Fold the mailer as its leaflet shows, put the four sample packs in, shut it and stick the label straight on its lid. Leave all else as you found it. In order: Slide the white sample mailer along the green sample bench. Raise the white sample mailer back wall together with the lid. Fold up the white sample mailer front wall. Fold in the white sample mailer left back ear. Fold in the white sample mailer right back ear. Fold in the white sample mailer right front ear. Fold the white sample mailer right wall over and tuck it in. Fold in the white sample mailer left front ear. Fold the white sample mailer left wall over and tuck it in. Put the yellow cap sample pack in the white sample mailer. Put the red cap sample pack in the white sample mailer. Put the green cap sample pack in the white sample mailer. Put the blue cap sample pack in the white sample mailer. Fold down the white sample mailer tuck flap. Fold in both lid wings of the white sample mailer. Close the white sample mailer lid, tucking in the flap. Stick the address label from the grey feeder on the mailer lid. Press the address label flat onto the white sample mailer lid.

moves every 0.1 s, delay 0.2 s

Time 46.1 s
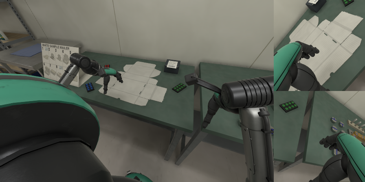C544 R562581307499600500564500577096t515488623i521606624m504606625r487607622l472604602e562594231 L463593363500600500436500423096t515512623i521394624m504394625r487393622l472396602e404580283 E540540

hold
B500502502
B500509506
B499517512
B498526517
B498534523
B498542528
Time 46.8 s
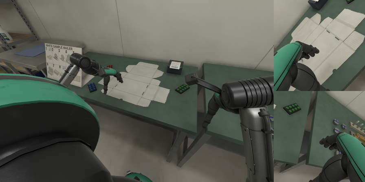C544 R562581307499600500564500577096t515488623i521606624m504606625r487607622l472604602e561594231 L463593363500600500436500423096t515512623i521394624m504394625r487393622l472396602e403580283 E540540

B497547532
B496551534
B496553536
B496554537
B496553536
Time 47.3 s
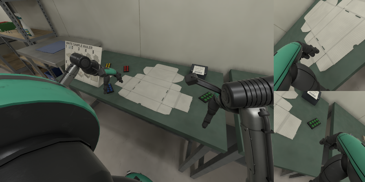C544 R562581307499600500564500577096t515488623i521606624m504606625r487607622l472604602e561594231 L463593363500600500436500423096t515512623i521394624m504394625r487393622l472396602e403580283 E540540

B496551534
B496547532
B497541528
B498534524
B499527518
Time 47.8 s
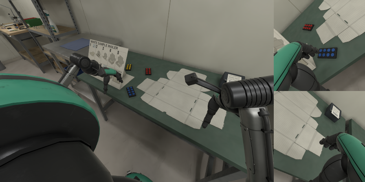C544 R562581307500600500564500577096t515488623i521606624m504606625r487607622l472604602e562593230 L463593363500600500436500423096t515512623i521394624m504394625r487393622l472396602e404580282 E540540

B499518512
B500509506
hold
hold
hold
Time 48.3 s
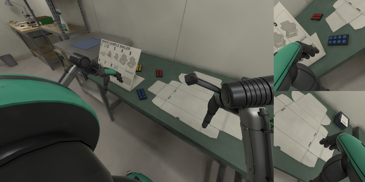C544 R562581307500600500564500577096t515488623i521606624m504606625r487607622l472604602e562593230 L463593363500600500436500423096t515512623i521394624m504394625r487393622l472396602e404580283 E540540

hold
hold
R499501501e484506501 L500502500
R501508500e471515503 L501508500e505512500
R500518499e473524503 L500517500e509525500
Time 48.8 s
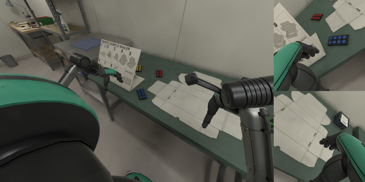C544 R562581307500600500564500577096t515488623i521606624m504606625r487607622l472604602e560594231 L463593363500600500436500423096t515512623i521394624m504394625r487393622l472396602e404580283 E540540

R500525500499500500500e484528503 L500525500e510532500
R500526501e489528503 L500527500e509532499
R500523501e490527504 L500523500e508530500
R500516499e491524507 L500516500500500500500e507528503
R500506499501500499500e491515506 L500507499e506518503
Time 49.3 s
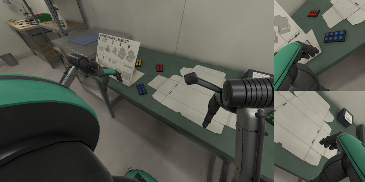C545 R559582304499600499564501577096t515488623i521606624m504606625r487607622l472604602e547596229 L460594360500600500436500423096t515512623i521394624m504394625r487393622l472396602e405583278 E540540

Re493504503 Le504508502
hold
hold
hold
R500501500 E499500
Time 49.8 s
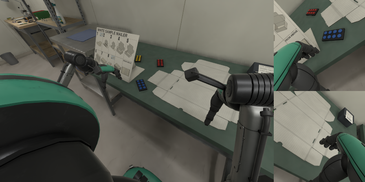C546 R559579303500600500564500577096t515488623i521606624m504606625r487607622l472604602e544596230 L459591359500600500436500423096t515512623i521394624m504394625r487393622l472396602e406584278 E540540

E485500
E458499
E425499
E402498
E399499
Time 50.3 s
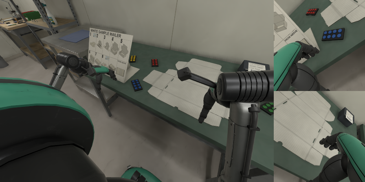C546 R549579310500600500554500584096t515488623i521606624m504606625r487607622l472604602e544595235 L443591353500600500446500416096t515512623i521394624m504394625r487393622l472396602e401584266 E532540

E419499
hold
hold
hold
hold
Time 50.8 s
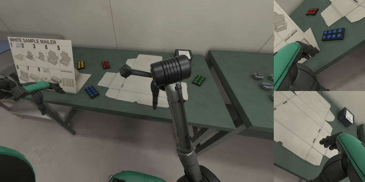C547 R516579322500600500519500598096t515488623i521606624m504606625r487607622l472604602e539595251 L402591323500600500481500402096t515512623i521394624m504394625r487393622l472396602e395583227 E511540

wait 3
R500500501
R500502505500499499500
R499506513499497498500e508498508
R500511523499496496500e515495515
R503515533499495494500e521492521
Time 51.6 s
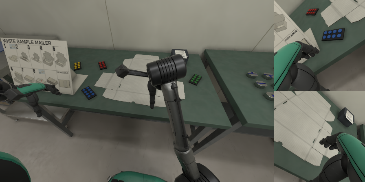C547 R515580324500600500517500599096t515488623i521606624m504606625r487607622l472604602e540595252 L401591322500600500482500402096t515512623i521394624m504394625r487393622l472396602e395583226 E510540

R508519542498494494500e525489524
R515522548497495495500e529485527 L500499500
R524523552496497497500e533480528
R534521554496499499500e535476528
R544516553496502501500e535473527
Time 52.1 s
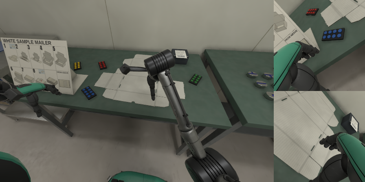C547 R519588343510599495509504600096t515488623i521606624m504606625r487607622l472604602e552588265 L401591322500600500482500402096t515512623i521394624m504394625r487393622l472396602e395583226 E510540

R551511549497505503500e534472524
R554505544498507505500e532471520
R553499537499508506500e528472515
R548495529500508507500e523476511
R538494521501507506500e518482507
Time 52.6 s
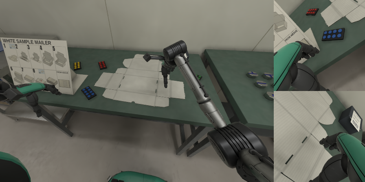C547 R542594367506599487514512598096t515488623i521606624m504606625r487607622l472604602e568573277 L401591322500600500482500402096t515512623i521394624m504394625r487393622l472396602e394583226 E510540

R526495514501505504500e513488504
R514497507501503502500
hold
hold
hold
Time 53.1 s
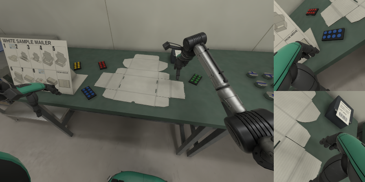C547 R556592375497599488522513597096t515488623i521606624m504606625r487607622l472604602e573567279 L401591322500600499482499402096t515512623i521394624m504394625r487393622l472396602e394583226 E510540

L501500500
L502501503500500499500
L505503507500501497500
L509506512500501495500e503504510
L515508517500501493500e505507515
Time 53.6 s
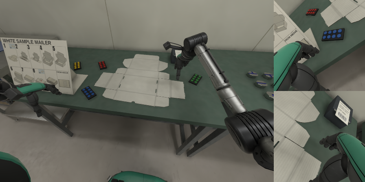C547 R556592375497599488522512597096t515488623i521606624m504606625r487607622l472604602e573567279 L402591323501600499482500402096t515512623i521394624m504394625r487393622l472396602e394583227 E510540

L520510522500502492500e507508520
R500500500 L524511526500503491500e507509524
L529512530499503490500e508508529
L535512534498504489500e509507533
L541510537498505490500e510505537
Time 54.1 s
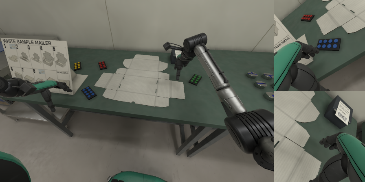C547 R556592375497599488522512597096t515488623i521606624m504606625r487607622l472604602e573568279 L412596333514599498478502402096t515512623i521394624m504394625r487393622l472396602e397587238 E510540

L545509539498505490500
L549508539498505491500
L551506539497506493500
L552505538497506495500e513492545
L550503537497506498500e511487545
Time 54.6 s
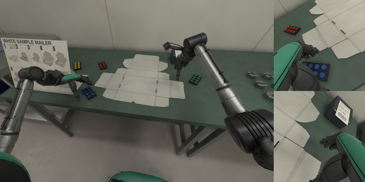C547 R556592375498599488522512597096t515488623i521606624m504606625r487607622l472604602e573567279 L434601352530595491470500405096t515512623i521394624m504394625r487393622l472396602e403588259 E510540

L547502535498505500500e511483543
L542499534498504502500e512480542
L535498532498503504500e512476540
L527497531499501507500e510473537
L519496530500500508500e509471533
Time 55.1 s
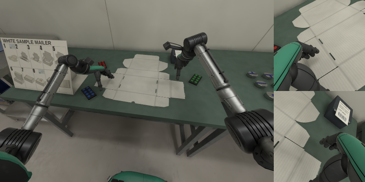C547 R556592375498599488522512597096t515488623i521606624m504606625r487607622l472604602e573567279 L457603370529594482461494408096t515512623i521394624m504394625r487393622l472396602e410578282 E510540

L510495529501498509500e508470529
L502493529501497510500e507469525
L495490528502496510500e506469522
L489488526503495510500e504471518
L485487524503494510500e503473514
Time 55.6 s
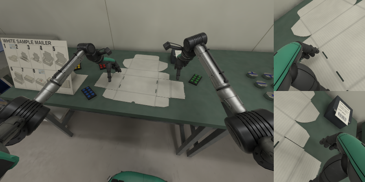C547 R556592375497599488522512597096t515488623i521606624m504606625r487607622l472604602e573567279 L463601385514597481464487408096t515512623i521394624m504394625r487393622l472396602e414563297 E510540

L482487521503494509500e503476512
L483486519503495507500e503479509
L484487515503496506500e501482506
L487490511503496505500e500486504
L490492508502497504500e501491503
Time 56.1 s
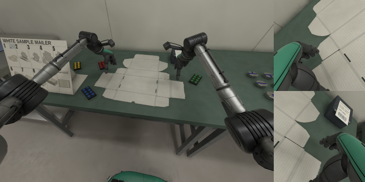C547 R556592375497599488522512597096t515488623i521606624m504606625r487607622l472604602e573567279 L455595396502599486474487404096t515512623i521394624m504394625r487393622l472396602e416551302 E510540

L494495504e500495502
hold
hold
hold
hold
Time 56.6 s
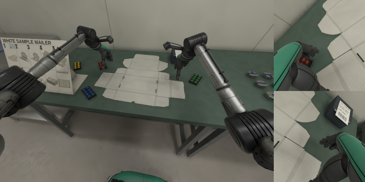C547 R556592375497599488522512597096t515488623i521606624m504606625r487607622l472604602e573567279 L451592399497599488478487403096t515512623i521394624m504394625r487393622l472396602e416548303 E510540

R499520499 L500520499
R499539499 L500539499501500500500
R498546498500499500500 L499546499
R499536499 L499537500
R500527499501500500500 L499528499
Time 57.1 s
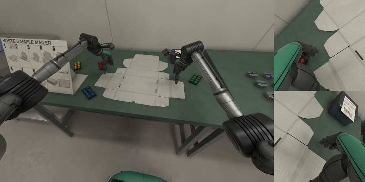C547 R555604375497599488522513597096t515488623i521606624m504606625r487607622l472604602e573572277 L451604399497599488478488403096t515512623i521394624m504394625r487393622l472396602e417553302 E510540

R500520499 L500520499
R500511499 L500510499
hold
hold
R500501500m500499500
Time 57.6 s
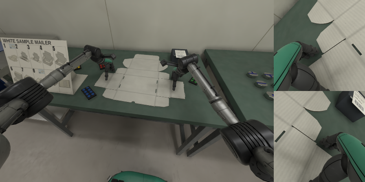C547 R555612375498599489522511597096t515488623i521606624m504606625r487607622l472604602e572575275 L451613399497599489478488403096t515512623i521394624m504394625r487393622l472396602e418556301 E510540

hold
R500502500 L500502500
R500503499 L500504500
R500504499 L500505500
R500504499m500500501 L500504500
R500504499 L500504499
R500505499 L500505499
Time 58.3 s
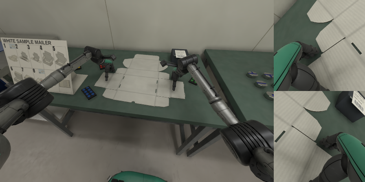C547 R555613375498599490522510597096t515488623i521606624m504606625r487607622l472604602e572575275 L451614399498599489478489403096t515512623i521394624m504394625r487393622l472396602e418557301 E510540

L500505500m500501500
L500505500
L500505500
L500505500498500501500
Lm501501501
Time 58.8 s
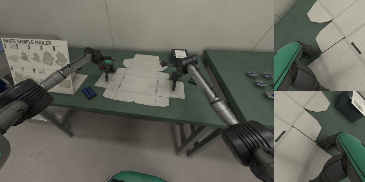C547 R555613376498600491522510597096t515488623i521606624m504606625r487607622l472604602e572575275 L451615399498599490478490403096t515512623i521394624m504394624r487393622l472396602e418558301 E510540

hold
R501505499 L500505499m501501502
R505506495497500501500m501500501 L505505495
R509506491496500501500 L510506491497500500500
R513506488m500498501 L515506487
R516506486496500501500 L517506485496500500500m502504501
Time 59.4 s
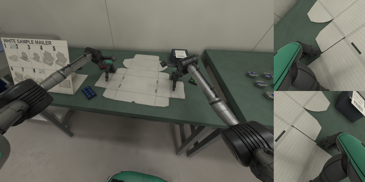C547 R556613375498600490521510597096t515488623i521606624m506608625r487607622l472604602e574576274 L452615398497600490479490403096t515512623i521394624m503392625r487393622l472396602e417558301 E510540

R519506483m497494502 L519506482i500501500m502505501
R520506481m497493502 L521506479m502506501
R521506478496500500500i500499500 L522505475
R522505477m497492501 L522505473496500501500m502506502
R520505475496500501500m497492501 L520505471m502506502
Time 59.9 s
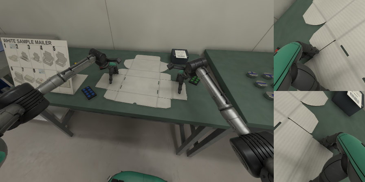C547 R564613367498599490521511597096t515488623i521606624m505609625r487607622l472604602e581580266 L460615390498599490479489403096t515512623i521394624m503392625r487393622l472396602e413560298 E510540

R518505473 L518504469497500500500i501501501
R513504471m498494502 L513504467497500500500m502507501
R510504469496499501500m499494502 L509504466m502507501
R507503470 L506503466497499500500
R504503471 L504503468
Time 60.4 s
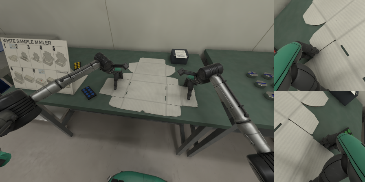C547 R572612354497599489520511597096t515488623i521605624m503606625r487607622l472604602e589584255 L468614375497599489480489403096t515512623i522395624m504393625r487393622l472396602e407562293 E510540

R502503473 L502503470
R501503475497499500500m501495501 L500503473i499500499
R500503477 L499503475
R499503479m501496501 L498503478497499501500i499499499
R498503481 L498503479i499501501m500503501
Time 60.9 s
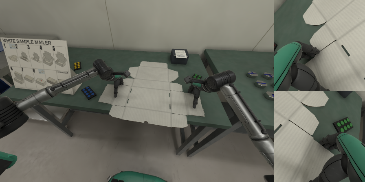C547 R573612341498599488518512598096t515488623i521605624m503604626r487607622l472604602e594587244 L470614361498599489481488402096t515512623i521396624m505396625r487393622l472396602e400562287 E510540

R498503482498499501500m501497501 L498503481498499500500i500502501
R498503483 L498504481i501500500
R497503483 L497504482i501499500m499503501
R497503483m501497500 L497504481
R498503483 L497504481m499503501
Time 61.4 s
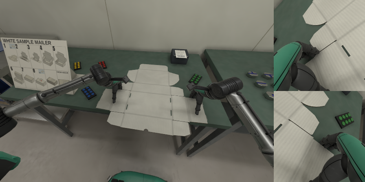C547 R573612333498599488517512598096t515488623i521605624m504605626r487607622l472604602e596588237 L469614351498599489482488402096t515512623i521396624m505395626r487393622l472396602e395562283 E510540

R498503484 L498504481
R498503485498499500500m500497501 L498504483498499501500
R498503490 L498504488
R499503495m499497501
L499504498497500500500i499500500m500505501
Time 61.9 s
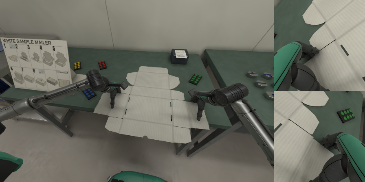C547 R572612325498599488517512598096t515488623i521605624m505606625r487607622l472604602e598588231 L468614343498599489483489402096t515512623i521394624m504393625r487393622l472396602e392560279 E510540

hold
L500504498
R500500499 L500500498m500505501
R501489500498500501500 L502482499498501500500
R504476502498499501500 L505464500498503500500t500498501i500503501m500505500r500503500l500502501
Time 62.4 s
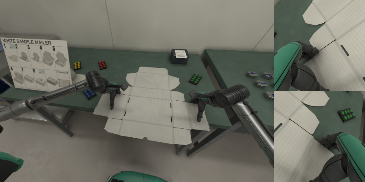C547 R572612325498599488517512598096t515488623i521605624m504606625r487607622l472604602e598588231 L467614343498599488483488402096t515512623i521394624m504393625r487393622l472396602e391560279 E510540

R511471501500495501500m500501500 L515465498499509501500t500495501i500505501m500504499r500505500l500503502
R517477499501491501500 L524480493499516501500m500503499r500505500
R521485498502488501500m500503499 L528492491499519501500t500493501i500506500m500505500r500505500
R523490498502488501500 L528496491499519501500i500505500m500505500r500505500l500503502
R522493497502488501500 L527499491499519501500i501505500m500505500r500505500l500504502
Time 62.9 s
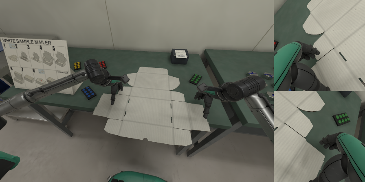C547 R576602325498599488508512599096t515488623i521605624m504604626r487607622l472604602e603584232 L474602341495599487468486406093t515508624i521400625m504401625r488398622l472398604e395559284 E510540

R522494497502488501500 L527499491499520500500i501505500m500505500r500505500
R522494496502488501500 L527499491499520500500i500505500m500505500r500505500l500502501e513501511
R522494496502488502500 L527499491499519500500i500505500m500505500r500505500l501502501
R521494497502488502500 L526499491500519501500t500500499i500505500m500505500r500505500
R521495497503489501500 L527499490500519500500t500497499i500505500m500505500r500505500l500503501
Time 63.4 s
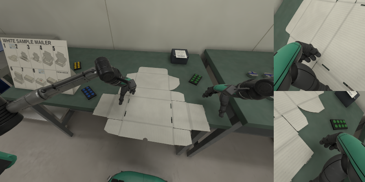C547 R587599323499600491486509599096t515488623i521605624m504606625r487607622l472604602e608580227 L488602336489599488439484423078t515503625i521409625m504409625r488407622l472403606e402561289 E510540

R521494497503489501500 L526499491499519500500t500496500i500505500m500505500r500505500l500504502
R521495497502488501500 L526498490499519500500t500495500i500505500m500505500r500505500l500502501
R521494497502488501500 L527498490499519501500t500494500i500505500m500505500r500505500l500505502
R521494497502488501500 L527499490500519501500i500505500m500505500r500505500l500508501
R522494496502488501500 L527499490500519500500t500495500i500505500m500505500r500505500l500504501
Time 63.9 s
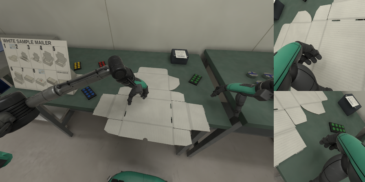C547 R598596322498600495465504594096t515488623i521605624m504606625r487607622l472604602e611576224 L501601332485598491417482448066t515498624i521417625m504417625r488415621l472407608e411563295 E510540

R521495496502488501500 L526499489499519500500t500495500i500505500m500505500r500505500l500504500
R521494497502488501500 L524500486499519500500t500495500i500505500m500505500r500505500l500505500
R521494497502488501500 L521502482500519500500t500495500i500505500m500505500r500505500l500505500
R521494497502488501500 L518504478500520499500t500495500i500505500m500505500r500505500l500504500
R521495496502489501500 L514506474500520499500t500495500i500505500m500505500r500505500l500504500
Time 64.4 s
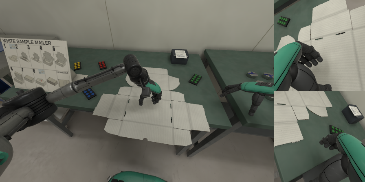C547 R608593320497600499445499584096t515488623i521605624m504606625r487607622l472604602e614573225 L514601326481598496404481479050t515490624i521425625m504425625r488423622l472417609e421564299 E510540

R522494497502489501500 L511507471499519499500t500495500i500505500m500505500r500505500l500505500
R522494497502488501500 L509508468499519499500t500495500i500505500m500505500r500505500l500504500
R522494497502488501500 L508508467500519499500t500495500i500505500m500505500r500505500l500505500
R522494496502488501500 L508509467500519499500t500495500i500505500m500505500r500505500l500505500
R522494496502488501500 L508508468500519499500t500495500i500505500m500505500r500505500l500505500e507503500
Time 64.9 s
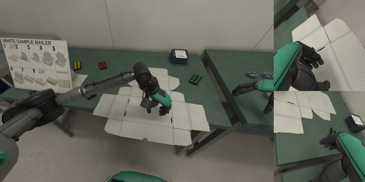C547 R619590319495600502429495570096t515488623i521605624m504606625r487607622l472604602e616569229 L520605312483598502402482513035t515483624i521433625m504433625r488431622l472424609e425567299 E510540

R520494497502489501500 L508508469499518499500t500495500i500505500m500505500r500505500l500505500
R513496498501493500500 L505505480499511499500t500495500i500505500m500505500r500505500l500505500
Lt500495500i500506500m500505500r500505500l500505500
L500500500500501500500t499495500i500506500m500505500r500505500l500506500
Lt499495500i500506500m500505500r500505500l500506500
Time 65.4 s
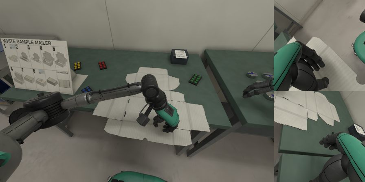C547 R628588318493600505418491557096t515488623i521605624m504606625r487607622l472604602e617565234 L524608299485599506409484538019t516475624i521441626m504441625r488439622l472432609e428569299 E510540

Lt500494500i500506500m500505500r500505500l500506500
Lt500494500m500505500r500505500l501506500
Lt500494500r500505500l501506500
Lt500494500l500506500 B500500502
Lt500494500l500505500 B500502513
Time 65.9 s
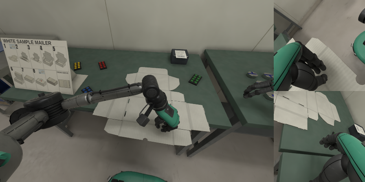C547 R628588318493600504418492557096t515488623i521605624m504606625r487607622l472604602e617565234 L524608299485599506409484539003t515467625i521449626m504449626r488446622l472442609e428568299 E510540

Lt500494500 B501504531
Lt500494500 B501506549
Lt501494498i500504498m500501499 B501506560
Lt501490496i499506497m500502498 B501507564
B502507560
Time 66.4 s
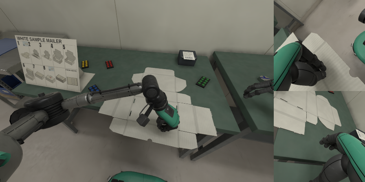C547 R628588318493600504418492557096t515488623i521605624m504606625r487607622l472604602e616565237 L524608299485599506409484539000t515459625i521448626m504450626r488449622l472447609e426568297 E510540

Lt501495498i499504499m500501500 B501506549
Lt501498499i500503499 B501503531
Li500504499
hold
Lt501496499
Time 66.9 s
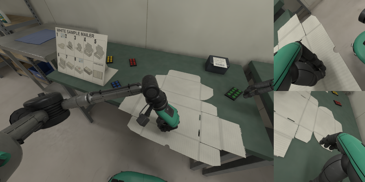C547 R628588318493600504418492557096t515488623i521605624m504606625r487607622l472604602e618565234 L524608299486599506409484539000t515459624i521449626m504451625r488449622l472447609e429568299 E510540

hold
hold
Lt501497499i500502499
hold
hold
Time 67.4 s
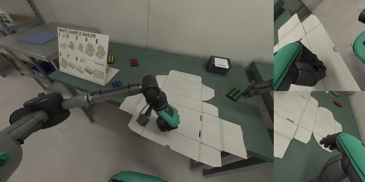C547 R628588318493600504418492557096t515488623i521605624m504606625r487607622l472604602e617565234 L524608299485599506409484539000t515459624i521449626m504451625r488449622l472447609e428568299 E510540

Rt502502501i500501500
Rt527518503i501509496m500506500r500501499 Lt501496499i499503499
Rt554548493i503522488m500517497r499511496l498503498
Rt556575473i504528482m500530490r497525488l495505496 Li500503499
Rt524587456i504524481m501536481r496529483l491512490
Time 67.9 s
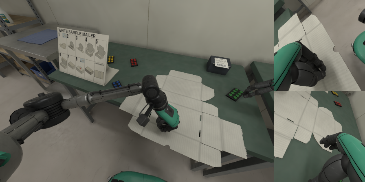C547 R628588318493600504418492557096t532498625i522611622m504610625r487608621l472605602e617565234 L524608299485599506409484539000t515459624i521449626m504451625r488449622l472447609e428568299 E510540

Rt490569460m501524485r497521485l490517484
Rt478539477m500512490r498512489
Ri501505494m500506494r499508492l496508491
Rt491506497m500505495
R500507500 L500505499
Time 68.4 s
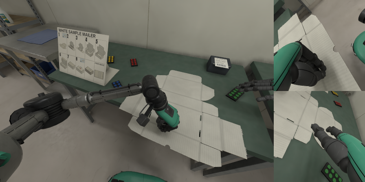C547 R628588318493600504418492557030t562599577i526640601m504649606r483641601l461619590e617565234 L524608299485599506409484539000t515459624i521449626m504451625r488449622l472447609e428568299 E510540

R501524500501500501500i500501499 L499519497500500499500
R501541501502500502500 L498528496499500498500
R502548501502500503500t500501499 L499524497
R501547501502500502500 L500514500
R500544501502500502500 L500510500t500497499
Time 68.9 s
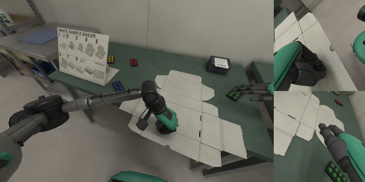C547 R629599318491599506419489557030t556603575i527643596m504653602r483645597l461619589e615569234 L523616298487599505409486539000t515459624i521449626m504451625r488449622l472447609e427572296 E510540

R498539502502500502500 L499508500
R496534502502500502500t501500500 L499505500
R491528504502500503500 Lt501496499
R481519509503500504500t499500500
R472511514504500505500t497501500
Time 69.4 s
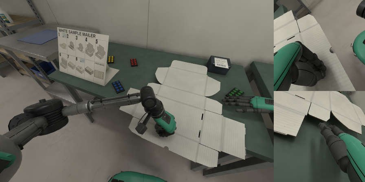C547 R628619319486599509419483557029t557604574i527643597m504653602r483645597l461620589e610575235 L523620298487599505409486539000t515459624i521449626m504451625r488450621l472447609e426573296 E510540

R468507515505500505500t496501500
R468506515504500505500t499500500
R468506515504500505500
R467505515504500505500l500503497
R467504515504500505500
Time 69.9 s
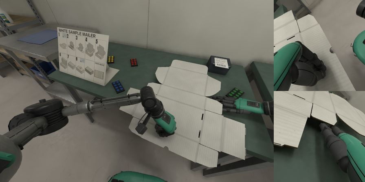C547 R613625327478596515421473555029t554604574i527643597m504653602r483645597l461620589e604581237 L523620298487599505409486539000t515459624i521449626m504451625r488450621l472447609e426573296 E510540

R467503515503500505500 Lt500497499
R467503516503500504500l499502497
R472502513502500503500
R484501507
R495500502 Lt501496499
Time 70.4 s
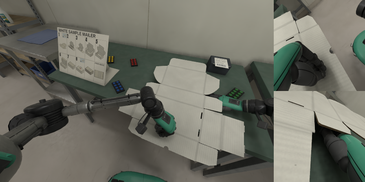C547 R597627335470593521424464554029t555604574i527643597m504653602r483645597l460622586e598586239 L523620298487599505409486539000t515459624i521449626m504451625r488450621l472447609e426573295 E510540

R500499500501500500500 L500500499
Rl500502497
hold
hold
R500500500500500501500 L500490500
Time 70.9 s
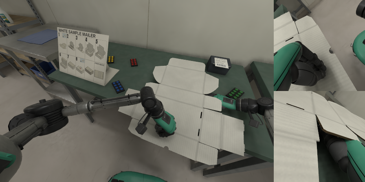C547 R594627336470593522424463553029t555604574i527643597m504653602r483645597l460621587e597587239 L523620298487599505409486539000t515459624i521449626m504451625r488450621l472447609e426573295 E510540

L502481502500498499500
R499500501501500501500 L507478507500493496500
R499500501501500501500 L512482513499487493500t500497499
L515487516499484491500
R500500500501500501500 L516492517499483490500
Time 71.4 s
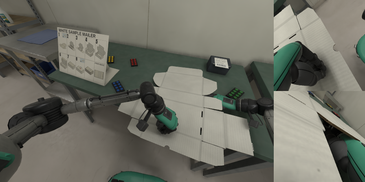C547 R594627336468592523425461553029t555604574i527643597m504653602r483645597l461621587e597587239 L526613300491600504405491530000t515459624i521449626m504451625r488449622l472447609e426572296 E510540

R500500500 L516495516499483490500
R500500500501500501500 L516496516499483490500t501496499
R500500501 L516496516499483490500
R500500501501500501500 L516496515500483490500
L514497513501483490500
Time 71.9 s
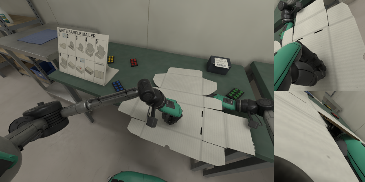C547 R594627336467591524425459552029t555604574i527643597m504653602r483645597l461621587e596587240 L535610309508600501400508501000t515459624i521449626m504451625r488449622l472447609e426575294 E510540

R499500500501500502500 L512499510502483490500
L510501507502482490500
L509502504503482491500
R500499501501500501500 L507503502504483491500t500497499
R500500501 L505503501505483491500
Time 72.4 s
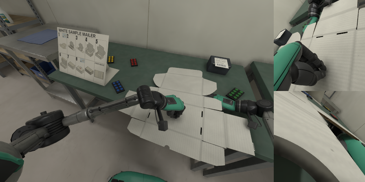C547 R593628337465590525426457552029t555604574i527643597m504653602r483645597l461622587e596587240 L542609314523597508407524471000t515459624i521449626m504451625r488449622l472447609e427582287 E510540

R500500501501500501500 L505504501505483491500
L505505500505483491500
R499500500501500501500 L505509500504483491500t501496499e508522468
R499500500 L505513499504484492500
R499500500500500502500 L503518500503490495500
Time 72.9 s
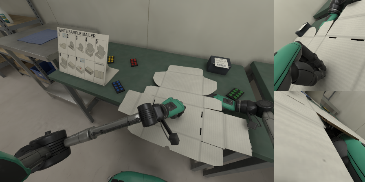C547 R593628337463589526427455551029t555604574i527643597m504653602r483645597l461622587e595587241 L545611315533591523425541448000t515459624i521449626m504451625r488449622l472447609e429593273 E510540

R499500502 L501520499502496498500
R497498509501500501500i500500501 L500519501t502488495i499509497m500503498
R494495516 L501517502t504479489i498516493m501507496
R491488514i501501499 Lt505475486i497519491m501509495
R490482505 Lt504476487
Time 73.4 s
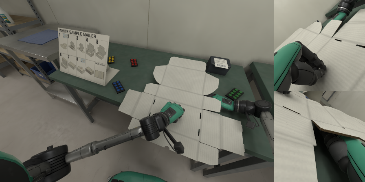C547 R593628340461588527428453551029t555604574i526642598m504653602r483645597l460622587e595587243 L546615316537588530432547444000t514454623i522448626m504449625r488449622l472447609e431597267 E510540

R489479494 Lt504478488i496516492
R488481487i501501498 Lm501507499
R487485482t501501499
R487490479t502501499i499500500e504506471
R488495478t504500498i499500500 Lm500505499
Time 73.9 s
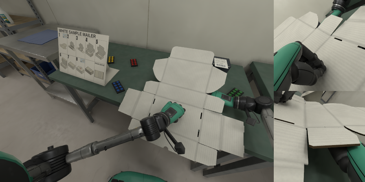C547 R587620337461588527428453551028t550605576i527643596m504653602r483645597l460622587e595589238 L546613315536588532432548445000t514452622i521448626m504453622r488450620l472447609e431598267 E510540

R487498477
R487503477t512497497
R487506478t514496498
R491505485t512497498
Rt510497499
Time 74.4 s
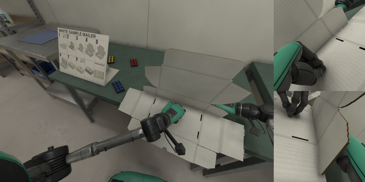C547 R582620326461588526428453551027t551606574i526643596m504653602r483645597l460622586e595592225 L546616315535589530432546444000t514452621i521448626m504452623r488450621l472447609e431598266 E510540

Rl500501498
Rt509497500
Rt509496500l499502497
Rl499502497
Rt508496500
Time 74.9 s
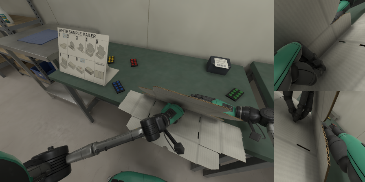C547 R581620324462588527428453551029t557604573i526643596m504653602r483645597l461621587e594592223 L546616315536588530432547444000t514452621i521448626m504452623r488449622l472447609e431598266 E510540

Rt507496501
Rt508496501
Rt506496501
Rt505497501
hold
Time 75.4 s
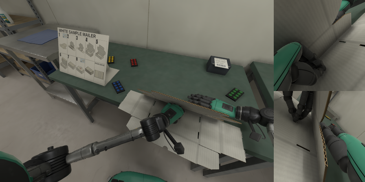C547 R581620324461588527428453551030t559603574i526643596m504653602r483645597l460621588e594592223 L546616315536588530432547444000t514452621i521448626m504452623r488449622l472447609e431598266 E510540

Rt502499501
Rt505497501
Rt504498501
Rt503498501
Rt504498501
Rt502498501
hold
Rt501499502
hold
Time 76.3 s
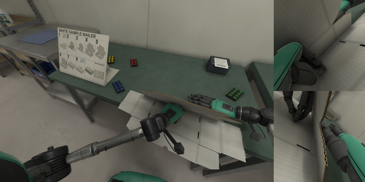C547 R581620324461588527428453551030t557603574i526643596m504653602r483645597l460621587e594592223 L546616315536588530432547444000t514452621i521448626m504452623r488449622l472447609e431598266 E510540

Rt501499502
R503501503
R515498517t502499501
R529496531500500499500
R542501532498500497500t502499499
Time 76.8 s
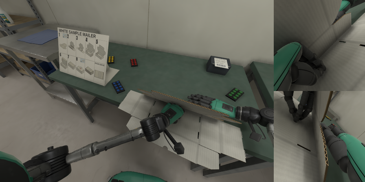C547 R582620325461588527428453551030t556603575i526643596m504653602r483645597l460621587e595592226 L546616315536588530432547444000t514452621i521448626m504452623r488449622l472447609e431598266 E510540

R548507523496500494500t502499499
R552505508494500491500t499501499
R553498497493501490500 L498506502499499501500t505479489l500499500
R554492489493501489500t497502500 L493492505500496501500t503493497i500505498m500495502r499490502l498491502
R551487485493500489500 L487478509501493500500t501523504i501481501m499476504r499474502l497478503
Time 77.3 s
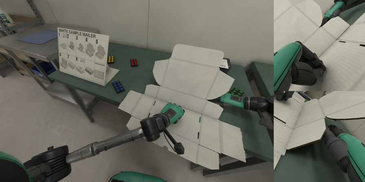C547 R604621335469593521424462553031t558603575i526643596m504653602r483645597l460622587e602581242 L546616315536588530432547444000t514452621i521448626m504452623r488449622l472447609e431598266 E510540

R547478482493500489500 L480471514503489498500t501536504i501467500m498464502r500465500l500468500
R540470479493501489500 L473478516504486497500t501539503i501467500m500468500l501477498
R529465473492503489500t501500500 L470484517505484497500t500526500i499480499m502483499l501487497e491503486
R515463467492506490500 L470487518505484497500m502493499r500495499l501492498
R498465462492510492500t501500500 L471487519505483497500l502496499
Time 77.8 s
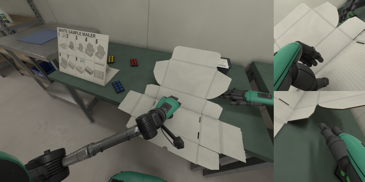C547 R628611325487599510420484557029t555604575i526643596m504653602r483645597l460622587e612571239 L537607321533586539444551435056t515487625i522416626m503416626r487414623l471415610e428599261 E510540

R484469459493513493500t497501500 L471488518505483497500m500498500l501497499
R477471458493514493500 L471487517506483497500
R477472460494513494500t499500500 L473488517505484497500
R485482474496509497500t501500500 L482492512503490498500
R494494490
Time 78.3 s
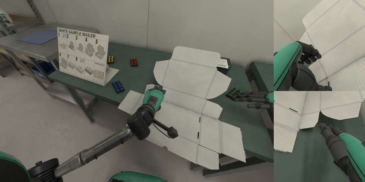C547 R625595305503600498432504573029t554604575i526643596m504653602r483645597l460622587e617568213 L522600331524580555468560427069t515495625i521412626m504411625r487411622l473411609e427601254 E510540

Rt501500500
hold
Rt501500500
Rt499500500
hold
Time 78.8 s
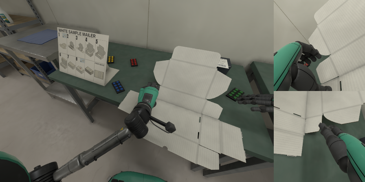C547 R622592300504600495436507577029t556604574i526643596m504653602r483645597l460622587e616569210 L519598334522579557473561426069t515495625i521412626m504411625r487411622l473411609e427601253 E510540

R499499500t497501500l500502497 L500499500
Rt501500500
Rt500501500
Rt502499500
hold
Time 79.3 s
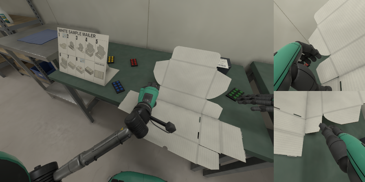C547 R622592300504600495436507577029t556604575i526643596m504653602r483645597l461622587e616569211 L519598334521579557473561426069t515495625i521412626m504411625r487411622l473411609e427601254 E510540

Rt504498501i500498502l499501498
Rt518481511i499491510m500494506r500498503
Rt520453530i497483517m500483515r501489511l501499501
Rt499426543i495467524m500467520r503475519l505494507
Rt456412539i496475516m500466514r504470519l509488511
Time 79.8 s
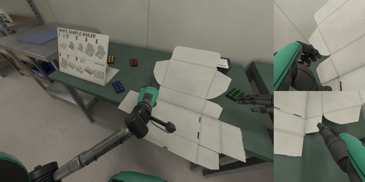C547 R622592300504600495436507577035t568593581i526638603m504650606r483644599l460621588e616569211 L519598334522579557473561426069t515495625i521412626m504411625r487411622l473411609e427601254 E510540

Rt446430521i498484509m500472508r503476512l508491508
Rt456459503i499493503r502485506
Rt480482497l503494504
R500500500t490493498
hold
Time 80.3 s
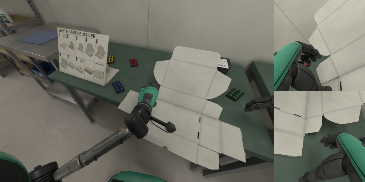C547 R622592300504600495436507577096t521492624i521608623m504608625r487608621l470607600e616569211 L519598334522579557473561426069t515495625i521412626m504411625r487411622l473411609e427601254 E510540

B496501496
B484502483
L499499498 B468504465
L499497494501499500500 B454506449
L499496493 B446508439
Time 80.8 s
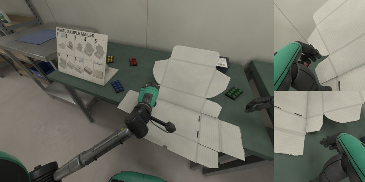C548 R622592299504600494436507577096t515488623i521606624m504607625r488607622l472602604e615568204 L519599333521579557473561425069t515495625i521412626m504411625r487411622l473411609e427600250 E510540

B445509437
B450508443
B461506456
B477503473
hold
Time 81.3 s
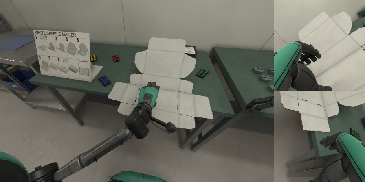C547 R622592301504600495436506577096t515488623i521606624m504607625r488607622l472602604e616569209 L519598334521579558473562426069t515495625i521412626m504411625r487411622l473411609e428601254 E510540

hold
hold
hold
hold
hold
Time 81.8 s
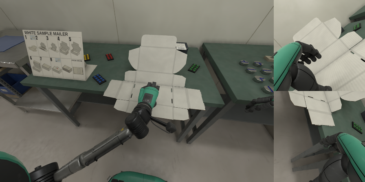C548 R622592300504600495436507577096t515488623i521606624m504607625r488607622l472602604e616568210 L519598333521579558473561426069t515495625i521412626m504411625r487411622l473411609e427601253 E510540

hold
hold
R483502513500497500500t500505501i500495501m500495500r500495500l500496502 L496502496501497500500
R466503524501494501500 L491504491503494499500
R457504531501493501500t500507501i500495501m500495500 L488505488503492499500
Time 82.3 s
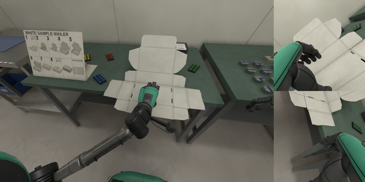C547 R622592300504600495436507577096t515488623i521606624m504607625r488606622l472602604e616568211 L518598333521579558473562426069t515495625i521412626m504411625r487411622l473411609e427601252 E510540

R456504531501493501500t500505500i500495500m500495500r500496500 L488505489503492499500
R456505532501493501500t500503500i500498500m500499500r500496500 L489506490503492500500
R456505532501492501500t500510502i500495501m500497501 L490506490504492500500
R457505532501492501500t500502500i500499500m499499500 L490506489504492500500
R457504532502493501500t500499500m499497500 L489506489503493499500
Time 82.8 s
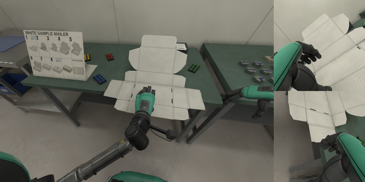C547 R600594316504600496427506568087t515497624i521598625m505600625r488598622l473596607e615570227 L513601328513575564484566426069t515495625i521412626m504411625r487411622l473411609e427602243 E510540

R456504532502493501500 L489508490504493499500
R456505532502492501500m500499500 L491509491505493500500
R456505531501492501500t500499500 L493512492506494500500
R457505531501493501500 L495513493507496499500
R457504531501493501500 L497516495508498500500
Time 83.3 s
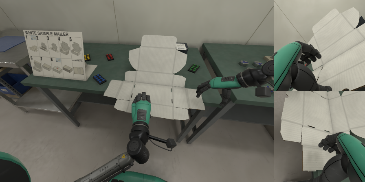C547 R579597332503600497418504557084t515497625i521596625m504597625r488598622l473596607e606575246 L508604324506570571494571430069t515495625i521412626m504411625r487411622l473411609e426602236 E510540

R457505531502493501500 L499515496508499500500
R457505531502493501500 L499515497508500500500
R458505531502493501500 L500515497508500499500
R458504531501493501500 L500515498509500499500
R459506531501493500500 L501513500508500500500
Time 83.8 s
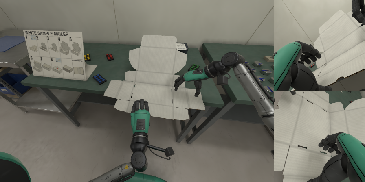C547 R557600348501600498412502547084t515497625i521596625m504597625r488598622l473596607e592574264 L506612322504559580497581441069t515495625i521412626m504411625r487411622l473411609e423601236 E510540

R463515527501493500500 L501509505507501500500
R470525522501495500500 L502505510505501500500
R483533512501497501500 L502501513503500500500
R494534504 L503498514502500500500
R501530499501500500500 L503497513
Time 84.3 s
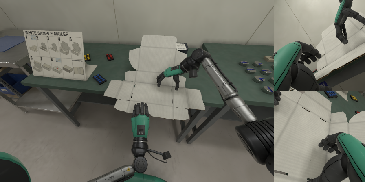C547 R539607362501600499407501537084t515497625i521596625m504597625r488598622l473596606e577571276 L507616324505549587497587451069t515495625i521412626m504411625r487411622l473411609e425602239 E510540

R501523499 L503495512501500500500
R502520498 L502488509
Ri500501500 L501481507499500500500
L501476507496500500500
Ri501502500m500502502 L501475508495500500500
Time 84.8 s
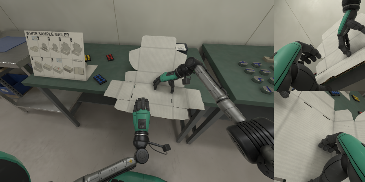C547 R538614364499600502407498536085t515496624i520596625m504596624r488598622l473596606e576572277 L508613331505547588497588453069t515496625i521412626m504411625r487411622l473411609e427602243 E510540

L502475512493500500500t500497500
Rt500502500m500503502 L503477516492500500500t501495500
R503520498i501503500 L504480521490500500500t501493500e513502509
L504483524489500501500t501491501e515502513
Rt500503500i500502499 L504487527488500501500t501490501e518502516
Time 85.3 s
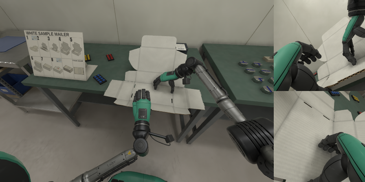C547 R538614364499600502407498536085t515496624i521596626m504596625r488598622l473596606e576572276 L509601335505556582497583444075t514501624i521412626m504411625r487411622l473411609e430603244 E510540

Rm499504502 L505491528487500501500t501489501e519501519
L505495529487500500500t501487501e516498526
Rt500504501i500499500 L505498530488500500500t502487501e510494534
Rm499505502 L505502530488500500500t502486500e507492537
Rm500505503 L505505530488500501500t503486500e505490537
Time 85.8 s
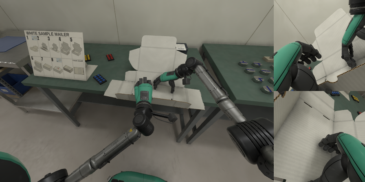C547 R538614364499600502407498536086t515496624i521598625m504596624r488598622l473596606e576573276 L511597346504573568496569427073t514500624i521412626m504411625r487411622l473411609e438603255 E510540

L504509528488500501500t503487500e504488535
L504513527489499501500e503487532
Rt500504501 L503517526490499500500e504489525
Rm499506502 L503519523491499500500e503491520
Rt500504501 L501514516t502494500
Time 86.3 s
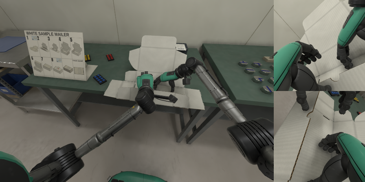C547 R538614364498600503407497536085t515496624i521597625m504596625r488598622l473596606e576573276 L513600358503585553495553415066t515492624i521412626m504411625r487411622l472411609e440597272 E510540

L500512511
Rt501504501 Lt504492501
hold
Lt505492501
Rt502503501m501506502 L498510505502499500500
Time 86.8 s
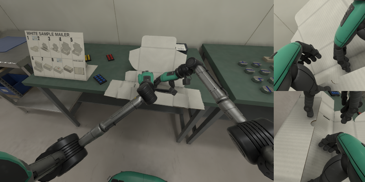C547 R538614364498600503407497536085t514497625i521597625m503596625r488598622l473596606e576573277 L514602361503588547495547412068t513495624i521412626m504411625r487411622l472410609e441595276 E510540

L495500491509499500500t506492501
Rm501506501 L493489475515499500500t506492501
Rm500507501 L490484467513500500500
L486484470t502498500e480503484
Rt500504500 L480484485495499500500t501500500e486498497
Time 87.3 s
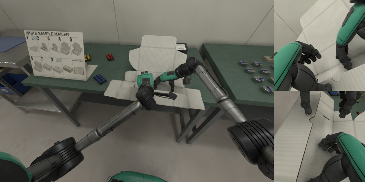C547 R538613364498600503407497536085t516496625i521597625m505596625r488598622l473596606e576573276 L512597354504582557495557418063t518489625i521412626m504411625r487411622l472410609e435598268 E510540

Rm499507501 L475481501486499501500t499502500
Rm499507501 L468476516481499501500t498503500
L465474522482500501500t497505500
L476482517488500501500
L490493508t498503500
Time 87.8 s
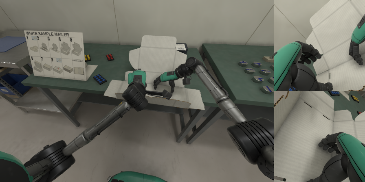C547 R538614364499600503407498536085t515497624i521597625m505597625r488598622l473596606e576573276 L500586350503590544495544410064t518491625i521412626m504411625r487411622l472410609e431595273 E510540

L499501503
Rm499508502
hold
Rt500504501
Rm498508502 L501503504
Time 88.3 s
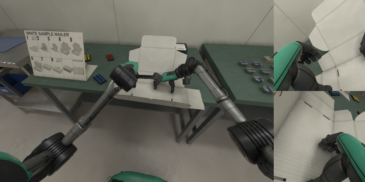C547 R538614364498600503407498536085t515497624i521597625m504597625r488598622l473596606e576573276 L496583352502593537495538407068t516495625i521412626m504411625r487411622l472410609e432594275 E510540

L501504506
Rm498508501 L501504506
hold
L501503504
hold
hold
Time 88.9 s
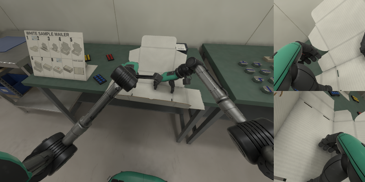C547 R538614364498600503407498536085t515497625i521597625m504597625r488598622l473596606e576573276 L496584353502593538495538407068t516495625i521412626m504411625r487411622l472410609e432594275 E510540

L490506512495505496500t499507500i500494500m500494500r500494500l500494498
Rt500503500m499508501 L481510520490509492500t499511500i500490500m500490500r500490500l500493497
L475512525487512490500t500509499l500493497
Rm499508501 L476512524487512490500l500494497
L476512524488512490500l499495498e480491505
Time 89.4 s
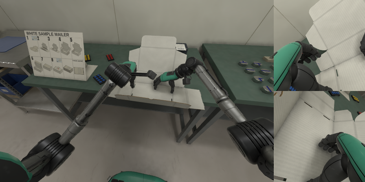C547 R538614364499600502407498536085t515497624i521597625m504597625r488598622l473596606e576573276 L492586357511595529489530405085t515503625i521404626m504403626r487403622l473406607e427593275 E510540

L476512524488512490500
L476512524488512489500
L476512524487512489500
L477513525487511489500
Rm498509501 L478514525487510489500t500502500i500498500m500498500r500498500l500498499
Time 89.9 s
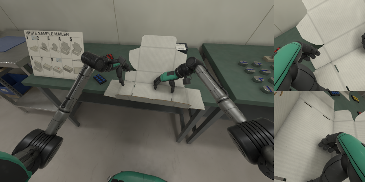C547 R538614364498600503407498536085t515497624i521597625m504597625r488598622l473596606e576573276 L480591367531595503472513405089t515505624i521402626m504401625r487401622l472401605e420587279 E510540

Rt500503501 L480516526487507489500
L483517527486503489500
L488519526485498489500
L492520525485494489500
L495520523485491490500
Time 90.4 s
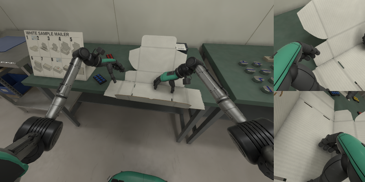C547 R538614364499600503407498536085t515497624i521597625m504597625r488598622l473596606e576573276 L471597378548585477461497408093t515507624i521400626m504399625r487399622l472399604e423580290 E510540

L497519523486490491500
Rm499509502 L499519522486489492500
L503519520486489493500
L514517514487490493500
Rm498510501 L527514508490492494500
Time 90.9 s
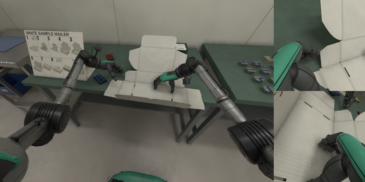C547 R538614364499600503407498536085t515497624i521597625m504597625r488598622l473596606e576573276 L469605387566567467474479406093t515507624i521400626m504399625r487399622l472399604e430572299 E510540

L536508502494495497500
L539504496498498500500
L538503493501500501500
L535503492503500502500
L528502492507500503500
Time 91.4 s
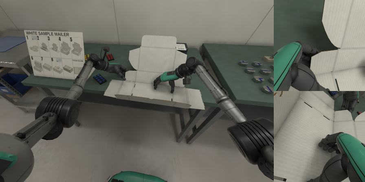C547 R538614364498600503407498536085t515497625i521597625m504597625r488598622l473596606e576573276 L485608388573559466481470407093t515507624i521400626m504399625r488399622l472399604e437575298 E510540

L521501491511499504500
L512501489514497505500
Rm499510501 L505501488516496506500
L503501488517496506500i500500499
Rm499511501 L503501488518495506500
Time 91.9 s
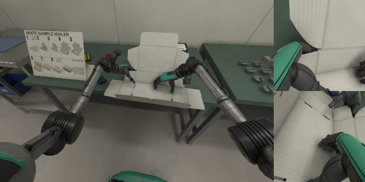C547 R538613364498600503407498536085t515497625i521597625m504597625r488598622l473596606e576573276 L495608383570567477484483403093t515507624i521399626m504399625r487399622l472399604e437584290 E510540

L503502490517493505500
Rt499503500 L504502493517492505500
L505502495516491506500l501501500
Rl497502499 L505502495516490507500i503500501
L506504496516491506500e505511476
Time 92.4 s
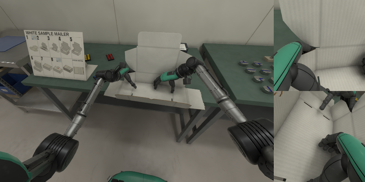C547 R538613364498600503407497536085t515497624i521597625m504596625r488598622l475596606e577573276 L495609377563577509498514401093t515507624i519399624m504399625r487399622l472399604e434596271 E510540

Rl495503499 L506506497514493505500l500501501e501507480
Rm499512500l494503499 L504511498509496504500i504504502e499504487
L503515500i504505502l500500501
Rt500503501l493504499 L503519501i503508503l500499499
R502518500t501501501i500501500m501513500r500501500l493504498 L504523501t499498501i501504502r500501500l499500500
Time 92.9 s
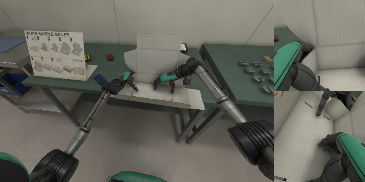C547 R538614364499600503407497536085t514497624i521597625m503597625r488598622l475596606e577573276 L496611377555576533509534407096t516507624i521393624m504399625r487399622l473401605e435600264 E510540

R502506501t501499501i500502500m501514500r500502500l493505497 L505524501t498493501m500501500r500503500l499500500
R504494501496502499500t502503500i500495500m502503501r500498500l496501500 Lt497490502i499506502m500502500
R512486498497508501500t502508500i500493501m502490501r500492500l499494503 Lt496488501i499507502m500503500
R523482492498514503500t501509499i500493500m501489499r500489500l502490504 Lt491492501
R529487486498517504500t500502499i500494500m500491499r500496500l502493503 Lt488494500r500501500l500499500
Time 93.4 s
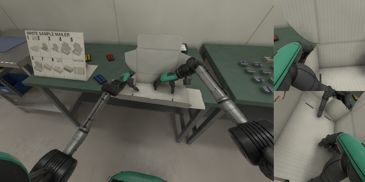C547 R539612362500600501407499538085t515499625i521595625m503604626r488597622l470599605e579573274 L496612376556576531508533406088t526503625i521397625m504401625r487401622l472403606e434599263 E510540

R530491486499518504500t500502500m500496500r500496500l501497501 Lt488497500i501498500r500502500
R530494488499519504500i500497500m500495500 Lt488500500i501497499
R530494488499519504500t500501500i500499500m500499500 Lt487502500i501497499m500499500
R530494488499518504500t500511500i500494500m500498500l500499500 Lt487501500i501500500m500501500l500501500
R530494489499518504500t500501500i500497500m500498500r500498500l500498500 Lr500502500l500502501
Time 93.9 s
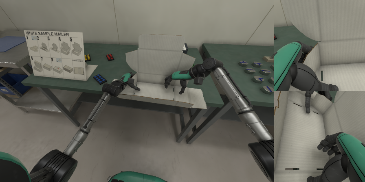C547 R553605355493600501424494564067t515506625i521587625m504590625r488588622l473590609e591579261 L497613376557576531508533406084t528500625i521399626m504402625r487403622l472403606e434600263 E510540

R528496492500518504500t500504500i500495500m500492500r500493500l500495500 Lt487501500i500501501
R527497495501519503500t500503500i500495500m500488500r500490500l500495500
R525499499501518503500t500503500i500495500m500494500r500495500l500495500 Lt487502500i500501500
R524500503502518503500t500503500i500496500m500495500r500496500l499495500
R522502506502518503500t500499500i500499500m500499500 Li500499500
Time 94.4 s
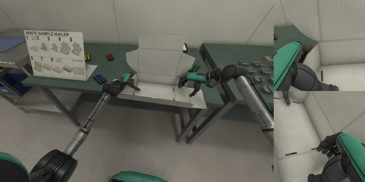C547 R567602350488599505449489586052t515513625i521580625m504580625r488579622l473584609e598582249 L497613376557576531508533406084t528500625i521399626m504403625r487405622l472405607e434600263 E510540

R521503508503518503500t500508499i500496500m500497500
R520503510503518503500t500501500i500499500m500499500l500499500
R520503513503518503500t500505500i500497500m500498500
R520502521503518503500t500499500i500501500m500499500
R519503530503518502500m501500500
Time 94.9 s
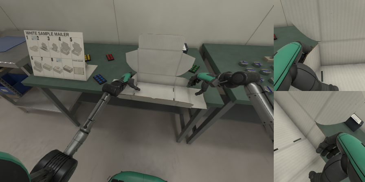C547 R577602354485598514480483596044t515517624i521576625m504577625r488577622l472579609e598584244 L497613376557576532508533406084t528500625i520399626m504403625r487405622l472405607e434600263 E510540

R516503542502515501500m500501500
R511502547501510500500 Li501499500
R506501534500505499500
R502501515
hold
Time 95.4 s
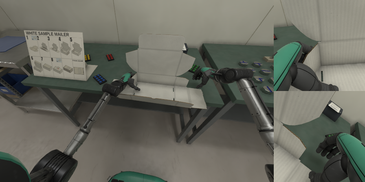C547 R585603371486597521504479598045t515517624i521577625m504577625r488577622l472579609e592582256 L497613376557576531508533406085t528500625i521398625m504403625r487405622l472405607e434600263 E510540

hold
hold
hold
R502503503
R503504504
hold
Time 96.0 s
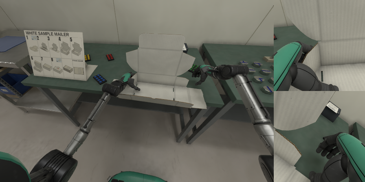C547 R585603372487597521505479598045t515517624i521577625m504577625r488577622l472579609e592582257 L497613376557576531508533406085t528500625i521397625m504403625r487405622l472405607e434600263 E510540

hold
hold
R481506495
R463509489500501500500
R460509483
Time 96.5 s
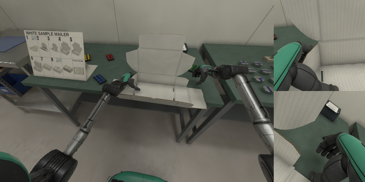C547 R586603373487597521505479598045t515517624i521577625m504577625r488577622l472579609e591582256 L497613376557576531508533406085t528500625i521397625m504403625r487405622l472405607e434600263 E510540

R471506480
R481504477
R486502478499499499500
R485501480499499498500i500499500
R481501482499499497500
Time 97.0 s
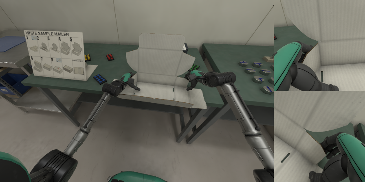C547 R570606362488597522506479598046t515517624i521578625m504577625r488577622l472579609e589589247 L497613376557576531508533406085t528500625i521397625m504403625r487405622l472405607e434600263 E510540

R478501486499500496500i500498500
R476501491499500496500
R474501497500501496500i500497500
R473501502500503496500
R473501507499504496500
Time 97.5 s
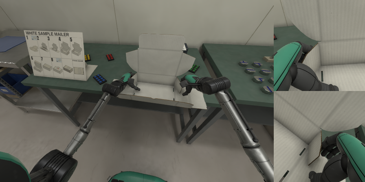C547 R560606355494598521505479598046t515517624i521578625m504577625r488577622l472579609e586592244 L497613376557576531508533406085t528500625i521397625m504403625r487405622l472405607e434600263 E510540

R474501511499505496500i501499500
R477501516499504497500
R481501520500503498500
R487501521
R491502519500500499500i500501500
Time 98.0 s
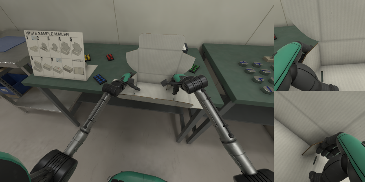C547 R548606359501598521511479597044t515517624i521575625m504577625r488577622l472579609e576593253 L497613376557576531508533406085t528500625i521397625m504403625r487405622l472405607e434600263 E510540

R496501513i500502500
hold
hold
hold
R501502502
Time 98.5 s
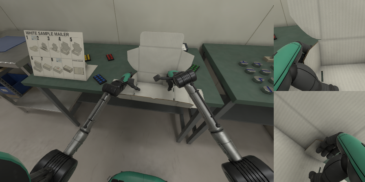C547 R545606365503598521511479597045t515517624i521577625m504576625r488577622l472579609e573591257 L497613376557576531508533406085t528500625i521397625m504403625r487405622l472405607e434600263 E510540

hold
hold
R502499499m501502500
R508488487498500500500e511500495
R515475474496500501500e518499491
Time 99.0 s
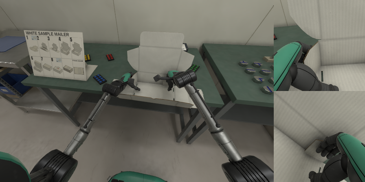C547 R545605364503598521511479597045t515517624i521577625m504576625r488577622l472579609e573591256 L497613376557576531508533406085t528501625i521397625m504403625r487405622l472405607e434600263 E510540

R522467469494500501500
R527466471493499501500t500497500i500503500m499503500r500503500l500503500
R533477470496497500500t500495500i500505500m499504500r500505500l500504500
R539491467499495500500l500504500
R542505464502494500500
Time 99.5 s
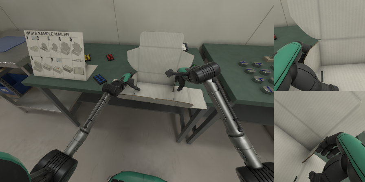C547 R556591349501599515510485598050t515514624i521580625m504580625r488580622l472582609e583590251 L497613376557576531508533406086t528501625i521397625m504403625r487405622l472405607e434600263 E510540

R542511463505494500500
R533518460508496500500
R523524457511498500500
R509532455514501500500e490503411
R498536457516503500500e470503412
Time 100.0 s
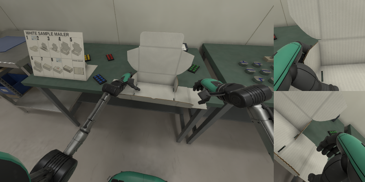C547 R573597329500596527502473596055t515512624i521582625m504582625r488582622l472584609e595592219 L497613376557576531508533406085t528501625i521397625m504403625r487405622l472405607e434600263 E510540

R484537466515507499500
R473535479514510499500
R465529496511511499500
R466522510507510499500e437514498
R480510522504506499500e476512517
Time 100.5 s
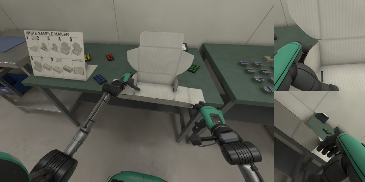C547 R565613316507587550513450586055t515512624i521582625m504582625r488582622l472584609e568596188 L497613376557576531508533406085t528500625i521397625m504403625r487405622l472405607e434600263 E510540

R497503527501502500500e509509527
R504498529498500503500e519509532
R501497529496500506500e515508535
R494495528492500508500e509509540
R489493526488499508500i500501500
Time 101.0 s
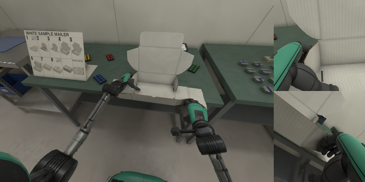C547 R560615328507586550519449584054t515512624i521581625m504582625r488582622l472584609e566601200 L497613376557576532508533406085t528500625i521397625m504403625r487405622l472405607e434600263 E510540

R486491522484499507500
R484491518482498504500i500502500e507501552
R483490514481497501500i500503500e513496552
R485490512482495499500e510493550
R486492510484491497500
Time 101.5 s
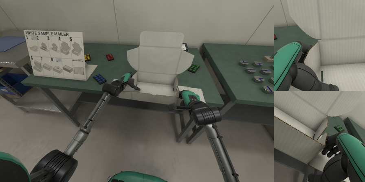C547 R553611336497597526521475595055t515512624i521581625m504582625r488582622l472584609e570603224 L497613376557576532509533406085t528500625i521397625m504403625r487405622l472405607e434600263 E510540

R487494508487486496500
R490495506490483496500
R494496505493482497500 L501515501
R495498504495482499500
R496498503497481500500i501500500
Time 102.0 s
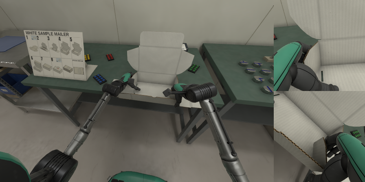C547 R547607338500600505496495600055t515512624i521583625m504582625r488582622l472584609e573599241 L497613376557576532509533406085t528500625i521397625m504403625r487405622l472405607e434600263 E510540

R496498503497481500500
R497498503497481500500i501499500
R497499503498481500500
R498500502499481500500i500499500
R498500501499481501500t499501500
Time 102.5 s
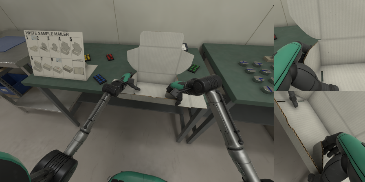C547 R544606339500600501464500593056t516511624i521582625m504582625r488582622l472584609e578595246 L497613376557576532509533406085t528500625i521397625m504403625r487405622l472405607e434600263 E510540

R498500501499480501500
R498501501500480501500i500499500
R499501501500482500500
R499500501500488500500t498501500
hold
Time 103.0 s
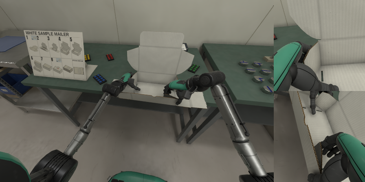C547 R543605338500600501434500576055t516512624i521582625m504582625r488582622l472584609e582592249 L497613376557576532509533406085t528500625i521397625m504403625r487405622l472405607e434600263 E510540

hold
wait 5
R500500501499500500500
hold
R500501502
R500501502
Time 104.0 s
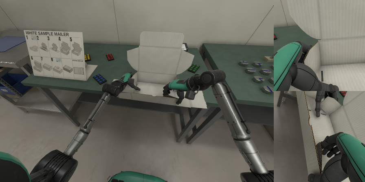C547 R543605338500600500431500573055t514512624i521582625m504582625r488582622l472584609e582592250 L497613376557576532509533406085t528500625i521397625m504403625r487405622l472405607e434600263 E510540

Rt500501500
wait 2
R501499502500501500500t500500501i500501500m500501500r500501500l500501500
R504489503500507500500
R508478502501513501500t500498500i500503500m500503500r500503500l500503500
R514469491504510504500t501494500i500507500m500506500r500507500l500506500
R519467478507503507500t501493499i500508499m500506500
R527476470510497509500t500496500i500504500e514508461
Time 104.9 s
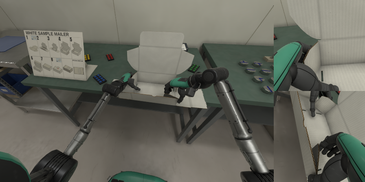C547 R545599338499600502440498580059t514509625i521584625m504584625r488584622l472587609e583592248 L497613376557576532509533406085t528500625i521397625m504403625r487405622l472405607e434600263 E510540

R535489469512495510500l500501500e511510449
R542504471513495511500i500499500e506511442
R547513474513495512500i500499500e499509443
R549519476513496513500e492508449
R550520477513497513500e488505458
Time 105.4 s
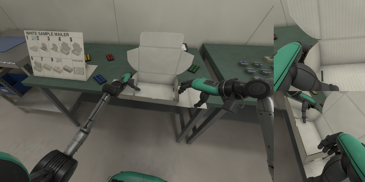C547 R560591324482596522439472574069t515504625i521589625m504589625r488589622l472591608e587596224 L497613376557576532509533406085t529500625i521397625m504403625r487405622l472405607e434600263 E510540

R550521477513497512500e488504469
R547519479512497511500e490503480
R531513486508498507500
hold
R502503501
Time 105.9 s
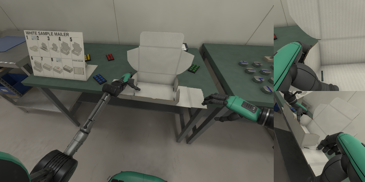C547 R583599312462583541444444560069t515504625i521589625m504589625r488589622l472591609e582598210 L497613376557576532509533406085t529500625i521397625m504403625r487405622l472405607e434600263 E510540

hold
Lt487500500i500502501
Lt487492501i500506502m500503500
L502516500501501503500t488482501i500512503m500505500
Lt489474500i500515503m500507500
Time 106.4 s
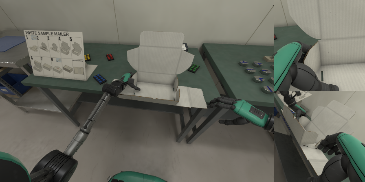C547 R584600312461582542444442559069t515504625i521589625m504589625r488589622l472591609e582598209 L497613376557576532509533406085t529500625i521397625m504403625r487405622l472405607e434600263 E510540

L502515501502501503500t488477500i500513503
L502513500502501502500t488488499i500512501m500504500r500503500l500502501
L502511499501502502500t490495497i501517499m500511499r500509500l500508502
L501510499t490502498i501514498r500514500l500513502
Lt490506500i501512499m500506500
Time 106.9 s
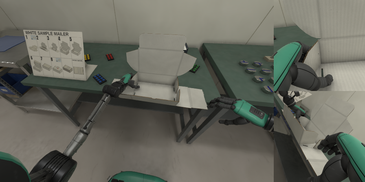C547 R584600311461582542444443559069t515504625i521589625m504589625r488589622l472591609e582598209 L497615375557576532507534406051t526474625i520405627m504412625r487407622l472406607e433600262 E510540

Lt492510502i500507500m500500501
Lt492511502i501505500
R500503500500500501500 Lt492513502m500498500
R502520497504500505500 Li501504501
R504538494509501510500 Lt491514502
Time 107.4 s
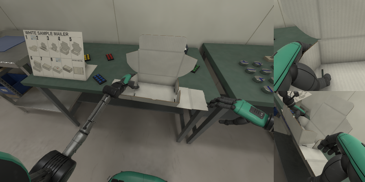C547 R584600311461582542444443559069t515504625i521589625m504589625r488589622l472591609e582598209 L497615375557576532506535406044t524473622i520409625m504419626r487420622l472418609e433600262 E510540

R505548493512502512500
R504548495512501511500
R500544497509501508500 Lt491514502i500503500
R498540500507500506500e498501506
R496535504505500505500e503499508
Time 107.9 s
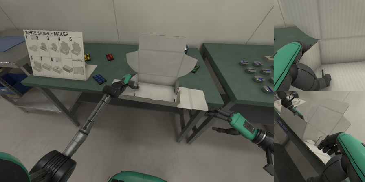C547 R586619309449566555456425549069t515504625i521589625m504589625r488589622l472591609e571602210 L497615375557576532506535407045t524474623i521409626m504418625r487420622l472418609e433600262 E510540

R497531507504500504500e503500513
R497521513
R500512518
R502504522
R503502522
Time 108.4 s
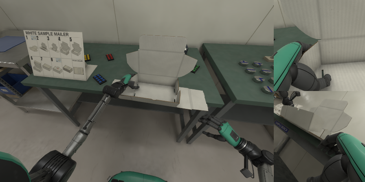C547 R584633314444557560462418542069t515504625i521589625m504589625r488589622l472591609e573602217 L497615375557576532506535407045t524474623i520409625m504418625r487420622l472418609e433600262 E510540

R503499521
R503496519
R502489514
R501482509i500497500m500497500r500498499l500497501
R501472506t500506499i500494500m500495500r500496500l500495501
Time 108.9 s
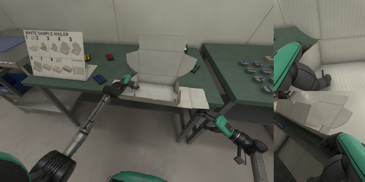C547 R585633324444557560462418543069t515504625i521589625m504589625r488589622l472591609e576601225 L497615375557576532506535407046t524474623i520409625m504418625r487420622l472418609e433600262 E510540

R501466507499500499500t500508499m500495500r500495500
R502463512496501496500t500503500i500495500m500495500r500495500l500496500
R502465517493500494500t500501500i500499500m500499500r500496500l500497500
R501467523491500491500t500506500i500496500m500499500
R499469526489501490500t501509500i500496500m500499500
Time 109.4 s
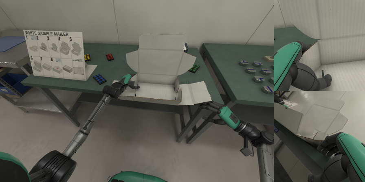C547 R586618328447562558458422546056t515510624i521582625m504581625r488583622l472585610e578600224 L497615375557576532506535407046t525475623i520409625m504418625r487420622l472418609e433600262 E510540

R494468519488504489500t500504500i500499500m500502500r500502500l500502500
R489467509488508489500t500498500i500502500r500501500
R483471501488511491500t500488500i500509500m500509500r500507500l501504500
R478476498489514493500t500483500i500514500m500514500r500512500l501507498
R475481497491515494500t500483500i500514500m500520500r500514500l500510497
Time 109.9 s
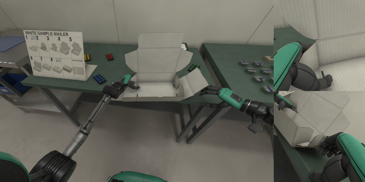C547 R584602335463581546450441564051t515515624i521581625m504581625r488583622l472586610e586597224 L497615375557576532506535407047t526476623i520409625m504418625r487420622l472418609e433600262 E510540

R473483497492516495500t500500499i500499500m500507500r500499500l500501500
R473488498493517497500t500500499i500500499m500506499r500499500l499504498 L499509499499501502500
R473491498494518500500t500495500i500506500m500508499r500505500l499507497
R473495498495518502500t500488500i500512500m500515499r500510500l499510495
R473497499497519503500i500512500m500512499r500509499l499509496
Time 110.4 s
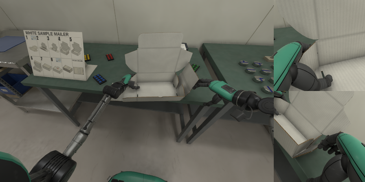C547 R572594334483590540467457584077t515502624i521591625m504597625r488592622l473591608e583599220 L497615375557576532506535406047t526476623i520409625m504418625r487420622l472418609e433600262 E510540

R473498500497519504500i500507499m500507499e469510500 L499509500
R475498499497518504500r500502500e475507501
R484499499498511502500i500499500m501500500
R494500500i500499500m501499500
Rm501497500
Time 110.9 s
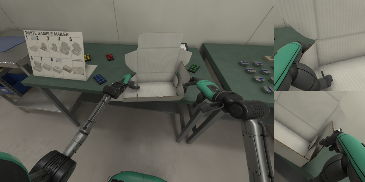C547 R560593333490592539499461592096t515491624i521604625m503610624r488603622l472602604e570603220 L498615375557576532506535406047t526476623i520410625m504418625r487420622l472418609e433600262 E510540

R500501501500500500500m501496501
R500501501m501496501
Rm501495501
Rm501495501
hold
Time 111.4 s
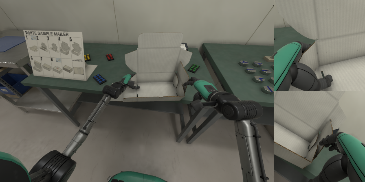C547 R559593333490592539500461592096t515491624i521603625m504605625r488603622l472602604e570603220 L497615375557576532506535406048t526476623i520410625m504418625r487420622l472418609e433600262 E510540

R500500500m501496501
hold
R499500500
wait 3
R508502499501497498500t500503501i500497501m500500499r500498500l500499501
R516504497503495496500t500507502i500495501m500499500
R521505496503494495500t500511502i500494501m500498500
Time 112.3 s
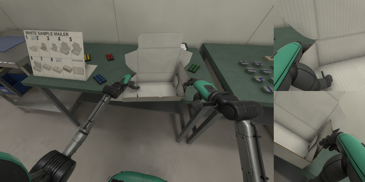C547 R560593332491591539499460592096t515491624i521602625m504602625r488603622l472601604e571603219 L498615375557576531506535406048t526476623i520410625m504418625r487420622l472418609e433600262 E510540

R521506496504494496500t500512502i500494501m500497500r500496500l500497502
R523508496505493497500t500519502i500491502m500494501
R524511495506492499500t501526499i500486501m500492500
R525512494507490500500t501521499
R526514493508489502500t500508499i500495500r500495500l500498501e526484477
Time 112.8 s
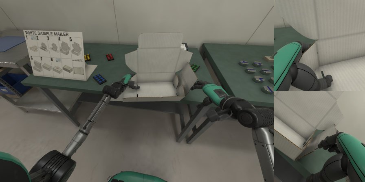C547 R571596330491589546485454587061t516516627i521588628m504596626r488598622l473596606e581599211 L497615375557576531506535406048t526476623i520410625m504418625r487420622l472418609e433600262 E510540

R528517494508487503500t499487498i500499498m500489500r500486500l500491503e526482481
R529520495508485504500l499493502e522485489
R529522497509484504500t499487498i500502498m500495500r500494500l500495501e513492500
R527523499509484504500l500499500e502502511
R524523501508484505500t500497500i500502500m500501500
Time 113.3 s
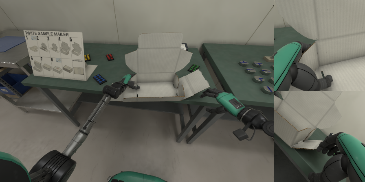C547 R584605327475580554467441574056t515512625i521583625m504584626r488585622l472588609e592592203 L497615375557576531506535406048t526476623i520410625m504418625r487420622l472418609e433600262 E510540

R520522502508485505500
R512514501506490504500
hold
hold
R499500501499500499500
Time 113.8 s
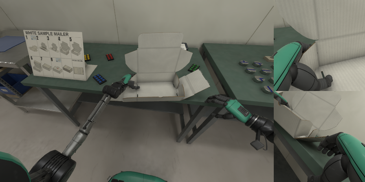C547 R592612328459571557459430558061t515509624i521585625m504585625r488586622l473588609e591594212 L497615375557576531506534406048t526477623i520410625m504418625r487420622l472418609e433600262 E510540

hold
hold
R505495516499496499500t500503500i500497500m500497500r500497500l500497500
R510491531498493498500t500508500i500492500m500491500r500492500l500491500
R511489541497493498500t500503500i500499500m500499500r500494500l500494500
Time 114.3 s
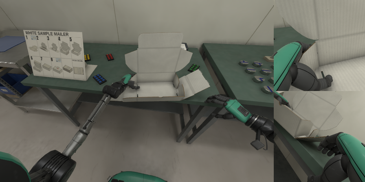C547 R592612330458572555457431558060t515509624i521584625m504584625r488585622l473587609e592594215 L497615375557576531506535406048t526477623i520410625m504418625r487420622l472418609e433600262 E510540

R506493541498494499500t501511499i500495499m500497499r500494500l500495500
R502493541499495499500t500503500i500496500m500497500 L499510500
R499492538500495499500t500496500i500503500m500502500r500505500l500505500
R494487529498497498500
R490481518496498496500t500497500i500502500m500502500r500503500l500502500
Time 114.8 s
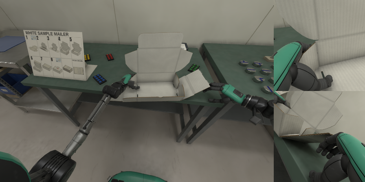C547 R595607349454574548449433554046t515517624i521578625m504578625r488578622l473580609e597587240 L497615375557576531506535406048t526477623i520410625m504418625r487420622l472418609e433600262 E510540

R485477505493501493500t500495500i500505500m500505500r500505500l500505500
R480477496491505491500t500490500i500510500m500510500r500510500l500508499e516494483
R476481491489509490500t500485500i500515500m500515500r500515500l500512497
R474483491490512491500t500499500i500500499m501500500r500500499l500499500
R473487491491514495500t500498500i500501500m500501500r500500499l500501500
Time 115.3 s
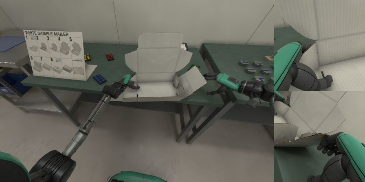C547 R587598351466585539444448565073t515503625i521592626m504591626r488592622l473593608e602582239 L497615375557576531506534406048t526477623i520410625m504418625r487420622l472418609e433600262 E510540

R472490492493516498500t500495500i500506500m500505500r500505500l499506498
R473494493494517501500t500487499i500513500m500513499r500510500l500510496
R473496493496518503500i500510499r500509500l500508496
R473498493496518504500i500506499m500505500r500506500l500505497
R475498494497517504500i501505498
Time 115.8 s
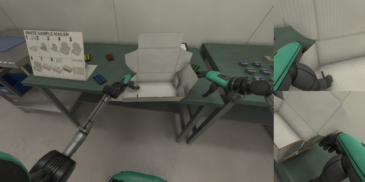C547 R574594347480591535464459584094t515492624i520602625m504601625r488600622l473599605e605582230 L497615375557576531506534406048t526477623i520410625m504418625r487420622l472418609e433600262 E510540

R484498497498511502500l499504498
hold
Ri501503499
hold
R499501501500501500500t500499500m500501500r500501500l499502499
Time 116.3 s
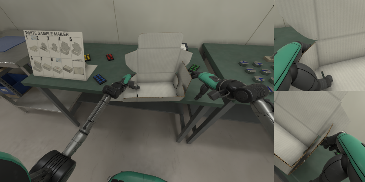C547 R567593345482592536480461590096t515491624i521604625m504603625r488604622l473601604e602586229 L497615375557576531506534406048t526477623i520410625m504418625r487420622l472418609e433600262 E510540

R493502500502507502500i501503499
R486503499503513504500
R482503499504517504500
R482503499505519504500t500505501i501499501m500498500r500498500l500498501
R482503500506519504500t500510501i500491501m500492500r500492500l501493503
R482503501506517503500t500513500i500488501m500488500r500489500l501490505
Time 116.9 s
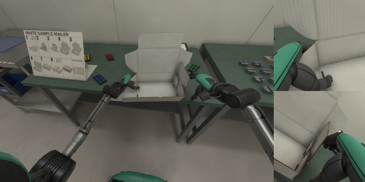C547 R563594345485589543499457590096t515490624i521606624m504604625r488604622l472602603e590595226 L497615375557576531506534406048t526477623i520410625m504418625r487420622l472418609e433600262 E510540

R486501503506512502500t500510500i500486501m500488500r500489500l500495502
R490500506506506501500t500505501i500497501m500501500r500497500l499501500
R493500507506502500500t501515502i500493502m500502500
R492502507506499499500t502527500i500489502m500499500
R490504506505496498500t502526499i501489501m500495500
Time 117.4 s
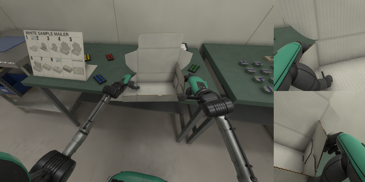C547 R557594347492583555521448583075t514503625i520593626m504593626r488593622l472594607e575601224 L497615375557576531506534406048t525477623i520410625m504418625r487420622l472418609e432599262 E510540

R487507505503493496500t502517497i501490499m500493499r500498500l500498501
R483508504498491493500t503516495i502483497m500486499r500493500l500493502
R480510504494490491500t505508497i502486498m500489499r500487500l500488502
R478511503493492490500t505500499i502494499m500495500r500486500l500487501
R480511503493494490500t504495501i501501500m500501500
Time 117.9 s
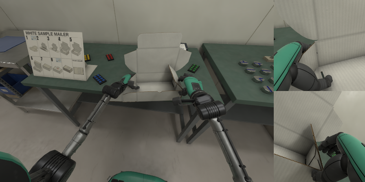C547 R552596348493582557510444582042t511524624i520581625m504582625r488589622l472590609e577600226 L497615375557576532506535406048t525477623i519410625m504417625r487420622l472418609e432600263 E510540

R487508502t502500500i501497500m500497500r500495500l500496500
Rt501501500r500494500l500495500
R499504501t501500500i500496500
Rt501499500i500498500m500497500
R500504501498498499500t501498500i500499500r500499500
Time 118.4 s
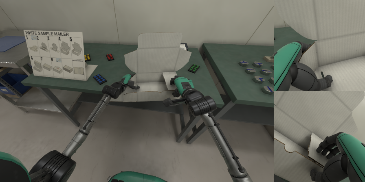C547 R546598349499586551499449586042t514522623i521577625m504580625r488574622l472576609e577600229 L497615375557576532506535406048t525477623i520410625m504417625r487420622l472418609e433600262 E510540

R503504501496493498500t501495501i500503500m500501500r500504500l500504501
R507505501494487496500t501487501i500510500m500508500r500508501l500511500
R510505502493483496500t500483500i500514500m500512500r500514500l500517498
R511504502493483495500t500497500i500501500m500500501r500504499l500503499
R511503502493483496500t500498500i500501500m500500501r500505499l500503500
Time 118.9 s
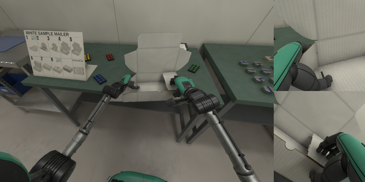C547 R547599349496588547486453587056t515512625i521583625m504584625r488579623l472583610e587595232 L497615375557576532506535406048t525477623i520410625m504417625r487420622l472418609e433600262 E510540

R511503502493482496500t500495500i500505500m500504501r500508500l501503500
R511503503493482496500t500492500i500509500m500506500r500510500l501505499
R511503504494482497500i500505500m500506500l500505498
R510502505495482498500m500504500
R510502505495482498500l499503499
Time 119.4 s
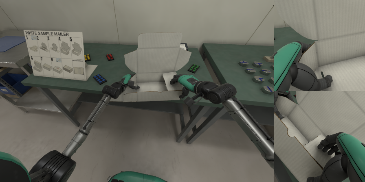C547 R551599349491593536456464582076t515502624i521593625m504593625r488592622l473591609e601583239 L497615375557576532506535406048t525477623i520410625m504417625r487420622l472418609e433600262 E510540

R510501505495482498500i500499500m500500501
R509502505495481497500
R509502505495481497500i500498500m500498501
R508502505495482498500t500503500i500497500m500498500r500497500l500497501
R506502506495482498500t500508500i500492500m500492500r500492500l500492502
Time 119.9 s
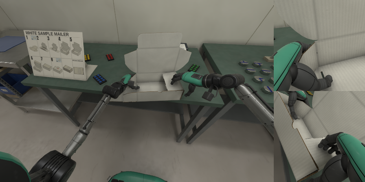C547 R555599350485595525430471566079t515501624i521594625m504597625r488593622l472594607e604576247 L497615375557576532506535406048t525477623i520410625m504417625r487420622l472418609e433600262 E510540

R504503506496481498500t500512500i500488500m500488500r500488500l500490502
R502504507496481498500t500510500i500489500m501488500r500495500
R502504507496481498500t500504500i500495500m501488500r500495500l500496500
R501503508497481499500t500502500i500497500m501495500r500497500
R501504508497481499500m500495500
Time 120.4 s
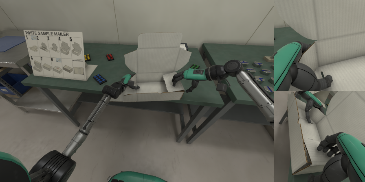C547 R557599353481597514412476541058t515512624i521582625m504588625r488584622l472584610e599572259 L497615375557576532506535406048t525477623i520410625m504417625r487420622l472418609e433600262 E510540

R501504508497481499500t500501500m500495500
R501504508497481498500t500502500m500499500r500497500l500497500
R500505507498481497500t500506499i500496500r500497500
R499508506499483495500
R499514504502489491500t500504500i500497500
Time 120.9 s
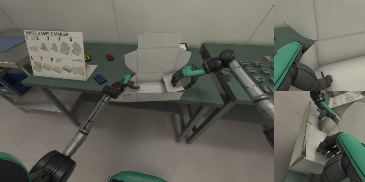C547 R557599356478598504403478511052t515514624i521580625m504583625r488579622l473581609e590563274 L497615375557576532506535406048t525477623i520410625m504417625r487420622l472418609e433600262 E510540

R498520500505495487500m500499500
R499524497508499487500t500504500i500496500m500496500r500499500l500499500
R501524496508501489500i500495500r500496500l500496500
R503524496508501491500t500504500i500494500m500496500r500495500l500496500
R503521496507501492500t500504500i500495500m500497500r500495500l500496500
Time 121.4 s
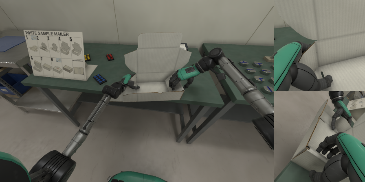C547 R556606356494599510400494497043t515521624i521577625m504581625r488577622l473579609e589565274 L497615375557576532506535406048t525477623i520410625m504417625r487420622l472418609e433600262 E510540

R502514498t500504500i500495500m500497500r500496500l500497500
R502507499502500498500t500505499i500493499m500496500r500499500l500496500
Rt500506499i500492499m500496500r500498500
Rt500506499i500491499m500496500l500497500
R504504501t500505499i500491499
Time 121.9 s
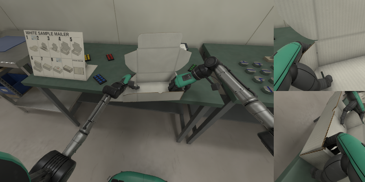C547 R557612355502598518400503498033t515527623i521575625m504576625r488573622l473573609e592569269 L497615375557576532506535406048t525477623i520410625m504417625r487420622l472418609e433600262 E510540

Rt500505499i500491499r500498500
Ri500491499m500497499l500498500
Rt501507498i500488498m500496499r500498499
Rt501508498r500497499
R504504501499500501500t501509497i500487497m500496499
R505503501499500505500t501510497r500498500
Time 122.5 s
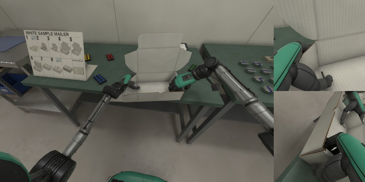C547 R557612355502598518400502498025t516532623i521572625m504573625r487571621l473569609e592569269 L498615375557576532506535406048t526477623i520410625m504417625r487420622l472418609e433600262 E510540

R506503501499499510500t501511496i500487497m500496499
R506502501499498512500t501511496i499486497
R506501501499498513500t501513496i499484497m500494499r500496499l500498500
R505500501499498513500i499483496m500493498
R504500500500498511500t502513496i500483496r501496499
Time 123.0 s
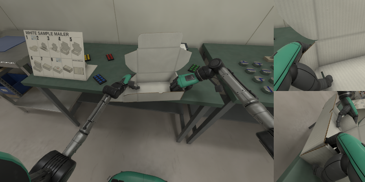C547 R557613355486598517401486495021t515535621i521571625m504571625r487570622l473569609e590569270 L497615375557576532506535406048t526477623i520410625m504417625r487420622l472418609e433600262 E510540

R502499501500499507500t502513496i500484496m501494499r501496499l500498500
Rt502514495i500485496
Rt502515495i500485496m500495500r500497500l500497499
R499499501500500498500t502516494i499485496m500496499
R498500500500501493500t502518493i499485495m500495499l500497500e506498497
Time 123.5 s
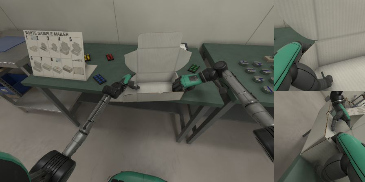C547 R558612355475596516403476493010t516539621i521563625m504565624r488566621l473566609e589569271 L497615375557576531506535406048t526477623i520410625m504417625r487420622l472418609e433600262 E510540

R496501501500502488500t502519492i499485495m500496499r500498500l500498500
R495501501501503486500t502519492m500495499l500499500
R495501501501502488500t502520491i499486495r500498500l500499500
R496501501500501493500t502521491m500496499r500498500
hold
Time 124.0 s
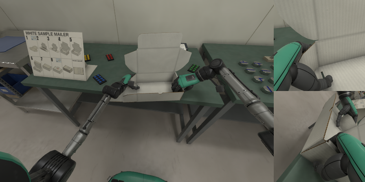C547 R558613355494598518400494497004t516540622i521559624m504560623r488563621l473564609e592568269 L497615375557576531506535406048t526477623i520410625m504417625r487420622l472418609e432600262 E510540

Rt502522490i500486495m500496499r500498500l500499500
hold
Rt501517493i500489496m500497499 L495506501498501501500t492512501i501501500m500499500r500499500l500499500
R498502501t500513495i499491497m500499499 L484496502494502498500t491518502i501497501m500493501r500492501l501495499
Rt500510497i499493498m500499500 L472487503490503495500t491526502i501491501m500485501r500485500l500486497
Rt500508497i500494498 L463485502487503492500t492524500i500489500m500483500r500483499l500484496
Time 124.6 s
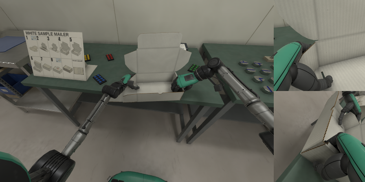C547 R557613355496598517400496497004t516540622i521559625m504560624r488561621l473562609e592568269 L495614374559576528505531405055t524483624i521410626m504415626r487417622l472417609e430599263 E510540

Rt500507498m500499500 L461484499487504493500t496503499i500505499m500501499r500498499l500496500
Rt499506498i500495499 L462483493490507498500t498497499i500507499m500505499r500502499l500502501
Rm500500499 L469481488495509505500
Rm500499500r499500500 L480483485500509511500
L490484484504508514500
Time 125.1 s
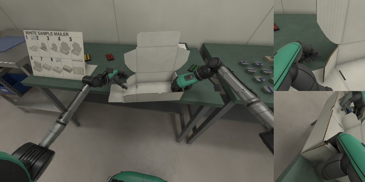C547 R557612355496598517400496497006t515539623i521559625m504561624r488561621l473562609e592568269 L478606371564576509498514401075t515498625i521409625m504408625r487408621l473408608e413591267 E510540

L494485484505509516500
L498486485506510516500t500497500i500505500m500504500r500505500l500504500
Rr501499500 L505487488506511514500t500491500i500511500m500510500r500511500l500510500
L514489492507512512500t500489500i500513500m500512500r500513500l500509500
L527491497507515509500t500489500i500505500m500510500r500505500l499505499
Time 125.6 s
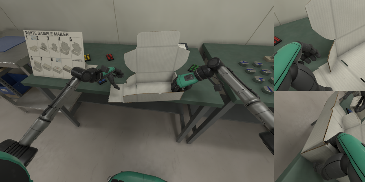C547 R557612355496598517400496497006t515539623i521559625m504561624r487561621l473562609e592568269 L475599364544590508478519404067t515495625i521414625m504413625r487413621l473415610e405585268 E510540

Rt500506499 L536494502506516507500t500497500i500505500m500505500r500505500
L542496505506517505500t500497500m500503500
L544496506506518504500t500501500i500501500m500501500
L545496506506518504500t500495500i500502500m500502500
L545497507506517504500t500497500i500501500m500500499
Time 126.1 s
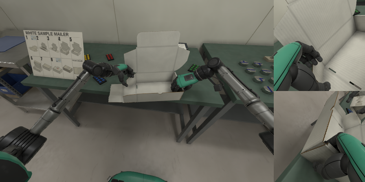C547 R557612355496598517400496497006t515539623i521559625m504561625r488561621l473562609e592568269 L492596364535594507449525418048t515486625i521423625m504423625r487422621l472420609e412583278 E510540

L545497506506517504500t500496500i500502500m500501500
Rm500498499 L545496506506518504500t500499500i500499500m500499500
L544496506506518504500i500499500
L544497506507517503500t500501500
L545497506507517503500
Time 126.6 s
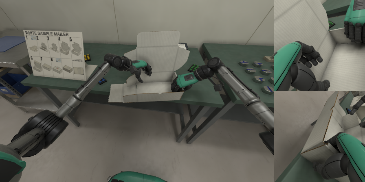C547 R557612355496598517400496497006t515539623i521559625m504561624r488561621l473562609e592568269 L514594367529595507425528440044t515483625i521423625m504423625r487423621l472420609e427579291 E510540

L546497506506516504500
L548497506505514504500
L548500504503510503500
L546501503502505503500
L539505502501500503500
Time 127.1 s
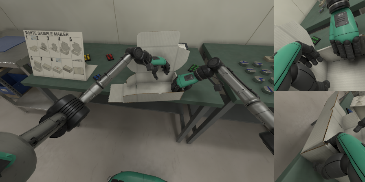C547 R557612355496598517400496497006t515539623i521559625m504560624r488561621l473562609e592568269 L538593370525596508410527465045t515483625i521423625m504423625r487423621l472420609e448571300 E510540

L528511501
L515516500
L504516500500499500500
L499515500
L497519500
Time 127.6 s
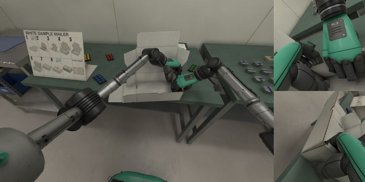C547 R557612355496598517400496497006t515539623i521559625m504561624r488561621l473562609e592568269 L550598371523597509410525465045t515483625i521423625m504423624r487423621l472420609e459567300 E510540

L496521500
Rt501507497r499500500 Lm500502502
L497519501i500501500m500504502
Lm500504503
Ri500494498m500497499r500499500 Lm500505503
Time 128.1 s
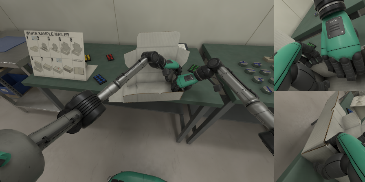C547 R557613356496598518400496497006t514539623i521559625m504560624r487561621l473562609e592568270 L550599371525596512410528466046t515483625i521422625m504422622r487423621l472420609e458569300 E510540

hold
R500501501t501504499i500496499m500498499 L494512500496499504500m500504504
R500499501t500501500i500499500m501500500r500500499 L488496498496497504500i500501500m500504504
R501497501t500499500i500501500m500501500r500501500l500501500 L480484494496494504500m500504504
R501494501t500499500i500502500m500502500r500502500l500502500 L473482489497488504500m500506502
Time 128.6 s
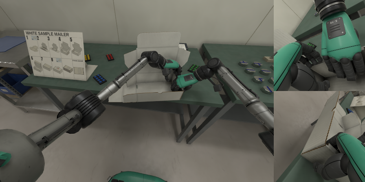C547 R557613355496598517400496497006t514539623i521559626m504560624r487561621l473562609e592568269 L548598370524596511410526464046t515483625i521423625m504420626r487423621l472420609e456570300 E510540

R500492500t500498500i500502500m500503500r500503500l500503500 L470486483497484504500i500499500m500499499
R499492499t500498500i500503500m500503500r500504500l500503500 L468492480497482503500m500498498
R500487502498500499500t500491500i500508499m500507500r500507500l500507500 L466494482497482503500t500502500i500497500m500496498r500498500l500498500
R500470509493501498500t500491501i500507500m500505501r500505500 L461497485497482502500t500505500i500495500m500493499r500495500l500495500
R496456515489503498500i500503500m500502501r500501500l499502500 L455500489496483502500
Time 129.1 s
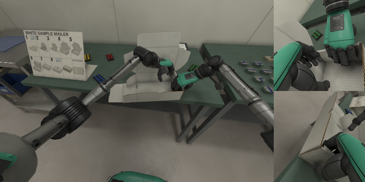C547 R557609355496599516400497497016t514534623i521564625m504565624r487566621l473567609e592567270 L533592363516598512421520442046t515484625i521422625m504424626r487422621l472420609e441576297 E510540

R487452516488505498500t501492501i500505500m500505501r500504500l499505500 L450503493496484501500
R476462513490506498500t501488500i500510500m500510500r500510500l500509500 L447505496496485500500
R461478510495508498500t501484500i500515500m500514500r500515500l501512500 L447506497496486499500
R454497507499509499500t500482500i500516500m500516500r500516500l500516500 L447506497496487499500e463501483
R457517505500508500500 L448506498496487500500
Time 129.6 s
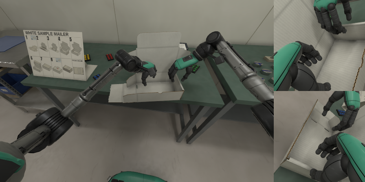C547 R549590361500600500400500506046t515517624i521578626m504578625r487578621l473579609e582554282 L509593359513599510440516422055t515488625i521418625m504418625r487418621l472415609e425580288 E510540

R468532503500506500500 L448507499497487500500
R483543501 L448508500497487499500
R495544500 L449510503498487498500t500495500i500504500m500505500r500504500l500504500
R501539499 L453514510500486497500i500505500r500505500
R501532499e497508497 L457518517503486496500t500497500i500501500m500501500l500504500
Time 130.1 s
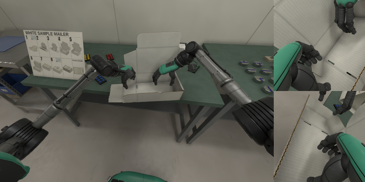C547 R535606363500600499401501515069t515505624i521589625m504589626r487589621l473589609e575561282 L483597359513599508460513409053t515487625i521419625m504419625r487418621l472417610e408580278 E510540

R501527499501500500500e498505498 L460522523505486495500t500493499i500503500m500501500
R501521500e497504499 L474522525505486495500t500499500i500501500
R502517499 L506517523503488497500t500496500i500503500m500503500
L534513519501491500500t500502500i501500500m500501500
R503517500t501501500m500503501 L544508511500494502500t500502500i500499500
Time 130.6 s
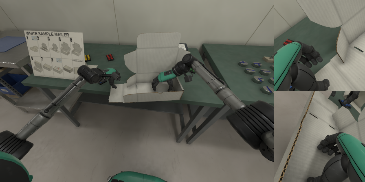C547 R535614364499600501401498514068t514504624i521588625m504587625r487589621l473589609e574563283 L469607370518597517483521404043t515481624i521423625m504423625r487423621l472420610e406583273 E510540

Ri500502500 L538505500500496503500i500499500
Rm499504501 L528501490501498503500
R502517499 L523499486501499503500
Rt500502501i499502501 L523500486500500504500
L525500490500500504500
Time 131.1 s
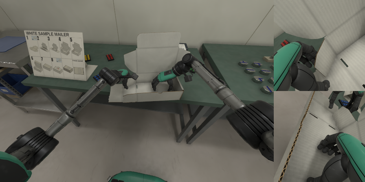C547 R535614364498600501401498514068t515504624i521588625m504587625r487589621l473589609e574563283 L485608369513597520489521403045t515483624i521423625m504423625r487423621l472420610e419588277 E510540

Rm499505502 L527501495500498504500
L528501500500497504500i500501500
Ri499503500 L528501505500495505500
Rm500505501 L527501510500495504500
L525502514500496503500e526494515
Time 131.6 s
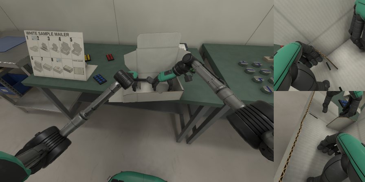C547 R535614364498600501401498514068t515505625i521588626m504588625r487589621l473589609e574563283 L498608366505598521492521403045t515483624i521424625m504423625r487423621l472420610e430590280 E510540

L521502517
Ri499503499m500506501 L515502519i501499500
L510502517
Ri499503500 L505502512
Ri500502500 Lm501496500
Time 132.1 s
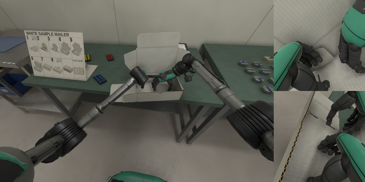C547 R535614364499600502401499514069t515505625i520590625m503588625r487589621l473589609e574563283 L507608372501598521495521402043t515483624i521423625m503426625r487423621l472420610e440587287 E510540

Ri501501500
Lm501494501
Rt500501500 Lm501493501
Ri501500501m501506502 Lm501492501
hold
Ri502499500 Lm502492501
Rm501506502 Lm502492501
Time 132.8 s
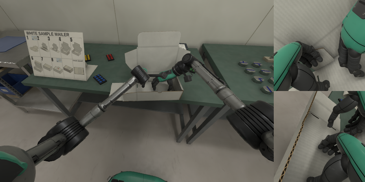C547 R535614364499600502401499515069t515505625i520590625m503589625r487589621l473589609e574563283 L508608373502598522496522402043t515483624i522423625m504426625r487423621l472420610e441587287 E510540

Rt500503500i501501500m501502501 Lm502491501
Rt500507500i500498500m501499500
Rt500506500i500499500
Rt500503500 L497497498498501501500
L489484486497501501500m501493500
Rt500502501 L479472475495500501500m500496500
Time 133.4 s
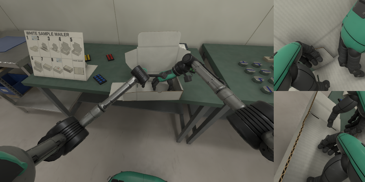C547 R535614364499600502401499515069t515505624i521590625m503589624r487589621l473589609e574563282 L507608373502598521496522402045t515483624i522423625m505423626r487423621l472420610e441587287 E510540

Rm500500501 L473465473493501500500m499499500
L468470474493502500500t500505500i499495500m499499500r500495500l500495500
Rt500502500i500500501 L462482474497504501500m499501500
Rt500503500i500499501 L456497472501505501500i500496500
Rt500505500m501500501 L453506471503506500500e443502464
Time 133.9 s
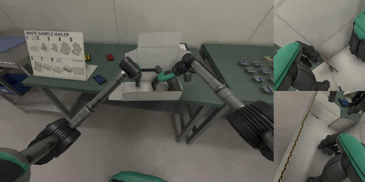C547 R534614364499600501401499515069t515504625i521590625m504588624r487589621l473589609e574563282 L496594360502599514494514401052t515485625i521421625m504417626r487420621l472417610e429588283 E510540

Ri500498500 L455513469505506500500
Rt500504500 L463520465508504499500
L473527461512501499500
Rt500503500i500499500 L485533458514498499500
L498536460515496499500
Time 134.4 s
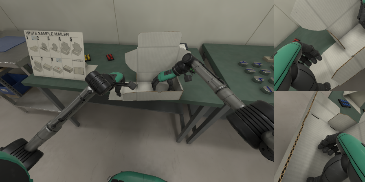C547 R535614364499600501401498515069t515504624i521590625m503588625r487589621l473589609e574563282 L475599343504597525486525404055t515488624i521418625m504418626r487418621l472415610e402587258 E510540

Rt500502500 L514535468515493499500
Ri500500501 L526531480514490499500
L535525497511489500500
L533518511507490500500
L519510522
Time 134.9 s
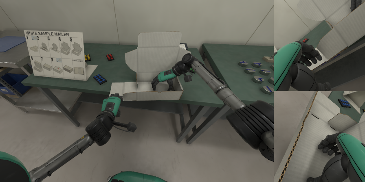C547 R534614364498600502401498515070t515504624i521590625m503588625r487589621l473589609e574563282 L479614328502587549497549413055t515488624i521418625m504418626r487418621l472415610e409595235 E510540

Ri501500500 L505506527499498499500e512506518
L502502529497500496500e506502521
Rt500501501 L507499528494500494500
L514496525489501493500
L517494522484501494500
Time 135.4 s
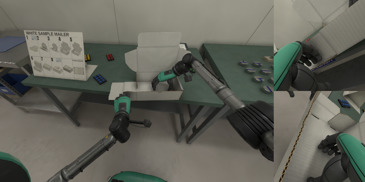C547 R535614364498600502401498515070t515504624i521590625m504588625r487589621l473589609e574563282 L486617339501586551505551414054t515488624i521419625m504418626r487418621l472415610e420600243 E510540

Rm500501500 L520492517482502496500i500498500
Rt500503500 L520491513481502499500
Rt500504500i500499500m500500501 L520490510482505503500i500497500
L518490508483508505500
L516491506486512506500
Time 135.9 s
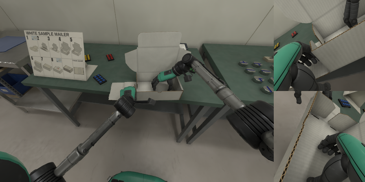C547 R535614364499600501401499515069t515505624i520590625m504588625r487589621l473589609e574563282 L495614346507597525506525403055t515488624i521419625m504418626r487418621l472415610e433601259 E510540

Rt500503500 L514493505489514506500
Rt500502500i501500500 L511495504493517505500
L508496503495518503500
L505497502496519501500i501501501
Rm500501501 L505497502497519501500
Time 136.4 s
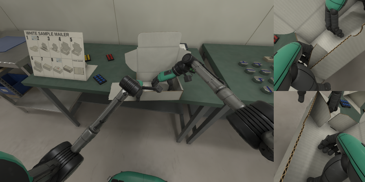C547 R534614364499600502401498515070t515504624i520590625m504588625r487589621l473589609e574563282 L501610347501600505481505402056t515488624i521417625m504418626r487418621l472415610e437597270 E510540

L505498502497519501500
L505498502498519500500i500501500e490493511
L504499502499519500500i500501499
Rt500502501 L503500501499519500500
L503501501499519500500
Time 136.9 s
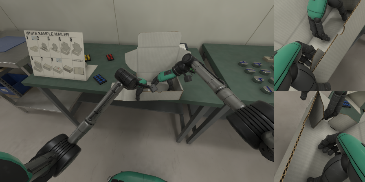C547 R534614364499600502401498515070t515504624i520590625m504588624r487589621l473589609e574563282 L504608347500600501452500412055t515488624i521418626m504418626r487418621l472415610e434594275 E510540

L503500501500520499500
L503500501500520499500
Rt500501500 L502501501499516500500
Rt500502500 L502501501499509500500
hold
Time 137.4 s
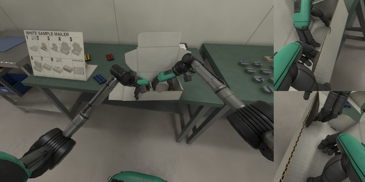C547 R534614364499600502401499515069t515504625i520590625m504588624r487589621l473589609e574563282 L505608346500600500423500436055t515488624i521419625m504418626r487418621l472415610e430591279 E510540

hold
hold
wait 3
Rt500501500 L499497502500497500500t500501500i500498500m500499500r500499500l501499500
L496487504500491500500
L490476501501488499500t500504500i500495500m500496500r500496500l500496500
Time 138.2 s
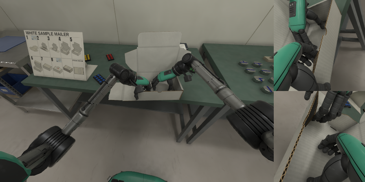C547 R534614364499600502401499515070t515504624i520590625m504588624r487589621l473589609e574563282 L505607346500600500421500439055t515488624i521418625m504418626r487418621l472415610e430591279 E510540

L484467490504492495500t500507500i500492500m500494500r500494500l500494499
L475470478507499491500t500506500i500493500l500496499
L466481474510504489500
L458495476511505488500i500501500
L453507480511505487500e453502431
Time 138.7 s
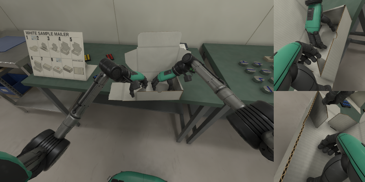C547 R534614364499600502401499515070t515504624i521590625m504588624r487589621l473589609e574563282 L497594341509599508428512432069t515495624i521409625m504412626r487412621l472409609e419592270 E510540

L450515483511505486500i500502500e459496423
L449519484511504486500e468489422
L448520485511504487500e478485426
L448520485512503487500e491486434
L454518488510502488500
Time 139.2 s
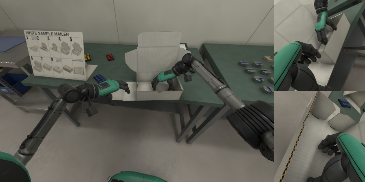C547 R534614364499600502401498515070t515504624i521590625m504588624r487589621l473589609e574563282 L474598331533591526429542443069t515495624i521411625m504411626r487411621l472409609e401589234 E510540

L473512495
L491505501502500498500
L499502503500500500500
hold
hold
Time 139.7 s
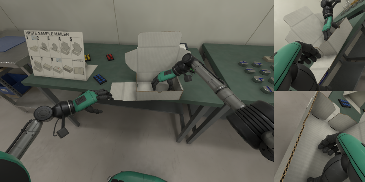C547 R534614364499600502401498515070t515504624i520590625m504588624r487589621l473589609e574563282 L460602326546582535435558451069t515496624i521411625m504411626r487411621l472409609e402587220 E510540

hold
hold
L501500502
hold
hold
hold
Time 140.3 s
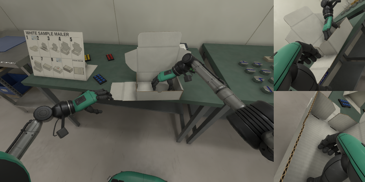C547 R534614364499600502401498515070t515504624i520590625m504588624r487589621l473589609e574563282 L460602326546582535435557451069t515496624i521411625m504411626r487411621l472409609e401587220 E510540

L496522505504501494500
L492543508508502488500
L492554509510502485500
L495551509510502487500
L500547507508501489500
L504542507506501492500
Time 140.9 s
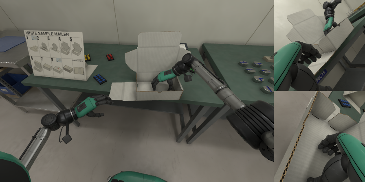C547 R534614364499600502401498515070t515504624i520590625m504588624r487589621l473589609e574563282 L458615329557572541442570458069t515496624i521411625m504411626r487411621l472409609e412594219 E510540

L506535509504500495500
L506528513502500497500
L505518518501500498500
L503509523
L502503525
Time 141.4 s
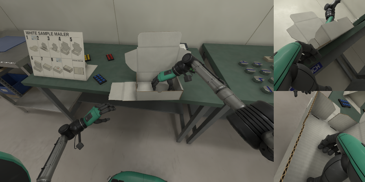C547 R534614364499600502401498515070t515504624i520590625m504588624r487589621l473589609e574563282 L460635334567557547453582467069t515496624i521411625m504411626r487411621l472409609e425601230 E510540

L502502525
L502501525
L501499524
L501492519
L501483513t500498500i500503500m500503500r500503500l500504501
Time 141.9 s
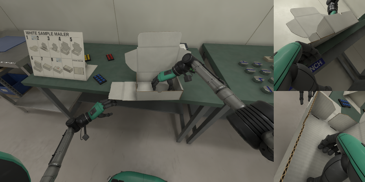C547 R534614364499600502401498515070t515504624i520590625m504588624r487589621l473589609e574563282 L461636345567557547453582467069t515496624i521411625m504411626r487411621l472409609e426602242 E510540

L500474508t500495500i500506500m500505500r500506500l500507501
L500468507499500501500m500505500e487496495
L501465510497500504500t500496500i500505500m500504500r500504500l500503500
L502465515495500507500t500496500
L505465519492500511500m500501499
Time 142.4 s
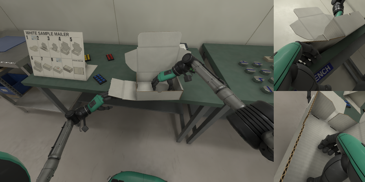C547 R534614364499600502401498515070t515504624i520590625m504588624r487589621l473589609e574563282 L461624350566559546452581466059t515491624i521417625m504417626r487417621l472416610e421601242 E510540

L508466519491501512500t500495500i500502500m500501499
L513466516494505509500t500497500
L518468511497509505500t500501500i500501500m500499500
L523471507498512504500t500501500i500499500
L526473504497513505500i500500501m500499500r500503500l500501500
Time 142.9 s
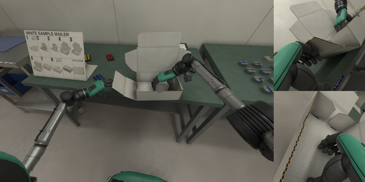C547 R534614364499600502401498515070t515504624i520590625m504588624r487589621l473589609e574563282 L465607357557573536438568461051t515486624i521420625m504420625r487418621l472416610e410594253 E510540

L529475503497514506500t500495500i500503500m500501500l500502500
L532478503497515508500t501490499i500505499m500502500
L535484503496515509500t501488499i500506499m500503500
L534489502497514509500t500503500i500499500m500500501
L523494502498510505500
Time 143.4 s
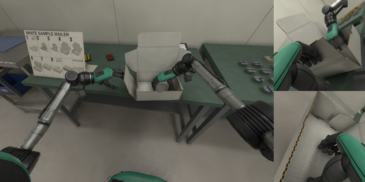C547 R534614364499600502401498515070t515504624i520590625m504588624r487589621l473589609e574563282 L479594357555581519423558475042t516480624i521424625m504422625r487421621l473418610e409587270 E510540

L510498502m500498501
Lm500498500
Li500499500m500498500
L502502502t500499500i500501500m500499500r500501500l500501500
L512502502500505502500
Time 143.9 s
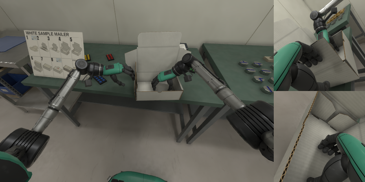C547 R534614364499600502401498515070t515504624i520590625m504588624r487589621l473589609e574563282 L486592357552585511417553482048t515485624i521422625m504422626r487421621l472418610e412585276 E510540

L522503501499510504500
L528505503499513507500
L527509504499513510500t500502500i500497500m500498499r500498500l500498500
L524515503498509515500i500494501m500497500
L521519502499505518500t500499500i500497501m500499500r500501500l500502500
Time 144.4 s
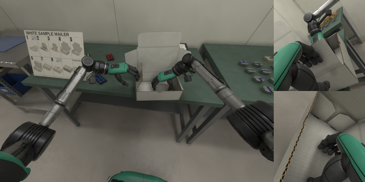C547 R535614364499600502401498515070t515504624i520590625m504588624r487589621l473589609e574563282 L494593357547588504412547493045t515484624i521426625m504422625r488422621l472419610e419582285 E510540

L515522502500502519500i501498501m500502500
L510522502502500519500t500497500i501502500l500501500
L505522501504499517500t500495500i500505500m500505500r500505500l500503500
L504522500506499515500i500501500m500499501l500503500
L502524499507499513500t500496500r500505500l500503500
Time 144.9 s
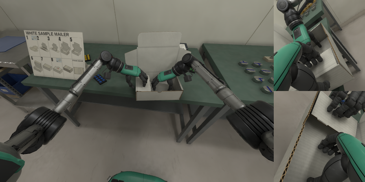C547 R534614364499600502401499515070t515504624i520590625m504588624r487589621l473589609e574563282 L500602357519598502402519500045t515483624i521424626m504422625r488422621l472420610e424577292 E510540

L500524498508499511500t500496500r500504500l500503500
L498524498507499509500t499500500i500502500m500501500l500504500
L499521498506499508500t500497499i500504499m500503499r500501500
L500514499504499505500t500495499i500505499m500503499
L500507501t501494499i500505499m500503499l500501500
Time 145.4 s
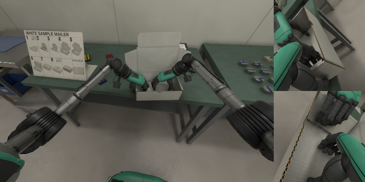C547 R534614364499600502401499515070t515504624i520590625m504588624r487589621l473589609e574563282 L500613356499599515400500499040t515479624i521424626m504422626r487428621l472426610e423579290 E510540

Li500504500m500502500l500502500
Lt500497500i500504500m500502500
Lt500496499i500505500m500502500
Lt500494499i500506499m500503500r500501500l500502500
L500503502500501500500t500492499i500507499
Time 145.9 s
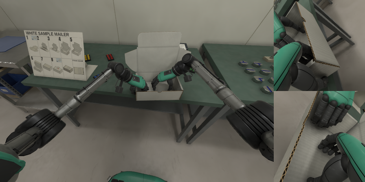C547 R534614364499600502401498515070t515504624i520590625m504588624r487589621l473589609e574563282 L500615355497598517400497498032t515474624i521427625m504427625r487429621l472429610e422579290 E510540

L499502502500501496500t500491498i500508499m500503500
L498501502500502491500t501490498i500508499r500501500l500501500
L498501502500502487500t501489497i500508499m500503499l500502500
L498500502500502486500t501488497i500509498m500504499r500501500
L498500502499503487500t501487497i499510498r500501500
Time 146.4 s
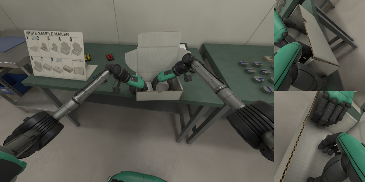C547 R534614364499600502401498515070t515504624i520590625m504588624r487589621l473589609e574563282 L499615355507598518400507500027t515471623i521430625m504429625r488430621l472431610e420581287 E510540

L499500503499503488500t501486497i499510498r500502500l501501500
L500500503500502492500t501486496i499511498m500504499l500502500
L501501502500500496500t501484495i500512497m500504499r500502500
Lt501482495i500513497m500505499l500502500
L502501502500500500500t501481494r500502499
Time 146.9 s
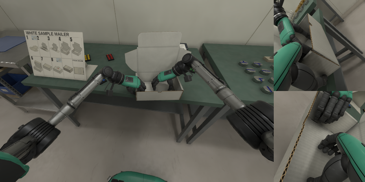C547 R534614364499600502401498515070t515504624i520590625m504588624r487589621l473589609e574563282 L499614355523596517403523503024t516470623i521431626m504431625r488432621l472433610e418583283 E510540

L503501502500499505500t502480493i499513496r500503499
L504502502499498511500t502479493i499514496m501505499
L505503502499498514500t502478492r500502500
L505503502499498514500t502476492i500514496
L503503502500498510500t502475491i500514496
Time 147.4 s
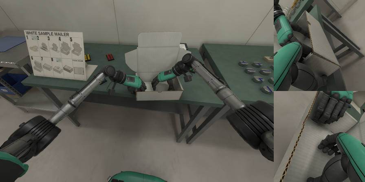C547 R534614364499600502401498515070t515504624i520590625m503588624r487589621l473589609e574563282 L499614355512598518401512501023t516471624i521433625m504433625r487433621l472435610e420581286 E510540

Lt502473490m500504499r500501500
Lt502471488i499514496r500501500
hold
L501504503499500500500
L500503503499501496500
L499503502499502492500
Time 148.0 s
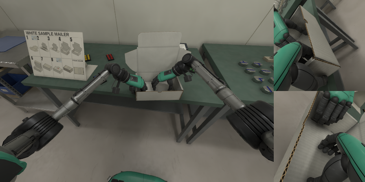C547 R534614364499600502401498515070t515504624i520590625m503588624r487589621l473589609e574563282 L499614355504598518400504500023t515471624i521433625m504433624r487434621l472435610e421580288 E510540

L498502502500502489500
L498502502500502488500i500515496m500505499r500502500
L499501503500502487500
L500500502500502487500t502474490i499516495r501504499
hold
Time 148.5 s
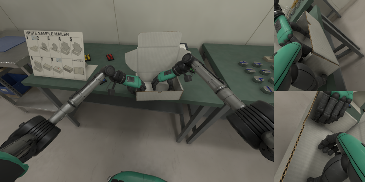C547 R534614364499600502401498515070t515504624i520590625m503588624r487589621l473589609e574563282 L499614355521596517402521503020t516468623i521433625m504433625r487433622l472435610e418583283 E510540

L503500502500501496500r500504499l500501499
Lt502477491i500512496l500502499
L505499502499500500500
L506499502499499505500
L507500502500498510500
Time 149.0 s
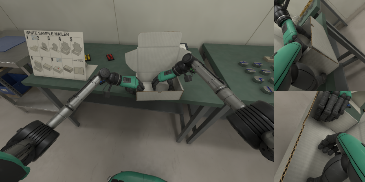C547 R535614364499600502401498515070t515504624i520589625m504587624r487589621l473589609e575563282 L498615355530594517405530505014t515466622i521437624m504436624r487436621l472435609e418584282 E510540

L508500502500498513500e501490512
L508501502499498513500r500502500
L506501502499498509500t502476490
L505501502500499504500i499509497
hold
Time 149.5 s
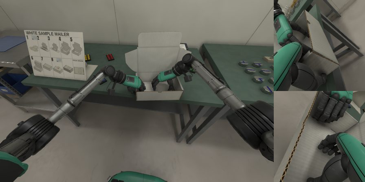C547 R535614364499600502401498515070t515504624i520589625m503587624r487589621l473589609e575563282 L499615355512598517401512501014t515467623i521438624m504437624r487438621l472436609e419580287 E510540

hold
L502501502500501495500i500509497m500500499
L500501502500502491500
L499501502500502489500
L499500502500502489500t502473489i500513496m500504500r501503499
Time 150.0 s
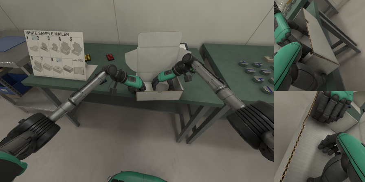C547 R535614364499600502401498515070t515504624i520589625m503587624r487589621l473589609e574563282 L498615355514597518401514501014t515467623i521438624m504437623r487438621l472436609e418581285 E510540

L498500503500502488500t502474490m500505500r501504499
L498499502500502489500t502476490l500501500
L500499502500501492500r500504499
Lt502475490m500504499l501502500
Lt502475489i499508498r500502500
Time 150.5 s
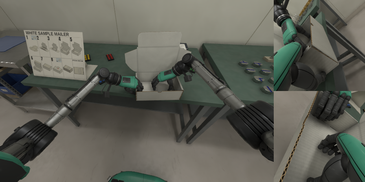C547 R534614364499600502401498515070t515504624i521590625m504588624r487589621l473589609e574563282 L497615355531594517405531505007t515463623i521443623m504441623r488440621l472436609e416584281 E510540

L501499502500501498500t502474489
L502500502499500503500m500501499
L504500502499499509500
L505501502500498513500t502476489r500503499l499501500
L506501502500497513500t502475489i500511496m500505498
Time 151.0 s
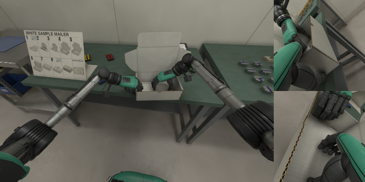C547 R534614364499600502401499515070t515504624i521590625m504588624r487589621l473589609e574563282 L497615355526595517403525504005t516462623i521443624m504442623r488441621l473437609e417582283 E510540

L505501502500498509500
Ll500501500
Lt502474488m500504499
Li499509497
R503515498t500506501i500500501m501499501r501499500l499500500 Lr500503499
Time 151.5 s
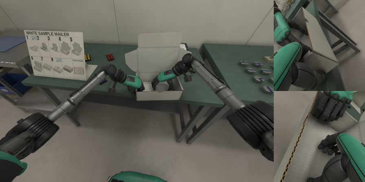C547 R534614364499600502401498515070t515504624i520589625m503587624r487589621l473589609e574563282 L497615355510598518400510501004t516462623i522444624m504443623r488442621l472438609e418580286 E510540

R503505498t500510501i500497501m501498501
R503493498t500512500m501497500 L503502502
R501479499499501500500t501513499i501494500m501496500r500499500l500502499
R500465501500502502500t500495500i501499500m500501501 Li499510496
R499457501501504504500m500502500
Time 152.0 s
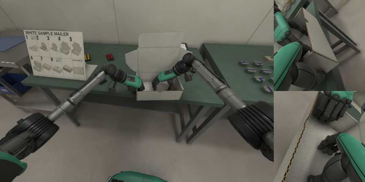C547 R535612363500600500401500515058t515513625i520587626m504585625r488588621l472587610e576563281 L498614355510598518401510501004t515462623i521443624m504442623r487442621l472439609e418580285 E510540

R499463501501504504500l499504499 Lt502474488i499512496m501506498
R499480501m500501500
Rl499503499
hold
R500500500l500499500 L500500500
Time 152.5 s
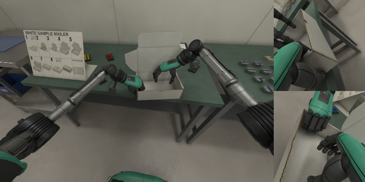C547 R534596363495600502402495520065t515507625i521586626m504587625r488587621l472590609e579561281 L498615355510598518401510501004t516461623i521443625m504442624r487442621l472439609e418580286 E510540

hold
hold
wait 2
R500496500500501500500 L499500498t501477491i499511496
R501490500500502501500 L498500496t501475489i499513495m500507497r501504499
R500475501501503503500 Lt501478490i500511496m500506497
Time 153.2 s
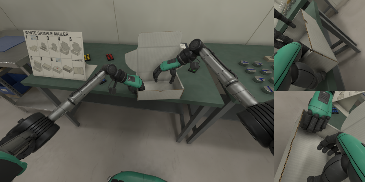C547 R534596363495600501402495520065t515507625i521586626m504587625r488587621l472589609e579560281 L498614355510598517401510501004t516461623i521442625m504442624r487442621l472439609e418580286 E510540

R502465501501505505500t500496500i500504500m500504500r500504500l500504499 L499501500t500483493i500508497m500504498r500503499
R517469499500506503500 L500500507500502500500r500503499
R535483495499507499500 L500500514500505500500t500481492i499509497m500505498
R545490493499507497500 L500501519500506500500t500478491i499511496r501504499
R547492493498506497500 L501500520500506500500t501476488i499512495m500506497r501504498
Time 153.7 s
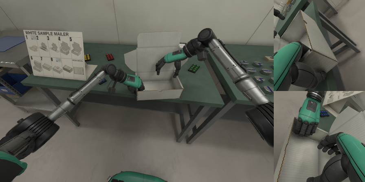C547 R541583363492600503404491528072t515503625i521590626m504591625r488591621l472593608e585558279 L497614357511598517401510504004t516461624i521442625m504442624r488443621l472439609e419579287 E510540

R546491493498506497500 L501500520500506500500t501474488i500513495m501507497
R545491493498506496500 L500501520500507500500i500514495m501508497
R545490492499506496500 L500501519500506500500r500503499
R543491493499506496500 L501501518501506500500t500480492i499511496m500505498r500502499
R528495496 L501501511t500493498i500504499m500502499r500501500
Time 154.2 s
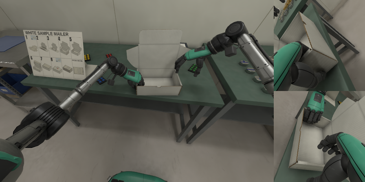C547 R565579359498600501408498539073t515503625i521590626m504591625r488591621l472593608e596556273 L498614367513598515402511515003t516461623i521442625m504443624r488443621l472439609e428574295 E510540

R511498499 L500501505t500501500i500499500m500499500r500499500l500499500
L499501501500500500500i500498500m500498500r500498500l500498500
R499499500 Lt499501500i500498500m500498500r500498500l500497500
Lt499502500i500498500m500498500r500497500l500497500
Lt499508500i500495500m500494500r500494500l500495500
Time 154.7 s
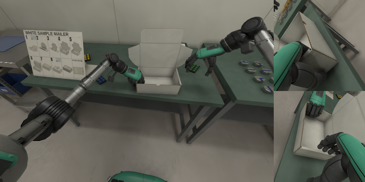C547 R572577358500600501409500542073t515503625i521590626m504591625r488591621l472593608e598555272 L498615370514598515402511519008t516463624i521440625m504440624r488441621l472437609e431572297 E510540

Lt499513500i500487500m500488501r500491500l500490500
Lt500514500i500487500m500487501r500490501l500489500
Li500492500m500492501r500490501l500493500
Li500498500
hold
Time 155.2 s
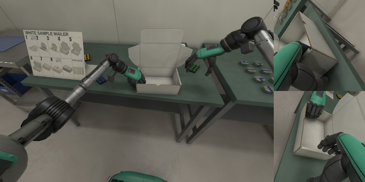C547 R572577358500600501409500542073t515503625i521590626m504591625r488591621l472593608e598555272 L498615370514598515402511519037t515478624i521426625m504427625r488429622l473424609e431573297 E510540

hold
hold
L500497500t500504500i500497500m500497500r500497500l500497500
L500482500t500508500i500493500m500493500r500493500l500492500
L500465500
L500455500l500496500
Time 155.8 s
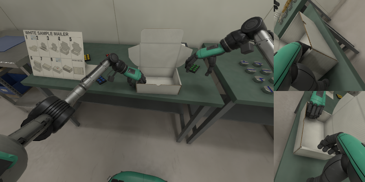C547 R572578358500600500409500542073t515503625i521590626m504591625r488591621l472593608e598555272 L498612370513598515402511519045t515483624i521423625m504423625r488423622l473421609e430572297 E510540

L499455499
L494459500497496502500t500506500i500494500m500494500r500494500l500494500
L487462502495492503500t500510500i500490500m500490500r500490500l500493500
L479468504493489504500
L474473505492487505500l500497499
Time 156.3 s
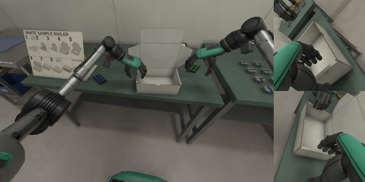C547 R572578358500600501409500542073t515503625i521590626m504591625r488591621l472593608e598555272 L495591370511599513401509513063t515492624i521414625m504414625r488414622l472411609e428566300 E510540

L472476505491486506500l500498499
L475478505491487506500
L484486503494491504500
L494494501
hold
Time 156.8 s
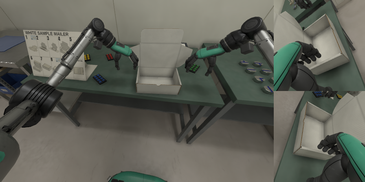C547 R572578358500600501409500542073t515503625i521590626m504591625r488591621l472593608e598555272 L483580372500600501400501491072t515497624i521409625m504410625r488409622l473411609e424559303 E510540

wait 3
R500499499 L500499498
hold
R500499500
hold
hold
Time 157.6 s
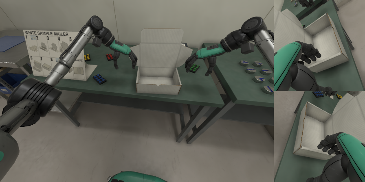C547 R572577358500600501409500542073t515503625i521590626m504591625r488591621l472593608e598555271 L483579372500600501400500491072t515497624i521409625m504410625r488409622l473411609e424559303 E510540

R484486503500496500500 L495495493
R470472506500491500500e485482518 L490491485
R463461506500489500500e481475522 L486489481
R467457503500491500500 L486489481
R474453500500493500500 L487489482
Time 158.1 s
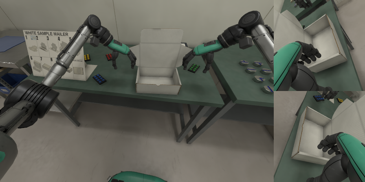C547 R564571359500600500406500534073t515503625i521590626m504591625r488591621l472593608e593549277 L480577368500600501400500491073t515497624i521409625m504410625r488409622l473411609e419560300 E510540

R481450498500496500500 L488489482e482499492
R485448496500497500500 L488490482
R485447495500497500500 L487489482
R485447495 L487489482
R487451495500498500500 L488490483
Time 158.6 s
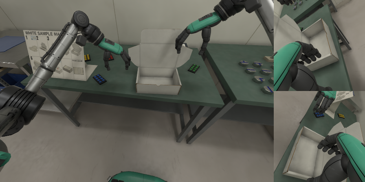C547 R553546359500600501403500525073t515503625i521590626m504591625r488591621l472593608e586536284 L474572359500600501400500491073t515497624i521409625m504410625r488409622l473411609e410560296 E510540

R492468497 L493494489
R497487499 L497497496
R501499500
hold
hold
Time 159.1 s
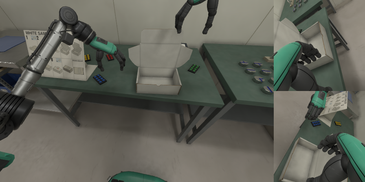C547 R549530357500600501403500523073t515503625i521590626m504591625r488591621l472593608e582527286 L470569354500600501400500491073t515497624i521409625m504410625r488409622l473411609e406560293 E510540

hold
hold
B503502502
B506505505
B510508509
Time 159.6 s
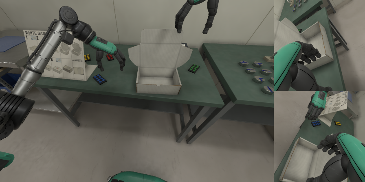C547 R549530357500600501403500523073t515503625i521590626m504591625r488591621l472593608e582527287 L470569354500600501400500491073t515497624i521409625m504410625r488409622l473411609e406560293 E510540

B513511512
B517514514
B520516517
B523519520
B525521522
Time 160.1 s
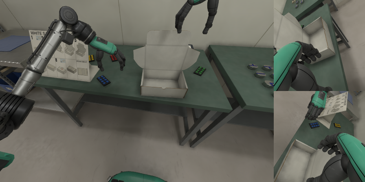C547 R549530357500600501403500523073t515503625i521590626m504591625r488591621l472593608e581527288 L470569354500600501400500491073t515497624i521409625m504410625r488409622l473411609e405560294 E510540

B528524524
B531525527
B533528529
B535529530
B537531532
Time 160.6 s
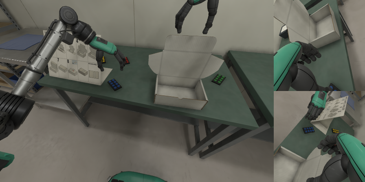C547 R549530357500600501403500523073t515503625i521590626m504591625r488591621l472593608e580527289 L470569354500600501400500491073t515497624i521409625m504410625r488409622l473411609e404560294 E510540

B538532533
B539534534
B540535535
B541535536
B541535537
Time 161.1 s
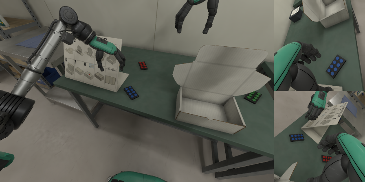C547 R549530357500600501403500523073t515503625i521590626m504591625r488591621l472593608e580527290 L470569354500600501400500491073t515497624i521409625m504410625r488409622l473411609e404560295 E510540

B542535537
B542536536
B541535535
B540535535
B539533535
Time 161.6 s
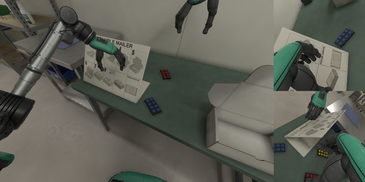C547 R549530357500600500403500523073t515503625i521590626m504591625r488591621l472593608e580527289 L470569354500600501400500491073t515497624i521409625m504410625r488409622l473411609e404560294 E510540

B538532534
B537531532
B535530530
B533528529
B530526527
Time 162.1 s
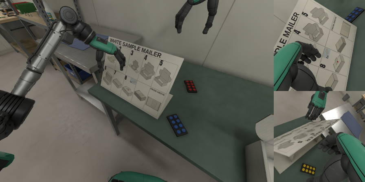C547 R549530357500600500403500523073t515503625i521590626m504591625r488591621l472593608e580527289 L470569354500600501400500491073t515497624i521409625m504410625r488409622l473411609e404560294 E510540

B528524524
B525521522
B523518520
B520516517
B517514514
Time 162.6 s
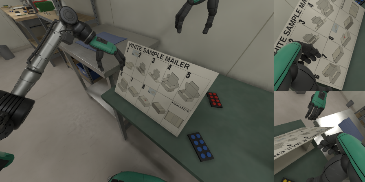C547 R549530357500600500403500523073t515503625i521590626m504591625r488591621l472593608e581527288 L470569354500600500400500491073t515497624i521409625m504410625r488409622l473411609e405560294 E510540

B513511511
B510508509
B506505506
hold
hold
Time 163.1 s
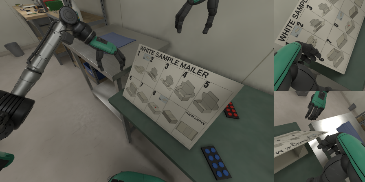C547 R549530357500600500403500523073t515503625i521590626m504591625r488591621l472593608e582527286 L470569354500600500400500491073t515497624i521409625m504410625r488409622l473411609e406560293 E510540

hold
R511516497
R521534497
R528545497
R528543496
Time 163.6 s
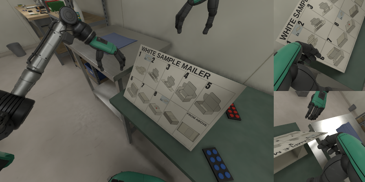C547 R552534357501600501403500523073t515503625i521590626m504591625r488591621l472593608e586532285 L470569354500600501400500491073t515497624i521409625m504410625r488409622l473411609e407560293 E510540

R527543495
R527542495
R527542495
R527543495
R527543495
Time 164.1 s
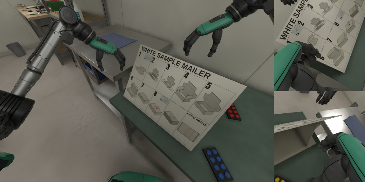C547 R565556355500600501403500523073t515503625i521590626m504591625r488591621l472593608e595546278 L470569354500600501400500491073t515497624i521409625m504410625r488409622l473411609e406560293 E510540

R527543496
R527542495
R527542495
R528542495500501500500
R525540496
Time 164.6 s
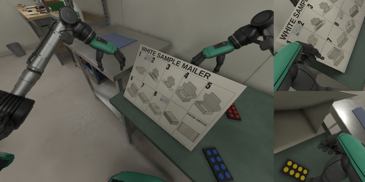C547 R579578353500600501403500523073t515503625i521590626m504591625r488591621l472593608e599555271 L470569354500600501400500491073t515497624i521409625m504410625r488409622l473411609e406560293 E510540

R516526497
R506510499
R501500500500500499500
Re502496500
hold
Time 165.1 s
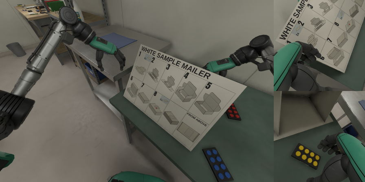C547 R587591352499600501403499524073t515503625i521590626m504591625r488591621l472593608e600558268 L470569354500600501400500491073t515497624i521409625m504410625r488409622l473411609e406560293 E510540

hold
R489514502500499500500t500501500i500499500m500497500r500497500l500498501
R478529505t500503500i500497500m500496500r500496500l500496501
R473537506500498500500l500497501
R477534505t500500499i500501500m499500500
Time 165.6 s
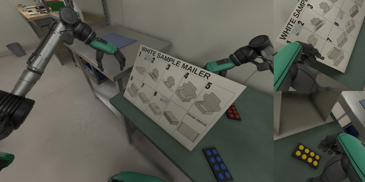C547 R585595352500600500403500523071t515503625i521590626m504590625r488590621l473592608e599559269 L470569354500600501400500491073t515497624i521409625m504410625r488409622l473411609e406560293 E510540

R485530503t500504500i500498500m500498500
R492526501t500501500i500499500m500499500
R498522500t500505500m500498500
R499519499t500500499m500501500
R500512500t500499500
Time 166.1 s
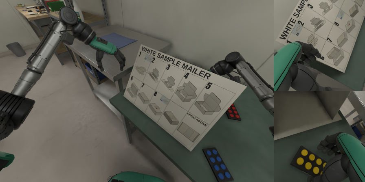C547 R577611354500600500402500522065t515507625i521587626m504587625r488587621l473590609e594564270 L470569354500600501400500491073t515497624i521409625m504410625r488409622l473411609e406560293 E510540

Rt500498500m500501500
hold
Rt500504500i500499499m500497500r500497500l500497500
Rt500506500i500496500m500495500r500495500l500495500
Ri500495500r500495500l500495500
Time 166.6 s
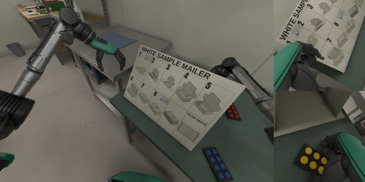C547 R576614355499600501402499522065t515507624i521587626m504586625r488587621l473589609e593565270 L470569354500600501400500491073t515497624i521409625m504410625r488409622l473411609e406560293 E510540

Rt500505500i500494500m500495500r500495500l500495500
Rt500504500m500495500r500495500l500495500
Rt500504500i500495500m500495500r500495500l500495500
Rt500499500i500495500m500495500r500495500l500495500
Ri500495500m500501500r500501500l500495500
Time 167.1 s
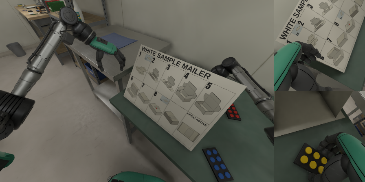C547 R576614355499600501402499522053t515513624i521582625m504580625r488580622l473580609e593565270 L470569354500600501400500491073t515497624i521409625m504410625r488409622l473411609e406560293 E510540

Ri500495500l500495500
Ri500495500l500495500
Rl500495500
Ri500495500l500495500
Rt500505500i500498500m500499500l500505500
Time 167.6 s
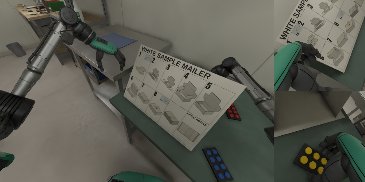C547 R576614355499600501402499522053t515512624i521580625m504581625r488580622l473572609e593565270 L470569354500600501400500491073t515497624i521409625m504410625r488409622l473411609e406560293 E510540

Rt501514499i499494500m500497500r500499500
Rt501521497i499490499m500495499r500498500
Rt501521496i499487498m500494499r500497500
Rt501521496i500485498m500492499l499499500
hold
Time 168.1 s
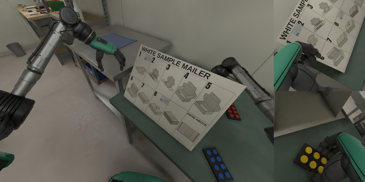C547 R576614355499600501402499522049t515515624i521580625m504580625r488580622l473576609e593565270 L470569354500600501400500491073t515497624i521409625m504410625r488409622l473411609e406560293 E510540

Rr500497500
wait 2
R501491499
R501480500
R501472501
R500469501
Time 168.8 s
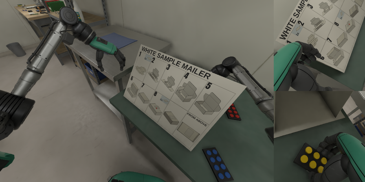C547 R576611354500600500402500522049t516516624i521579625m504579625r487579622l472575609e594564270 L470569354500600500400500491073t515497624i521409625m504410625r488409622l473411609e406560293 E510540

R502461502
R505452504
R506447505
R505446504e504474509
R503446502500501500500t500521496r500496499
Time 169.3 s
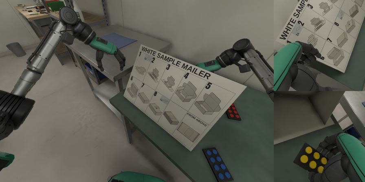C547 R578590356500600501402500522049t516515624i521579625m504579625r487579622l472575609e596557272 L470569354500600501400500491073t515497624i521409625m504410625r488409622l473411609e406560293 E510540

R501446500
R496446497499501501500
R492447495
R487449493500501500500
R480452492500501500500
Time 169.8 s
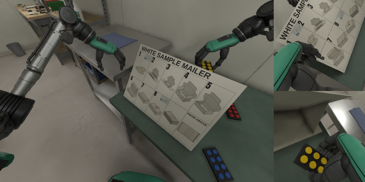C547 R577563355500600500403500523049t516515624i521579625m504579625r487578621l472575609e597545276 L470569354500600501400500491073t515497624i521409625m504410625r488409622l473411609e406560293 E510540

R472456496500502500500
R469462500
R477476502
hold
Rt499522496r501497500
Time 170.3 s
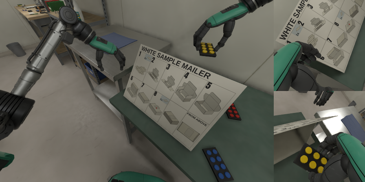C547 R566543353500600501403500525048t516515624i521579625m504579625r487578621l472575609e593538280 L470569354500600501400500491073t515497624i521409625m504410625r488409622l473411609e406560293 E510540

hold
hold
hold
hold
R499500500
hold
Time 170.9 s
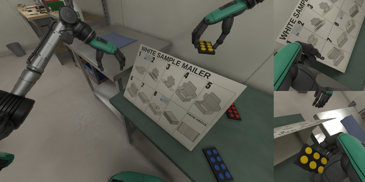C547 R565543353500600500403500525049t515515624i521579625m504579625r488579622l472575609e593538280 L470569354500600501400500491073t515497624i521409625m504410625r488409622l473411609e406560293 E510540

hold
R500499500
hold
B497500497
B486501488
B471503476
B457505464
B446506454
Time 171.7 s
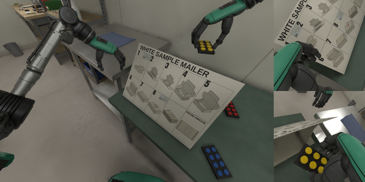C548 R565544353500600499403500525049t515515624i521579625m504579625r488579622l472575609e592537278 L470570353500600500400500491073t515497624i521409625m504410625r488409622l473411609e406560291 E510540

B439507448
B438507447
Rt501522496r500497499 B442507450
B449506456
B459504465
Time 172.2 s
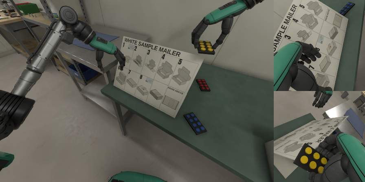C547 R565543354500600501403500525049t515515624i521579625m504579625r488579622l472575609e593538281 L470569354500600501400500491073t515497624i521409625m504410625r488409622l473411609e406560294 E510540

B474502478
hold
hold
hold
hold
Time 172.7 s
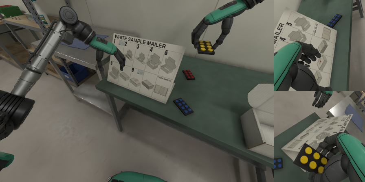C547 R565543354500600501403500525049t515515624i521579625m504579625r488579621l472575609e593538281 L470569354500600501400500491073t515497624i521409625m504410625r488409622l473411609e406560294 E510540

hold
hold
hold
hold
hold
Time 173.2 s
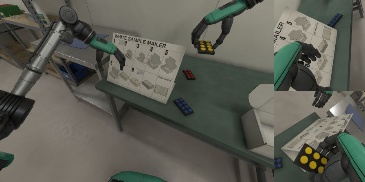C547 R565543354500600501403500525049t515515624i521579625m504579625r488579621l472575609e593538281 L470569354500600501400500491073t515497624i521409625m504410625r488409622l473411609e406560294 E510540

hold
R514507483500501500500
R529515468500502500500t502522496e535521470
R536522458500503500500e544524458
R533521456500503501500
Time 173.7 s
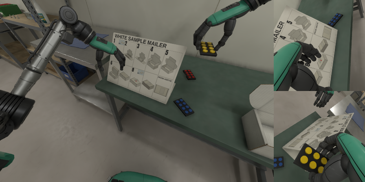C547 R571546348501600501404500526049t515515624i521579625m504579625r488579621l472575609e600542275 L470569354500600500400500491073t515497624i521409625m504410625r488409622l473411609e407560293 E510540

R529521454499503501500
R526521453499503500500
R525521452499503500500
R526521452499503501500
R530521454499503501500
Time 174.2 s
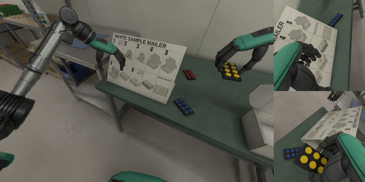C547 R585557325501600501405500532049t516515624i521579625m504579625r488579621l472575609e617552250 L470569354500600500400500491073t515497624i521409625m504410625r488409622l473411609e406560293 E510540

R532521456499503500500
R533519462499503500500
R532517467499502500500e513460446
R532515472e510432451
R532513476500501499500e502419462
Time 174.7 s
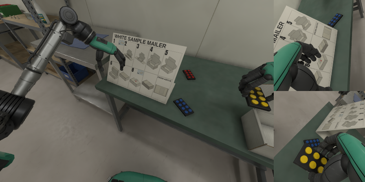C547 R600568305500600500407500537049t516515624i521579625m504579625r488579621l472575609e626544220 L470569354500600500400500491073t515497624i521409625m504410625r488409622l473411609e406560293 E510540

R534513478500503499500
R538514478
R545516476500502500500
R549517475500502500500
R550518476
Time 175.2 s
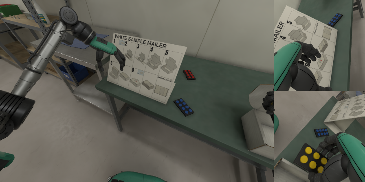C547 R618575294500600501408500539049t516515624i521579625m504579625r488579621l472575609e625516207 L470569354500600501400500491073t515497624i521409625m504410625r488409622l473411609e406560293 E510540

R550517478499501499500
R551517480499501499500
R551517481499502499500
R551517482
R539513487499501500500t500522496m501493498r499498500
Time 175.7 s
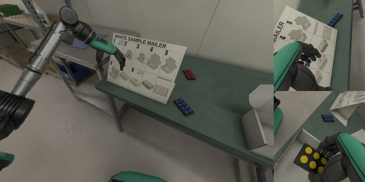C547 R644584283500600501409500542049t516515624i521579625m504579625r488579621l472575609e625520207 L470569354500600501400500491073t515497624i521409625m504410625r488409622l473411609e406560293 E510540

R519507493
hold
hold
hold
hold
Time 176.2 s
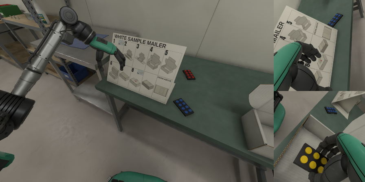C547 R654587280500600501409500543048t515515624i522579625m505579625r487579621l472575609e626526210 L470569354500600501400500491073t515497624i521409625m504410625r488409622l473411609e406560293 E510540

hold
R501500500
hold
hold
R499502500
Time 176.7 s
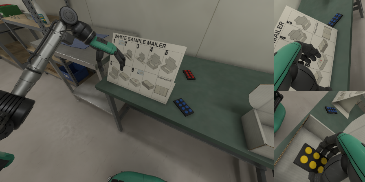C547 R655587280500600500409500543048t515515624i522579625m505579625r487579621l472575609e626526210 L470569354500600501400500491073t515497624i521409625m504410625r488409622l473411609e406560293 E510540

R500517500
R500533500500499500500
R500543500
R500543500500499500500
R500537500500499499500
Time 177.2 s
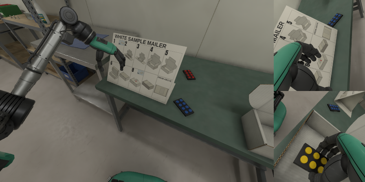C547 R655598280500600500409500542048t515515624i522579625m505579625r487579621l472575609e627531212 L470569354500600501400500491073t515497624i521409625m504410625r488409622l473411609e406560293 E510540

R500529500500499499500
R500521500
R500516500t500517498i499490499m500495499r501498500
R499509500t500506500i500497500m500498500r500499500
Rt500499500i500501500m500501500r500501500l500501500
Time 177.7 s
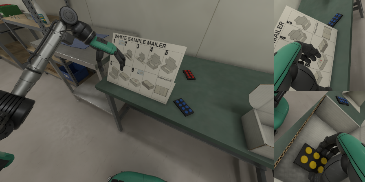C547 R655613280500600500409500541049t515515624i521579625m505579625r487579621l472575609e626540215 L470569354500600501400500491073t515497624i521409625m504410625r488409622l473411609e406560293 E510540

Rt500499500i500501500r500502500l500502500
Rt500499500i500502500m500502500r500503500l500503500
Rt500498500i500502500m500503500r500503500l500503500
Rt500495500i500505500m500505500r500505500l500506500
Rt500496500i500504500l501507500
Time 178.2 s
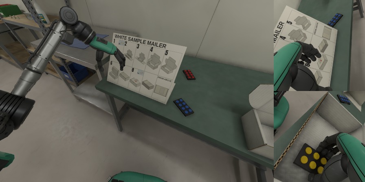C547 R654614280500600500409500541054t515512625i521581626m505581625r487582621l472578609e626540215 L470569354500600501400500491073t515497624i521409625m504410625r488409622l473411609e406560293 E510540

Rm500502500l501505500
Rl500503500
Rl500503500
Rt500501500m499500500
Rl500501500
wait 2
R501482500t500495500i500505500m500505500r500505500l500502500
R501465500
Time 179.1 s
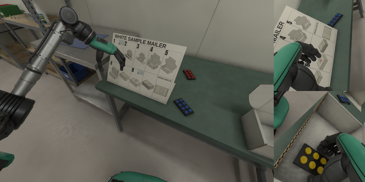C547 R654614280500600500409500541061t515509625i521585626m504585625r487585621l473588609e626540215 L470569354500600501400500491073t515497624i521409625m504410625r488409622l473411609e406560293 E510540

R500455500l500503499
R499457500l500502499
R500457501
R497458502t500499500i500501500m500501500r500501500l499504499
R482465505501499500500 L500499499
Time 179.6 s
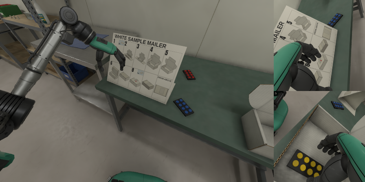C547 R655596280501600500409501541070t515504625i521590626m504590625r487590621l473589609e627530212 L470569354500600501400500491073t515497624i521409625m504410625r488409622l473411609e406560293 E510540

R463473509502498500500 L500499497
R452478511503497500500 L499499496
R450479511504497500500 L500499497
R450480511504497501500e491474488 L500498497
R451480510504496501500 L500498497
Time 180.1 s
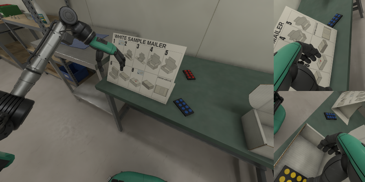C547 R640581284502600503407500538072t515503625i522590626m504590625r487591621l472592608e624515205 L470569353500600500400500491073t515497624i521409625m504410625r488409622l473411609e406560293 E510540

R450481509505495500500 L499498497
R449480509506495500500 L498498498
R448482506507494500500 L497498497
R450484503508492500500e493489489 L497498497
R458491499510490499500e493491488 L498498498
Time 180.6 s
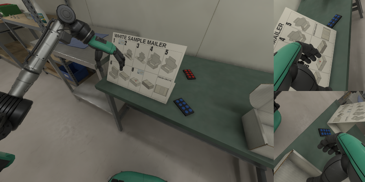C547 R615571288502599511405499530072t515503625i522590626m504590625r487591621l472592608e620506199 L469568351500600501400500491073t515497624i521409625m504410625r488409622l473411609e405560292 E510540

R468500496512488498500e494496487 L498498498
R484510496513486498500e498504490 L498498498
R496517501513486498500 L498498498
R500519515513486498500 L498498498
R498517526512487498500
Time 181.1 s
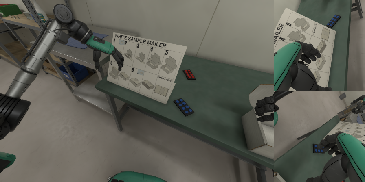C547 R599569288502596527401498513072t515503625i522591626m504590625r487591621l472592608e618504195 L468567350500600501400500491073t515497624i521409625m504410625r488409622l473411609e404560292 E510540

R498510521508491499500 L499499500
R499504509
hold
hold
hold
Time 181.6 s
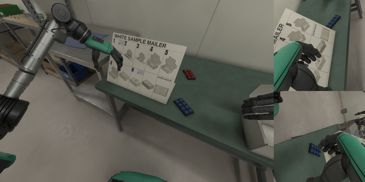C547 R598576296498590543400500495072t515503625i522591626m504590625r487591621l472592608e622513199 L467567350500600500400500491073t515497624i521409625m504410625r488409622l473411609e403560291 E510540

L500500500
B502501500
B507505500
B515511501
B523517501
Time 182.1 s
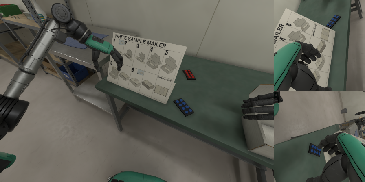C547 R598576296498590543400500495072t515503625i522591626m504590625r487591621l472592608e622513200 L467566350500600501400500491073t515497624i521409625m504410625r488409622l473411609e403560292 E510540

B530521502
B536525502
B540527502
B541529502
B541529502
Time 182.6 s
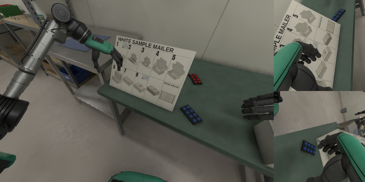C547 R598576296498590543400500495072t515503625i522591626m504590625r487591621l472592608e621513202 L467567350500600501400500491073t515497624i521409625m504410625r488409622l473411609e402560294 E510540

B539528502
B536524502
B530521502
B523516501
B515511500
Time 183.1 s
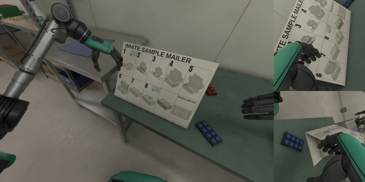C547 R598575296498591542400500495072t515503625i522591626m504590625r487591621l472592608e622513200 L467567350500600500400500491073t515497624i521409625m504410625r488409622l473411609e403560292 E510540

hold
hold
hold
hold
hold
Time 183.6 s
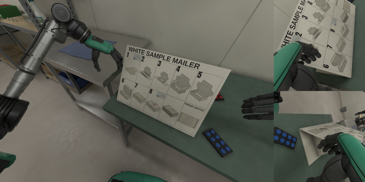C547 R598576296498590543400500495072t515503625i522591626m504590625r487591621l472592608e622513199 L467567350500600500400500491073t515497624i521409625m504410625r488409622l473411609e403560291 E510540

hold
hold
hold
hold
hold
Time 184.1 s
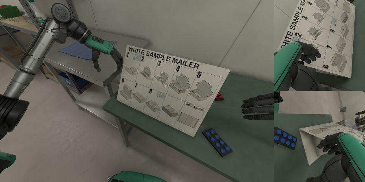C547 R598576296498590543400500495072t515503625i522591626m504590625r487591621l472592608e622513199 L467567350500600500400500491073t515497624i521409625m504410625r488409622l473411609e403560291 E510540

hold
R507504520
R513508539
R517511550
R517510551499500500500
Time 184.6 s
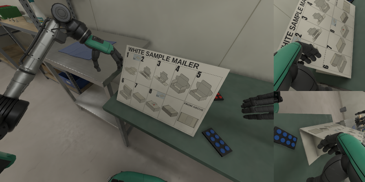C547 R600576301498590543400500495072t515503625i522591626m504590625r487591621l472592608e625521206 L467566350500600501400500491073t515497624i521409625m504410625r488409622l473411609e404560292 E510540

R517510550
R517511549
R518513548
R518514548e483521556
R519514548
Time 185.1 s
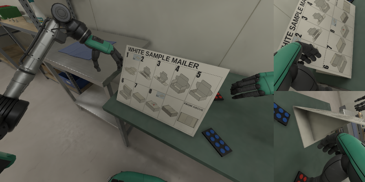C547 R609582326497591542400499495072t515503625i522591626m504590625r487591621l472592608e623549232 L467567350500600501400500491073t515497624i521409625m504410625r488409622l473411609e403560291 E510540

R519514547500500498500
R516512540
R514510534
R513508529
R509505520
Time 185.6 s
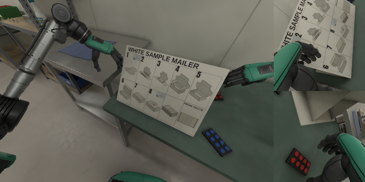C547 R618589348497591542400499495072t515503625i522591626m504590625r487591621l472592608e611550259 L467567350500600501400500491073t515497624i521409625m504410625r488409622l473411609e403560291 E510540

hold
hold
R501499500
hold
Rm500499500r500499500l500499501
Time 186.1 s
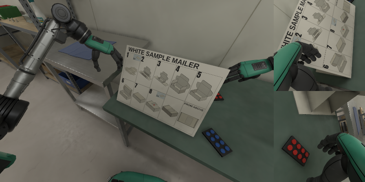C547 R621591355497591542400499495072t515503625i522591626m504590625r487591621l472592608e606546268 L467567350500600501400500491073t515497624i521409625m504410625r488409622l473411609e403560291 E510540

R492510501500499499500r500496500l500497501
R482525501t500506500i499497500m500498500
R477535500500498500500t500502500i499498500m500497500
R477536501t500501500i500499500m500499500
R483532501t500509500i500495500m500496500
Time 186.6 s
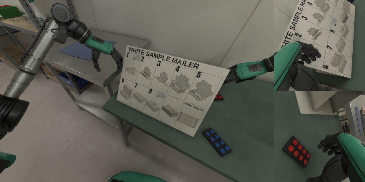C547 R616597355498591542400501494068t515506625i521589626m504589625r487588621l473589609e606552266 L467567350500600501400500491073t515497624i521409625m504410625r488409622l473411609e403560291 E510540

R490528500t500501500i500498500m500499500
R496522499t500504500i500498500m500498500
R499520499t500496500i500501500m500501500
R500514499500499500500
hold
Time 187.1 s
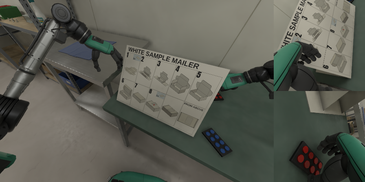C547 R610612356497591542400500493061t515510625i521586626m504586625r487587621l473589609e603558266 L467567350500600501400500491073t515497624i521409625m504410625r488409622l473411609e403560291 E510540

Rt500502499i501497500m500496500r500496500l500497500
Ri501496500m500495500r500495500l500496500
Rt500504500i501496500m500495500r500495500l500496500
Rt500505500i501495500m500495500r500495500l500496500
Rt500505500m500495500r500495500l500496500
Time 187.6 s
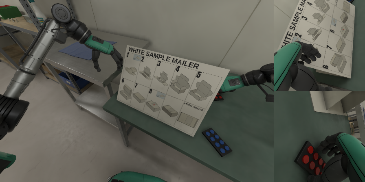C547 R610614356496591542400499492059t515510624i520585625m504583625r487583621l473585609e602558267 L467567350500600501400500491073t515497624i521409625m504410625r488409622l473411609e403560291 E510540

Rt500504500i501495500m500495500r500495500l500496500
Rt500499500m501500500r500495500l500496500
Ri501495500m500501500r500495500l500496500
Ri501495500r500495500l500496500
Rr500495500l500496500
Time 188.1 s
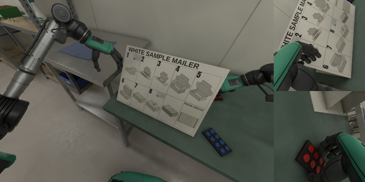C547 R610614356496591542400499492054t515512624i520584625m504579625r487576622l473579609e602558267 L467567350500600501400500491073t515497624i521409625m504410625r488409622l473411609e404560291 E510540

Ri501495500r500495500l500496500
Ri501495500r500495500l500496500
Rr500495500l500496500
Ri501499500r500495500l500496500
Rt500508499i501496500m500498499r500509500l500506500
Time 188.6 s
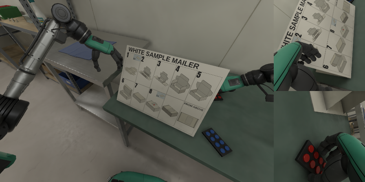C547 R610614356496591542400499492054t515512624i520582625m504580625r487568622l473573609e602558267 L467567350500600501400500491073t515497624i521409625m504410625r488409622l473411609e403560291 E510540

Rt501516498i501492500m500495499
Rt501523496i500487499m500493499l500505500
Rt501519497m501492499r500502500
Rt500519496i500486498m501490498r500498500l499498500
Ri501485498m501489498
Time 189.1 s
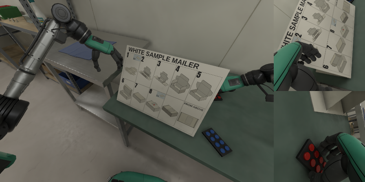C547 R610614356496591542400499492048t516518624i520582625m504580625r487575622l473577609e602558267 L467567350500600501400500491073t515497624i521409625m504410625r488409622l473411609e403560291 E510540

hold
Rt500520497i500486499
hold
R502500500 L499500497
R501490500 L495500488
R501479500 L491500480
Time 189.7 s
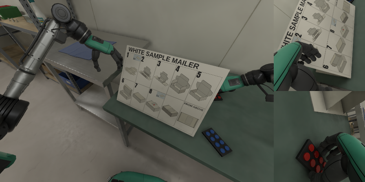C547 R610614356496591542400499492048t515517624i520581625m504579625r487573622l472575609e602558267 L467567349500600501400500491073t515497624i521409625m504410625r488409622l473411609e403560291 E510540

R500471500e511492492 L489499475
R499467499t502521496m500494499e512490492 L489499477
R496460497500501500500e514491488 L493499486
R493453496500502501500
R492449495
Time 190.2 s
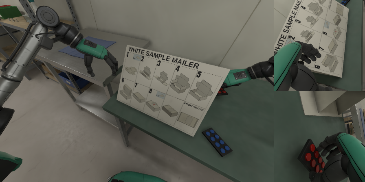C547 R610599355497591542400500493047t515517624i521581626m504577625r487573622l472575609e608554263 L463566340500600501400500491073t515497624i521409625m504410625r488409622l473411609e395561284 E510540

R491449493500501501500
R491448493500501500500
R490449492500502500500 L500500499
R489449491500502501500
R488450490500502501500e507485495
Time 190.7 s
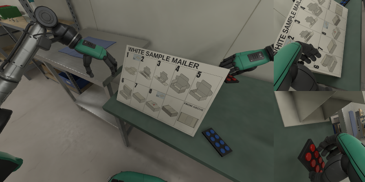C547 R605573351499591542400501496047t515517624i521581626m504577625r487573622l472575609e613549258 L463566340500600500400500491073t515497624i521409625m504410625r488409622l473411609e395561284 E510540

R487450489500502501500e507484495
R485451487500503500500
R482454484500503500500
R478457481500503501500
R473464475500504501500
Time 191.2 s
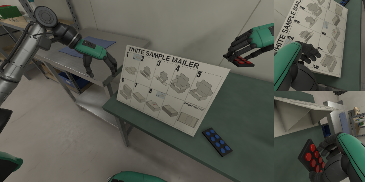C547 R598549345501591542400501500047t515517624i521581626m504577625r487573622l472575609e616542255 L463566339500600500400500491073t515497624i521409625m504410625r488409622l473411609e395560284 E510540

R469473470500505501500
R465486466500505501500
R463495465500505501500
R463498464500506501500e512497469
R463495464500506501500
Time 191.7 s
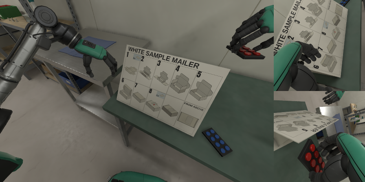C547 R582537330504590542400500509047t515517624i521581626m504577625r487573622l472575609e621541245 L463566339500600500400500491073t515497624i521409625m504410625r488409622l473411609e395561284 E510540

R465485466499505501500
R470480472499504501500
R483485484
R494495495
hold
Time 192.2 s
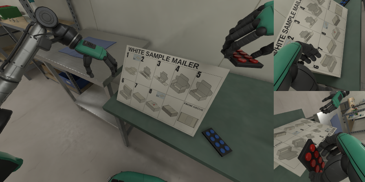C547 R567532315508591542402500518047t515517624i521581626m504577625r487573622l472575609e624538239 L463567340500600500400500491073t515497624i521409625m504410625r488409622l473411609e396561284 E510540

hold
hold
hold
L499499500
Rt503521496
hold
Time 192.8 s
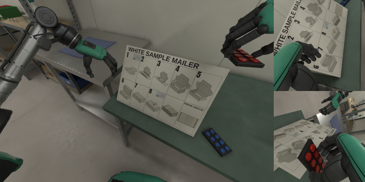C547 R567532315507591541402500517047t515517624i521581626m504577625r487573622l472575609e624538239 L463567339500600500400500491073t515497624i521409625m504410625r488409622l473411609e395561284 E510540

L499500500
hold
hold
B499499500
B498495499
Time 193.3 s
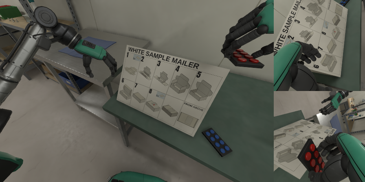C547 R567532315507591541402500517047t516517625i521581626m504577625r487573622l472575609e624538239 L462567340500600500400500491073t515497624i521409625m504410625r488409622l473411609e395561283 E510540

B496491497
B494486496
B492481495
B490476494
B488473493
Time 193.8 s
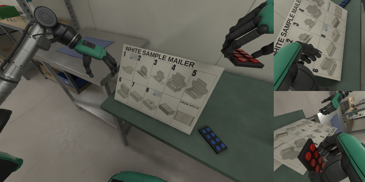C547 R567532315507591541402500517047t516517625i521581626m504577625r487573622l472575609e624538239 L462567340500600500400500491073t515497624i521409625m504410625r488409622l473411609e396561283 E510540

B486469492
B484465490
Rt501521496m501495500 B482461489
B481458489
B480455488
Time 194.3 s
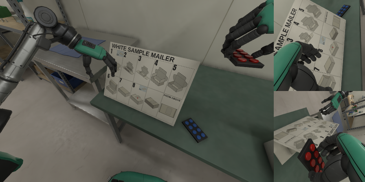C547 R567532315507591541402500517047t516517625i521581626m504577625r487573622l472575609e624538239 L462567340500600500400500491073t515497624i521409625m504410625r488409622l473411609e396561283 E510540

B479452487
B478450487
B477448486
B476446485
B475445485
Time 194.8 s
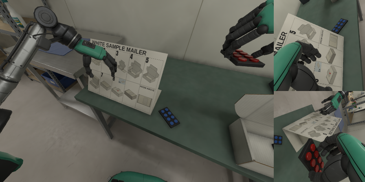C547 R567532315507591541402500517047t516517625i521581626m504577626r487573622l472575609e624538239 L462567340500600500400500491073t515497624i521409625m504410625r488409622l473411609e395561283 E510540

B475445486
B474444485
B475444485
B475445485
B476446486
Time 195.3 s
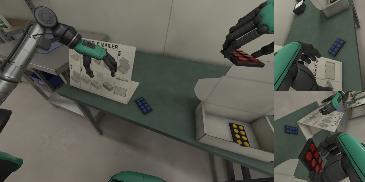C547 R567532315507591541402500517047t516517625i521581626m504577626r487573622l472575609e624538239 L462567340500600500400500491073t515497624i521409625m504410625r488409622l473411609e395561283 E510540

B476446486
B477448486
B477450486
B478453487
B480456488
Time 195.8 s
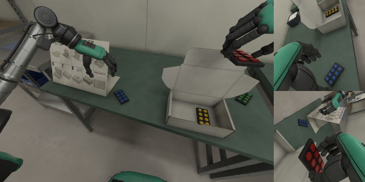C547 R567532315507591541402500517047t516517625i521581626m504577626r487573622l472575609e621538241 L462566340500600500400500491073t515497624i521409625m504410625r488409622l473411609e392561285 E510540

B482459489
B483462490
B485465491
B486469492
B488473493
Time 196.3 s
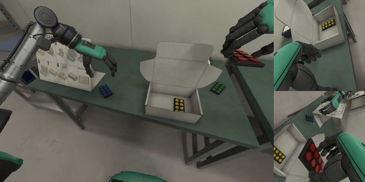C547 R567532315507591541402500517047t516517625i521581626m504577626r487573622l472575609e624538239 L462566340500600500400500491073t515497624i521409625m504410625r488409622l473411609e395561284 E510540

B490478494
B493482495
B494487496
B496491498
hold
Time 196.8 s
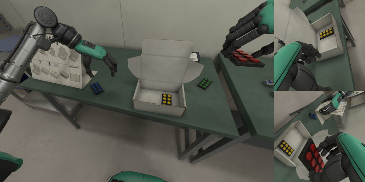C547 R567532315507591541402500517047t516517625i521581626m504577626r487573622l472575609e624538239 L462566340500600501400500491073t515497624i521409625m504410625r488409622l473411609e395561284 E510540

hold
hold
hold
hold
hold
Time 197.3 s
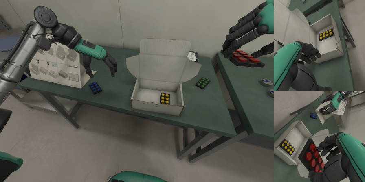C547 R567532315507591541402500517047t516517625i521581626m504577626r487573622l472575609e624538239 L462567340500600500400500491073t515497624i521409625m504410625r488409622l473411609e396561283 E510540

R490517508
R478535518
R472546523
R473545523
R473545521t500520496i499486498
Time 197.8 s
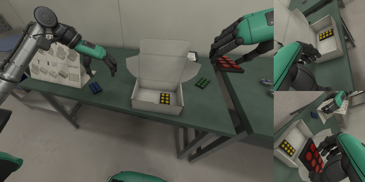C547 R561543321507591541402500518047t516517625i521581626m504577626r487573622l472575609e622542242 L462567340500600500400500491073t515497624i521409625m504410625r488409622l473411609e395561283 E510540

R473545521
R473545521
R473546522
R473546522501501499500e485518516
R473545522e484517517
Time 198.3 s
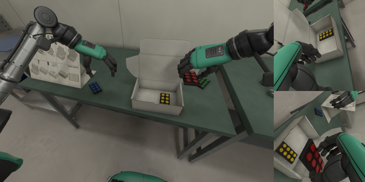C547 R547566332507591541402500518047t515518625i521581626m504577626r487573622l472575609e616552251 L462566340500600501400500491073t515497624i521409625m504410625r488409622l473411609e395561283 E510540

R473544522
R475542520
R484527513t502520496
R493511505
hold
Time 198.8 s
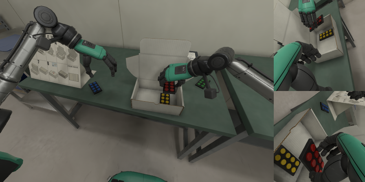C547 R535586342508591541402500519047t515518625i521581626m504577626r487573622l472575609e608561258 L462566339500600500400500491073t515497624i521409625m504410625r488409622l473411609e395560283 E510540

hold
hold
hold
R501499501
hold
hold
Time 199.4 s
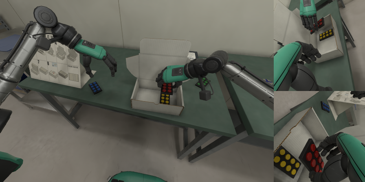C547 R535587342508591541402500519047t515518625i521581626m504577626r487573622l472575609e607561259 L462566340500600500400500491073t515497624i521409625m504410625r488409622l473411609e395560283 E510540

hold
R480504503t503520496
R460510507
R448515508
R453520508501501500500
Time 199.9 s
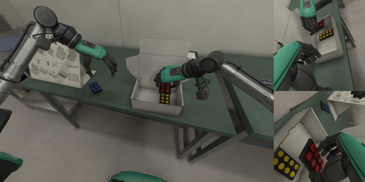C547 R527588344508591541402500519047t516517625i521581626m504577626r487573622l472575609e603563263 L462566340500600501400500491073t515497624i521409625m504410625r488409622l473411609e395561284 E510540

R467532505
R483543501
R494542499
R498534499
R500524499
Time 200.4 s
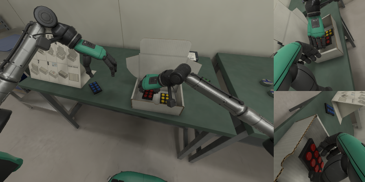C547 R513605347508591541402500520047t517517625i521581626m504577626r487573622l472575609e593570267 L462566340500600500400500491073t515497624i521409625m504410625r488409622l473411609e395560283 E510540

R500518499t501515498i500489499m500496499
R501510500t500505500i500496500m500499500
R501504500t500499500i500501500m500501500r500501500l500501500
Rt500499500i500502500m500502501r500502500l500502500
Rt500499500i500502500m500503501r500503500l500503500
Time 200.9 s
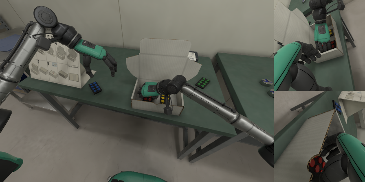C547 R513612347508590542402499520048t516516625i521582626m504577625r487573622l472575609e592573265 L462566340500600501400500491073t515497624i521409625m504410625r488409622l473411609e395561284 E510540

Rt500498500i500502500m500504501r500503500l500503500
Rt500493500i500505500m501508500r500507500l500507500
Rt499494500m500508500r500509500l501507500
Ri500501499m500506499
Ri500498499m500501499r500504500l500503500
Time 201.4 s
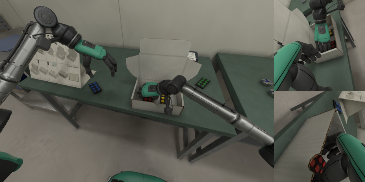C547 R513613347508591542402500520061t516510625i521588626m504585626r487581622l472584610e593573265 L462566340500600500400500491073t515497624i521409625m504410625r488409622l473411609e395561283 E510540

Ri500497500m500499500l500502500
Rm500498500
Rl500501500
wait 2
R500483500t499495500i500505500m500505500r500505500l500504499
R500466500
R500456501l500503499e505482510
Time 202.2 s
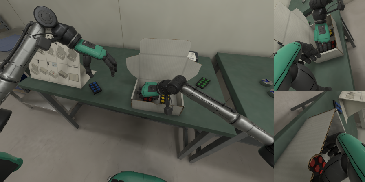C547 R513611347508591542402500520063t516507625i521586626m504586625r487586622l473589609e593572265 L462566340500600500400500491073t515497624i521409625m504410625r488409622l473411609e395560283 E510540

R500458500
R500458501
R503461499i500501500m500501500r500501500l500502499 L499501501
R519471496499503500500 L493504504500497500500
R538483491499506500500i500501500r500501500l499503499 L487508508500495500500
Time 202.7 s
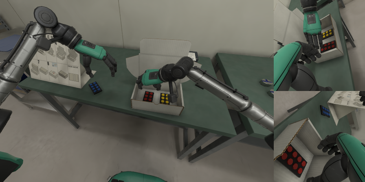C547 R514590347508590542402500520071t515504625i521590626m504590625r487590622l473590609e595564270 L462567340500600500400500491073t515497624i521409625m504410625r488409622l473411609e395561283 E510540

R549492487500507500500t500499500 L484511510500493500500
R551495486500507500500 L484512511500493500500
R551497485500508500500 L483512511500493500500
R550499485499508500500 L483511512500493500500
R550501485499508500500 L483511511500493500500
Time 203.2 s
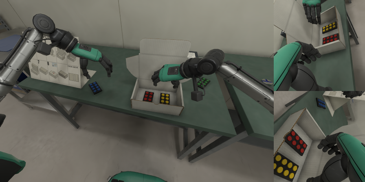C547 R536584341513590541405499531073t515503625i521590626m504591625r487591622l472592608e609561256 L455572345500600500402500480073t515497624i521409625m504410625r488409622l473411609e392561280 E510540

R551503486499509500500 L483511511500493501500
R551505488500509500500 L483512511500493501500
R551507490500509499500 L483511511500493500500
R551508494500510499500 L483512511500494500500
R551509499500510500500 L483512511501493500500
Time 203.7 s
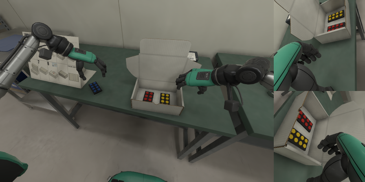C547 R562586334519591538411499545073t515503625i521590626m504591625r487591622l472592608e621554237 L446578351500600500405500468073t515497624i521409625m504410625r488409622l473411609e390561276 E510540

R551509507500510500500 L484512511500493500500
R550509514499510499500 L483511511500493500500
R546507523499510499500e499500506 L483511512500494501500
R541506530500509499500 L483512512500493501500
R536503536501509500500 L484512511500493500500
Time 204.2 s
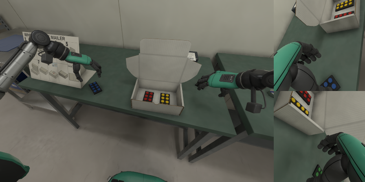C547 R587591338525591533420500560073t515503625i521590626m504591625r487591622l472592608e624550231 L437584356500600500410500457073t515497624i521409625m504410625r488409622l473411609e389561274 E510540

R533502540500508500500 L483512511500493500500
R529499544500507499500 L483511511501493500500
R526498546500506499500 L484511511500493500500
R524497547501506499500 L483511511500493500500
R521496545501506499500 L484511511500494500500
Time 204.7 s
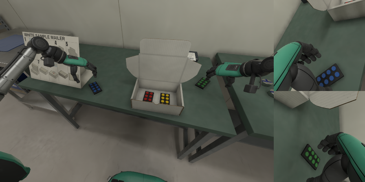C547 R604591359529591529429500570073t515503625i521590626m504591625r487591622l472592608e617555247 L429590362500600500416500446073t515497624i521409625m504410625r488409622l473411609e388562274 E510540

R513497529 L490507507
R504498512
hold
hold
L500500499500499501500
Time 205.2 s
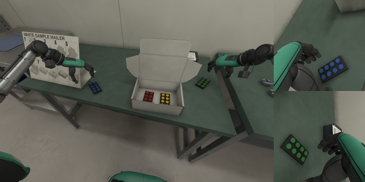C547 R610590371530591528432500574073t515503625i521590626m504591625r487591622l472592608e611555258 L425593365500600500419500442073t515497624i521409625m504410625r488409622l473411609e389562274 E510540

hold
R496508504t500502500i500496500m500496500r500496500l500497501 L503508503500500500500t500496500i500501500r500503500l499500500
R490522510 L510522509t500491500i499504500m500502500
R484534514500499499500 L516534514t500497500i500502500r500501500
R484537516t500502500 L517537515t500495500i500503500m500502500r500501500
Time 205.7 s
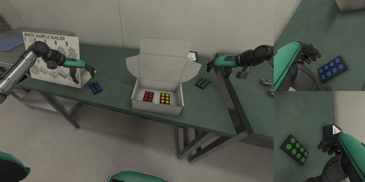C547 R608594373531591529432500574069t515504625i521587626m504588625r487588622l473589609e609557260 L426597367500600500419500442068t515493624i521411625m504410625r488411622l473413610e391564275 E510540

R488533512t500502500 L512533511t500502500i500501500m500502500l499497499
R492527506t500501500i500499500m500499500 L507528505
R496522502t500507500i500495500m500497500e494504503 L503523501
R499520500t500498500i500501500m499500500 L501520500
R501515500t500505500i500498500m500499500 L500515500
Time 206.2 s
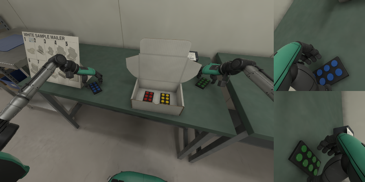C547 R603610378531591529432500573063t515507625i521585626m504586625r487587622l473588610e602561265 L432613371500600500419500442065t515493624i521413625m504413625r488412622l473413610e397570278 E510540

Rt500498500i500503500m500502500
Rt500499499
R500502499m500501500
Rt500503500i500496500m500495500r500495500l500498500 L500502500t500494500i500505500m500505500r500505500l500501499
R500502500t500505500l500498500 Ll500501499
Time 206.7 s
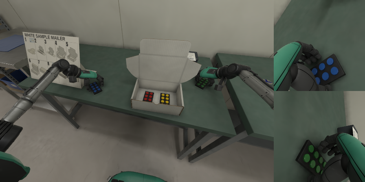C547 R603614378531590529432499573064t515507624i521586626m504587625r487587622l473588610e601562265 L432616372500600500419500442065t515493624i521413625m504413625r488412622l473413610e398571278 E510540

Rt500505500m500495500r500495500l499499499 Lt500494500i500505500r500505500l500500499
Rt500504500i501496500m500495500r500495500l499502499 Lt500494500i500505500m500505500r500505500l499498499
Rt500504500i501496500m500495500r500495500l499503498 Li500505500m500505500r500505500l499497498
Rt500504500i501495500m500495500r500495500l499505498 Lt500495500i500505500r500505500
Rt500499500m500500499r500495500l499508498 Lt500500501i500505500m500501500r500505500l499492498
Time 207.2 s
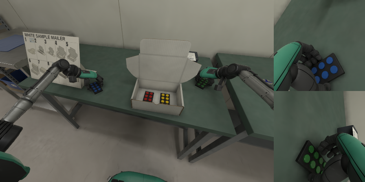C547 R603614378531590530432499573054t515513624i521583625m504579625r487579622l474582611e601562265 L432616372500600500419500442053t515488624i521418625m504420625r488420622l474417611e398571278 E510540

Ri500495500m500501500r500495500 Li500505500m500499500r499500500
Ri500495500r500495500 Li500505500
Rr500495500 Lt500495500i500501500m500501500r500501500
Ri501495500r500495500 Lt501487498i500505499m500504499
Ri501495500r500495500 Lt501479496i500510498m500506499r500503499l500501500
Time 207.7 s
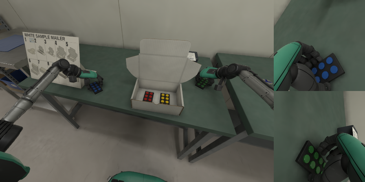C547 R603614378531590530432499573053t515512624i520580626m504580625r487571622l472590609e601562265 L432616372500600500419500442052t515488625i521422625m504420625r487422622l472410609e398571278 E510540

Rt500501500i501500500r500501500 Lt501477496i500512498r500503499
Rt501510499i500496499m500497499r500506500 Li500513498m500507499r500504499
Rt501519498i500492499m500495499 Lt501478496r500503500l500502501
Rt501522496i500488498m500494498l500499500
Rt501520497m500494499
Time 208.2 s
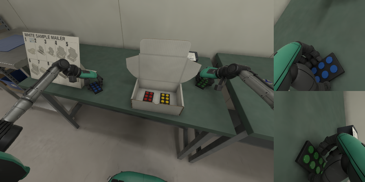C547 R603614378531590530432499573049t515515624i521579625m504579625r487573622l472590609e601562265 L432616372500600500419500442049t516486624i521422625m504422625r487423621l472411609e398571278 E510540

Rt501520496i500485498m500492499r500499500 Ll500499500
Rl500498500
hold
Rr500499500
R500496500 L500496500
R500486500l500499500 L500486500
R501475500 L500475500
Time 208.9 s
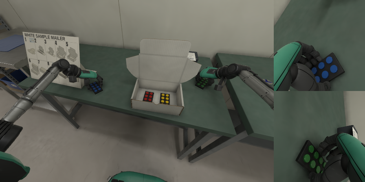C547 R603614378531591529432500573048t515515624i521579625m504578625r487572622l473587609e602562265 L432616371500600500419500442049t516486624i521422625m504422625r487423622l472412610e398571278 E510540

R501470500 L500470500
R501473488500497500500t502520497m501495499l500499500 L505474497500502500500
R501478469500492501500 L515482492500507500500
R500482452499489501500 L522489488500512500500
R494483447499488501500 L525490487500513500500
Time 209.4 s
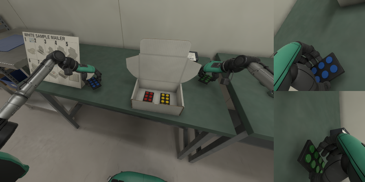C547 R603601373530590531428500570047t515516624i522579625m504577625r487572622l473585609e608559259 L434605370500600500417500445049t516486624i521422625m504422625r487422622l472412610e396568278 E510540

R486484448499488501500l500499500 L525490487500513500500t499478496r501504499
R478485450499489501500e523486459 L524491488500513500500
R471485454499489501500 L524491488500513500500
R466486457499489501500 L524491488499513500500
R461487462499490501500l500499500 L525490487499513500500
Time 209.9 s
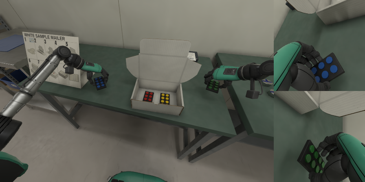C547 R595593348523590536416500554047t515516624i522579625m504577625r487572622l472584609e621554238 L447600364499600501406500465048t515486624i521422625m504422625r488423622l473412610e398568281 E510540

R456488467499490501500 L525491488500513499500
R451489474499490501500 L525491488500513499500
R448490482500490501500 L525491488500513500500
R446493491500490501500 L524491488500513500500
R445495499499490500500 L524491488500513500500
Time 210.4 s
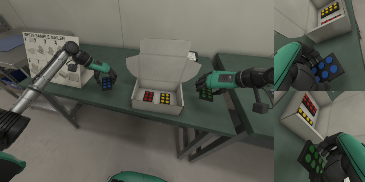C547 R573587333517590539408500539047t515516624i522579625m504577625r487572622l472583609e623551232 L459595357500600500401500488048t515486624i521422625m504422625r488423622l473412610e403569285 E510540

R445497507499491500500e483517536 L524490487500513500500
R445498514500492501500 L525491487500513500500
R448500520500493501500 L525491488499512500500
R450502524500493500500 L525491487499513500500
R461501520501494500500 L519492490500510500500
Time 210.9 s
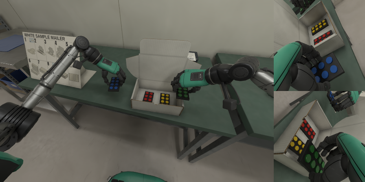C547 R545586337510591540403500525047t515516624i522579625m504577625r487572622l472583609e614560249 L472591351500600500401499511048t515486624i521422625m504422625r488423622l473412610e409569290 E510540

R479500510 L510496495
hold
hold
hold
hold
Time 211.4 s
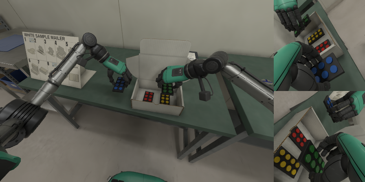C547 R535587342508591541402500520047t515516624i522579625m504577625r487572622l472583609e607562258 L477589349499600500402499519048t515486624i521422625m504422625r488423622l473412610e412569292 E510540

hold
L500500500
hold
hold
R500522500
R500544500 Lt501478496r500503500
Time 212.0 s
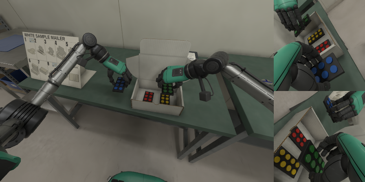C547 R535587342508591542402500520047t515516624i522579625m504577625r487572622l472583609e607562258 L477589349500600500402500519048t515486624i521422625m504422625r488423622l473412610e412569292 E510540

R500552499
R500541499
R500529498
R500521498t502515497i498488498m500496499l500499500
R500511499t501505500i499496500m500499500
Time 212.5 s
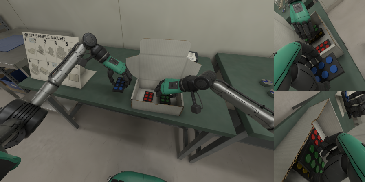C547 R535607342508591541402499520047t515516624i522579625m504577625r487572622l472583609e606569254 L477589349500600500402500519048t515486624i521422625m504422625r488422622l473412610e412569291 E510540

Rt500499500i500501500m500501500l500501500
Ri501501500m500502501r500502500l500502500
Rt500499500i501502500m500503501r500503500l500503500
Rt500498500i500502500m501504501r500504500l500503500
Rt500494500i500505500m501508500r500507500l500506500
Rm501508500r500511500l500503500
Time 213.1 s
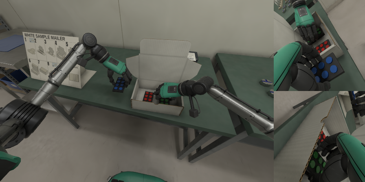C547 R535609342508591542402499520051t515513624i522582626m504578625r487574622l472585609e605570253 L477589349500600500402500519048t515486624i521422625m504422625r488422622l473412610e412569292 E510540

Rt500497500i499502500m500505500l501500500
Rm500501500r500505500l500498500
Rr500501500
Ri500499500m500499500
hold
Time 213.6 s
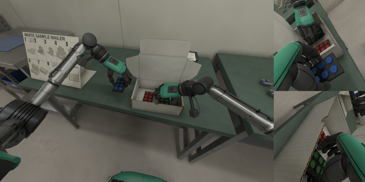C547 R535610342508591541402499520062t515508624i521585626m504585625r487586622l472588609e605570253 L477589349500600500402500519048t515486624i521422625m504422625r488422622l473412610e412569291 E510540

hold
R500478500t500495500i500505500m500505500r500505500l501502500
R500456501
R500443501e506479512
R502447499499500500500t500498500i500502500r500502500l500503499 L503500500
R516461494494503502500 L518499499
R531477488488507504500 L536499497
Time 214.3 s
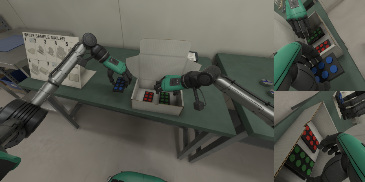C547 R535593342508591542402499520071t515504624i521590626m504590625r487590622l473590609e608563257 L477589349500600500402500519048t515486624i521422625m504422625r488422622l473412610e412569292 E510540

R541486484485509505500 L546498496
R542488484485510505500 L548498496
R541488484485510505500 L547499497
R540488483485509505500 L546500497
R541488483485509505500 L545500497
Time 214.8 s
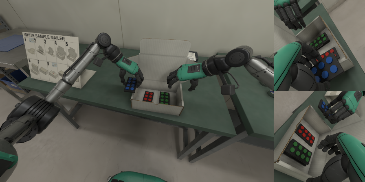C547 R551582335505597522405498532072t515503624i521590626m504590625r487591622l473593608e615557250 L495589347499600500402499519048t515486624i521422625m504422625r488422622l473412610e424570297 E510540

R539489485486509504500 L543500497
R525493490490506503500 L528500497
L511500499
hold
L498499500500500499500
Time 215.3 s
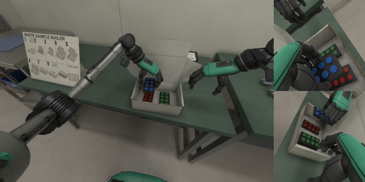C547 R567578327499600500410499544072t515503624i521590626m504590625r487591622l473593608e619553244 L514589346499600500402499519048t515486624i521422625m504422625r488422622l473412610e435569300 E510540

R500500500
hold
R502500499 L501499499
R501500499
hold
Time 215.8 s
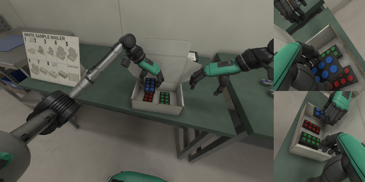C547 R567578327499600500410499544072t515503624i521590626m504590625r487591622l473593608e619553244 L514589346500600500402500519048t515486624i521422625m504422625r488422622l473412610e435569300 E510540

hold
R500500500 L500522500e496505496
L500543500500501500500
L500550500
L500540500
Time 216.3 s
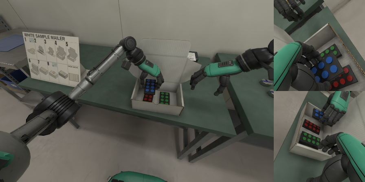C547 R568578327499600500410499544072t515503624i521590626m504590625r487591622l473593608e619553244 L514598346500600500402500520048t515486624i521422625m504422625r488422622l473412610e434571299 E510540

L500529500
L500521500t500483498i499509499m501505499r500503499
L500510500t500494500i500503500m500502500r500501500
Lt500501500i500499500m500499500r500499500
Lt500501500i500499500r500498500
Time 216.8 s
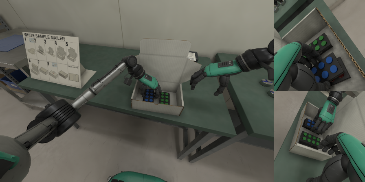C547 R568578327499600500410500544072t515503624i521590626m504590625r487591622l473593608e619553244 L515612346500600500402500520049t515487624i521422625m504422625r487423622l473412610e435576295 E510540

Lt500501500i500498500m500498500r500498500l500498499
Lt500502500i500498500m500497500r500497500l500497499
Lt500504500i500495500m500495500r500494500l500494498
Lt500503500
Ll500497499
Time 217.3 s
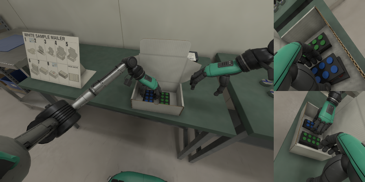C547 R568578327499600500410499544072t515503624i521590626m504590625r487591622l473593608e619553244 L515612346500600500402500520057t515490624i521418625m504418625r487418622l473410609e435576295 E510540

Ll500501500
Ll500502501
Ll500503501
Ll500503501
Ll499502500
Ll500502500
L500496500t500502500i500497500m500497500r500497500l500499500
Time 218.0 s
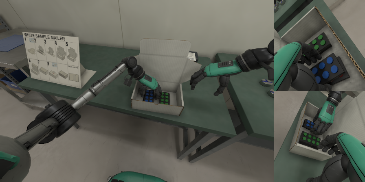C547 R568578327499600500410499544072t515503624i521590626m504590625r487591622l473593608e619553244 L515612346500600500402500520061t515492624i521415625m504416625r487415622l473411609e435576295 E510540

L500478500t500504500i500495500m500494500r500495500
L500457500t500504500m500495500
L500444499l500498499
R499498500500501500500t500503500i500498500m500497500r500498500l500494501 L499447499t500497500i500504500m500503500r500503500l500502500
R494487503502507501500t500508500i500493500m500492500r500492500l500489501 L494465498500500499500t500491500i500510500m500509500r500509500l500508500
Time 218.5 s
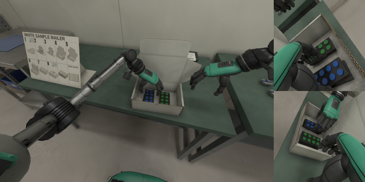C547 R568578327499600500410500544072t515503624i521590626m504590625r487591622l473593608e619553244 L515598346500600500402500520070t515495625i521411625m504410625r487410622l473410609e435572298 E510540

R487476506504515502500t500512500i500489500m500488500r500489500l500486501 L489485496t500488500i500513500m500512500r500512500l500509500
R483469507505519503500t500511500i500489500m500488500r500488500l500488500 L484496496500500498500t500489500i500512500m500512500r500512500l500507499
R482467507504519503500t500511500i500489500m500488500r500488500l500495500 L484497496501500498500t500490500i500505500m500511500r500507500l499508499
R483467508504519504500t500509500i500495500m500495500r500495500l500496500e501490505 L485498496501500498500t500498500i500505500m500505500r500505500l499503500
R483468508505519504500t500503500i500494500m499496500r500495500 L486498496500500498500t500497500m500503500r500504500l500504500
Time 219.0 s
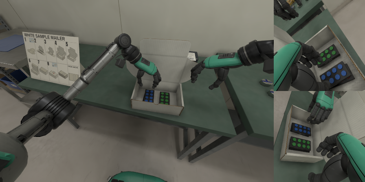C547 R562567330497600506423494564044t515517625i521577626m505575625r487576622l473575609e620550244 L509588345503600501402502520041t515481625i521426625m504426625r487425622l473423609e430570298 E510540

R483469508505519503500t500503500 L485498496500500498500i500501500
R483468508505519503500t500503499i500496499m500498499 L485497496500500497500t500491498i500503499m500503499
R483468508505520503500t500501500i500499500m500499500 L484498496t500499500i500501500m500501500
R482469507505519503500t500501500 L485498496501501498500t500493499i500504500m500502500
R482469507504519503500 L485497496501501498500t500502501i500500501m500499501
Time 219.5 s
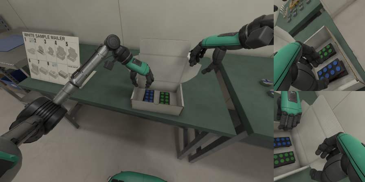C547 R553551334495599516450484585032t515523624i521570625m504571625r487571622l473573609e618546250 L502587343507600502402506520030t515475624i521430625m504430625r487429622l473427609e423572295 E510540

R483469508504519503500 L485498496501500498500
R483468508505520503500 L485498496500500498500i500498500m500499500
R483470507505518503500 L486498496500500498500
R489481504503512502500 L491498498
hold
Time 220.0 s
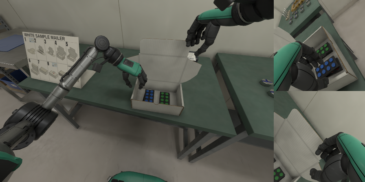C547 R545535338496597525482475595032t515523624i521571626m504571625r487571622l473573609e611541263 L495586341511599503403510521032t515477625i521429625m504429625r487429622l473427609e416573291 E510540

R500500500
hold
hold
hold
R499499500
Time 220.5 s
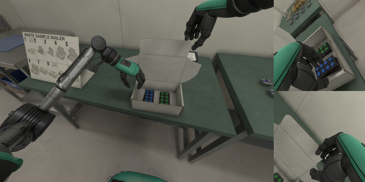C547 R544533339496597526486474596032t515523624i521571626m504571625r487571622l473573609e610540265 L494586341511599503403510521032t515477625i521429625m504429625r487429622l473427609e416573291 E510540

R499499500 L499500500
hold
hold
hold
L500499500e493493502
Le484482504
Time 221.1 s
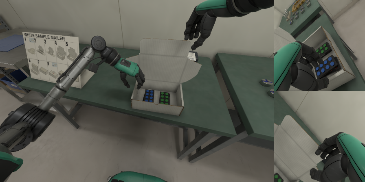C547 R543533339496597526486474596032t515523624i521571626m504571625r487571622l473573609e610540265 L494586341511599503403510521032t515477625i521429625m504429625r487429622l473427609e416573291 E510540

Le479474506
L500499500e479471505
L500500500500500499500e481471505
Le484471504
L500500500e487472504
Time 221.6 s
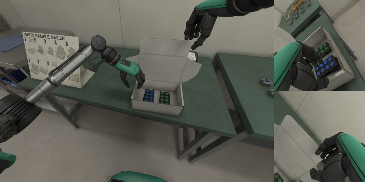C547 R543533339496597526486474596032t515523624i521571626m504571625r487571622l473573609e610540265 L494585341511599503403510521033t515477625i521429625m504429625r487429622l473427609e407561293 E510540

Le489471504
Le491472503
Le494476503
hold
hold
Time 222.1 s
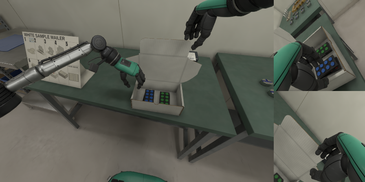C547 R543533339496596526486474595032t515523624i521571626m504571625r487571622l473573609e610540265 L494586341511599503403510520033t515477625i521429625m504429625r487429622l473427609e402547295 E510540

hold
hold
R492499519500508500500t500501500i500498500r500498500l500498500 L500511499
R485498538500515500500t500506499i500496499m500498499e471488531 L500523499
R480498549500519500500t500501500i500498500m500499500 L499529500
R482499549500519499500t500505499i500497499m500498500 L499526500
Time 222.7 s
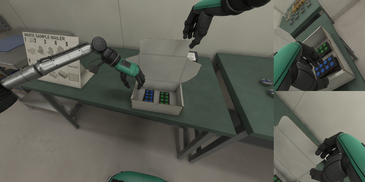C547 R541533346498597526496474597030t515525624i521569625m504570625r487570622l473572609e604538272 L494590341511599503403510520033t515477625i521429625m504429625r487429622l473427609e401548295 E510540

R485509539501516499500t500498500i500501500m500500501 L500522499
R490518528501512499500 L500519499
R495527514501507500500 L501518499
R498529505 L501517499
R500521500 L500511500
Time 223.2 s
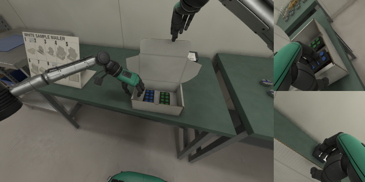C547 R535539364505597525519475595029t515525624i521569625m504569626r487570622l473571609e590537282 L494602340511599503403511520033t515477625i521429625m504429625r487429622l473427609e402552294 E510540

R500508500501500500500 L500504500
hold
Rt500501500i500498500m500496499r500496500l500497500 Lt500496500i500502500m500503500r500503500l500503500
Rt500504500i500496500m500494499r500494500l500495500 Lt500494500i500505500m500505500r500506500l500505500
Ri500496500r500494500l500495500 Lm500505500
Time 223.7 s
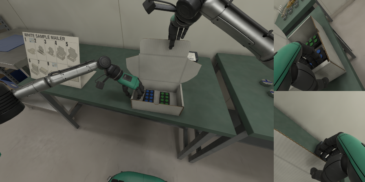C547 R535544364505597525519474595028t515525624i521568625m504568626r487569622l473571609e591540281 L494605340511599503403510520031t515476625i521429625m504430625r487429622l473427609e402554293 E510540

Ri500496500m500495500r500494500l500495500 Lt500495500i500505500m500505500r500506500l500505500
Rt500503500i500496500m500496500r500494500l500495500 Lt500495500i500505500m500505500r500506500l500505500
Ri500496500m500496500r500494500l500495500 Lt499495500i500505500m500505500r500506500l500505500
Rt499503500i500496500m500495500r500494500l500495500 Lt499497500i500505500m500505500r500506500l500505500
Rt499503500i500495500m500496500r500494500l500495500 Lt500500499i500505500m500505500r500506500l500505500
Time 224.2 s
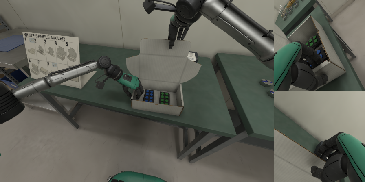C547 R534544364505597525519474595016t516530624i521562625m504560625r487558622l473562609e591540281 L494605340511599503403510520015t515469625i521438625m504438625r487439622l473436609e402554293 E510540

Rt500503500i500495500m500495500r500494499l500494500 Li500505500m500505500r500506500l500505500
Rt500504500i500495500m500495500l500494500 Li500505500m500505500r500506500l500505500
Rt500504500i500495500m500495500 Li500505500m500505500r500501499l500505500
Rt500504500i500495500m500496500 Li500506500m500505500l500505500
Rt500504499i500498499m500500499 Lt500495499i500502499m500501499r500502499l500505500
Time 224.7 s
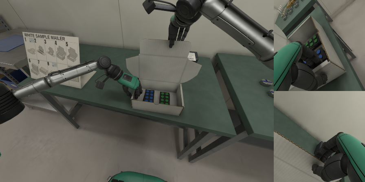C547 R534544364505597525519474595004t515534624i521554626m504553625r487552622l472554610e590540281 L494605340511599503403511521009t515469624i521445626m504446626r487446622l472444609e402554293 E510540

Rt502514495i499494497m501498498r501498499l501498499 Lt501484495i499507496m500503497
Rt503524490i499490495m501495497r501497499 Lt503474490i499511494m501505496r501503499l501502499
Rt503525489i499489495r501496498 Lt503472489i499512494m501506497r501504498l501503499
R500499499501500500500t503525489i500488495m500494497 Lm501507497
R500501496507501499500m500493497 Li499512495l501503499
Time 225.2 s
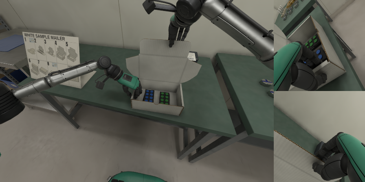C547 R534545364505597525519474595000t515538623i520550624m505551624r488552622l472554609e591540281 L494605340511599503403510521004t515467623i521448624m504447624r488447621l472446610e402554293 E510540

R499502492514501497500e513506491
R498504489518500496500i497489495e516509489 Ll502503499
R498506489518500496500e515511488 Le499496501
R498509491518500497500e512513489
R499512492518501497500
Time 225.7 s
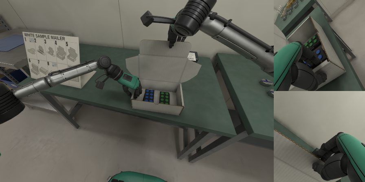C547 R534544361509588546517453587000t515538623i520550624m504551624r488552621l472555610e596543277 L494604340511599503403510521004t515467624i520448625m505447625r487447621l472447610e402553294 E510540

R499515492518501497500
R499518494518501496500
R500522496517501496500i500488494r500497499l501496499
R500524497517501497500
R500525498517500497500
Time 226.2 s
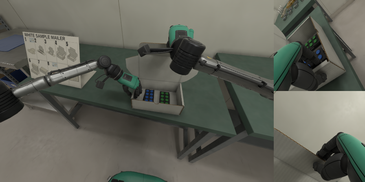C547 R533547358515568572513427567000t515539623i520551625m504552625r487553622l472555610e601549273 L494604341511599503403510521004t515466624i520447625m505447625r487447621l472447610e402552294 E510540

R500523499517500497500e501515492
R500523500517500497500e499514494
R500523501518500497500e497515495
R500524502518500496500e495516496
R500523504517500496500e493515498
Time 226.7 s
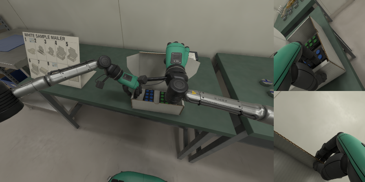C547 R533555357518541589508409540000t515539623i520551624m504552625r487552621l473552609e601557269 L494604340511599503403510521004t515466624i520447625m505447625r487447621l472447610e402552294 E510540

R501523505517500497500e491514500
R501523506517499497500
R501523507518499496500
R501522508516499496500t503525489i500488495m501493497
R500516506510500498500
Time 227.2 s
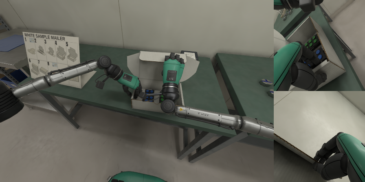C547 R534563360520509598502400509000t515538623i520551624m504552625r487551621l473552609e596564269 L494604341511599503403510521004t515466624i520447625m505447625r487447621l472447610e402552294 E510540

R500509503
hold
hold
hold
hold
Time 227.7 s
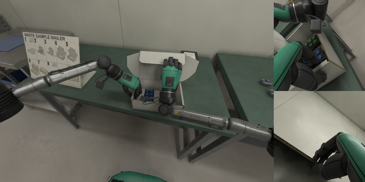C547 R534565361521499598500400499000t516538624i522552625m505552625r487551621l473552609e593566270 L494604340511599503403510521004t515466624i520447625m505447625r487447621l472447610e402552294 E510540

Li500512495m500506498l502503499
hold
hold
R500500501500500500500
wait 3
R500500500500500500500t502526488i497487494
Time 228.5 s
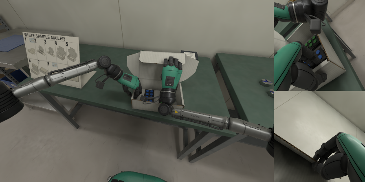C547 R534564361521498598500400497000t516538624i522551625m505552625r487551621l473552609e593566270 L494604340511599503403510521004t515466624i521447625m505447625r487447621l472447610e402552294 E510540

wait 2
Ri501488495
hold
Rt501513495i501494498m500496498r500499500
Rt499500500i499499500m500499500r500499500
Rt500499500i498501500m500501500r500501500l500501500
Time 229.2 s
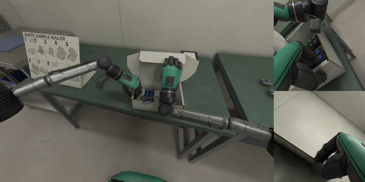C547 R534564361520497598500400497000t515538623i520552625m505552625r487551621l473552609e593566270 L494604340511599503403510521004t515466624i521447625m505447626r487447621l472447610e402552294 E510540

Rt500499500i499501500m500502500r500502500l500502500
Rt500499500i499502500m500502500r500503500l500503500
Rt500498500i499502500m500503500r500503500l500504500
Rt500492500i500512500m500508500r500511500l500508500
Rt500486500i502517499m500515500r500516500l500515500 Lt503475490i499511495m500506496r501504498l502504498
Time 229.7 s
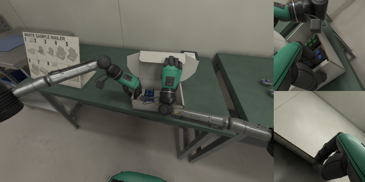C547 R534564361521497598500400497005t515536624i518555625m504555625r487554622l473556609e593566270 L494604340511599503403510521004t515466624i521447625m505447626r487447621l472447610e402552294 E510540

Rt500484500i501522498m500521499r500518500l499515501
Rt500490500i503516498m500516498l500511501
Ri502504500m500513498r501506500l500508500
Ri502497502m500501501r501503500 Lt501476490i499514494l501500500
Rm500496502l500504499
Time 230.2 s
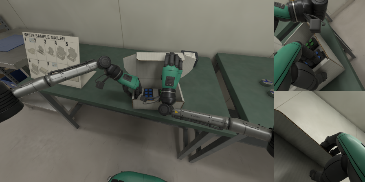C547 R534565361521498598500400498045t515519624i521579624m504580624r487576622l473575610e593566270 L494605340511599503403510521004t517465624i521446625m504447625r488448621l473449608e402552294 E510540

Rm500494502
R499498497494500501500m500496500r500499500l500501500
R497494490486500503500i500497500r500498500l500499500
R496488484481500504500
R496484481480500504500m499498500
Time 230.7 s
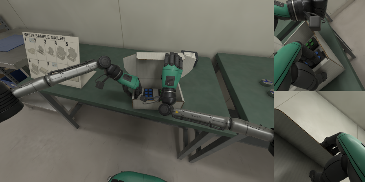C547 R534564359521506598502400506042t515519624i521576626m504576625r488576622l473578609e595565268 L494605340511599503403510521004t517465624i521446625m504447625r488448621l474449609e402552294 E510540

R496480480480500504500i500498499e514488495
R496479480480500504500i500500499m500499500e511487498
R496479481481500504500i500501500m500501500e507487501 Lt500476490m500506497l499501500
R496480482481500504500e504489503
R496479483481500504500e500488506
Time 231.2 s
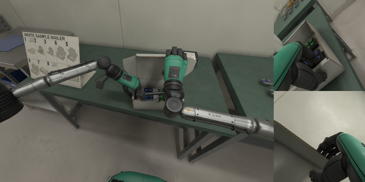C547 R532556349518541589509409541040t515519624i521574625m504574625r488575622l473578609e602560266 L494605340511599503403510521004t516465624i521446625m504447625r488448621l473449609e402552294 E510540

R497479484480501504500e498488509
R501479486480499504500 Lt500488496i500507497m500503499r500501499
R506482487481496503500 Lt501500500i500501500m501500500r500501500
R515485489483492501500 Lt500501500i500499500m500499500r500499500l500499500
R524489490486487500500 Lt500501500i500498500m500498500r500498500l499498500
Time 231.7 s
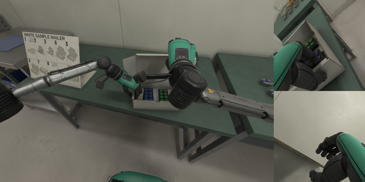C547 R531548341513570570512429569041t515519624i521575625m504575625r488575622l473578609e603554268 L494604340511599503403511521005t516466624i521445625m504447625r488448621l472449609e402552294 E510540

R530492492488484500500 L500488499t500501500i500498500m500498500r500497500l500497500
R533495493490483500500 L500468500t500502500i500498500m500497500r500497500l500496500
R533496493490482500500 L492454503t499508500i500491500m500489500r500489500l500489500
R534497494491482500500 L479455506499500500500t499513500i500486500m500486500r500483501l499484501
R533497495491482500500 L467462510498500499500t499512500i500485500m500488500r500486501l500481500
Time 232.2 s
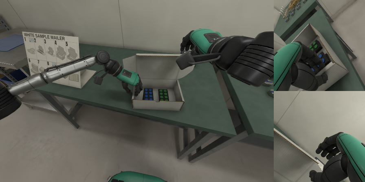C547 R544545336497583555490445583041t515519624i521575625m504575625r488575622l473578609e619545248 L493594341511599503403510520015t516470624i521440626m504441625r488442621l472443609e401549294 E510540

R533498496492482499500 L461467513497500499500t499506500m500490500r500489500l500487500e487485493
R530498498495482498500 L458470514497501499500l501492500e489486493
R527501501498482496500 L458470515498502499500r500497500e492488495
R521503504501482495500 L466473516501505498500e497491499
R515507506503483493500 L479480517506509497500
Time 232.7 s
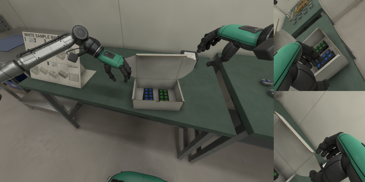C547 R559544334485589543461455580041t515519624i521575625m504575625r488575622l473578609e626537230 L474577347513599500403513521041t515481624i521426626m504426625r488425621l473423610e395543291 E510540

R511507508506483492500 L491487517510513497500
R509508508507483492500 L500492515512514497500
R508507508507483492500 L504494513513514496500
R508507507507484491500 L505495512512513496500
R507507507507484491500 L505496512512513496500
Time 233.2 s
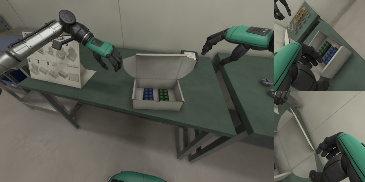C547 R565547337483587546434455560041t515519624i521575625m504575625r488575622l473578609e626538229 L469569355521597513411514543041t515481624i521425626m504425625r488425622l473422610e398541293 E510540

R507507507507483491500 L505496512512514496500
R507507507507483492500 L505496512513514496500
R507507507507483492500 L505495512513513496500
R507507506507483491500e496505513 L505495512512513496500
R507506506508483491500 L504496512512513497500
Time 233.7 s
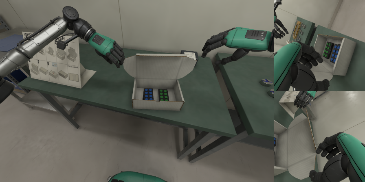C547 R568550341481583552414461532041t515519624i521575625m504575625r488575622l473578609e624542235 L472567362533591527425508565041t515481624i521425626m504425625r488425622l473422610e403542297 E510540

R507506507508484492500 L504496513512513497500
R506507507507484492500 L504496513513513496500
R506506507507483491500 L505496513513514496500
R507505507507483491500 L505496513512514496500
R507506507507484491500 L505496513512514496500
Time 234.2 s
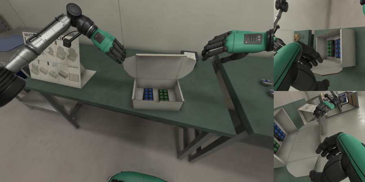C547 R571553345477579557404472500041t515519624i521575625m504575625r488575622l473578609e621546243 L475565369547581536442497582041t515481624i521425626m504425625r488425622l473422610e409542301 E510540

R507507507507484491500 L505496513512513496500
R507507506507483491500 L504496511510510497500
R507506507507483492500
R507506507506484492500
R507506507506484491500 L500500499500500500500
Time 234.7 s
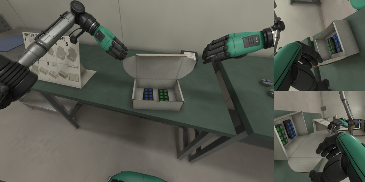C547 R575557348471575559406488468041t515519624i521575625m504575625r488575622l473578609e617547252 L478563375558571539459485590041t515481624i521425626m504425625r488425622l473422610e415541304 E510540

R508506507507483491500
R508506508507483491500 L500500500
R508507508507484491500
R508507508507484491500
R507506506506487493500
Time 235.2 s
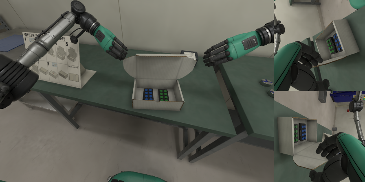C547 R579560352464573559419507442041t515519624i521575625m504575625r488575622l473578609e611545262 L478563375558571539459485590041t515481624i521425626m504425625r488425622l473422610e415541304 E510540

R503502504
hold
hold
hold
R491511515500495500500 L501513494500494500500e484506491
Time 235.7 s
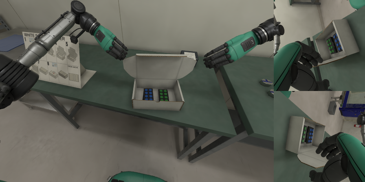C547 R580561354462572559427515434041t515519624i521575625m504575625r488575622l473578609e608544266 L478563375558571539459485590041t515481624i521425626m504425625r488425622l473422610e415541304 E510540

R482522529500490500500 L503526489500489500500
R474528529500490500500 L508532489500490500500
R473527519500494499500 L513528494500495500500
R476527510500497499500 L519523496500498500500
R479524504 L520519497
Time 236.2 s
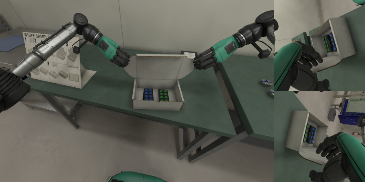C547 R572571364455572554435515426041t515519624i521575625m504575625r488575622l473578609e596542278 L481574372553572546448485584041t515481624i521425626m504425625r488425622l473422610e409546300 E510540

R487515501 L513512498
R494506500 L505505499
hold
Rt500502501i500497500m500497500r500497500l500497500 Lt500497500i500504500m500503500r500503500l500501500
Rt500504501i500495500m500495500r500495500l500495500 Lt500495500i500506500m500505500r500505500l500503500
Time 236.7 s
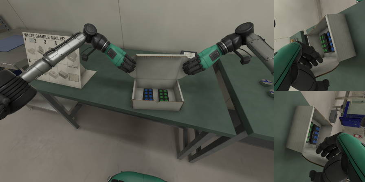C547 R565578365455572553436515425041t515519624i521575625m504575625r488575622l473578609e593546279 L486580371553572546448485584041t515481624i521425626m504425625r488425622l473422610e410549300 E510540

Rt500504500i500495500m500495500r500495500l499495500 Li500506500r500505500
Rt500505500i500495500m500495500r500495500l499495500 Lt500496500i500506500m500505500r500505500l500503500
Rt500505500i500495500m500495500r500495500l500495500 Lt500497500i500506500m500505500r500505500l500504500
Rt500505500i500495500m500495500r500495500l500495500 Lt500497500i500506500m500505500r500505500
Rt500505500i500495500m500495500r500494500l500495500 Lt500497500i500506500m500505500r500505500l500504500
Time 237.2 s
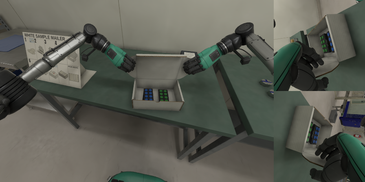C547 R565578365455572553436515425027t515525625i521567626m504568625r488568622l472570609e593546279 L486580371553572546448485584027t515475624i521434626m504433625r488432622l473427610e410549300 E510540

Rt500505500i500495500m500495500r500494500l500495500 Lt500497500i500506499m500505500r500505500l500505500
Rt500505500i500494500m500495500r500499499l500495500 Lt500496500i500506499m500505500r500505500
Rt500500499i500494500m500495500l500495500 Lt500499500i500506500m500505500r500505500l500505500
Rt500499500i500494500m500495500l500495500 Lt500501500m500505500r500500499l500505500
Ri500494500m500499500l500495500 Li500505500m500505500r500500499l500506500
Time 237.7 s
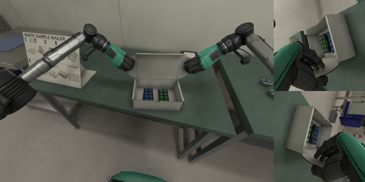C547 R565578365455572553436515425014t515531625i521559626m504561626r488564621l472562609e593546279 L486580371553572546448485584015t515472624i521444625m504440625r488438622l473433610e410549300 E510540

Ri500494500l500495500 Lt500498500i500501500m500501500r500501500l500507500
Rt500506499i500497499m501497499l500494500 Lt501486497i500506497m501503498r500501500l500510500
Rt501515496i499494497m501494498l501499500 Lt502475492i499510495m501506497r500502499
Rt502524492i499491495m500492497r500498500l501498499 Lt503471488i499514493m501509495r500504499
R500500499500501500500t503527489i499488494m500492496r500497499l501497499e506499497 L500500500500499500500t502479491i499515493m500509495r500503499l501504499
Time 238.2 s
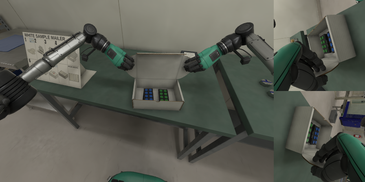C547 R565578365455572553436515425007t515532624i521551625m504557625r488564621l472556610e593546279 L486580371553572546448485584004t516465623i521449624m504443625r488440621l472445610e410549300 E510540

R498500496500508500500i499487493m500491495e518507486 L500500496500492500500t502480492i498516493m500510496
R497499492500515500500t503523490i499485493m501489495r500498500l500498500 L501499491501485500500t502479492i498516493r500502500l501504499
R496499489501518500500r500499500 L502499488501481500500t503478491i500518492r500501500
R496499488501519500500i501484493r500499500l500498499 L503499488500481500500t503476490m501509496e477497484
R496499489501520501500t505523490r500498500l500497499 L503499489500481500500
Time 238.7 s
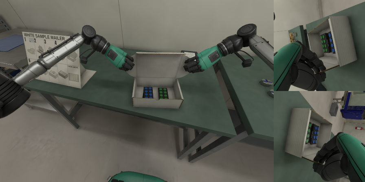C547 R564578363464572559425515436001t514538623i517551624m504555625r488561621l472555609e601550271 L487580368545571554435484575000t515464623i522451624m504446624r488444620l473448610e404550296 E510540

R495499490501520501500 L504500489500480500500
R494499490501520501500 L504500489500480500500
R494498490500520500500 L505500489500480500500
R493498491500520500500t505524490i503484492r500498500 L506500490500480500500
R492498493501520500500e512496484 L507500491500480500500
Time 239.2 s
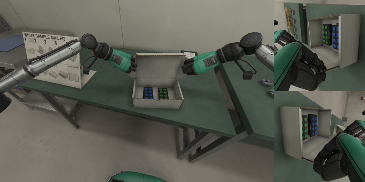C547 R561578358485572568408515464001t514537623i517551624m504555625r488559621l471554609e611554258 L489580363525571565415484550000t515463623i522451625m505446624r488444620l473448610e397548291 E510540

R491499494501520501500e511495486 L508500492501481500500
R490498495501520501500 L509500493501481500500
R490498495501519500500m500491496r500498500l499498500 L510500494500480500500
R489497496501519500500 L511499494500480500500e509500508
R488498498501519500500 L512499495500480500500
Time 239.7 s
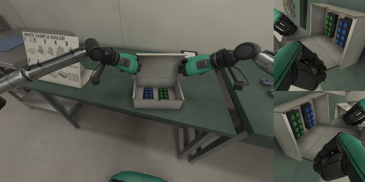C547 R557578355508572569401515495000t514537623i518550624m504554625r488557621l471554609e615552253 L492579360503571570403484520000t515463623i522451625m505447624r488444620l473448609e397547291 E510540

R487498499501519500500r500498499l500497499 L512499497501481500500
R486499500501519500500 L513500498500481499500t503479492i497516492m500506497r500501500l501502499
R487499499502518501500t504520491i501485493m501494497r500499500l500498500 L512501497501482499500t503478491i497517491l501502499
R491503495508512500500t503516494i502487494m500496498 L508504493507488499500t503476490i497518491
R496508489514505499500t502515494i500489495 L503509489514495499500t503475490i497519491m500506498r500501500
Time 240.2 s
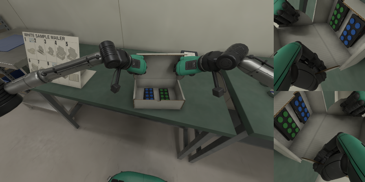C547 R552578354530571564405515528000t515538623i520550624m504553624r488555620l470551609e613553255 L497580358480571568402485487000t516464623i522451625m505448624r488445620l474450609e405550297 E510540

R498512485517500499500t500518492i496491496l502499500 L499512486517499499500
R498513485517499499500t500522491i496490495m501496498r500499500 L498514487518500500500
R498514488517499498500t501524490i497487494m501495498 L499515489518500500500
R498514489517500498500i497486493r500499500 L499515490518500499500
R498515490517500498500t502525489i496484493m500493497r500499500l501498499 L498516491517500499500
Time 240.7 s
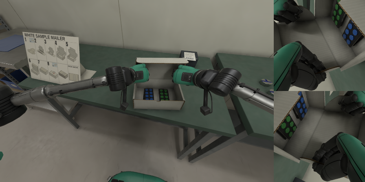C547 R551582350534551579407507535000t516538623i523550624m504552624r488554621l472550609e617559245 L498584353479551584402492480000t515464623i520451625m504449625r488445620l474450609e402557292 E510540

R498516490517500498500i495486494r500499500 L498516492517500499500i499519490r500501500l499500500e497517487
R498516491517499498500 L498517493518499500500e499517488
R497516492518499498500i498483492m501494497r500498500 L499518493518499500500
R498516493518500498500i500481491e484533473 L499519494518500500500
R498516494516500498500e480534473 L499519495517500500500
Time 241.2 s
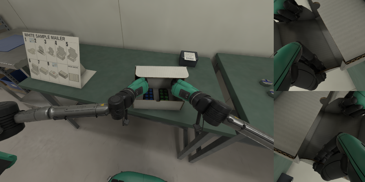C547 R550589346534524591407499535000t515538623i519550625m504551624r488552621l472549609e614571232 L498589349479524595402502478000t515464623i521451625m504449625r488446620l473450609e401566286 E510540

R499510496511500499500e484523481 L499513497511500500500
Ri498483491m500495498r500498499e492511491
R500500500
Rt501518493i498487494m500497499r500499500l500501500
Rt501517494i498488495m500498499 L499502500
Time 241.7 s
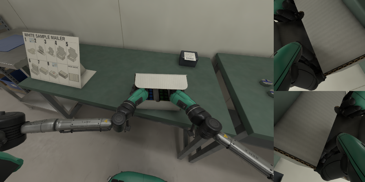C547 R550592344534509593407494535000t516537623i522550625m504551624r488551620l473549608e608580224 L498593348480508598402506480000t515464623i521451625m504449625r488446620l473450609e402571283 E510540

Rt501513496i499491496
Rt501505499i500496499m500499500l500499500
Rt500500499i501500500m500501500r500500499l500499500
Rt500500499i501501500r500502500l500501500
Rt500500499i501505500m500502499r500503500l500503500
Rt500499500m500503500r500503500l500504500
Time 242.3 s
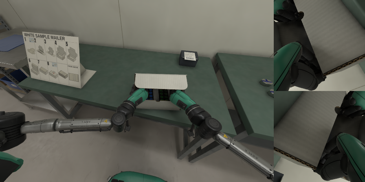C547 R550592344535509593407494535001t516534624i521550625m504552625r488551620l473549608e608580224 L497593348480508598402506480000t515464623i521451625m504449625r488446620l473450609e402571283 E510540

Rt500496500i500508500m500508501r500508500l499507500
Rt500489500i500513500m500512501r500508500l499515501
Rt500488500i499513500m500512501r500513501l499514501 Lt505475489m500504498r500501500
Rt500490500m500509500r500510501
Rt500499500l501507500
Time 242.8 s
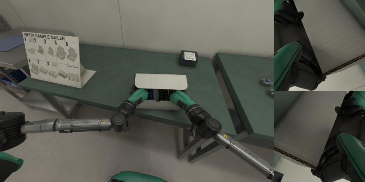C547 R550592344535509593407494535021t515526624i522562625m504562625r488560620l472562609e608580224 L497593348480508598402506480000t515464623i521451625m504449625r488446620l473450609e402571283 E510540

Rt500504500m500502500
hold
hold
hold
hold
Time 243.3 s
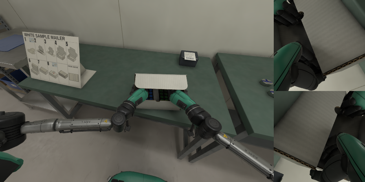C547 R550592344535509593407494535029t516524624i521568625m504569625r488569621l473571609e608580224 L497593348480508598402506480000t515464623i521451625m504449625r488447620l473450609e402571283 E510540

R500500497500501499500
R500498483499502498500
R499495468497503496500
R500494458497504496500
R503494459497507496500
R515496472497512497500
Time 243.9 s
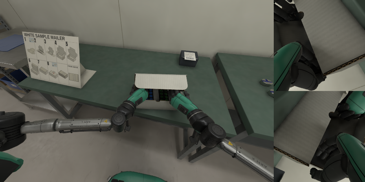C547 R550591333538510592408499539029t516524624i521568625m504569625r488569621l473571609e612575219 L497593348480508598402506480000t515464623i521451625m504449625r488447620l473450609e402570283 E510540

R528497487497517498500
R537499499496519499500
R540499507495519501500 Li498520489r500501500
R540499521491514504500
R538499534487508508500
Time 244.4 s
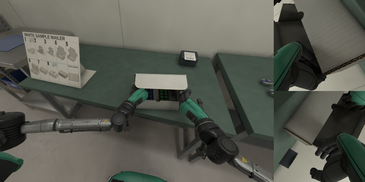C547 R565590326561515578421504561029t516524624i521568625m504569625r488569621l473571609e614572215 L497593348480508598402506480000t515464623i521451625m504448625r488447620l473450609e402571283 E510540

R536498542484504510500
R532497542484502512500t499497500i500504500m500504500r500504500l500504500
R523492534484501513500t499491500i500509500m500509500r500509500l500510500 Lt504475490r500502499
R513486524485501515500t500490500i500510500m500510500r500510500
R503480512487501516500i500507500r500507500l500507500
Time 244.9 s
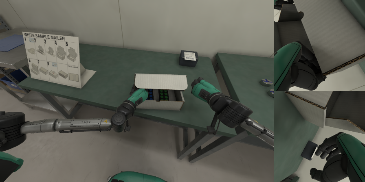C547 R581590344562544565425508566037t515521624i521573625m504573625r488573622l473576609e617567228 L497593348480508598402506480000t515464623i521451625m504449625r488448620l473450609e402571283 E510540

R495476503488502516500
R489473496488503516500
R486472493488503517500
R486472492488503517500
R487472493488503517500e499491515
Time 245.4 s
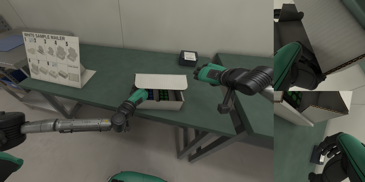C547 R578579344547572551426502567050t515514624i521579625m504580625r488580621l473583609e618561236 L497593348480508598402506480000t515464623i521451625m504449625r487448620l473450609e402571283 E510540

R488472493489504516500
R488472493489504516500
R486473493488504517500
R485473493488504517500
R481475494489505516500 Li498521489m500503499
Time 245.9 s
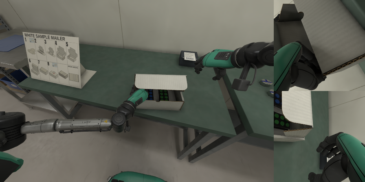C547 R570566340526591532430495571050t515514624i521579625m504580625r488580621l473583609e617558245 L497593348480508598402506480000t515464623i521451625m504448625r487448620l473450609e402571283 E510540

R475478496491508515500
R465484500494512513500
R457491503497515511500
R452496505499517508500
R450498505500518507500
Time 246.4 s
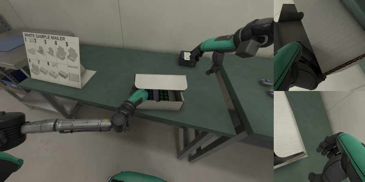C547 R555557338506598517445489583050t515514624i521579625m504580625r488580621l473583609e611558256 L497593348480508598402506480000t515464623i520451625m504448625r487448620l473450609e402571283 E510540

R449499506501519506500
R449499506501519506500
R449499506501519506500
R452500505501518506500
R469500503501511504500
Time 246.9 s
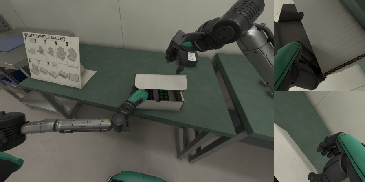C547 R530556341500599517477484596050t515514624i521579625m504580625r488580621l473583609e595561272 L498593348480508598402506480000t515464623i520451625m504448625r487448620l473450609e402571283 E510540

R488500501
R500500500500501501500
R501500500
hold
hold
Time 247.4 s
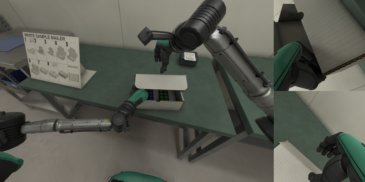C547 R521556341497598517488482598050t515514624i521579625m504580625r488580621l473583609e589561276 L497593348480508598402506480000t515464623i520451625m504448625r487448620l473450609e402571283 E510540

hold
hold
R501508498499500500500
R500517495
R500522494498500499500
R500521494e506507492
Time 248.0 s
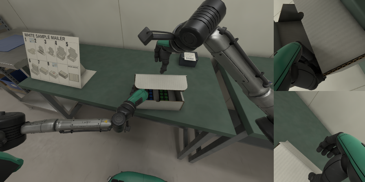C547 R522558341497599517488483598050t515514624i521579625m504580625r488580621l473583609e589562275 L498593348480508598402506480000t515464623i520451625m504448625r487448620l473450609e402571283 E510540

R500521493498500500500e506506492
R500520493498500500500 Lt503482493i499517492m500502499
R500513496 Lt501494498i500506498m500501500r500501500
Lt500501500i500499500m500499500r500499500l500499500
Lt500501500i500498500m500499500r500498500l500498500
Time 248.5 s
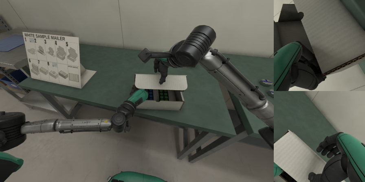C547 R522569337498599514488486598050t515514624i521579625m504580625r488580621l473583609e592566271 L497594348480508598402506480000t515464623i520451625m504448625r487448620l473450609e402571283 E510540

Lt500501500i500497500m500498500r500497500l500497500
Lt501501500i500497500m500497500r500497500l500497500
Lt501505500i500493500m500492500r500494500l500494500
Lt501511500i500485500m500489499r500488501l499486501
Lt500510500i500485500m500488500r500488501
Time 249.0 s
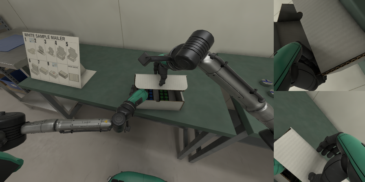C547 R522569337498599514488486598051t515514624i521580625m504580625r488580621l473583609e592566271 L497594348480509598402505479006t515467624i520447625m504445625r487445620l473447609e402571283 E510540

Lt500505500r500491501l500492500
Lt500499500l500493500
Lm500498500
hold
hold
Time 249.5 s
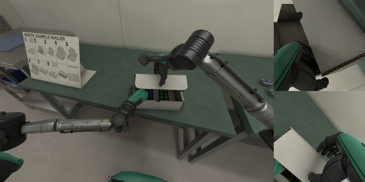C547 R522569337498599514488486598051t515514624i521580625m504580625r488580621l473583609e592566271 L497594348480509598402505479029t515476624i520432625m504432625r487431621l472431609e402571283 E510540

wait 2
L500499497
L499497483499498502500
L497496467498496504500
L494495459497494505500
L489494462497492505500e500507494
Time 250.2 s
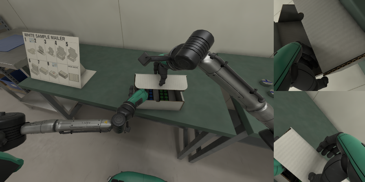C547 R522569337498599514487486598051t515514624i521580625m504580625r488580621l473583609e592566271 L497593344478509597403504478028t515475624i520431625m504431625r487431621l472429609e402572281 E510540

L479496476498487503500e500505495
L469498493498483502500
L463499508496481500500
L461499518493482499500
L464499530488487496500
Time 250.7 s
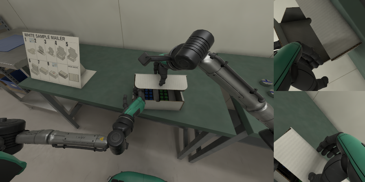C547 R522569337498599514487486598051t515514624i521580625m504580625r488580621l473583609e592566271 L486592331459512590409497459028t515475624i520431625m504431625r487431621l472429609e400573278 E510540

L469498541484493494500
Ri500499500 L474498547482498492500
L477498547482501491500t500504500i501496500m500497500r500496500l500497500
L483499541482503492500t500509500i501491500m500491500r500491500l500491500e487473505
Ri500498501 L489499535482505493500t500514500i500486500m500486500r500488500l501489500
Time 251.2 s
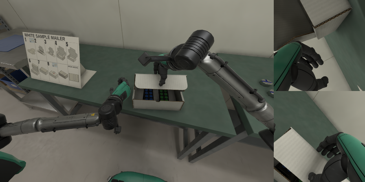C547 R522569337498599514488486598051t515514624i521580625m504580625r488580621l473583609e592566271 L470592349448537577416492447029t515475624i520431625m504431625r487431621l472429609e393563279 E510540

L496500527482507493500t500517500i500484500m500484500r500486500l500485499
L500500522482508494500t500515500i500486500m500486500r500485500l500487498
L503502518482509495500
L504502517482509495500
Ri500498499 L504502516482509495500l500498500
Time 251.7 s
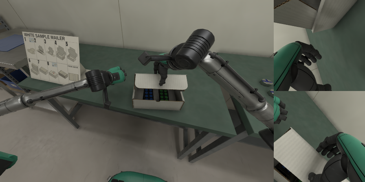C547 R522569337498599514488486598051t515514624i521580626m504580625r488580621l473583609e592566271 L467593364460564566410486459070t515495624i521410625m504410625r487410622l472409608e391554283 E510540

L504502517482509495500
L504503517482509495500
L504503517482509495500
L505502516482509495500
L505503516482509495500
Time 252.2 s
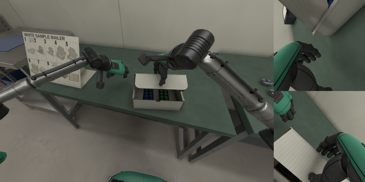C547 R522569337498599514488486598051t515514624i521580625m504580625r488580621l473583609e592566271 L469596372475585547404483479074t515498624i521409625m504408625r487408622l472406608e398552291 E510540

L505503517482509496500
L504504518483509496500
L505503518483509496500
L504504516484508496500
Ri500499500 L503502510489505497500
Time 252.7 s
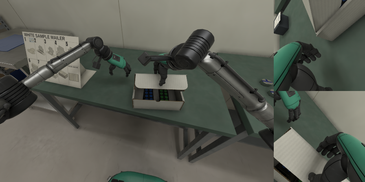C547 R522569337498599514488486598051t515514624i521580625m504580625r488580621l473583609e592566271 L472598380488597521401487500074t515498624i521409625m504408625r487408622l472406608e416552302 E510540

hold
hold
hold
hold
R500500499 L519503498499501495500
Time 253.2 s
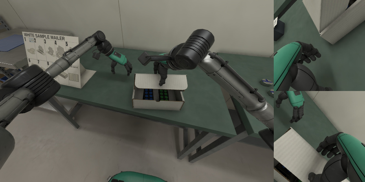C547 R522569337498599514488486598051t515514624i521580625m504580625r488580621l473583609e592566271 L473599383492599509401491507074t515498624i521409625m504408625r487408622l472406608e425550306 E510540

L538507496499501490500
R500500498 L549509495498501487500
L547508495498501487500
R500500498499500500500i500498500 L547507494498501487500
L547508494498500487500
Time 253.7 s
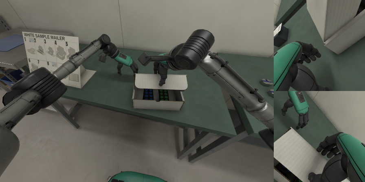C547 R522569337498599514488486598051t515514624i521580625m504580625r488580621l473583609e592566271 L488601382505600507400505508074t515498624i521409625m504408625r487408622l472406608e433554307 E510540

R500500498 L548508495498501486500
L547509494498501487500
R500500498 L542508491499501489500e521505498
R500500498499500500500i500497499 L533507488499500491500
L519504486
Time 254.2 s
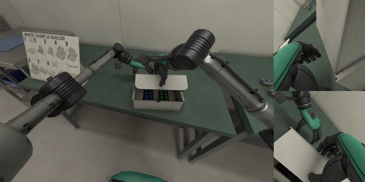C547 R522569336498599513488487598051t515514624i521581625m504580625r488580621l473583609e592566271 L513605378528596503404528509074t515498624i521409625m504408625r487408622l472406608e447557306 E510540

R500501498500500500500i500497500 L509502485
R500507497507500501500 L502500490501500499500
R500514496513500501500
R501519497515499502500
R501519501515499502500i500499500
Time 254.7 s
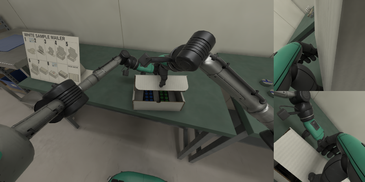C547 R522570336497598518488481598051t515513624i521579625m504580625r488580621l473583609e594569267 L521607373534594503406534509074t515498624i521409625m504408625r487408622l472406608e443563304 E510540

R502518505515500502500
R501517507515500502500t499501500i501500500
R501518504516500502500
R501519500517500502500t499501501
R501519494518500502500t499501501i499500500
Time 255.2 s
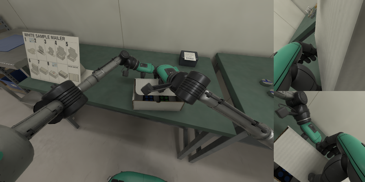C547 R522578338494590543489456589051t515513624i522578625m504580625r488580621l473583609e599575255 L521607373534594503406534509074t515498624i521409625m504408625r487408622l472406608e443563304 E510540

R500519490517499502500i499500500
R500519488511499502500i499500500
R499517489t500501500e504504485
R499515491496500499500
R499514492488500498500i500497500
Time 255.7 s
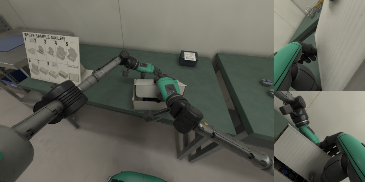C547 R522586336491576564490436576052t514514625i521582625m504580625r488580621l473583609e602581243 L521607373534594503406534509074t515498624i521409625m504408625r487408622l472406608e443563304 E510540

R500513493483500498500t500504499i500498500r500496500l500496500
R500512494482500498500t500500499i500497500r500501500l500499500
R499511496484500497500t500499500i500497500r500501500l500501500
R499512497486500498500i500497500m500497500
R500513497490500499500i500497500
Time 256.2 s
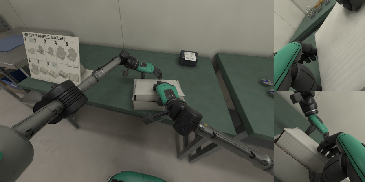C547 R522593331494589545489454588052t515515624i521582625m504582625r488579622l473581609e601579247 L521607373534594503406534509074t515498624i521409625m504408625r487408622l472406608e443563304 E510540

R500512498494500499500m500496500
Ri500499500
R500503500i500501500m500495500
Rm500495499
Rm500494499
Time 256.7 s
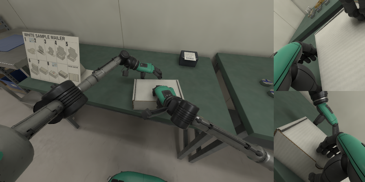C547 R522598330496594535488465593051t515514625i521579625m504582626r488580621l473582609e600580248 L521607373534594503406534509074t515498624i521409625m504408625r487408622l472406608e443563304 E510540

R500500499 L499498501t500495500i500503500m500503500r500503500l500507502
R500490498 L497484508t500490500i500509500m500508500r500509500l500512502
R500479497t500503500i500497500r500497500l500498500 L494468514t500486500i500513500m500512500r500512500l500515501
R500471497t500508500i500492500m500495500r500492500l500493500 L491456513t500487500i500512500m500512500r500512500l500511500
R500470496t500510500i500490500r500490500l500489500e501491511 L488454507t500489500i500512500m500512500r500512500l500510500
R500470496t500504500i500495500m500496501r500495500l500496500e501490512 L486452503t500491500i500510500m500511500r500511500l500504500
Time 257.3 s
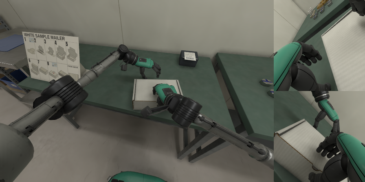C547 R522592329495594534488466593044t515517625i521576625m504575625r488577622l473580609e600578250 L518597377535594503406534509049t515485624i521421625m504420625r487420622l473423609e444557307 E510540

R502470499t500504500i500495500m500496501r500495500l500496500 L486455502t500495500i500503500m500502500r500506500l500502500
R516474511t500504500i500496500m500495500r500496500l500496500 L491471501t500502500i500501500m500501500r500501500l500501500
R532479524t500503499i500498499m500499499 L497489501t500498500i500502500m500502500r500501500
R542484533t501512498i500494499m500497499 L500499501t500492498i500506499m500504499
R543487536t500503499i500499500m500499500 Lt500499500i500502500m500502500
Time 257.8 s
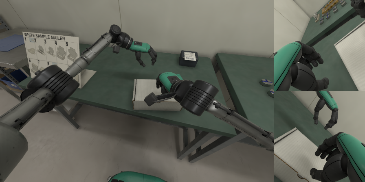C547 R528579332496594534487466593028t515525625i521567625m504569625r488568622l473570609e603572254 L513580378534594503406534509034t515478624i521430625m504428625r487429622l473428610e439551308 E510540

R542490537t501507499i500496500m500497500 Lt500497500i500502500m500501500r500501500
R541492538t500496501i500502501m500499501 Lt501491498i500505499m500503499
R540494538 Lt500499500i499500500m500501500
R540496539 Lt499504501i500497500
R540497539501501500500i500501500e502489507
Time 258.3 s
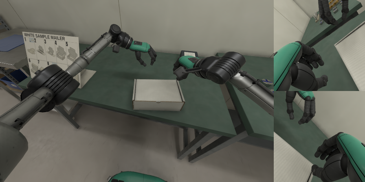C547 R549574351495594533487466593022t515529624i521566626m504567626r488567622l473570609e609565253 L513580378534594503406534509019t516469623i521436625m504433625r487431622l473428610e439551308 E510540

R540497539
R540495539t500499500 Lt500501500m500499500
R537495536
R524496523
R510499509
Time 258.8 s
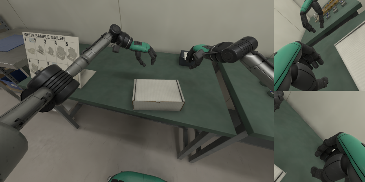C547 R568571371495594534488466593025t515527624i521567626m504567626r488567622l473570609e608560258 L513580378534594503406534509029t515475624i521431625m504431625r487431622l473428610e439551308 E510540

hold
hold
hold
B504503497
B511509493
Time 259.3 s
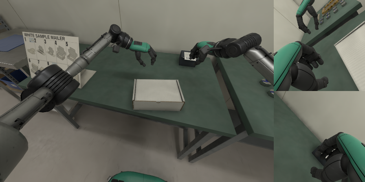C547 R571571373495594534488465593025t515527624i521567626m504567626r488567622l473570609e608560259 L513580378534594503406534509029t515475624i521431625m504431625r487431622l473428610e439551308 E510540

R499500501 B518515487
L498502503499500500500 B525520483
B530525480
B534528477
B535528476
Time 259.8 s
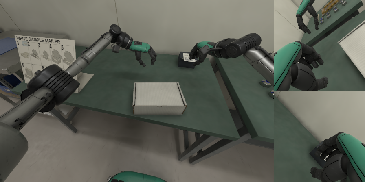C547 R571571373495594534488465593025t515527624i521567626m504567626r488567622l473570609e608560259 L513579378534594502406534509029t515475624i521431625m504431625r487431622l473428610e439551309 E510540

B536528476
B533527478
B529523480
B523518484
B516513489
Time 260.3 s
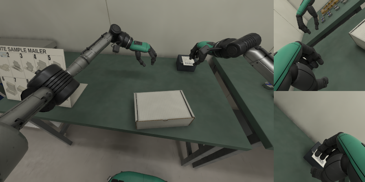C548 R571571373495594534488466593025t515527624i521567626m504567626r488567622l473570609e608560258 L513580378534594502406534509029t515475624i521431625m504431625r487431622l473428610e440551308 E510540

B508507494
hold
hold
hold
hold
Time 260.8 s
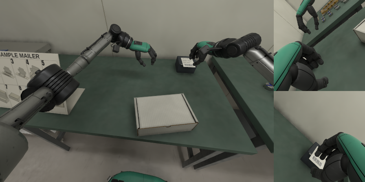C547 R571571373495594534488465593025t515527624i521567626m504567626r488567622l473570609e608560259 L513579378534594502406534509029t515475624i521431625m504431625r487431622l473428610e439551309 E510540

L499501501
hold
hold
R515504513505500502500
R530508527510501503500
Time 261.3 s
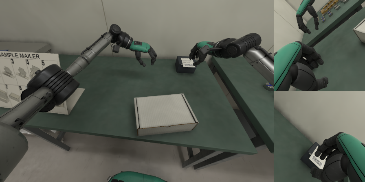C547 R571571373495594534488466593025t515527624i521567626m504567626r488567622l473570609e608560259 L513580378534594502406534509029t515475624i521431625m504431625r487431622l473428610e439551308 E510540

R541512534513501505500
R542512532515501505500
R543512528517501506500
R539511522518501506500
R533510515518502506500
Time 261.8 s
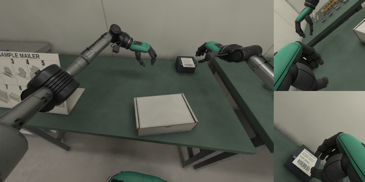C547 R588576388488584553492446584025t515527624i521567626m504567626r488567622l473570609e606563260 L513580378534594502406534509029t515475624i521431625m504431625r487431622l473428610e439551308 E510540

R524510508517502505500
R511511500517502506500
R497512493518502506500
R479514485517502506500
R466513480516502506500
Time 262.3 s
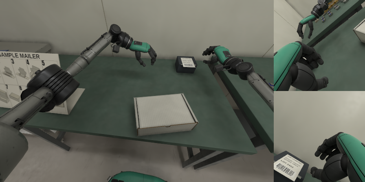C547 R597580393482565574500425566025t515527624i521567626m504567626r488567622l473570609e603568259 L513580378534594502406534509029t515475624i521431625m504431625r487431622l473428610e439551308 E510540

R472508483512502504500
hold
R498499498
hold
R499501500
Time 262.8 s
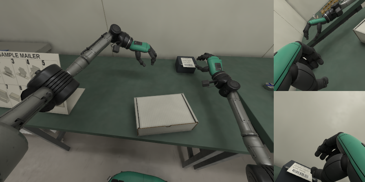C547 R588583387481547586507413549025t515527624i521567626m504567626r488567622l473569609e585589252 L513580378534594502406534509029t515475624i521431625m504431625r487431622l473428610e439551308 E510540

R498514504
R498532509500499500500
R495538515
R494528519
R494515519
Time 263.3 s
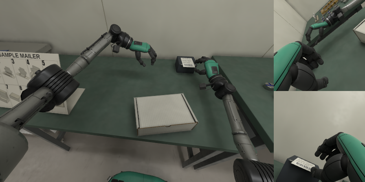C547 R588593390480547586506413549025t515527624i521567626m504567626r488567622l473569609e575590257 L513580378534594502406534509029t515475624i521431625m504431625r487431622l473428610e439551308 E510540

R496506517
R497502516
R496501516
R497501511499500500500
hold
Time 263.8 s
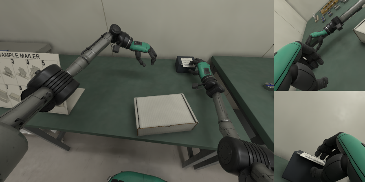C547 R585598399480547586507413549025t515527624i521567626m504567626r488567622l473569609e570582269 L513580378534594502406534509029t515475624i521431625m504431625r487431622l473428610e439551308 E510540

hold
Rt500502500i500497500m500497500r500499500l500498500
R500499500t500505500i500494500m500494500r500495500l500495500
Ri500494500m500494500l500495500
Rt500504500i500494500m500494500r500495500l500494500
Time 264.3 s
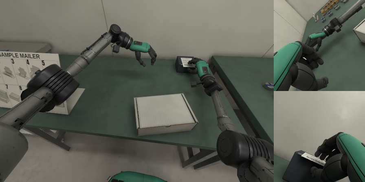C547 R585598401480547586507413550020t515529624i521564626m504564626r488566622l473567610e570581270 L513580378534594502406534509029t515475624i521431625m504431625r487431622l473428610e439551308 E510540

Rt500504500i500494500m500494500r500495500l500494500
Rt500504500i500494499m500494499r500495500l500494500
Rt500504500i500493499m500498499r500495500l500494500
Rt500504500i500494500r500495500l500494500
Rt500504500r500495500l500495500
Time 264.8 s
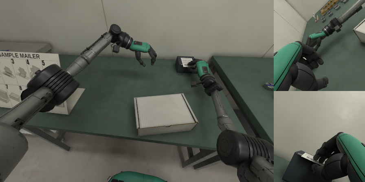C547 R585598401480547586507413549005t515535624i521554625m504557626r488557622l472558610e570581270 L513580378534594502406534509029t515475624i521431625m504431625r487431622l473428610e439551308 E510540

Rt500505500i500501500r500500499
Rt500503499i500500499r500498499
Rt500506498i500494498m500499500l500496500
Rt501510496i500492497m500498499r500498499
Rt501513495i499492497m500497499r500498499
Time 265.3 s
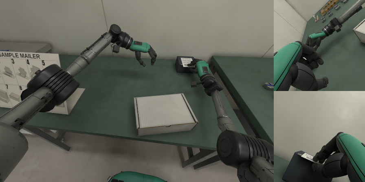C547 R585597401480547586507413549003t515536625i521551626m504556625r487556622l472552610e570581270 L513580378534594502406534509029t515475624i521431625m504431625r487431622l473428610e439551308 E510540

hold
R500498500
R500492501t501511497
R501487502
R501484503
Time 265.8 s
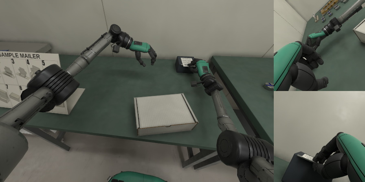C547 R585596401480547586507413549000t515538624i521550625m504554624r487554621l472549610e570581270 L513580378534594502406534509029t515475624i521431625m504431625r487431622l473428610e439551308 E510540

R501483504
R501482506t501506498i500496499e507494503
R501481507e508493504
R501481507
R501482507
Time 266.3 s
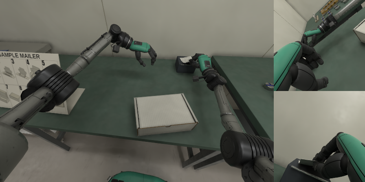C547 R585588403480548586507413550000t515539624i521549625m504555625r487554621l472549610e573579271 L513580378534594502406534509029t515475624i521431625m504431625r487431622l473428610e439551308 E510540

R501481507
R501479505
R501478503
R501474501
R500473498501500500500
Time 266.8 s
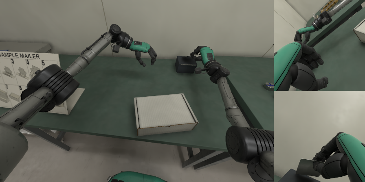C547 R585578406479548585506414550000t515539624i521549625m504555625r487554621l472549610e576576272 L513580378534594502406534509029t515475624i521431625m504431625r487431622l473428610e439551308 E510540

R499480497
hold
hold
hold
R490497483500496500500 L499499493500494500500t500496500i500503500m500504500r500504500l500504500
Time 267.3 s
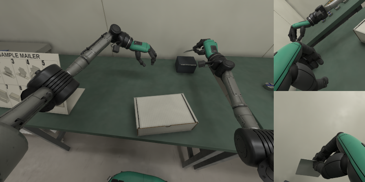C547 R585570406479547586506413549000t515539624i521549625m504555625r487554621l472549610e580575271 L513580378534594502406534509029t515475624i521431625m504431625r487431622l473428610e439551308 E510540

R478495466500492500500e529517466 L497498486499489500500m500505500r500505500l500505500
R471496456500489500500t502506498m500498498e534516459 L495498480499486500500t500496500i500503500m500505500r500505500l500505500
R469495455501488500500t502507497e529511462 L496497479499486499500t500496500i500503500m500505500r500505500l500506500
R469496456500488500500t502508497i499495498e524508465 L497498480499486499500i500503500m500505500r500505500l500506500
R469496457500488501500t502509497e521506467 L498499481498486499500t500497500i500503500m500505500r500505500l500506500
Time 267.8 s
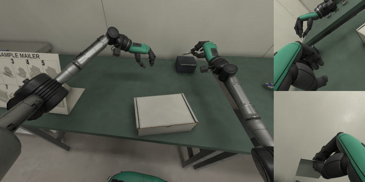C547 R575569391469547582500413550000t515539624i521549625m504554624r487554621l472549610e591581257 L512579372533594507406534492019t515470624i521435625m504437625r487437622l473434610e425558304 E510540

R470496457500488501500 L498498481498486499500t500496500i500503500m500505500r500505500l500506500
R471496457500488501500 L497498481499486499500t500496500i500503500m500505500r500505500l500506500
R471495457500488500500 L497498481499486500500t500496500i500503500m500505500r500505500l500506500
R470495457500488500500 L497498481499486500500t500496500i500504500m500505500r500505500l500505500
R470495457500488500500 L497499481498486499500t500496500m500505500r500504500
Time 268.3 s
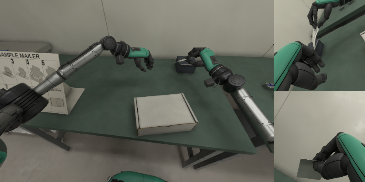C547 R559567368454547575490413549000t515539623i521549625m504554623r487554621l472549610e600583241 L511578362531594513411534469007t515465624i521440625m504445625r487445622l472444610e411559297 E510540

R472495460500489501500e507501477 L498499482499487499500t500496500i500504500
R482496474500492501500 L499499488499492500500t500496500i500504500
Lt500496500i500504500
Lt500497500i500504500
Rt502506499i500497499 L500500501t500499500i500502500
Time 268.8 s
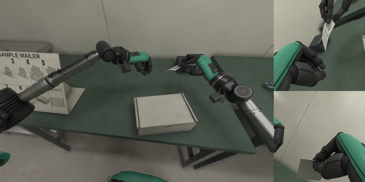C547 R548565353443547567483413547000t515539623i521549625m504554623r487554621l472549610e603584232 L510578355529594517418534453000t515459624i521446625m504450625r487449622l473447610e406559294 E510540

Lt500492497i500504499m501502499
Lt502481492i499509496m501505497
L500499499t502479491i499510495m501505497
Lt501489496i499506497m500503498
R500499500 Lt500499500i500501499m499500500
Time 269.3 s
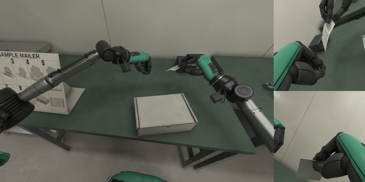C547 R548565353443547567483413547000t515539624i521549625m504554623r487554621l472549610e603584232 L510578355529594517418534453000t515455623i521447625m504451625r487449622l473447610e406559294 E510540

Lt500500499i500501500
Lt500499499
Lm501501500
B499502498
Li499503499 B494507493
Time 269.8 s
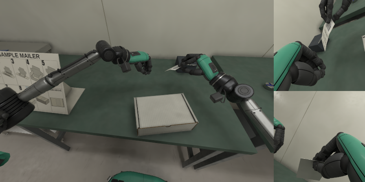C547 R548565353443547567483413547000t515539624i521549625m504554623r487554621l472549610e603584232 L510578355529594517418534453000t515456623i521446626m504450625r487449622l473447610e406559294 E510540

B487515486
B479523479
Li500502499 B473531473
B469536467
B467540463
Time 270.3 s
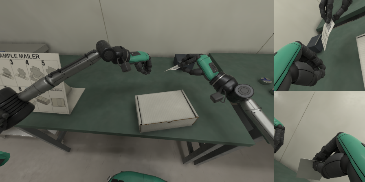C547 R548565353443547567484413547000t515539624i521549625m504554623r487554621l472549610e603584232 L510578355529594517418534453000t515457623i521446625m504450625r487449622l473447610e405559293 E510540

B465541462
B465542462
B466540464
B469536467
B474530472
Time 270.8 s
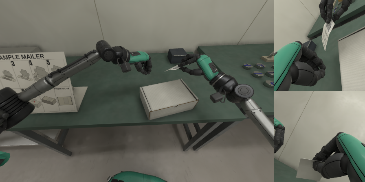C547 R548565353443547567483413547000t515539624i521549625m504554623r487554621l472549610e603584232 L510578355529594517418534454000t515457623i521446625m504450625r487449622l473447610e406559294 E510540

R502501501 B480523478
L502501502500500500500 B487515486
hold
hold
hold
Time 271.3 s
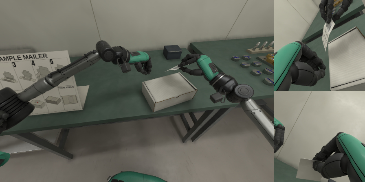C547 R548565353443547567483413547000t515539624i521549625m504554623r487554621l472549610e604584232 L510578355530594517418534454000t515457623i521446625m504450625r487449622l473447610e406559294 E510540

hold
hold
hold
hold
hold
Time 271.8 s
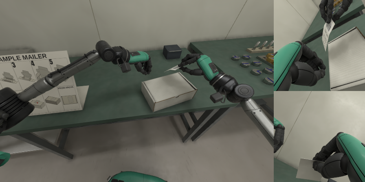C547 R548565353443547567483413547000t515539624i521549625m504554623r487554621l472549610e603584232 L510578355530594517418534454000t515457623i521446625m504450625r487449622l473447610e406559294 E510540

R500509500
R498518499
R497523499
R497521499
R499513500
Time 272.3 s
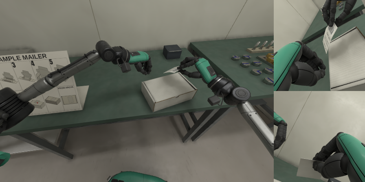C547 R548571353443547567483413547000t515539624i521549625m504554623r487554621l472549610e598588230 L510578355530594517418534454000t515457623i521446625m504450625r487449622l473447610e406559293 E510540

R499505500
R500500500499500499500
hold
hold
E498499
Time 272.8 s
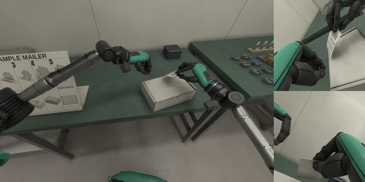C547 R548574353443548567483414547000t515539624i521549625m504554623r487554621l472549610e597589230 L510578355530594517418534454000t515457623i521446625m504450625r487449622l473447610e406559293 E510540

E482495
E456488
E434482
E430481
E449486
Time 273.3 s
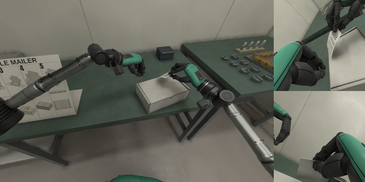C545 R531575357435548559477414545000t515539624i521549625m504554623r487554621l472549610e596590242 L494578355527594521425534444000t515457623i521446625m504450625r487449622l473447610e398560280 E503538

hold
hold
hold
hold
hold
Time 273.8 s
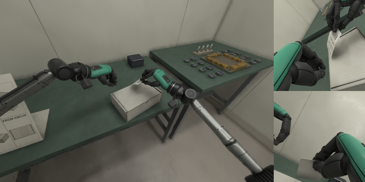C543 R509576360426548547469414540000t515539624i521549625m504554623r487554621l472549610e592591258 L472579351523594525436534431000t515457623i521446625m504450625r487449622l473447610e391560261 E492535

hold
R500506499496504506500 L517502512
R501512497493507511500 L534505525
R502517496491508512500 L545507532
R503516495493507510500 L545506533
R504515493496504506500 L545506532
R504515492 L541506530
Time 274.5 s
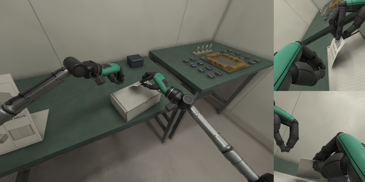C543 R509581359424543549485415550000t515539624i521549625m504554623r487554621l472549610e588596251 L484582361523594524436534431000t515457623i521446625m504450625r487449622l473447610e405563273 E492535

R505516492 L527503519
R505517493 L511501508
R504517493e494504488
R502515494499500500500e495503491 L500501499
R501510496 L502510498
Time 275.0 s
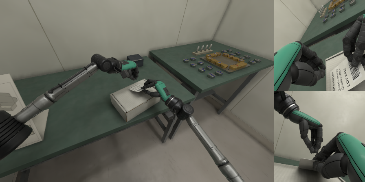C543 R512589356424541550489415552000t515539624i521549625m504554623r487554621l472549610e582600243 L498584371523594525436534431000t515457623i521446625m504450625r487449622l473447610e416562281 E492535

R501504499 L504521496
L504527495
L503527495
L502522496
L502517498e500504498
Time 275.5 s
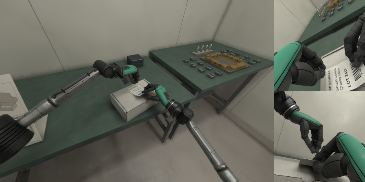C543 R512592355423541549489416553000t515539624i521549625m504554623r487554621l472549610e581601241 L499592369523594525436534431000t515457623i521446625m504450625r487449622l473447610e417567279 E492535

L501513499
L500510500
hold
L500507500499500500500t501488496i499508497m500504498
Lt503479490i499514494m500507496
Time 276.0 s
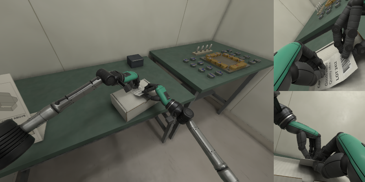C543 R512592355424541550489416553000t515539624i521549625m504554623r487554621l472549610e581601242 L500598369523594526436535431000t515455623i521445625m504450626r487449622l473447610e417568278 E492535

Lt504474487i499517493m500508495
hold
hold
R500500501 Lt504481489i496515493
R500501501
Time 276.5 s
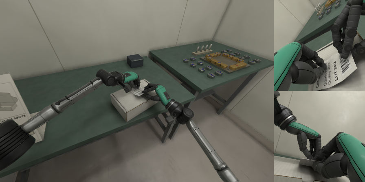C543 R512592355423541550489416553000t515539624i521549625m504554623r487554621l472549610e581601241 L500598369524594526436535432000t515447620i524448625m503451624r487449622l473447610e417568278 E492535

Lt504483490
Li496512494
hold
Lt503490495i496508496m502505498
Rt501503499i500498500m500499500 Lt502499499i498504499m501503500
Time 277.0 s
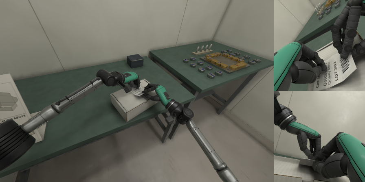C543 R512592355423541550489416553000t515539624i521549625m504554623r487554621l472549610e581601241 L500598369524594526436535432000t514445619i523449624m503451624r487449622l473447610e417568278 E492535

Rt501500500i500501500m500499500 Lt501507502i499500501m501501501
Rt500499500m500501500r500501500l500501500 Lt500510502i500499501m500500501
Rt500498500i500501500m500502500r500502500l500502500 L499505500
Rt500497500i500502501m500503500r500503500l500503500 Lt499508502i500500501
Rt500497500i500503501m500504500r500504500l500504500 Lt499507502
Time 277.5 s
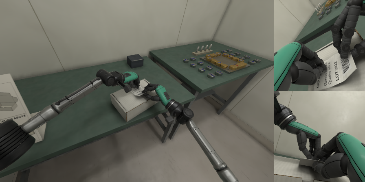C543 R512592355424541550489416553000t515538624i521551625m504555624r487555621l472550610e581601241 L500598369524594526436535432000t514449619i523446626m504451624r487449622l473447610e417568278 E492535

Rt500492500i500509500m500508501r500507500l500510500 Li501500500
Rt500491500i500510499m500506501l500514500 Lt498507501i500499500
Rt500492500i500510500m500503501l500510500 Li500499500
Rt501495500i500505500r500501501 Lt498507502
L500505498
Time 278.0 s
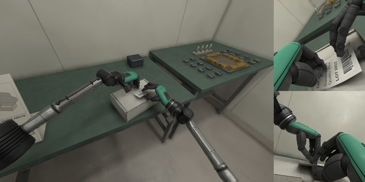C543 R512592355424541550489416553019t514528624i521562626m504563625r487563621l472564610e581601241 L500598369524594526436535432000t515451619i523445627m504451624r487449622l473447610e417568278 E492535

Ri500500499 L502505494
Rt502500500 L505505491
L507505490
Rt502501500 L507505491
Li500501500
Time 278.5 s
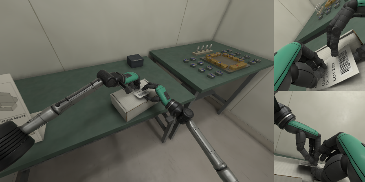C543 R512592355424541550489416553021t514527624i521563625m504563625r487563622l472565610e581601241 L502598366524594526436535431000t515452619i523445627m504451624r487449622l473447610e417569277 E492535

Rt502502500
Rt502502501
hold
R501500499
R502500498
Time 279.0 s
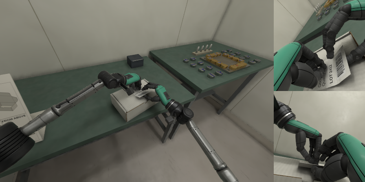C543 R512592355424541550489416553018t515530624i521563625m504563625r487563622l472565610e581601241 L502598365523594526436535431000t515453619i524445627m504451624r487449622l473447610e417570277 E492535

R503500497t501500500 Li499502500
R503499496
R503500496t500501499
R503500497t499501499
R503500497t499501500 Lt497503501
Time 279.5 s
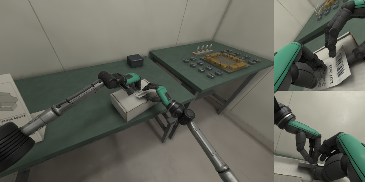C543 R513592353424541550489416553018t516530625i521563625m504563625r487563622l472565610e582601240 L503598365523594526436535431000t515454620i523447627m504451624r487449622l473447610e417570277 E492535

R503500496
R503500496
R503500497 Lt498503501
R503500497
R503500497
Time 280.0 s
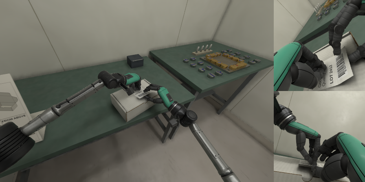C543 R515592351424541550489416553017t515531624i521563625m504563625r487563622l472565610e582601238 L503598365523594526436535431000t514454620i523447627m504451624r487449622l473447610e417570277 E492535

R502500497
hold
hold
hold
R505499495
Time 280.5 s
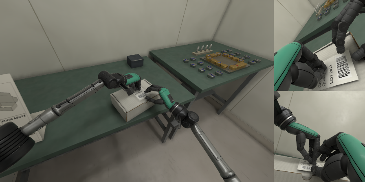C543 R516592350424541550489416553017t515531624i521563625m504563625r487563622l472565610e583601236 L503598365523594526436535431000t514454620i523447627m504451624r487449622l473447610e417570277 E492535

R512496491 L501505498
R525489497
R535482509 L502505497
R540479521e521488517
R539480529t500497500i500503500m500503500r500503500l500503500e519488524 L503505498
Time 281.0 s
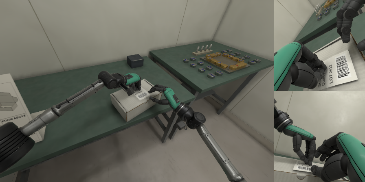C543 R525588349424541550489416553017t515531624i521563625m504563625r487563622l472565610e588598235 L503598365524594526436535431000t514455620i523447626m504451624r487449622l473447610e417570277 E492535

R536481534t500491500i500508500m500509500r500509500l500509500e514489529 L504505495
R534483536t500486500i500513500m500514500r501509500l500514500e510490531 L506505492
R533483537t500483500i500516500m501515501r501514500l500515500e508488533 L507505490
R532483537t500483500i500517500m501516501r500518500l500517499e506487534 L508505490
R531482538t500482500i500517500m500517500r500516501l500516497e504486535 L508506490i500501500
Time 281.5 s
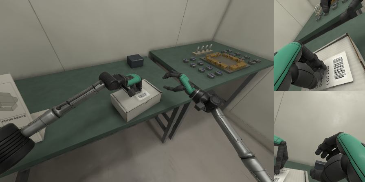C543 R543579366423541549489416553044t515517625i521576625m504576625r488574622l472579610e595593249 L505598363523594526436535431000t514455620i523447626m503450624r487449622l473447610e417571276 E492535

R529483536500501500500t500482500i500517500m500518500r500517500l500514495e503485533 L508506490
R519489524t500483499i500514500m500518500r500518499l500512494 L508505490
R508496509t500488498i500510499m500513499r500512499l500510495 L508505489i499501499
Ri500506499m500507499r500509499l499508496 L508505489
Ri500504499 L507505489i499501499
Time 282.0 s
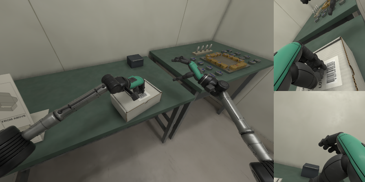C543 R554572379423541549489416553096t515490624i521602625m504604626r488602622l473600605e596587262 L508599358523594526436535431000t514455620i523447626m503450624r487449622l473447610e417572275 E492535

L508505490
L507505491
L508505490
L506503489t498503501l500499500
L498488488498499501500t498513504i501489503m499487504r499487503l498490502
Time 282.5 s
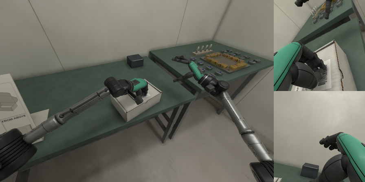C543 R554572379424541550489416553096t515488623i521606624m504606625r488606621l472604602e596587262 L511599354523594526436535431000t514455620i522447626m503450624r487449622l473447610e418574274 E492535

L486472485498498501500t497537505i501470503m498463505r499468505l496468501
L472465479499496501500t499550502i501452499m500449501r500455501l499457495
L462474471498495501500t501544498i499463496m502462498r501460496e464490483
L457480467497495501500t502526496r501476495l502484494
L456481467497495502500t502510498i499490497m501492497r501489497l502490495
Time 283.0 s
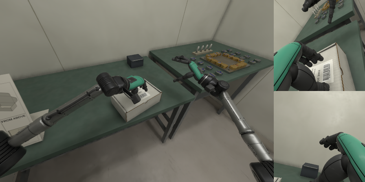C543 R554572379423541550489416553096t515488623i521606624m504606625r488606621l472604602e596587262 L502588344521595525439533428085t512503624i523404627m503402628r487404624l470406607e408572270 E492535

L457482467497495502500
L457482466497495502500t501500500
L456481466497494502500
L459482468497495502500
L474489480498497502500t501499501i499500500
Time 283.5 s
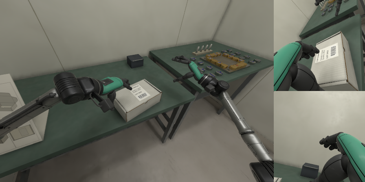C543 R554572379423541550489416553096t515488623i521606624m504606625r488606621l472604602e596587262 L480579327516596523446528421096t514513622i522394624m504394625r488393621l472396602e389565255 E492535

L489496492
hold
hold
hold
hold
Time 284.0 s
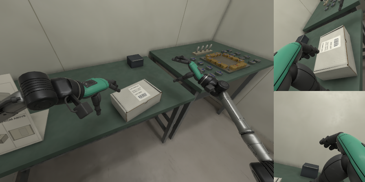C543 R554572379423541550489416553096t515488623i521606624m504606625r488606621l472604602e596587262 L473576322514597522447526419096t515512623i521394624m504394625r488393621l472396602e384561249 E492535

hold
hold
R500500499 L499500500
hold
hold
hold
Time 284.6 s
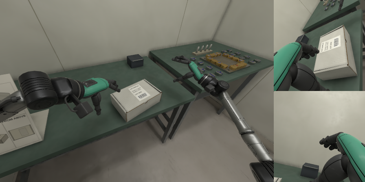C543 R554572379424541550489416553096t515488623i521606624m504606625r488606621l472604602e596587261 L473576322514597522447526419096t515512623i521394624m504394625r488393621l472396602e384561249 E492535

L512503518
L523505536
R500500501 L529507546e533511542
L529507546
L528507546
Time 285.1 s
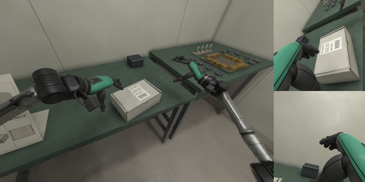C543 R554572379424541550489416553096t515488623i521606624m504606625r488606621l472604602e596587262 L479578331514597521447526419096t515512623i521394624m504394625r488393621l472396602e392565260 E492535

L528506545
L528506546
L529506546
L529507546
L528507546
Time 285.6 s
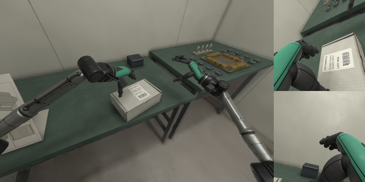C543 R554572379424541550489416553096t515488623i521606624m504606625r488606621l472604602e596587261 L493581354514597521447525419096t515512623i521394624m504394625r488393621l472396602e411565277 E492535

L528507545
L526508543
L520516535
L511524525
L502525514
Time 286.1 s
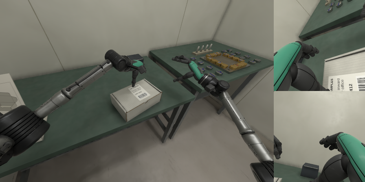C543 R553572379424541550489416553096t515488623i521606624m504606625r488606621l472604602e596587261 L507585377514597521447525419096t515512623i521394624m504394625r488393621l472396602e432561287 E492535

L497521507
L496513505
L496507505500500500500
L495505506
L494505507t498499500
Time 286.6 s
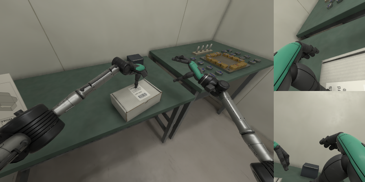C543 R554572379424541550489416553096t515488623i521606624m504606625r488606621l472604602e596587262 L508595383514597522447526419096t516513623i521394624m504394625r488393621l472396602e437562287 E492535

L493504508
L492501506t495497501
L492486498t494496501e488495500
L490470488t495496501
L484469472t499499500
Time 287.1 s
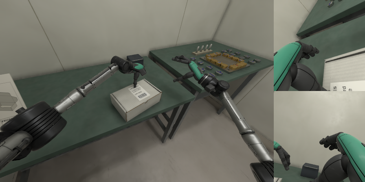C543 R554572379423541550489416553096t515488623i521606624m504606625r488606621l472604602e596587262 L505595385513597521447525419096t516513623i521394624m504394625r488393621l472396602e436560288 E492535

L478481458t501501500
L475490451
L474491450t501501500
L474492450t501500500
L475492450499500500500e459503472
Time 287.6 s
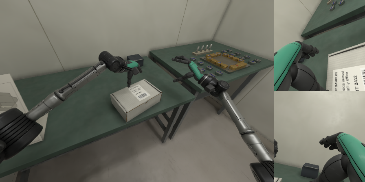C543 R554572379423541550489416553096t515488623i521606624m504606625r488606621l472604602e596587262 L496584368514596522447526419096t514512623i521394624m504394625r488393621l472396602e415565279 E492535

L475492450e461499471
L475491450
L474492450
L475492450
R500500500 L475492450
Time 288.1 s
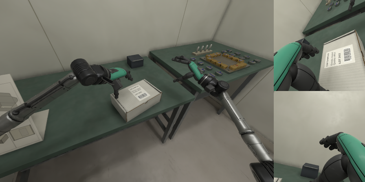C543 R554572379423541550489416553096t515488623i521606624m504606625r488606621l472604602e596587262 L484580343514596523448527419096t515512623i521394624m504394625r488393621l472396602e396565264 E492535

L477492453
L484495469
hold
L499500499
hold
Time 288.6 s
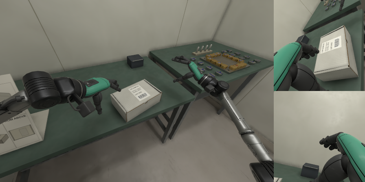C542 R554572379423541550489416553096t515488623i521606624m504606625r488606621l472604602e596587262 L473577322514596522448526419096t515512623i521394624m504394625r488393621l472396602e384561250 E492535

hold
hold
hold
hold
hold
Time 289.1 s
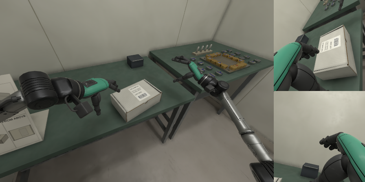C543 R553572379423541550489416553096t515488623i521606624m504606625r488606621l472604602e596587262 L473577322514597521447526419096t515512623i521394624m504394625r488393621l472396602e384561250 E492535

hold
hold
hold
hold
hold
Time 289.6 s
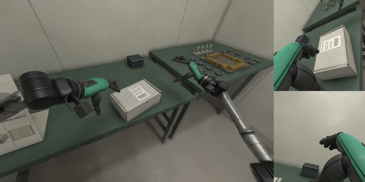C543 R554572379424541550489416553096t515488623i521606624m504606625r488606621l472604602e596587262 L473577322514597521447526419096t515512623i521394624m504394625r488393621l472396602e384561250 E492535

hold
hold
hold
hold
hold
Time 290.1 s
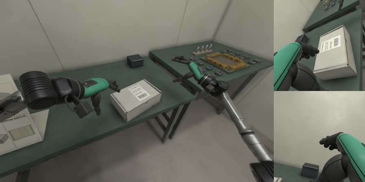C543 R554572379424541550489416553096t515488623i521606624m504606625r488606621l472604602e596587262 L473577322514597521447526419096t515512623i521394624m504394625r488393621l472396602e384561250 E492535

done
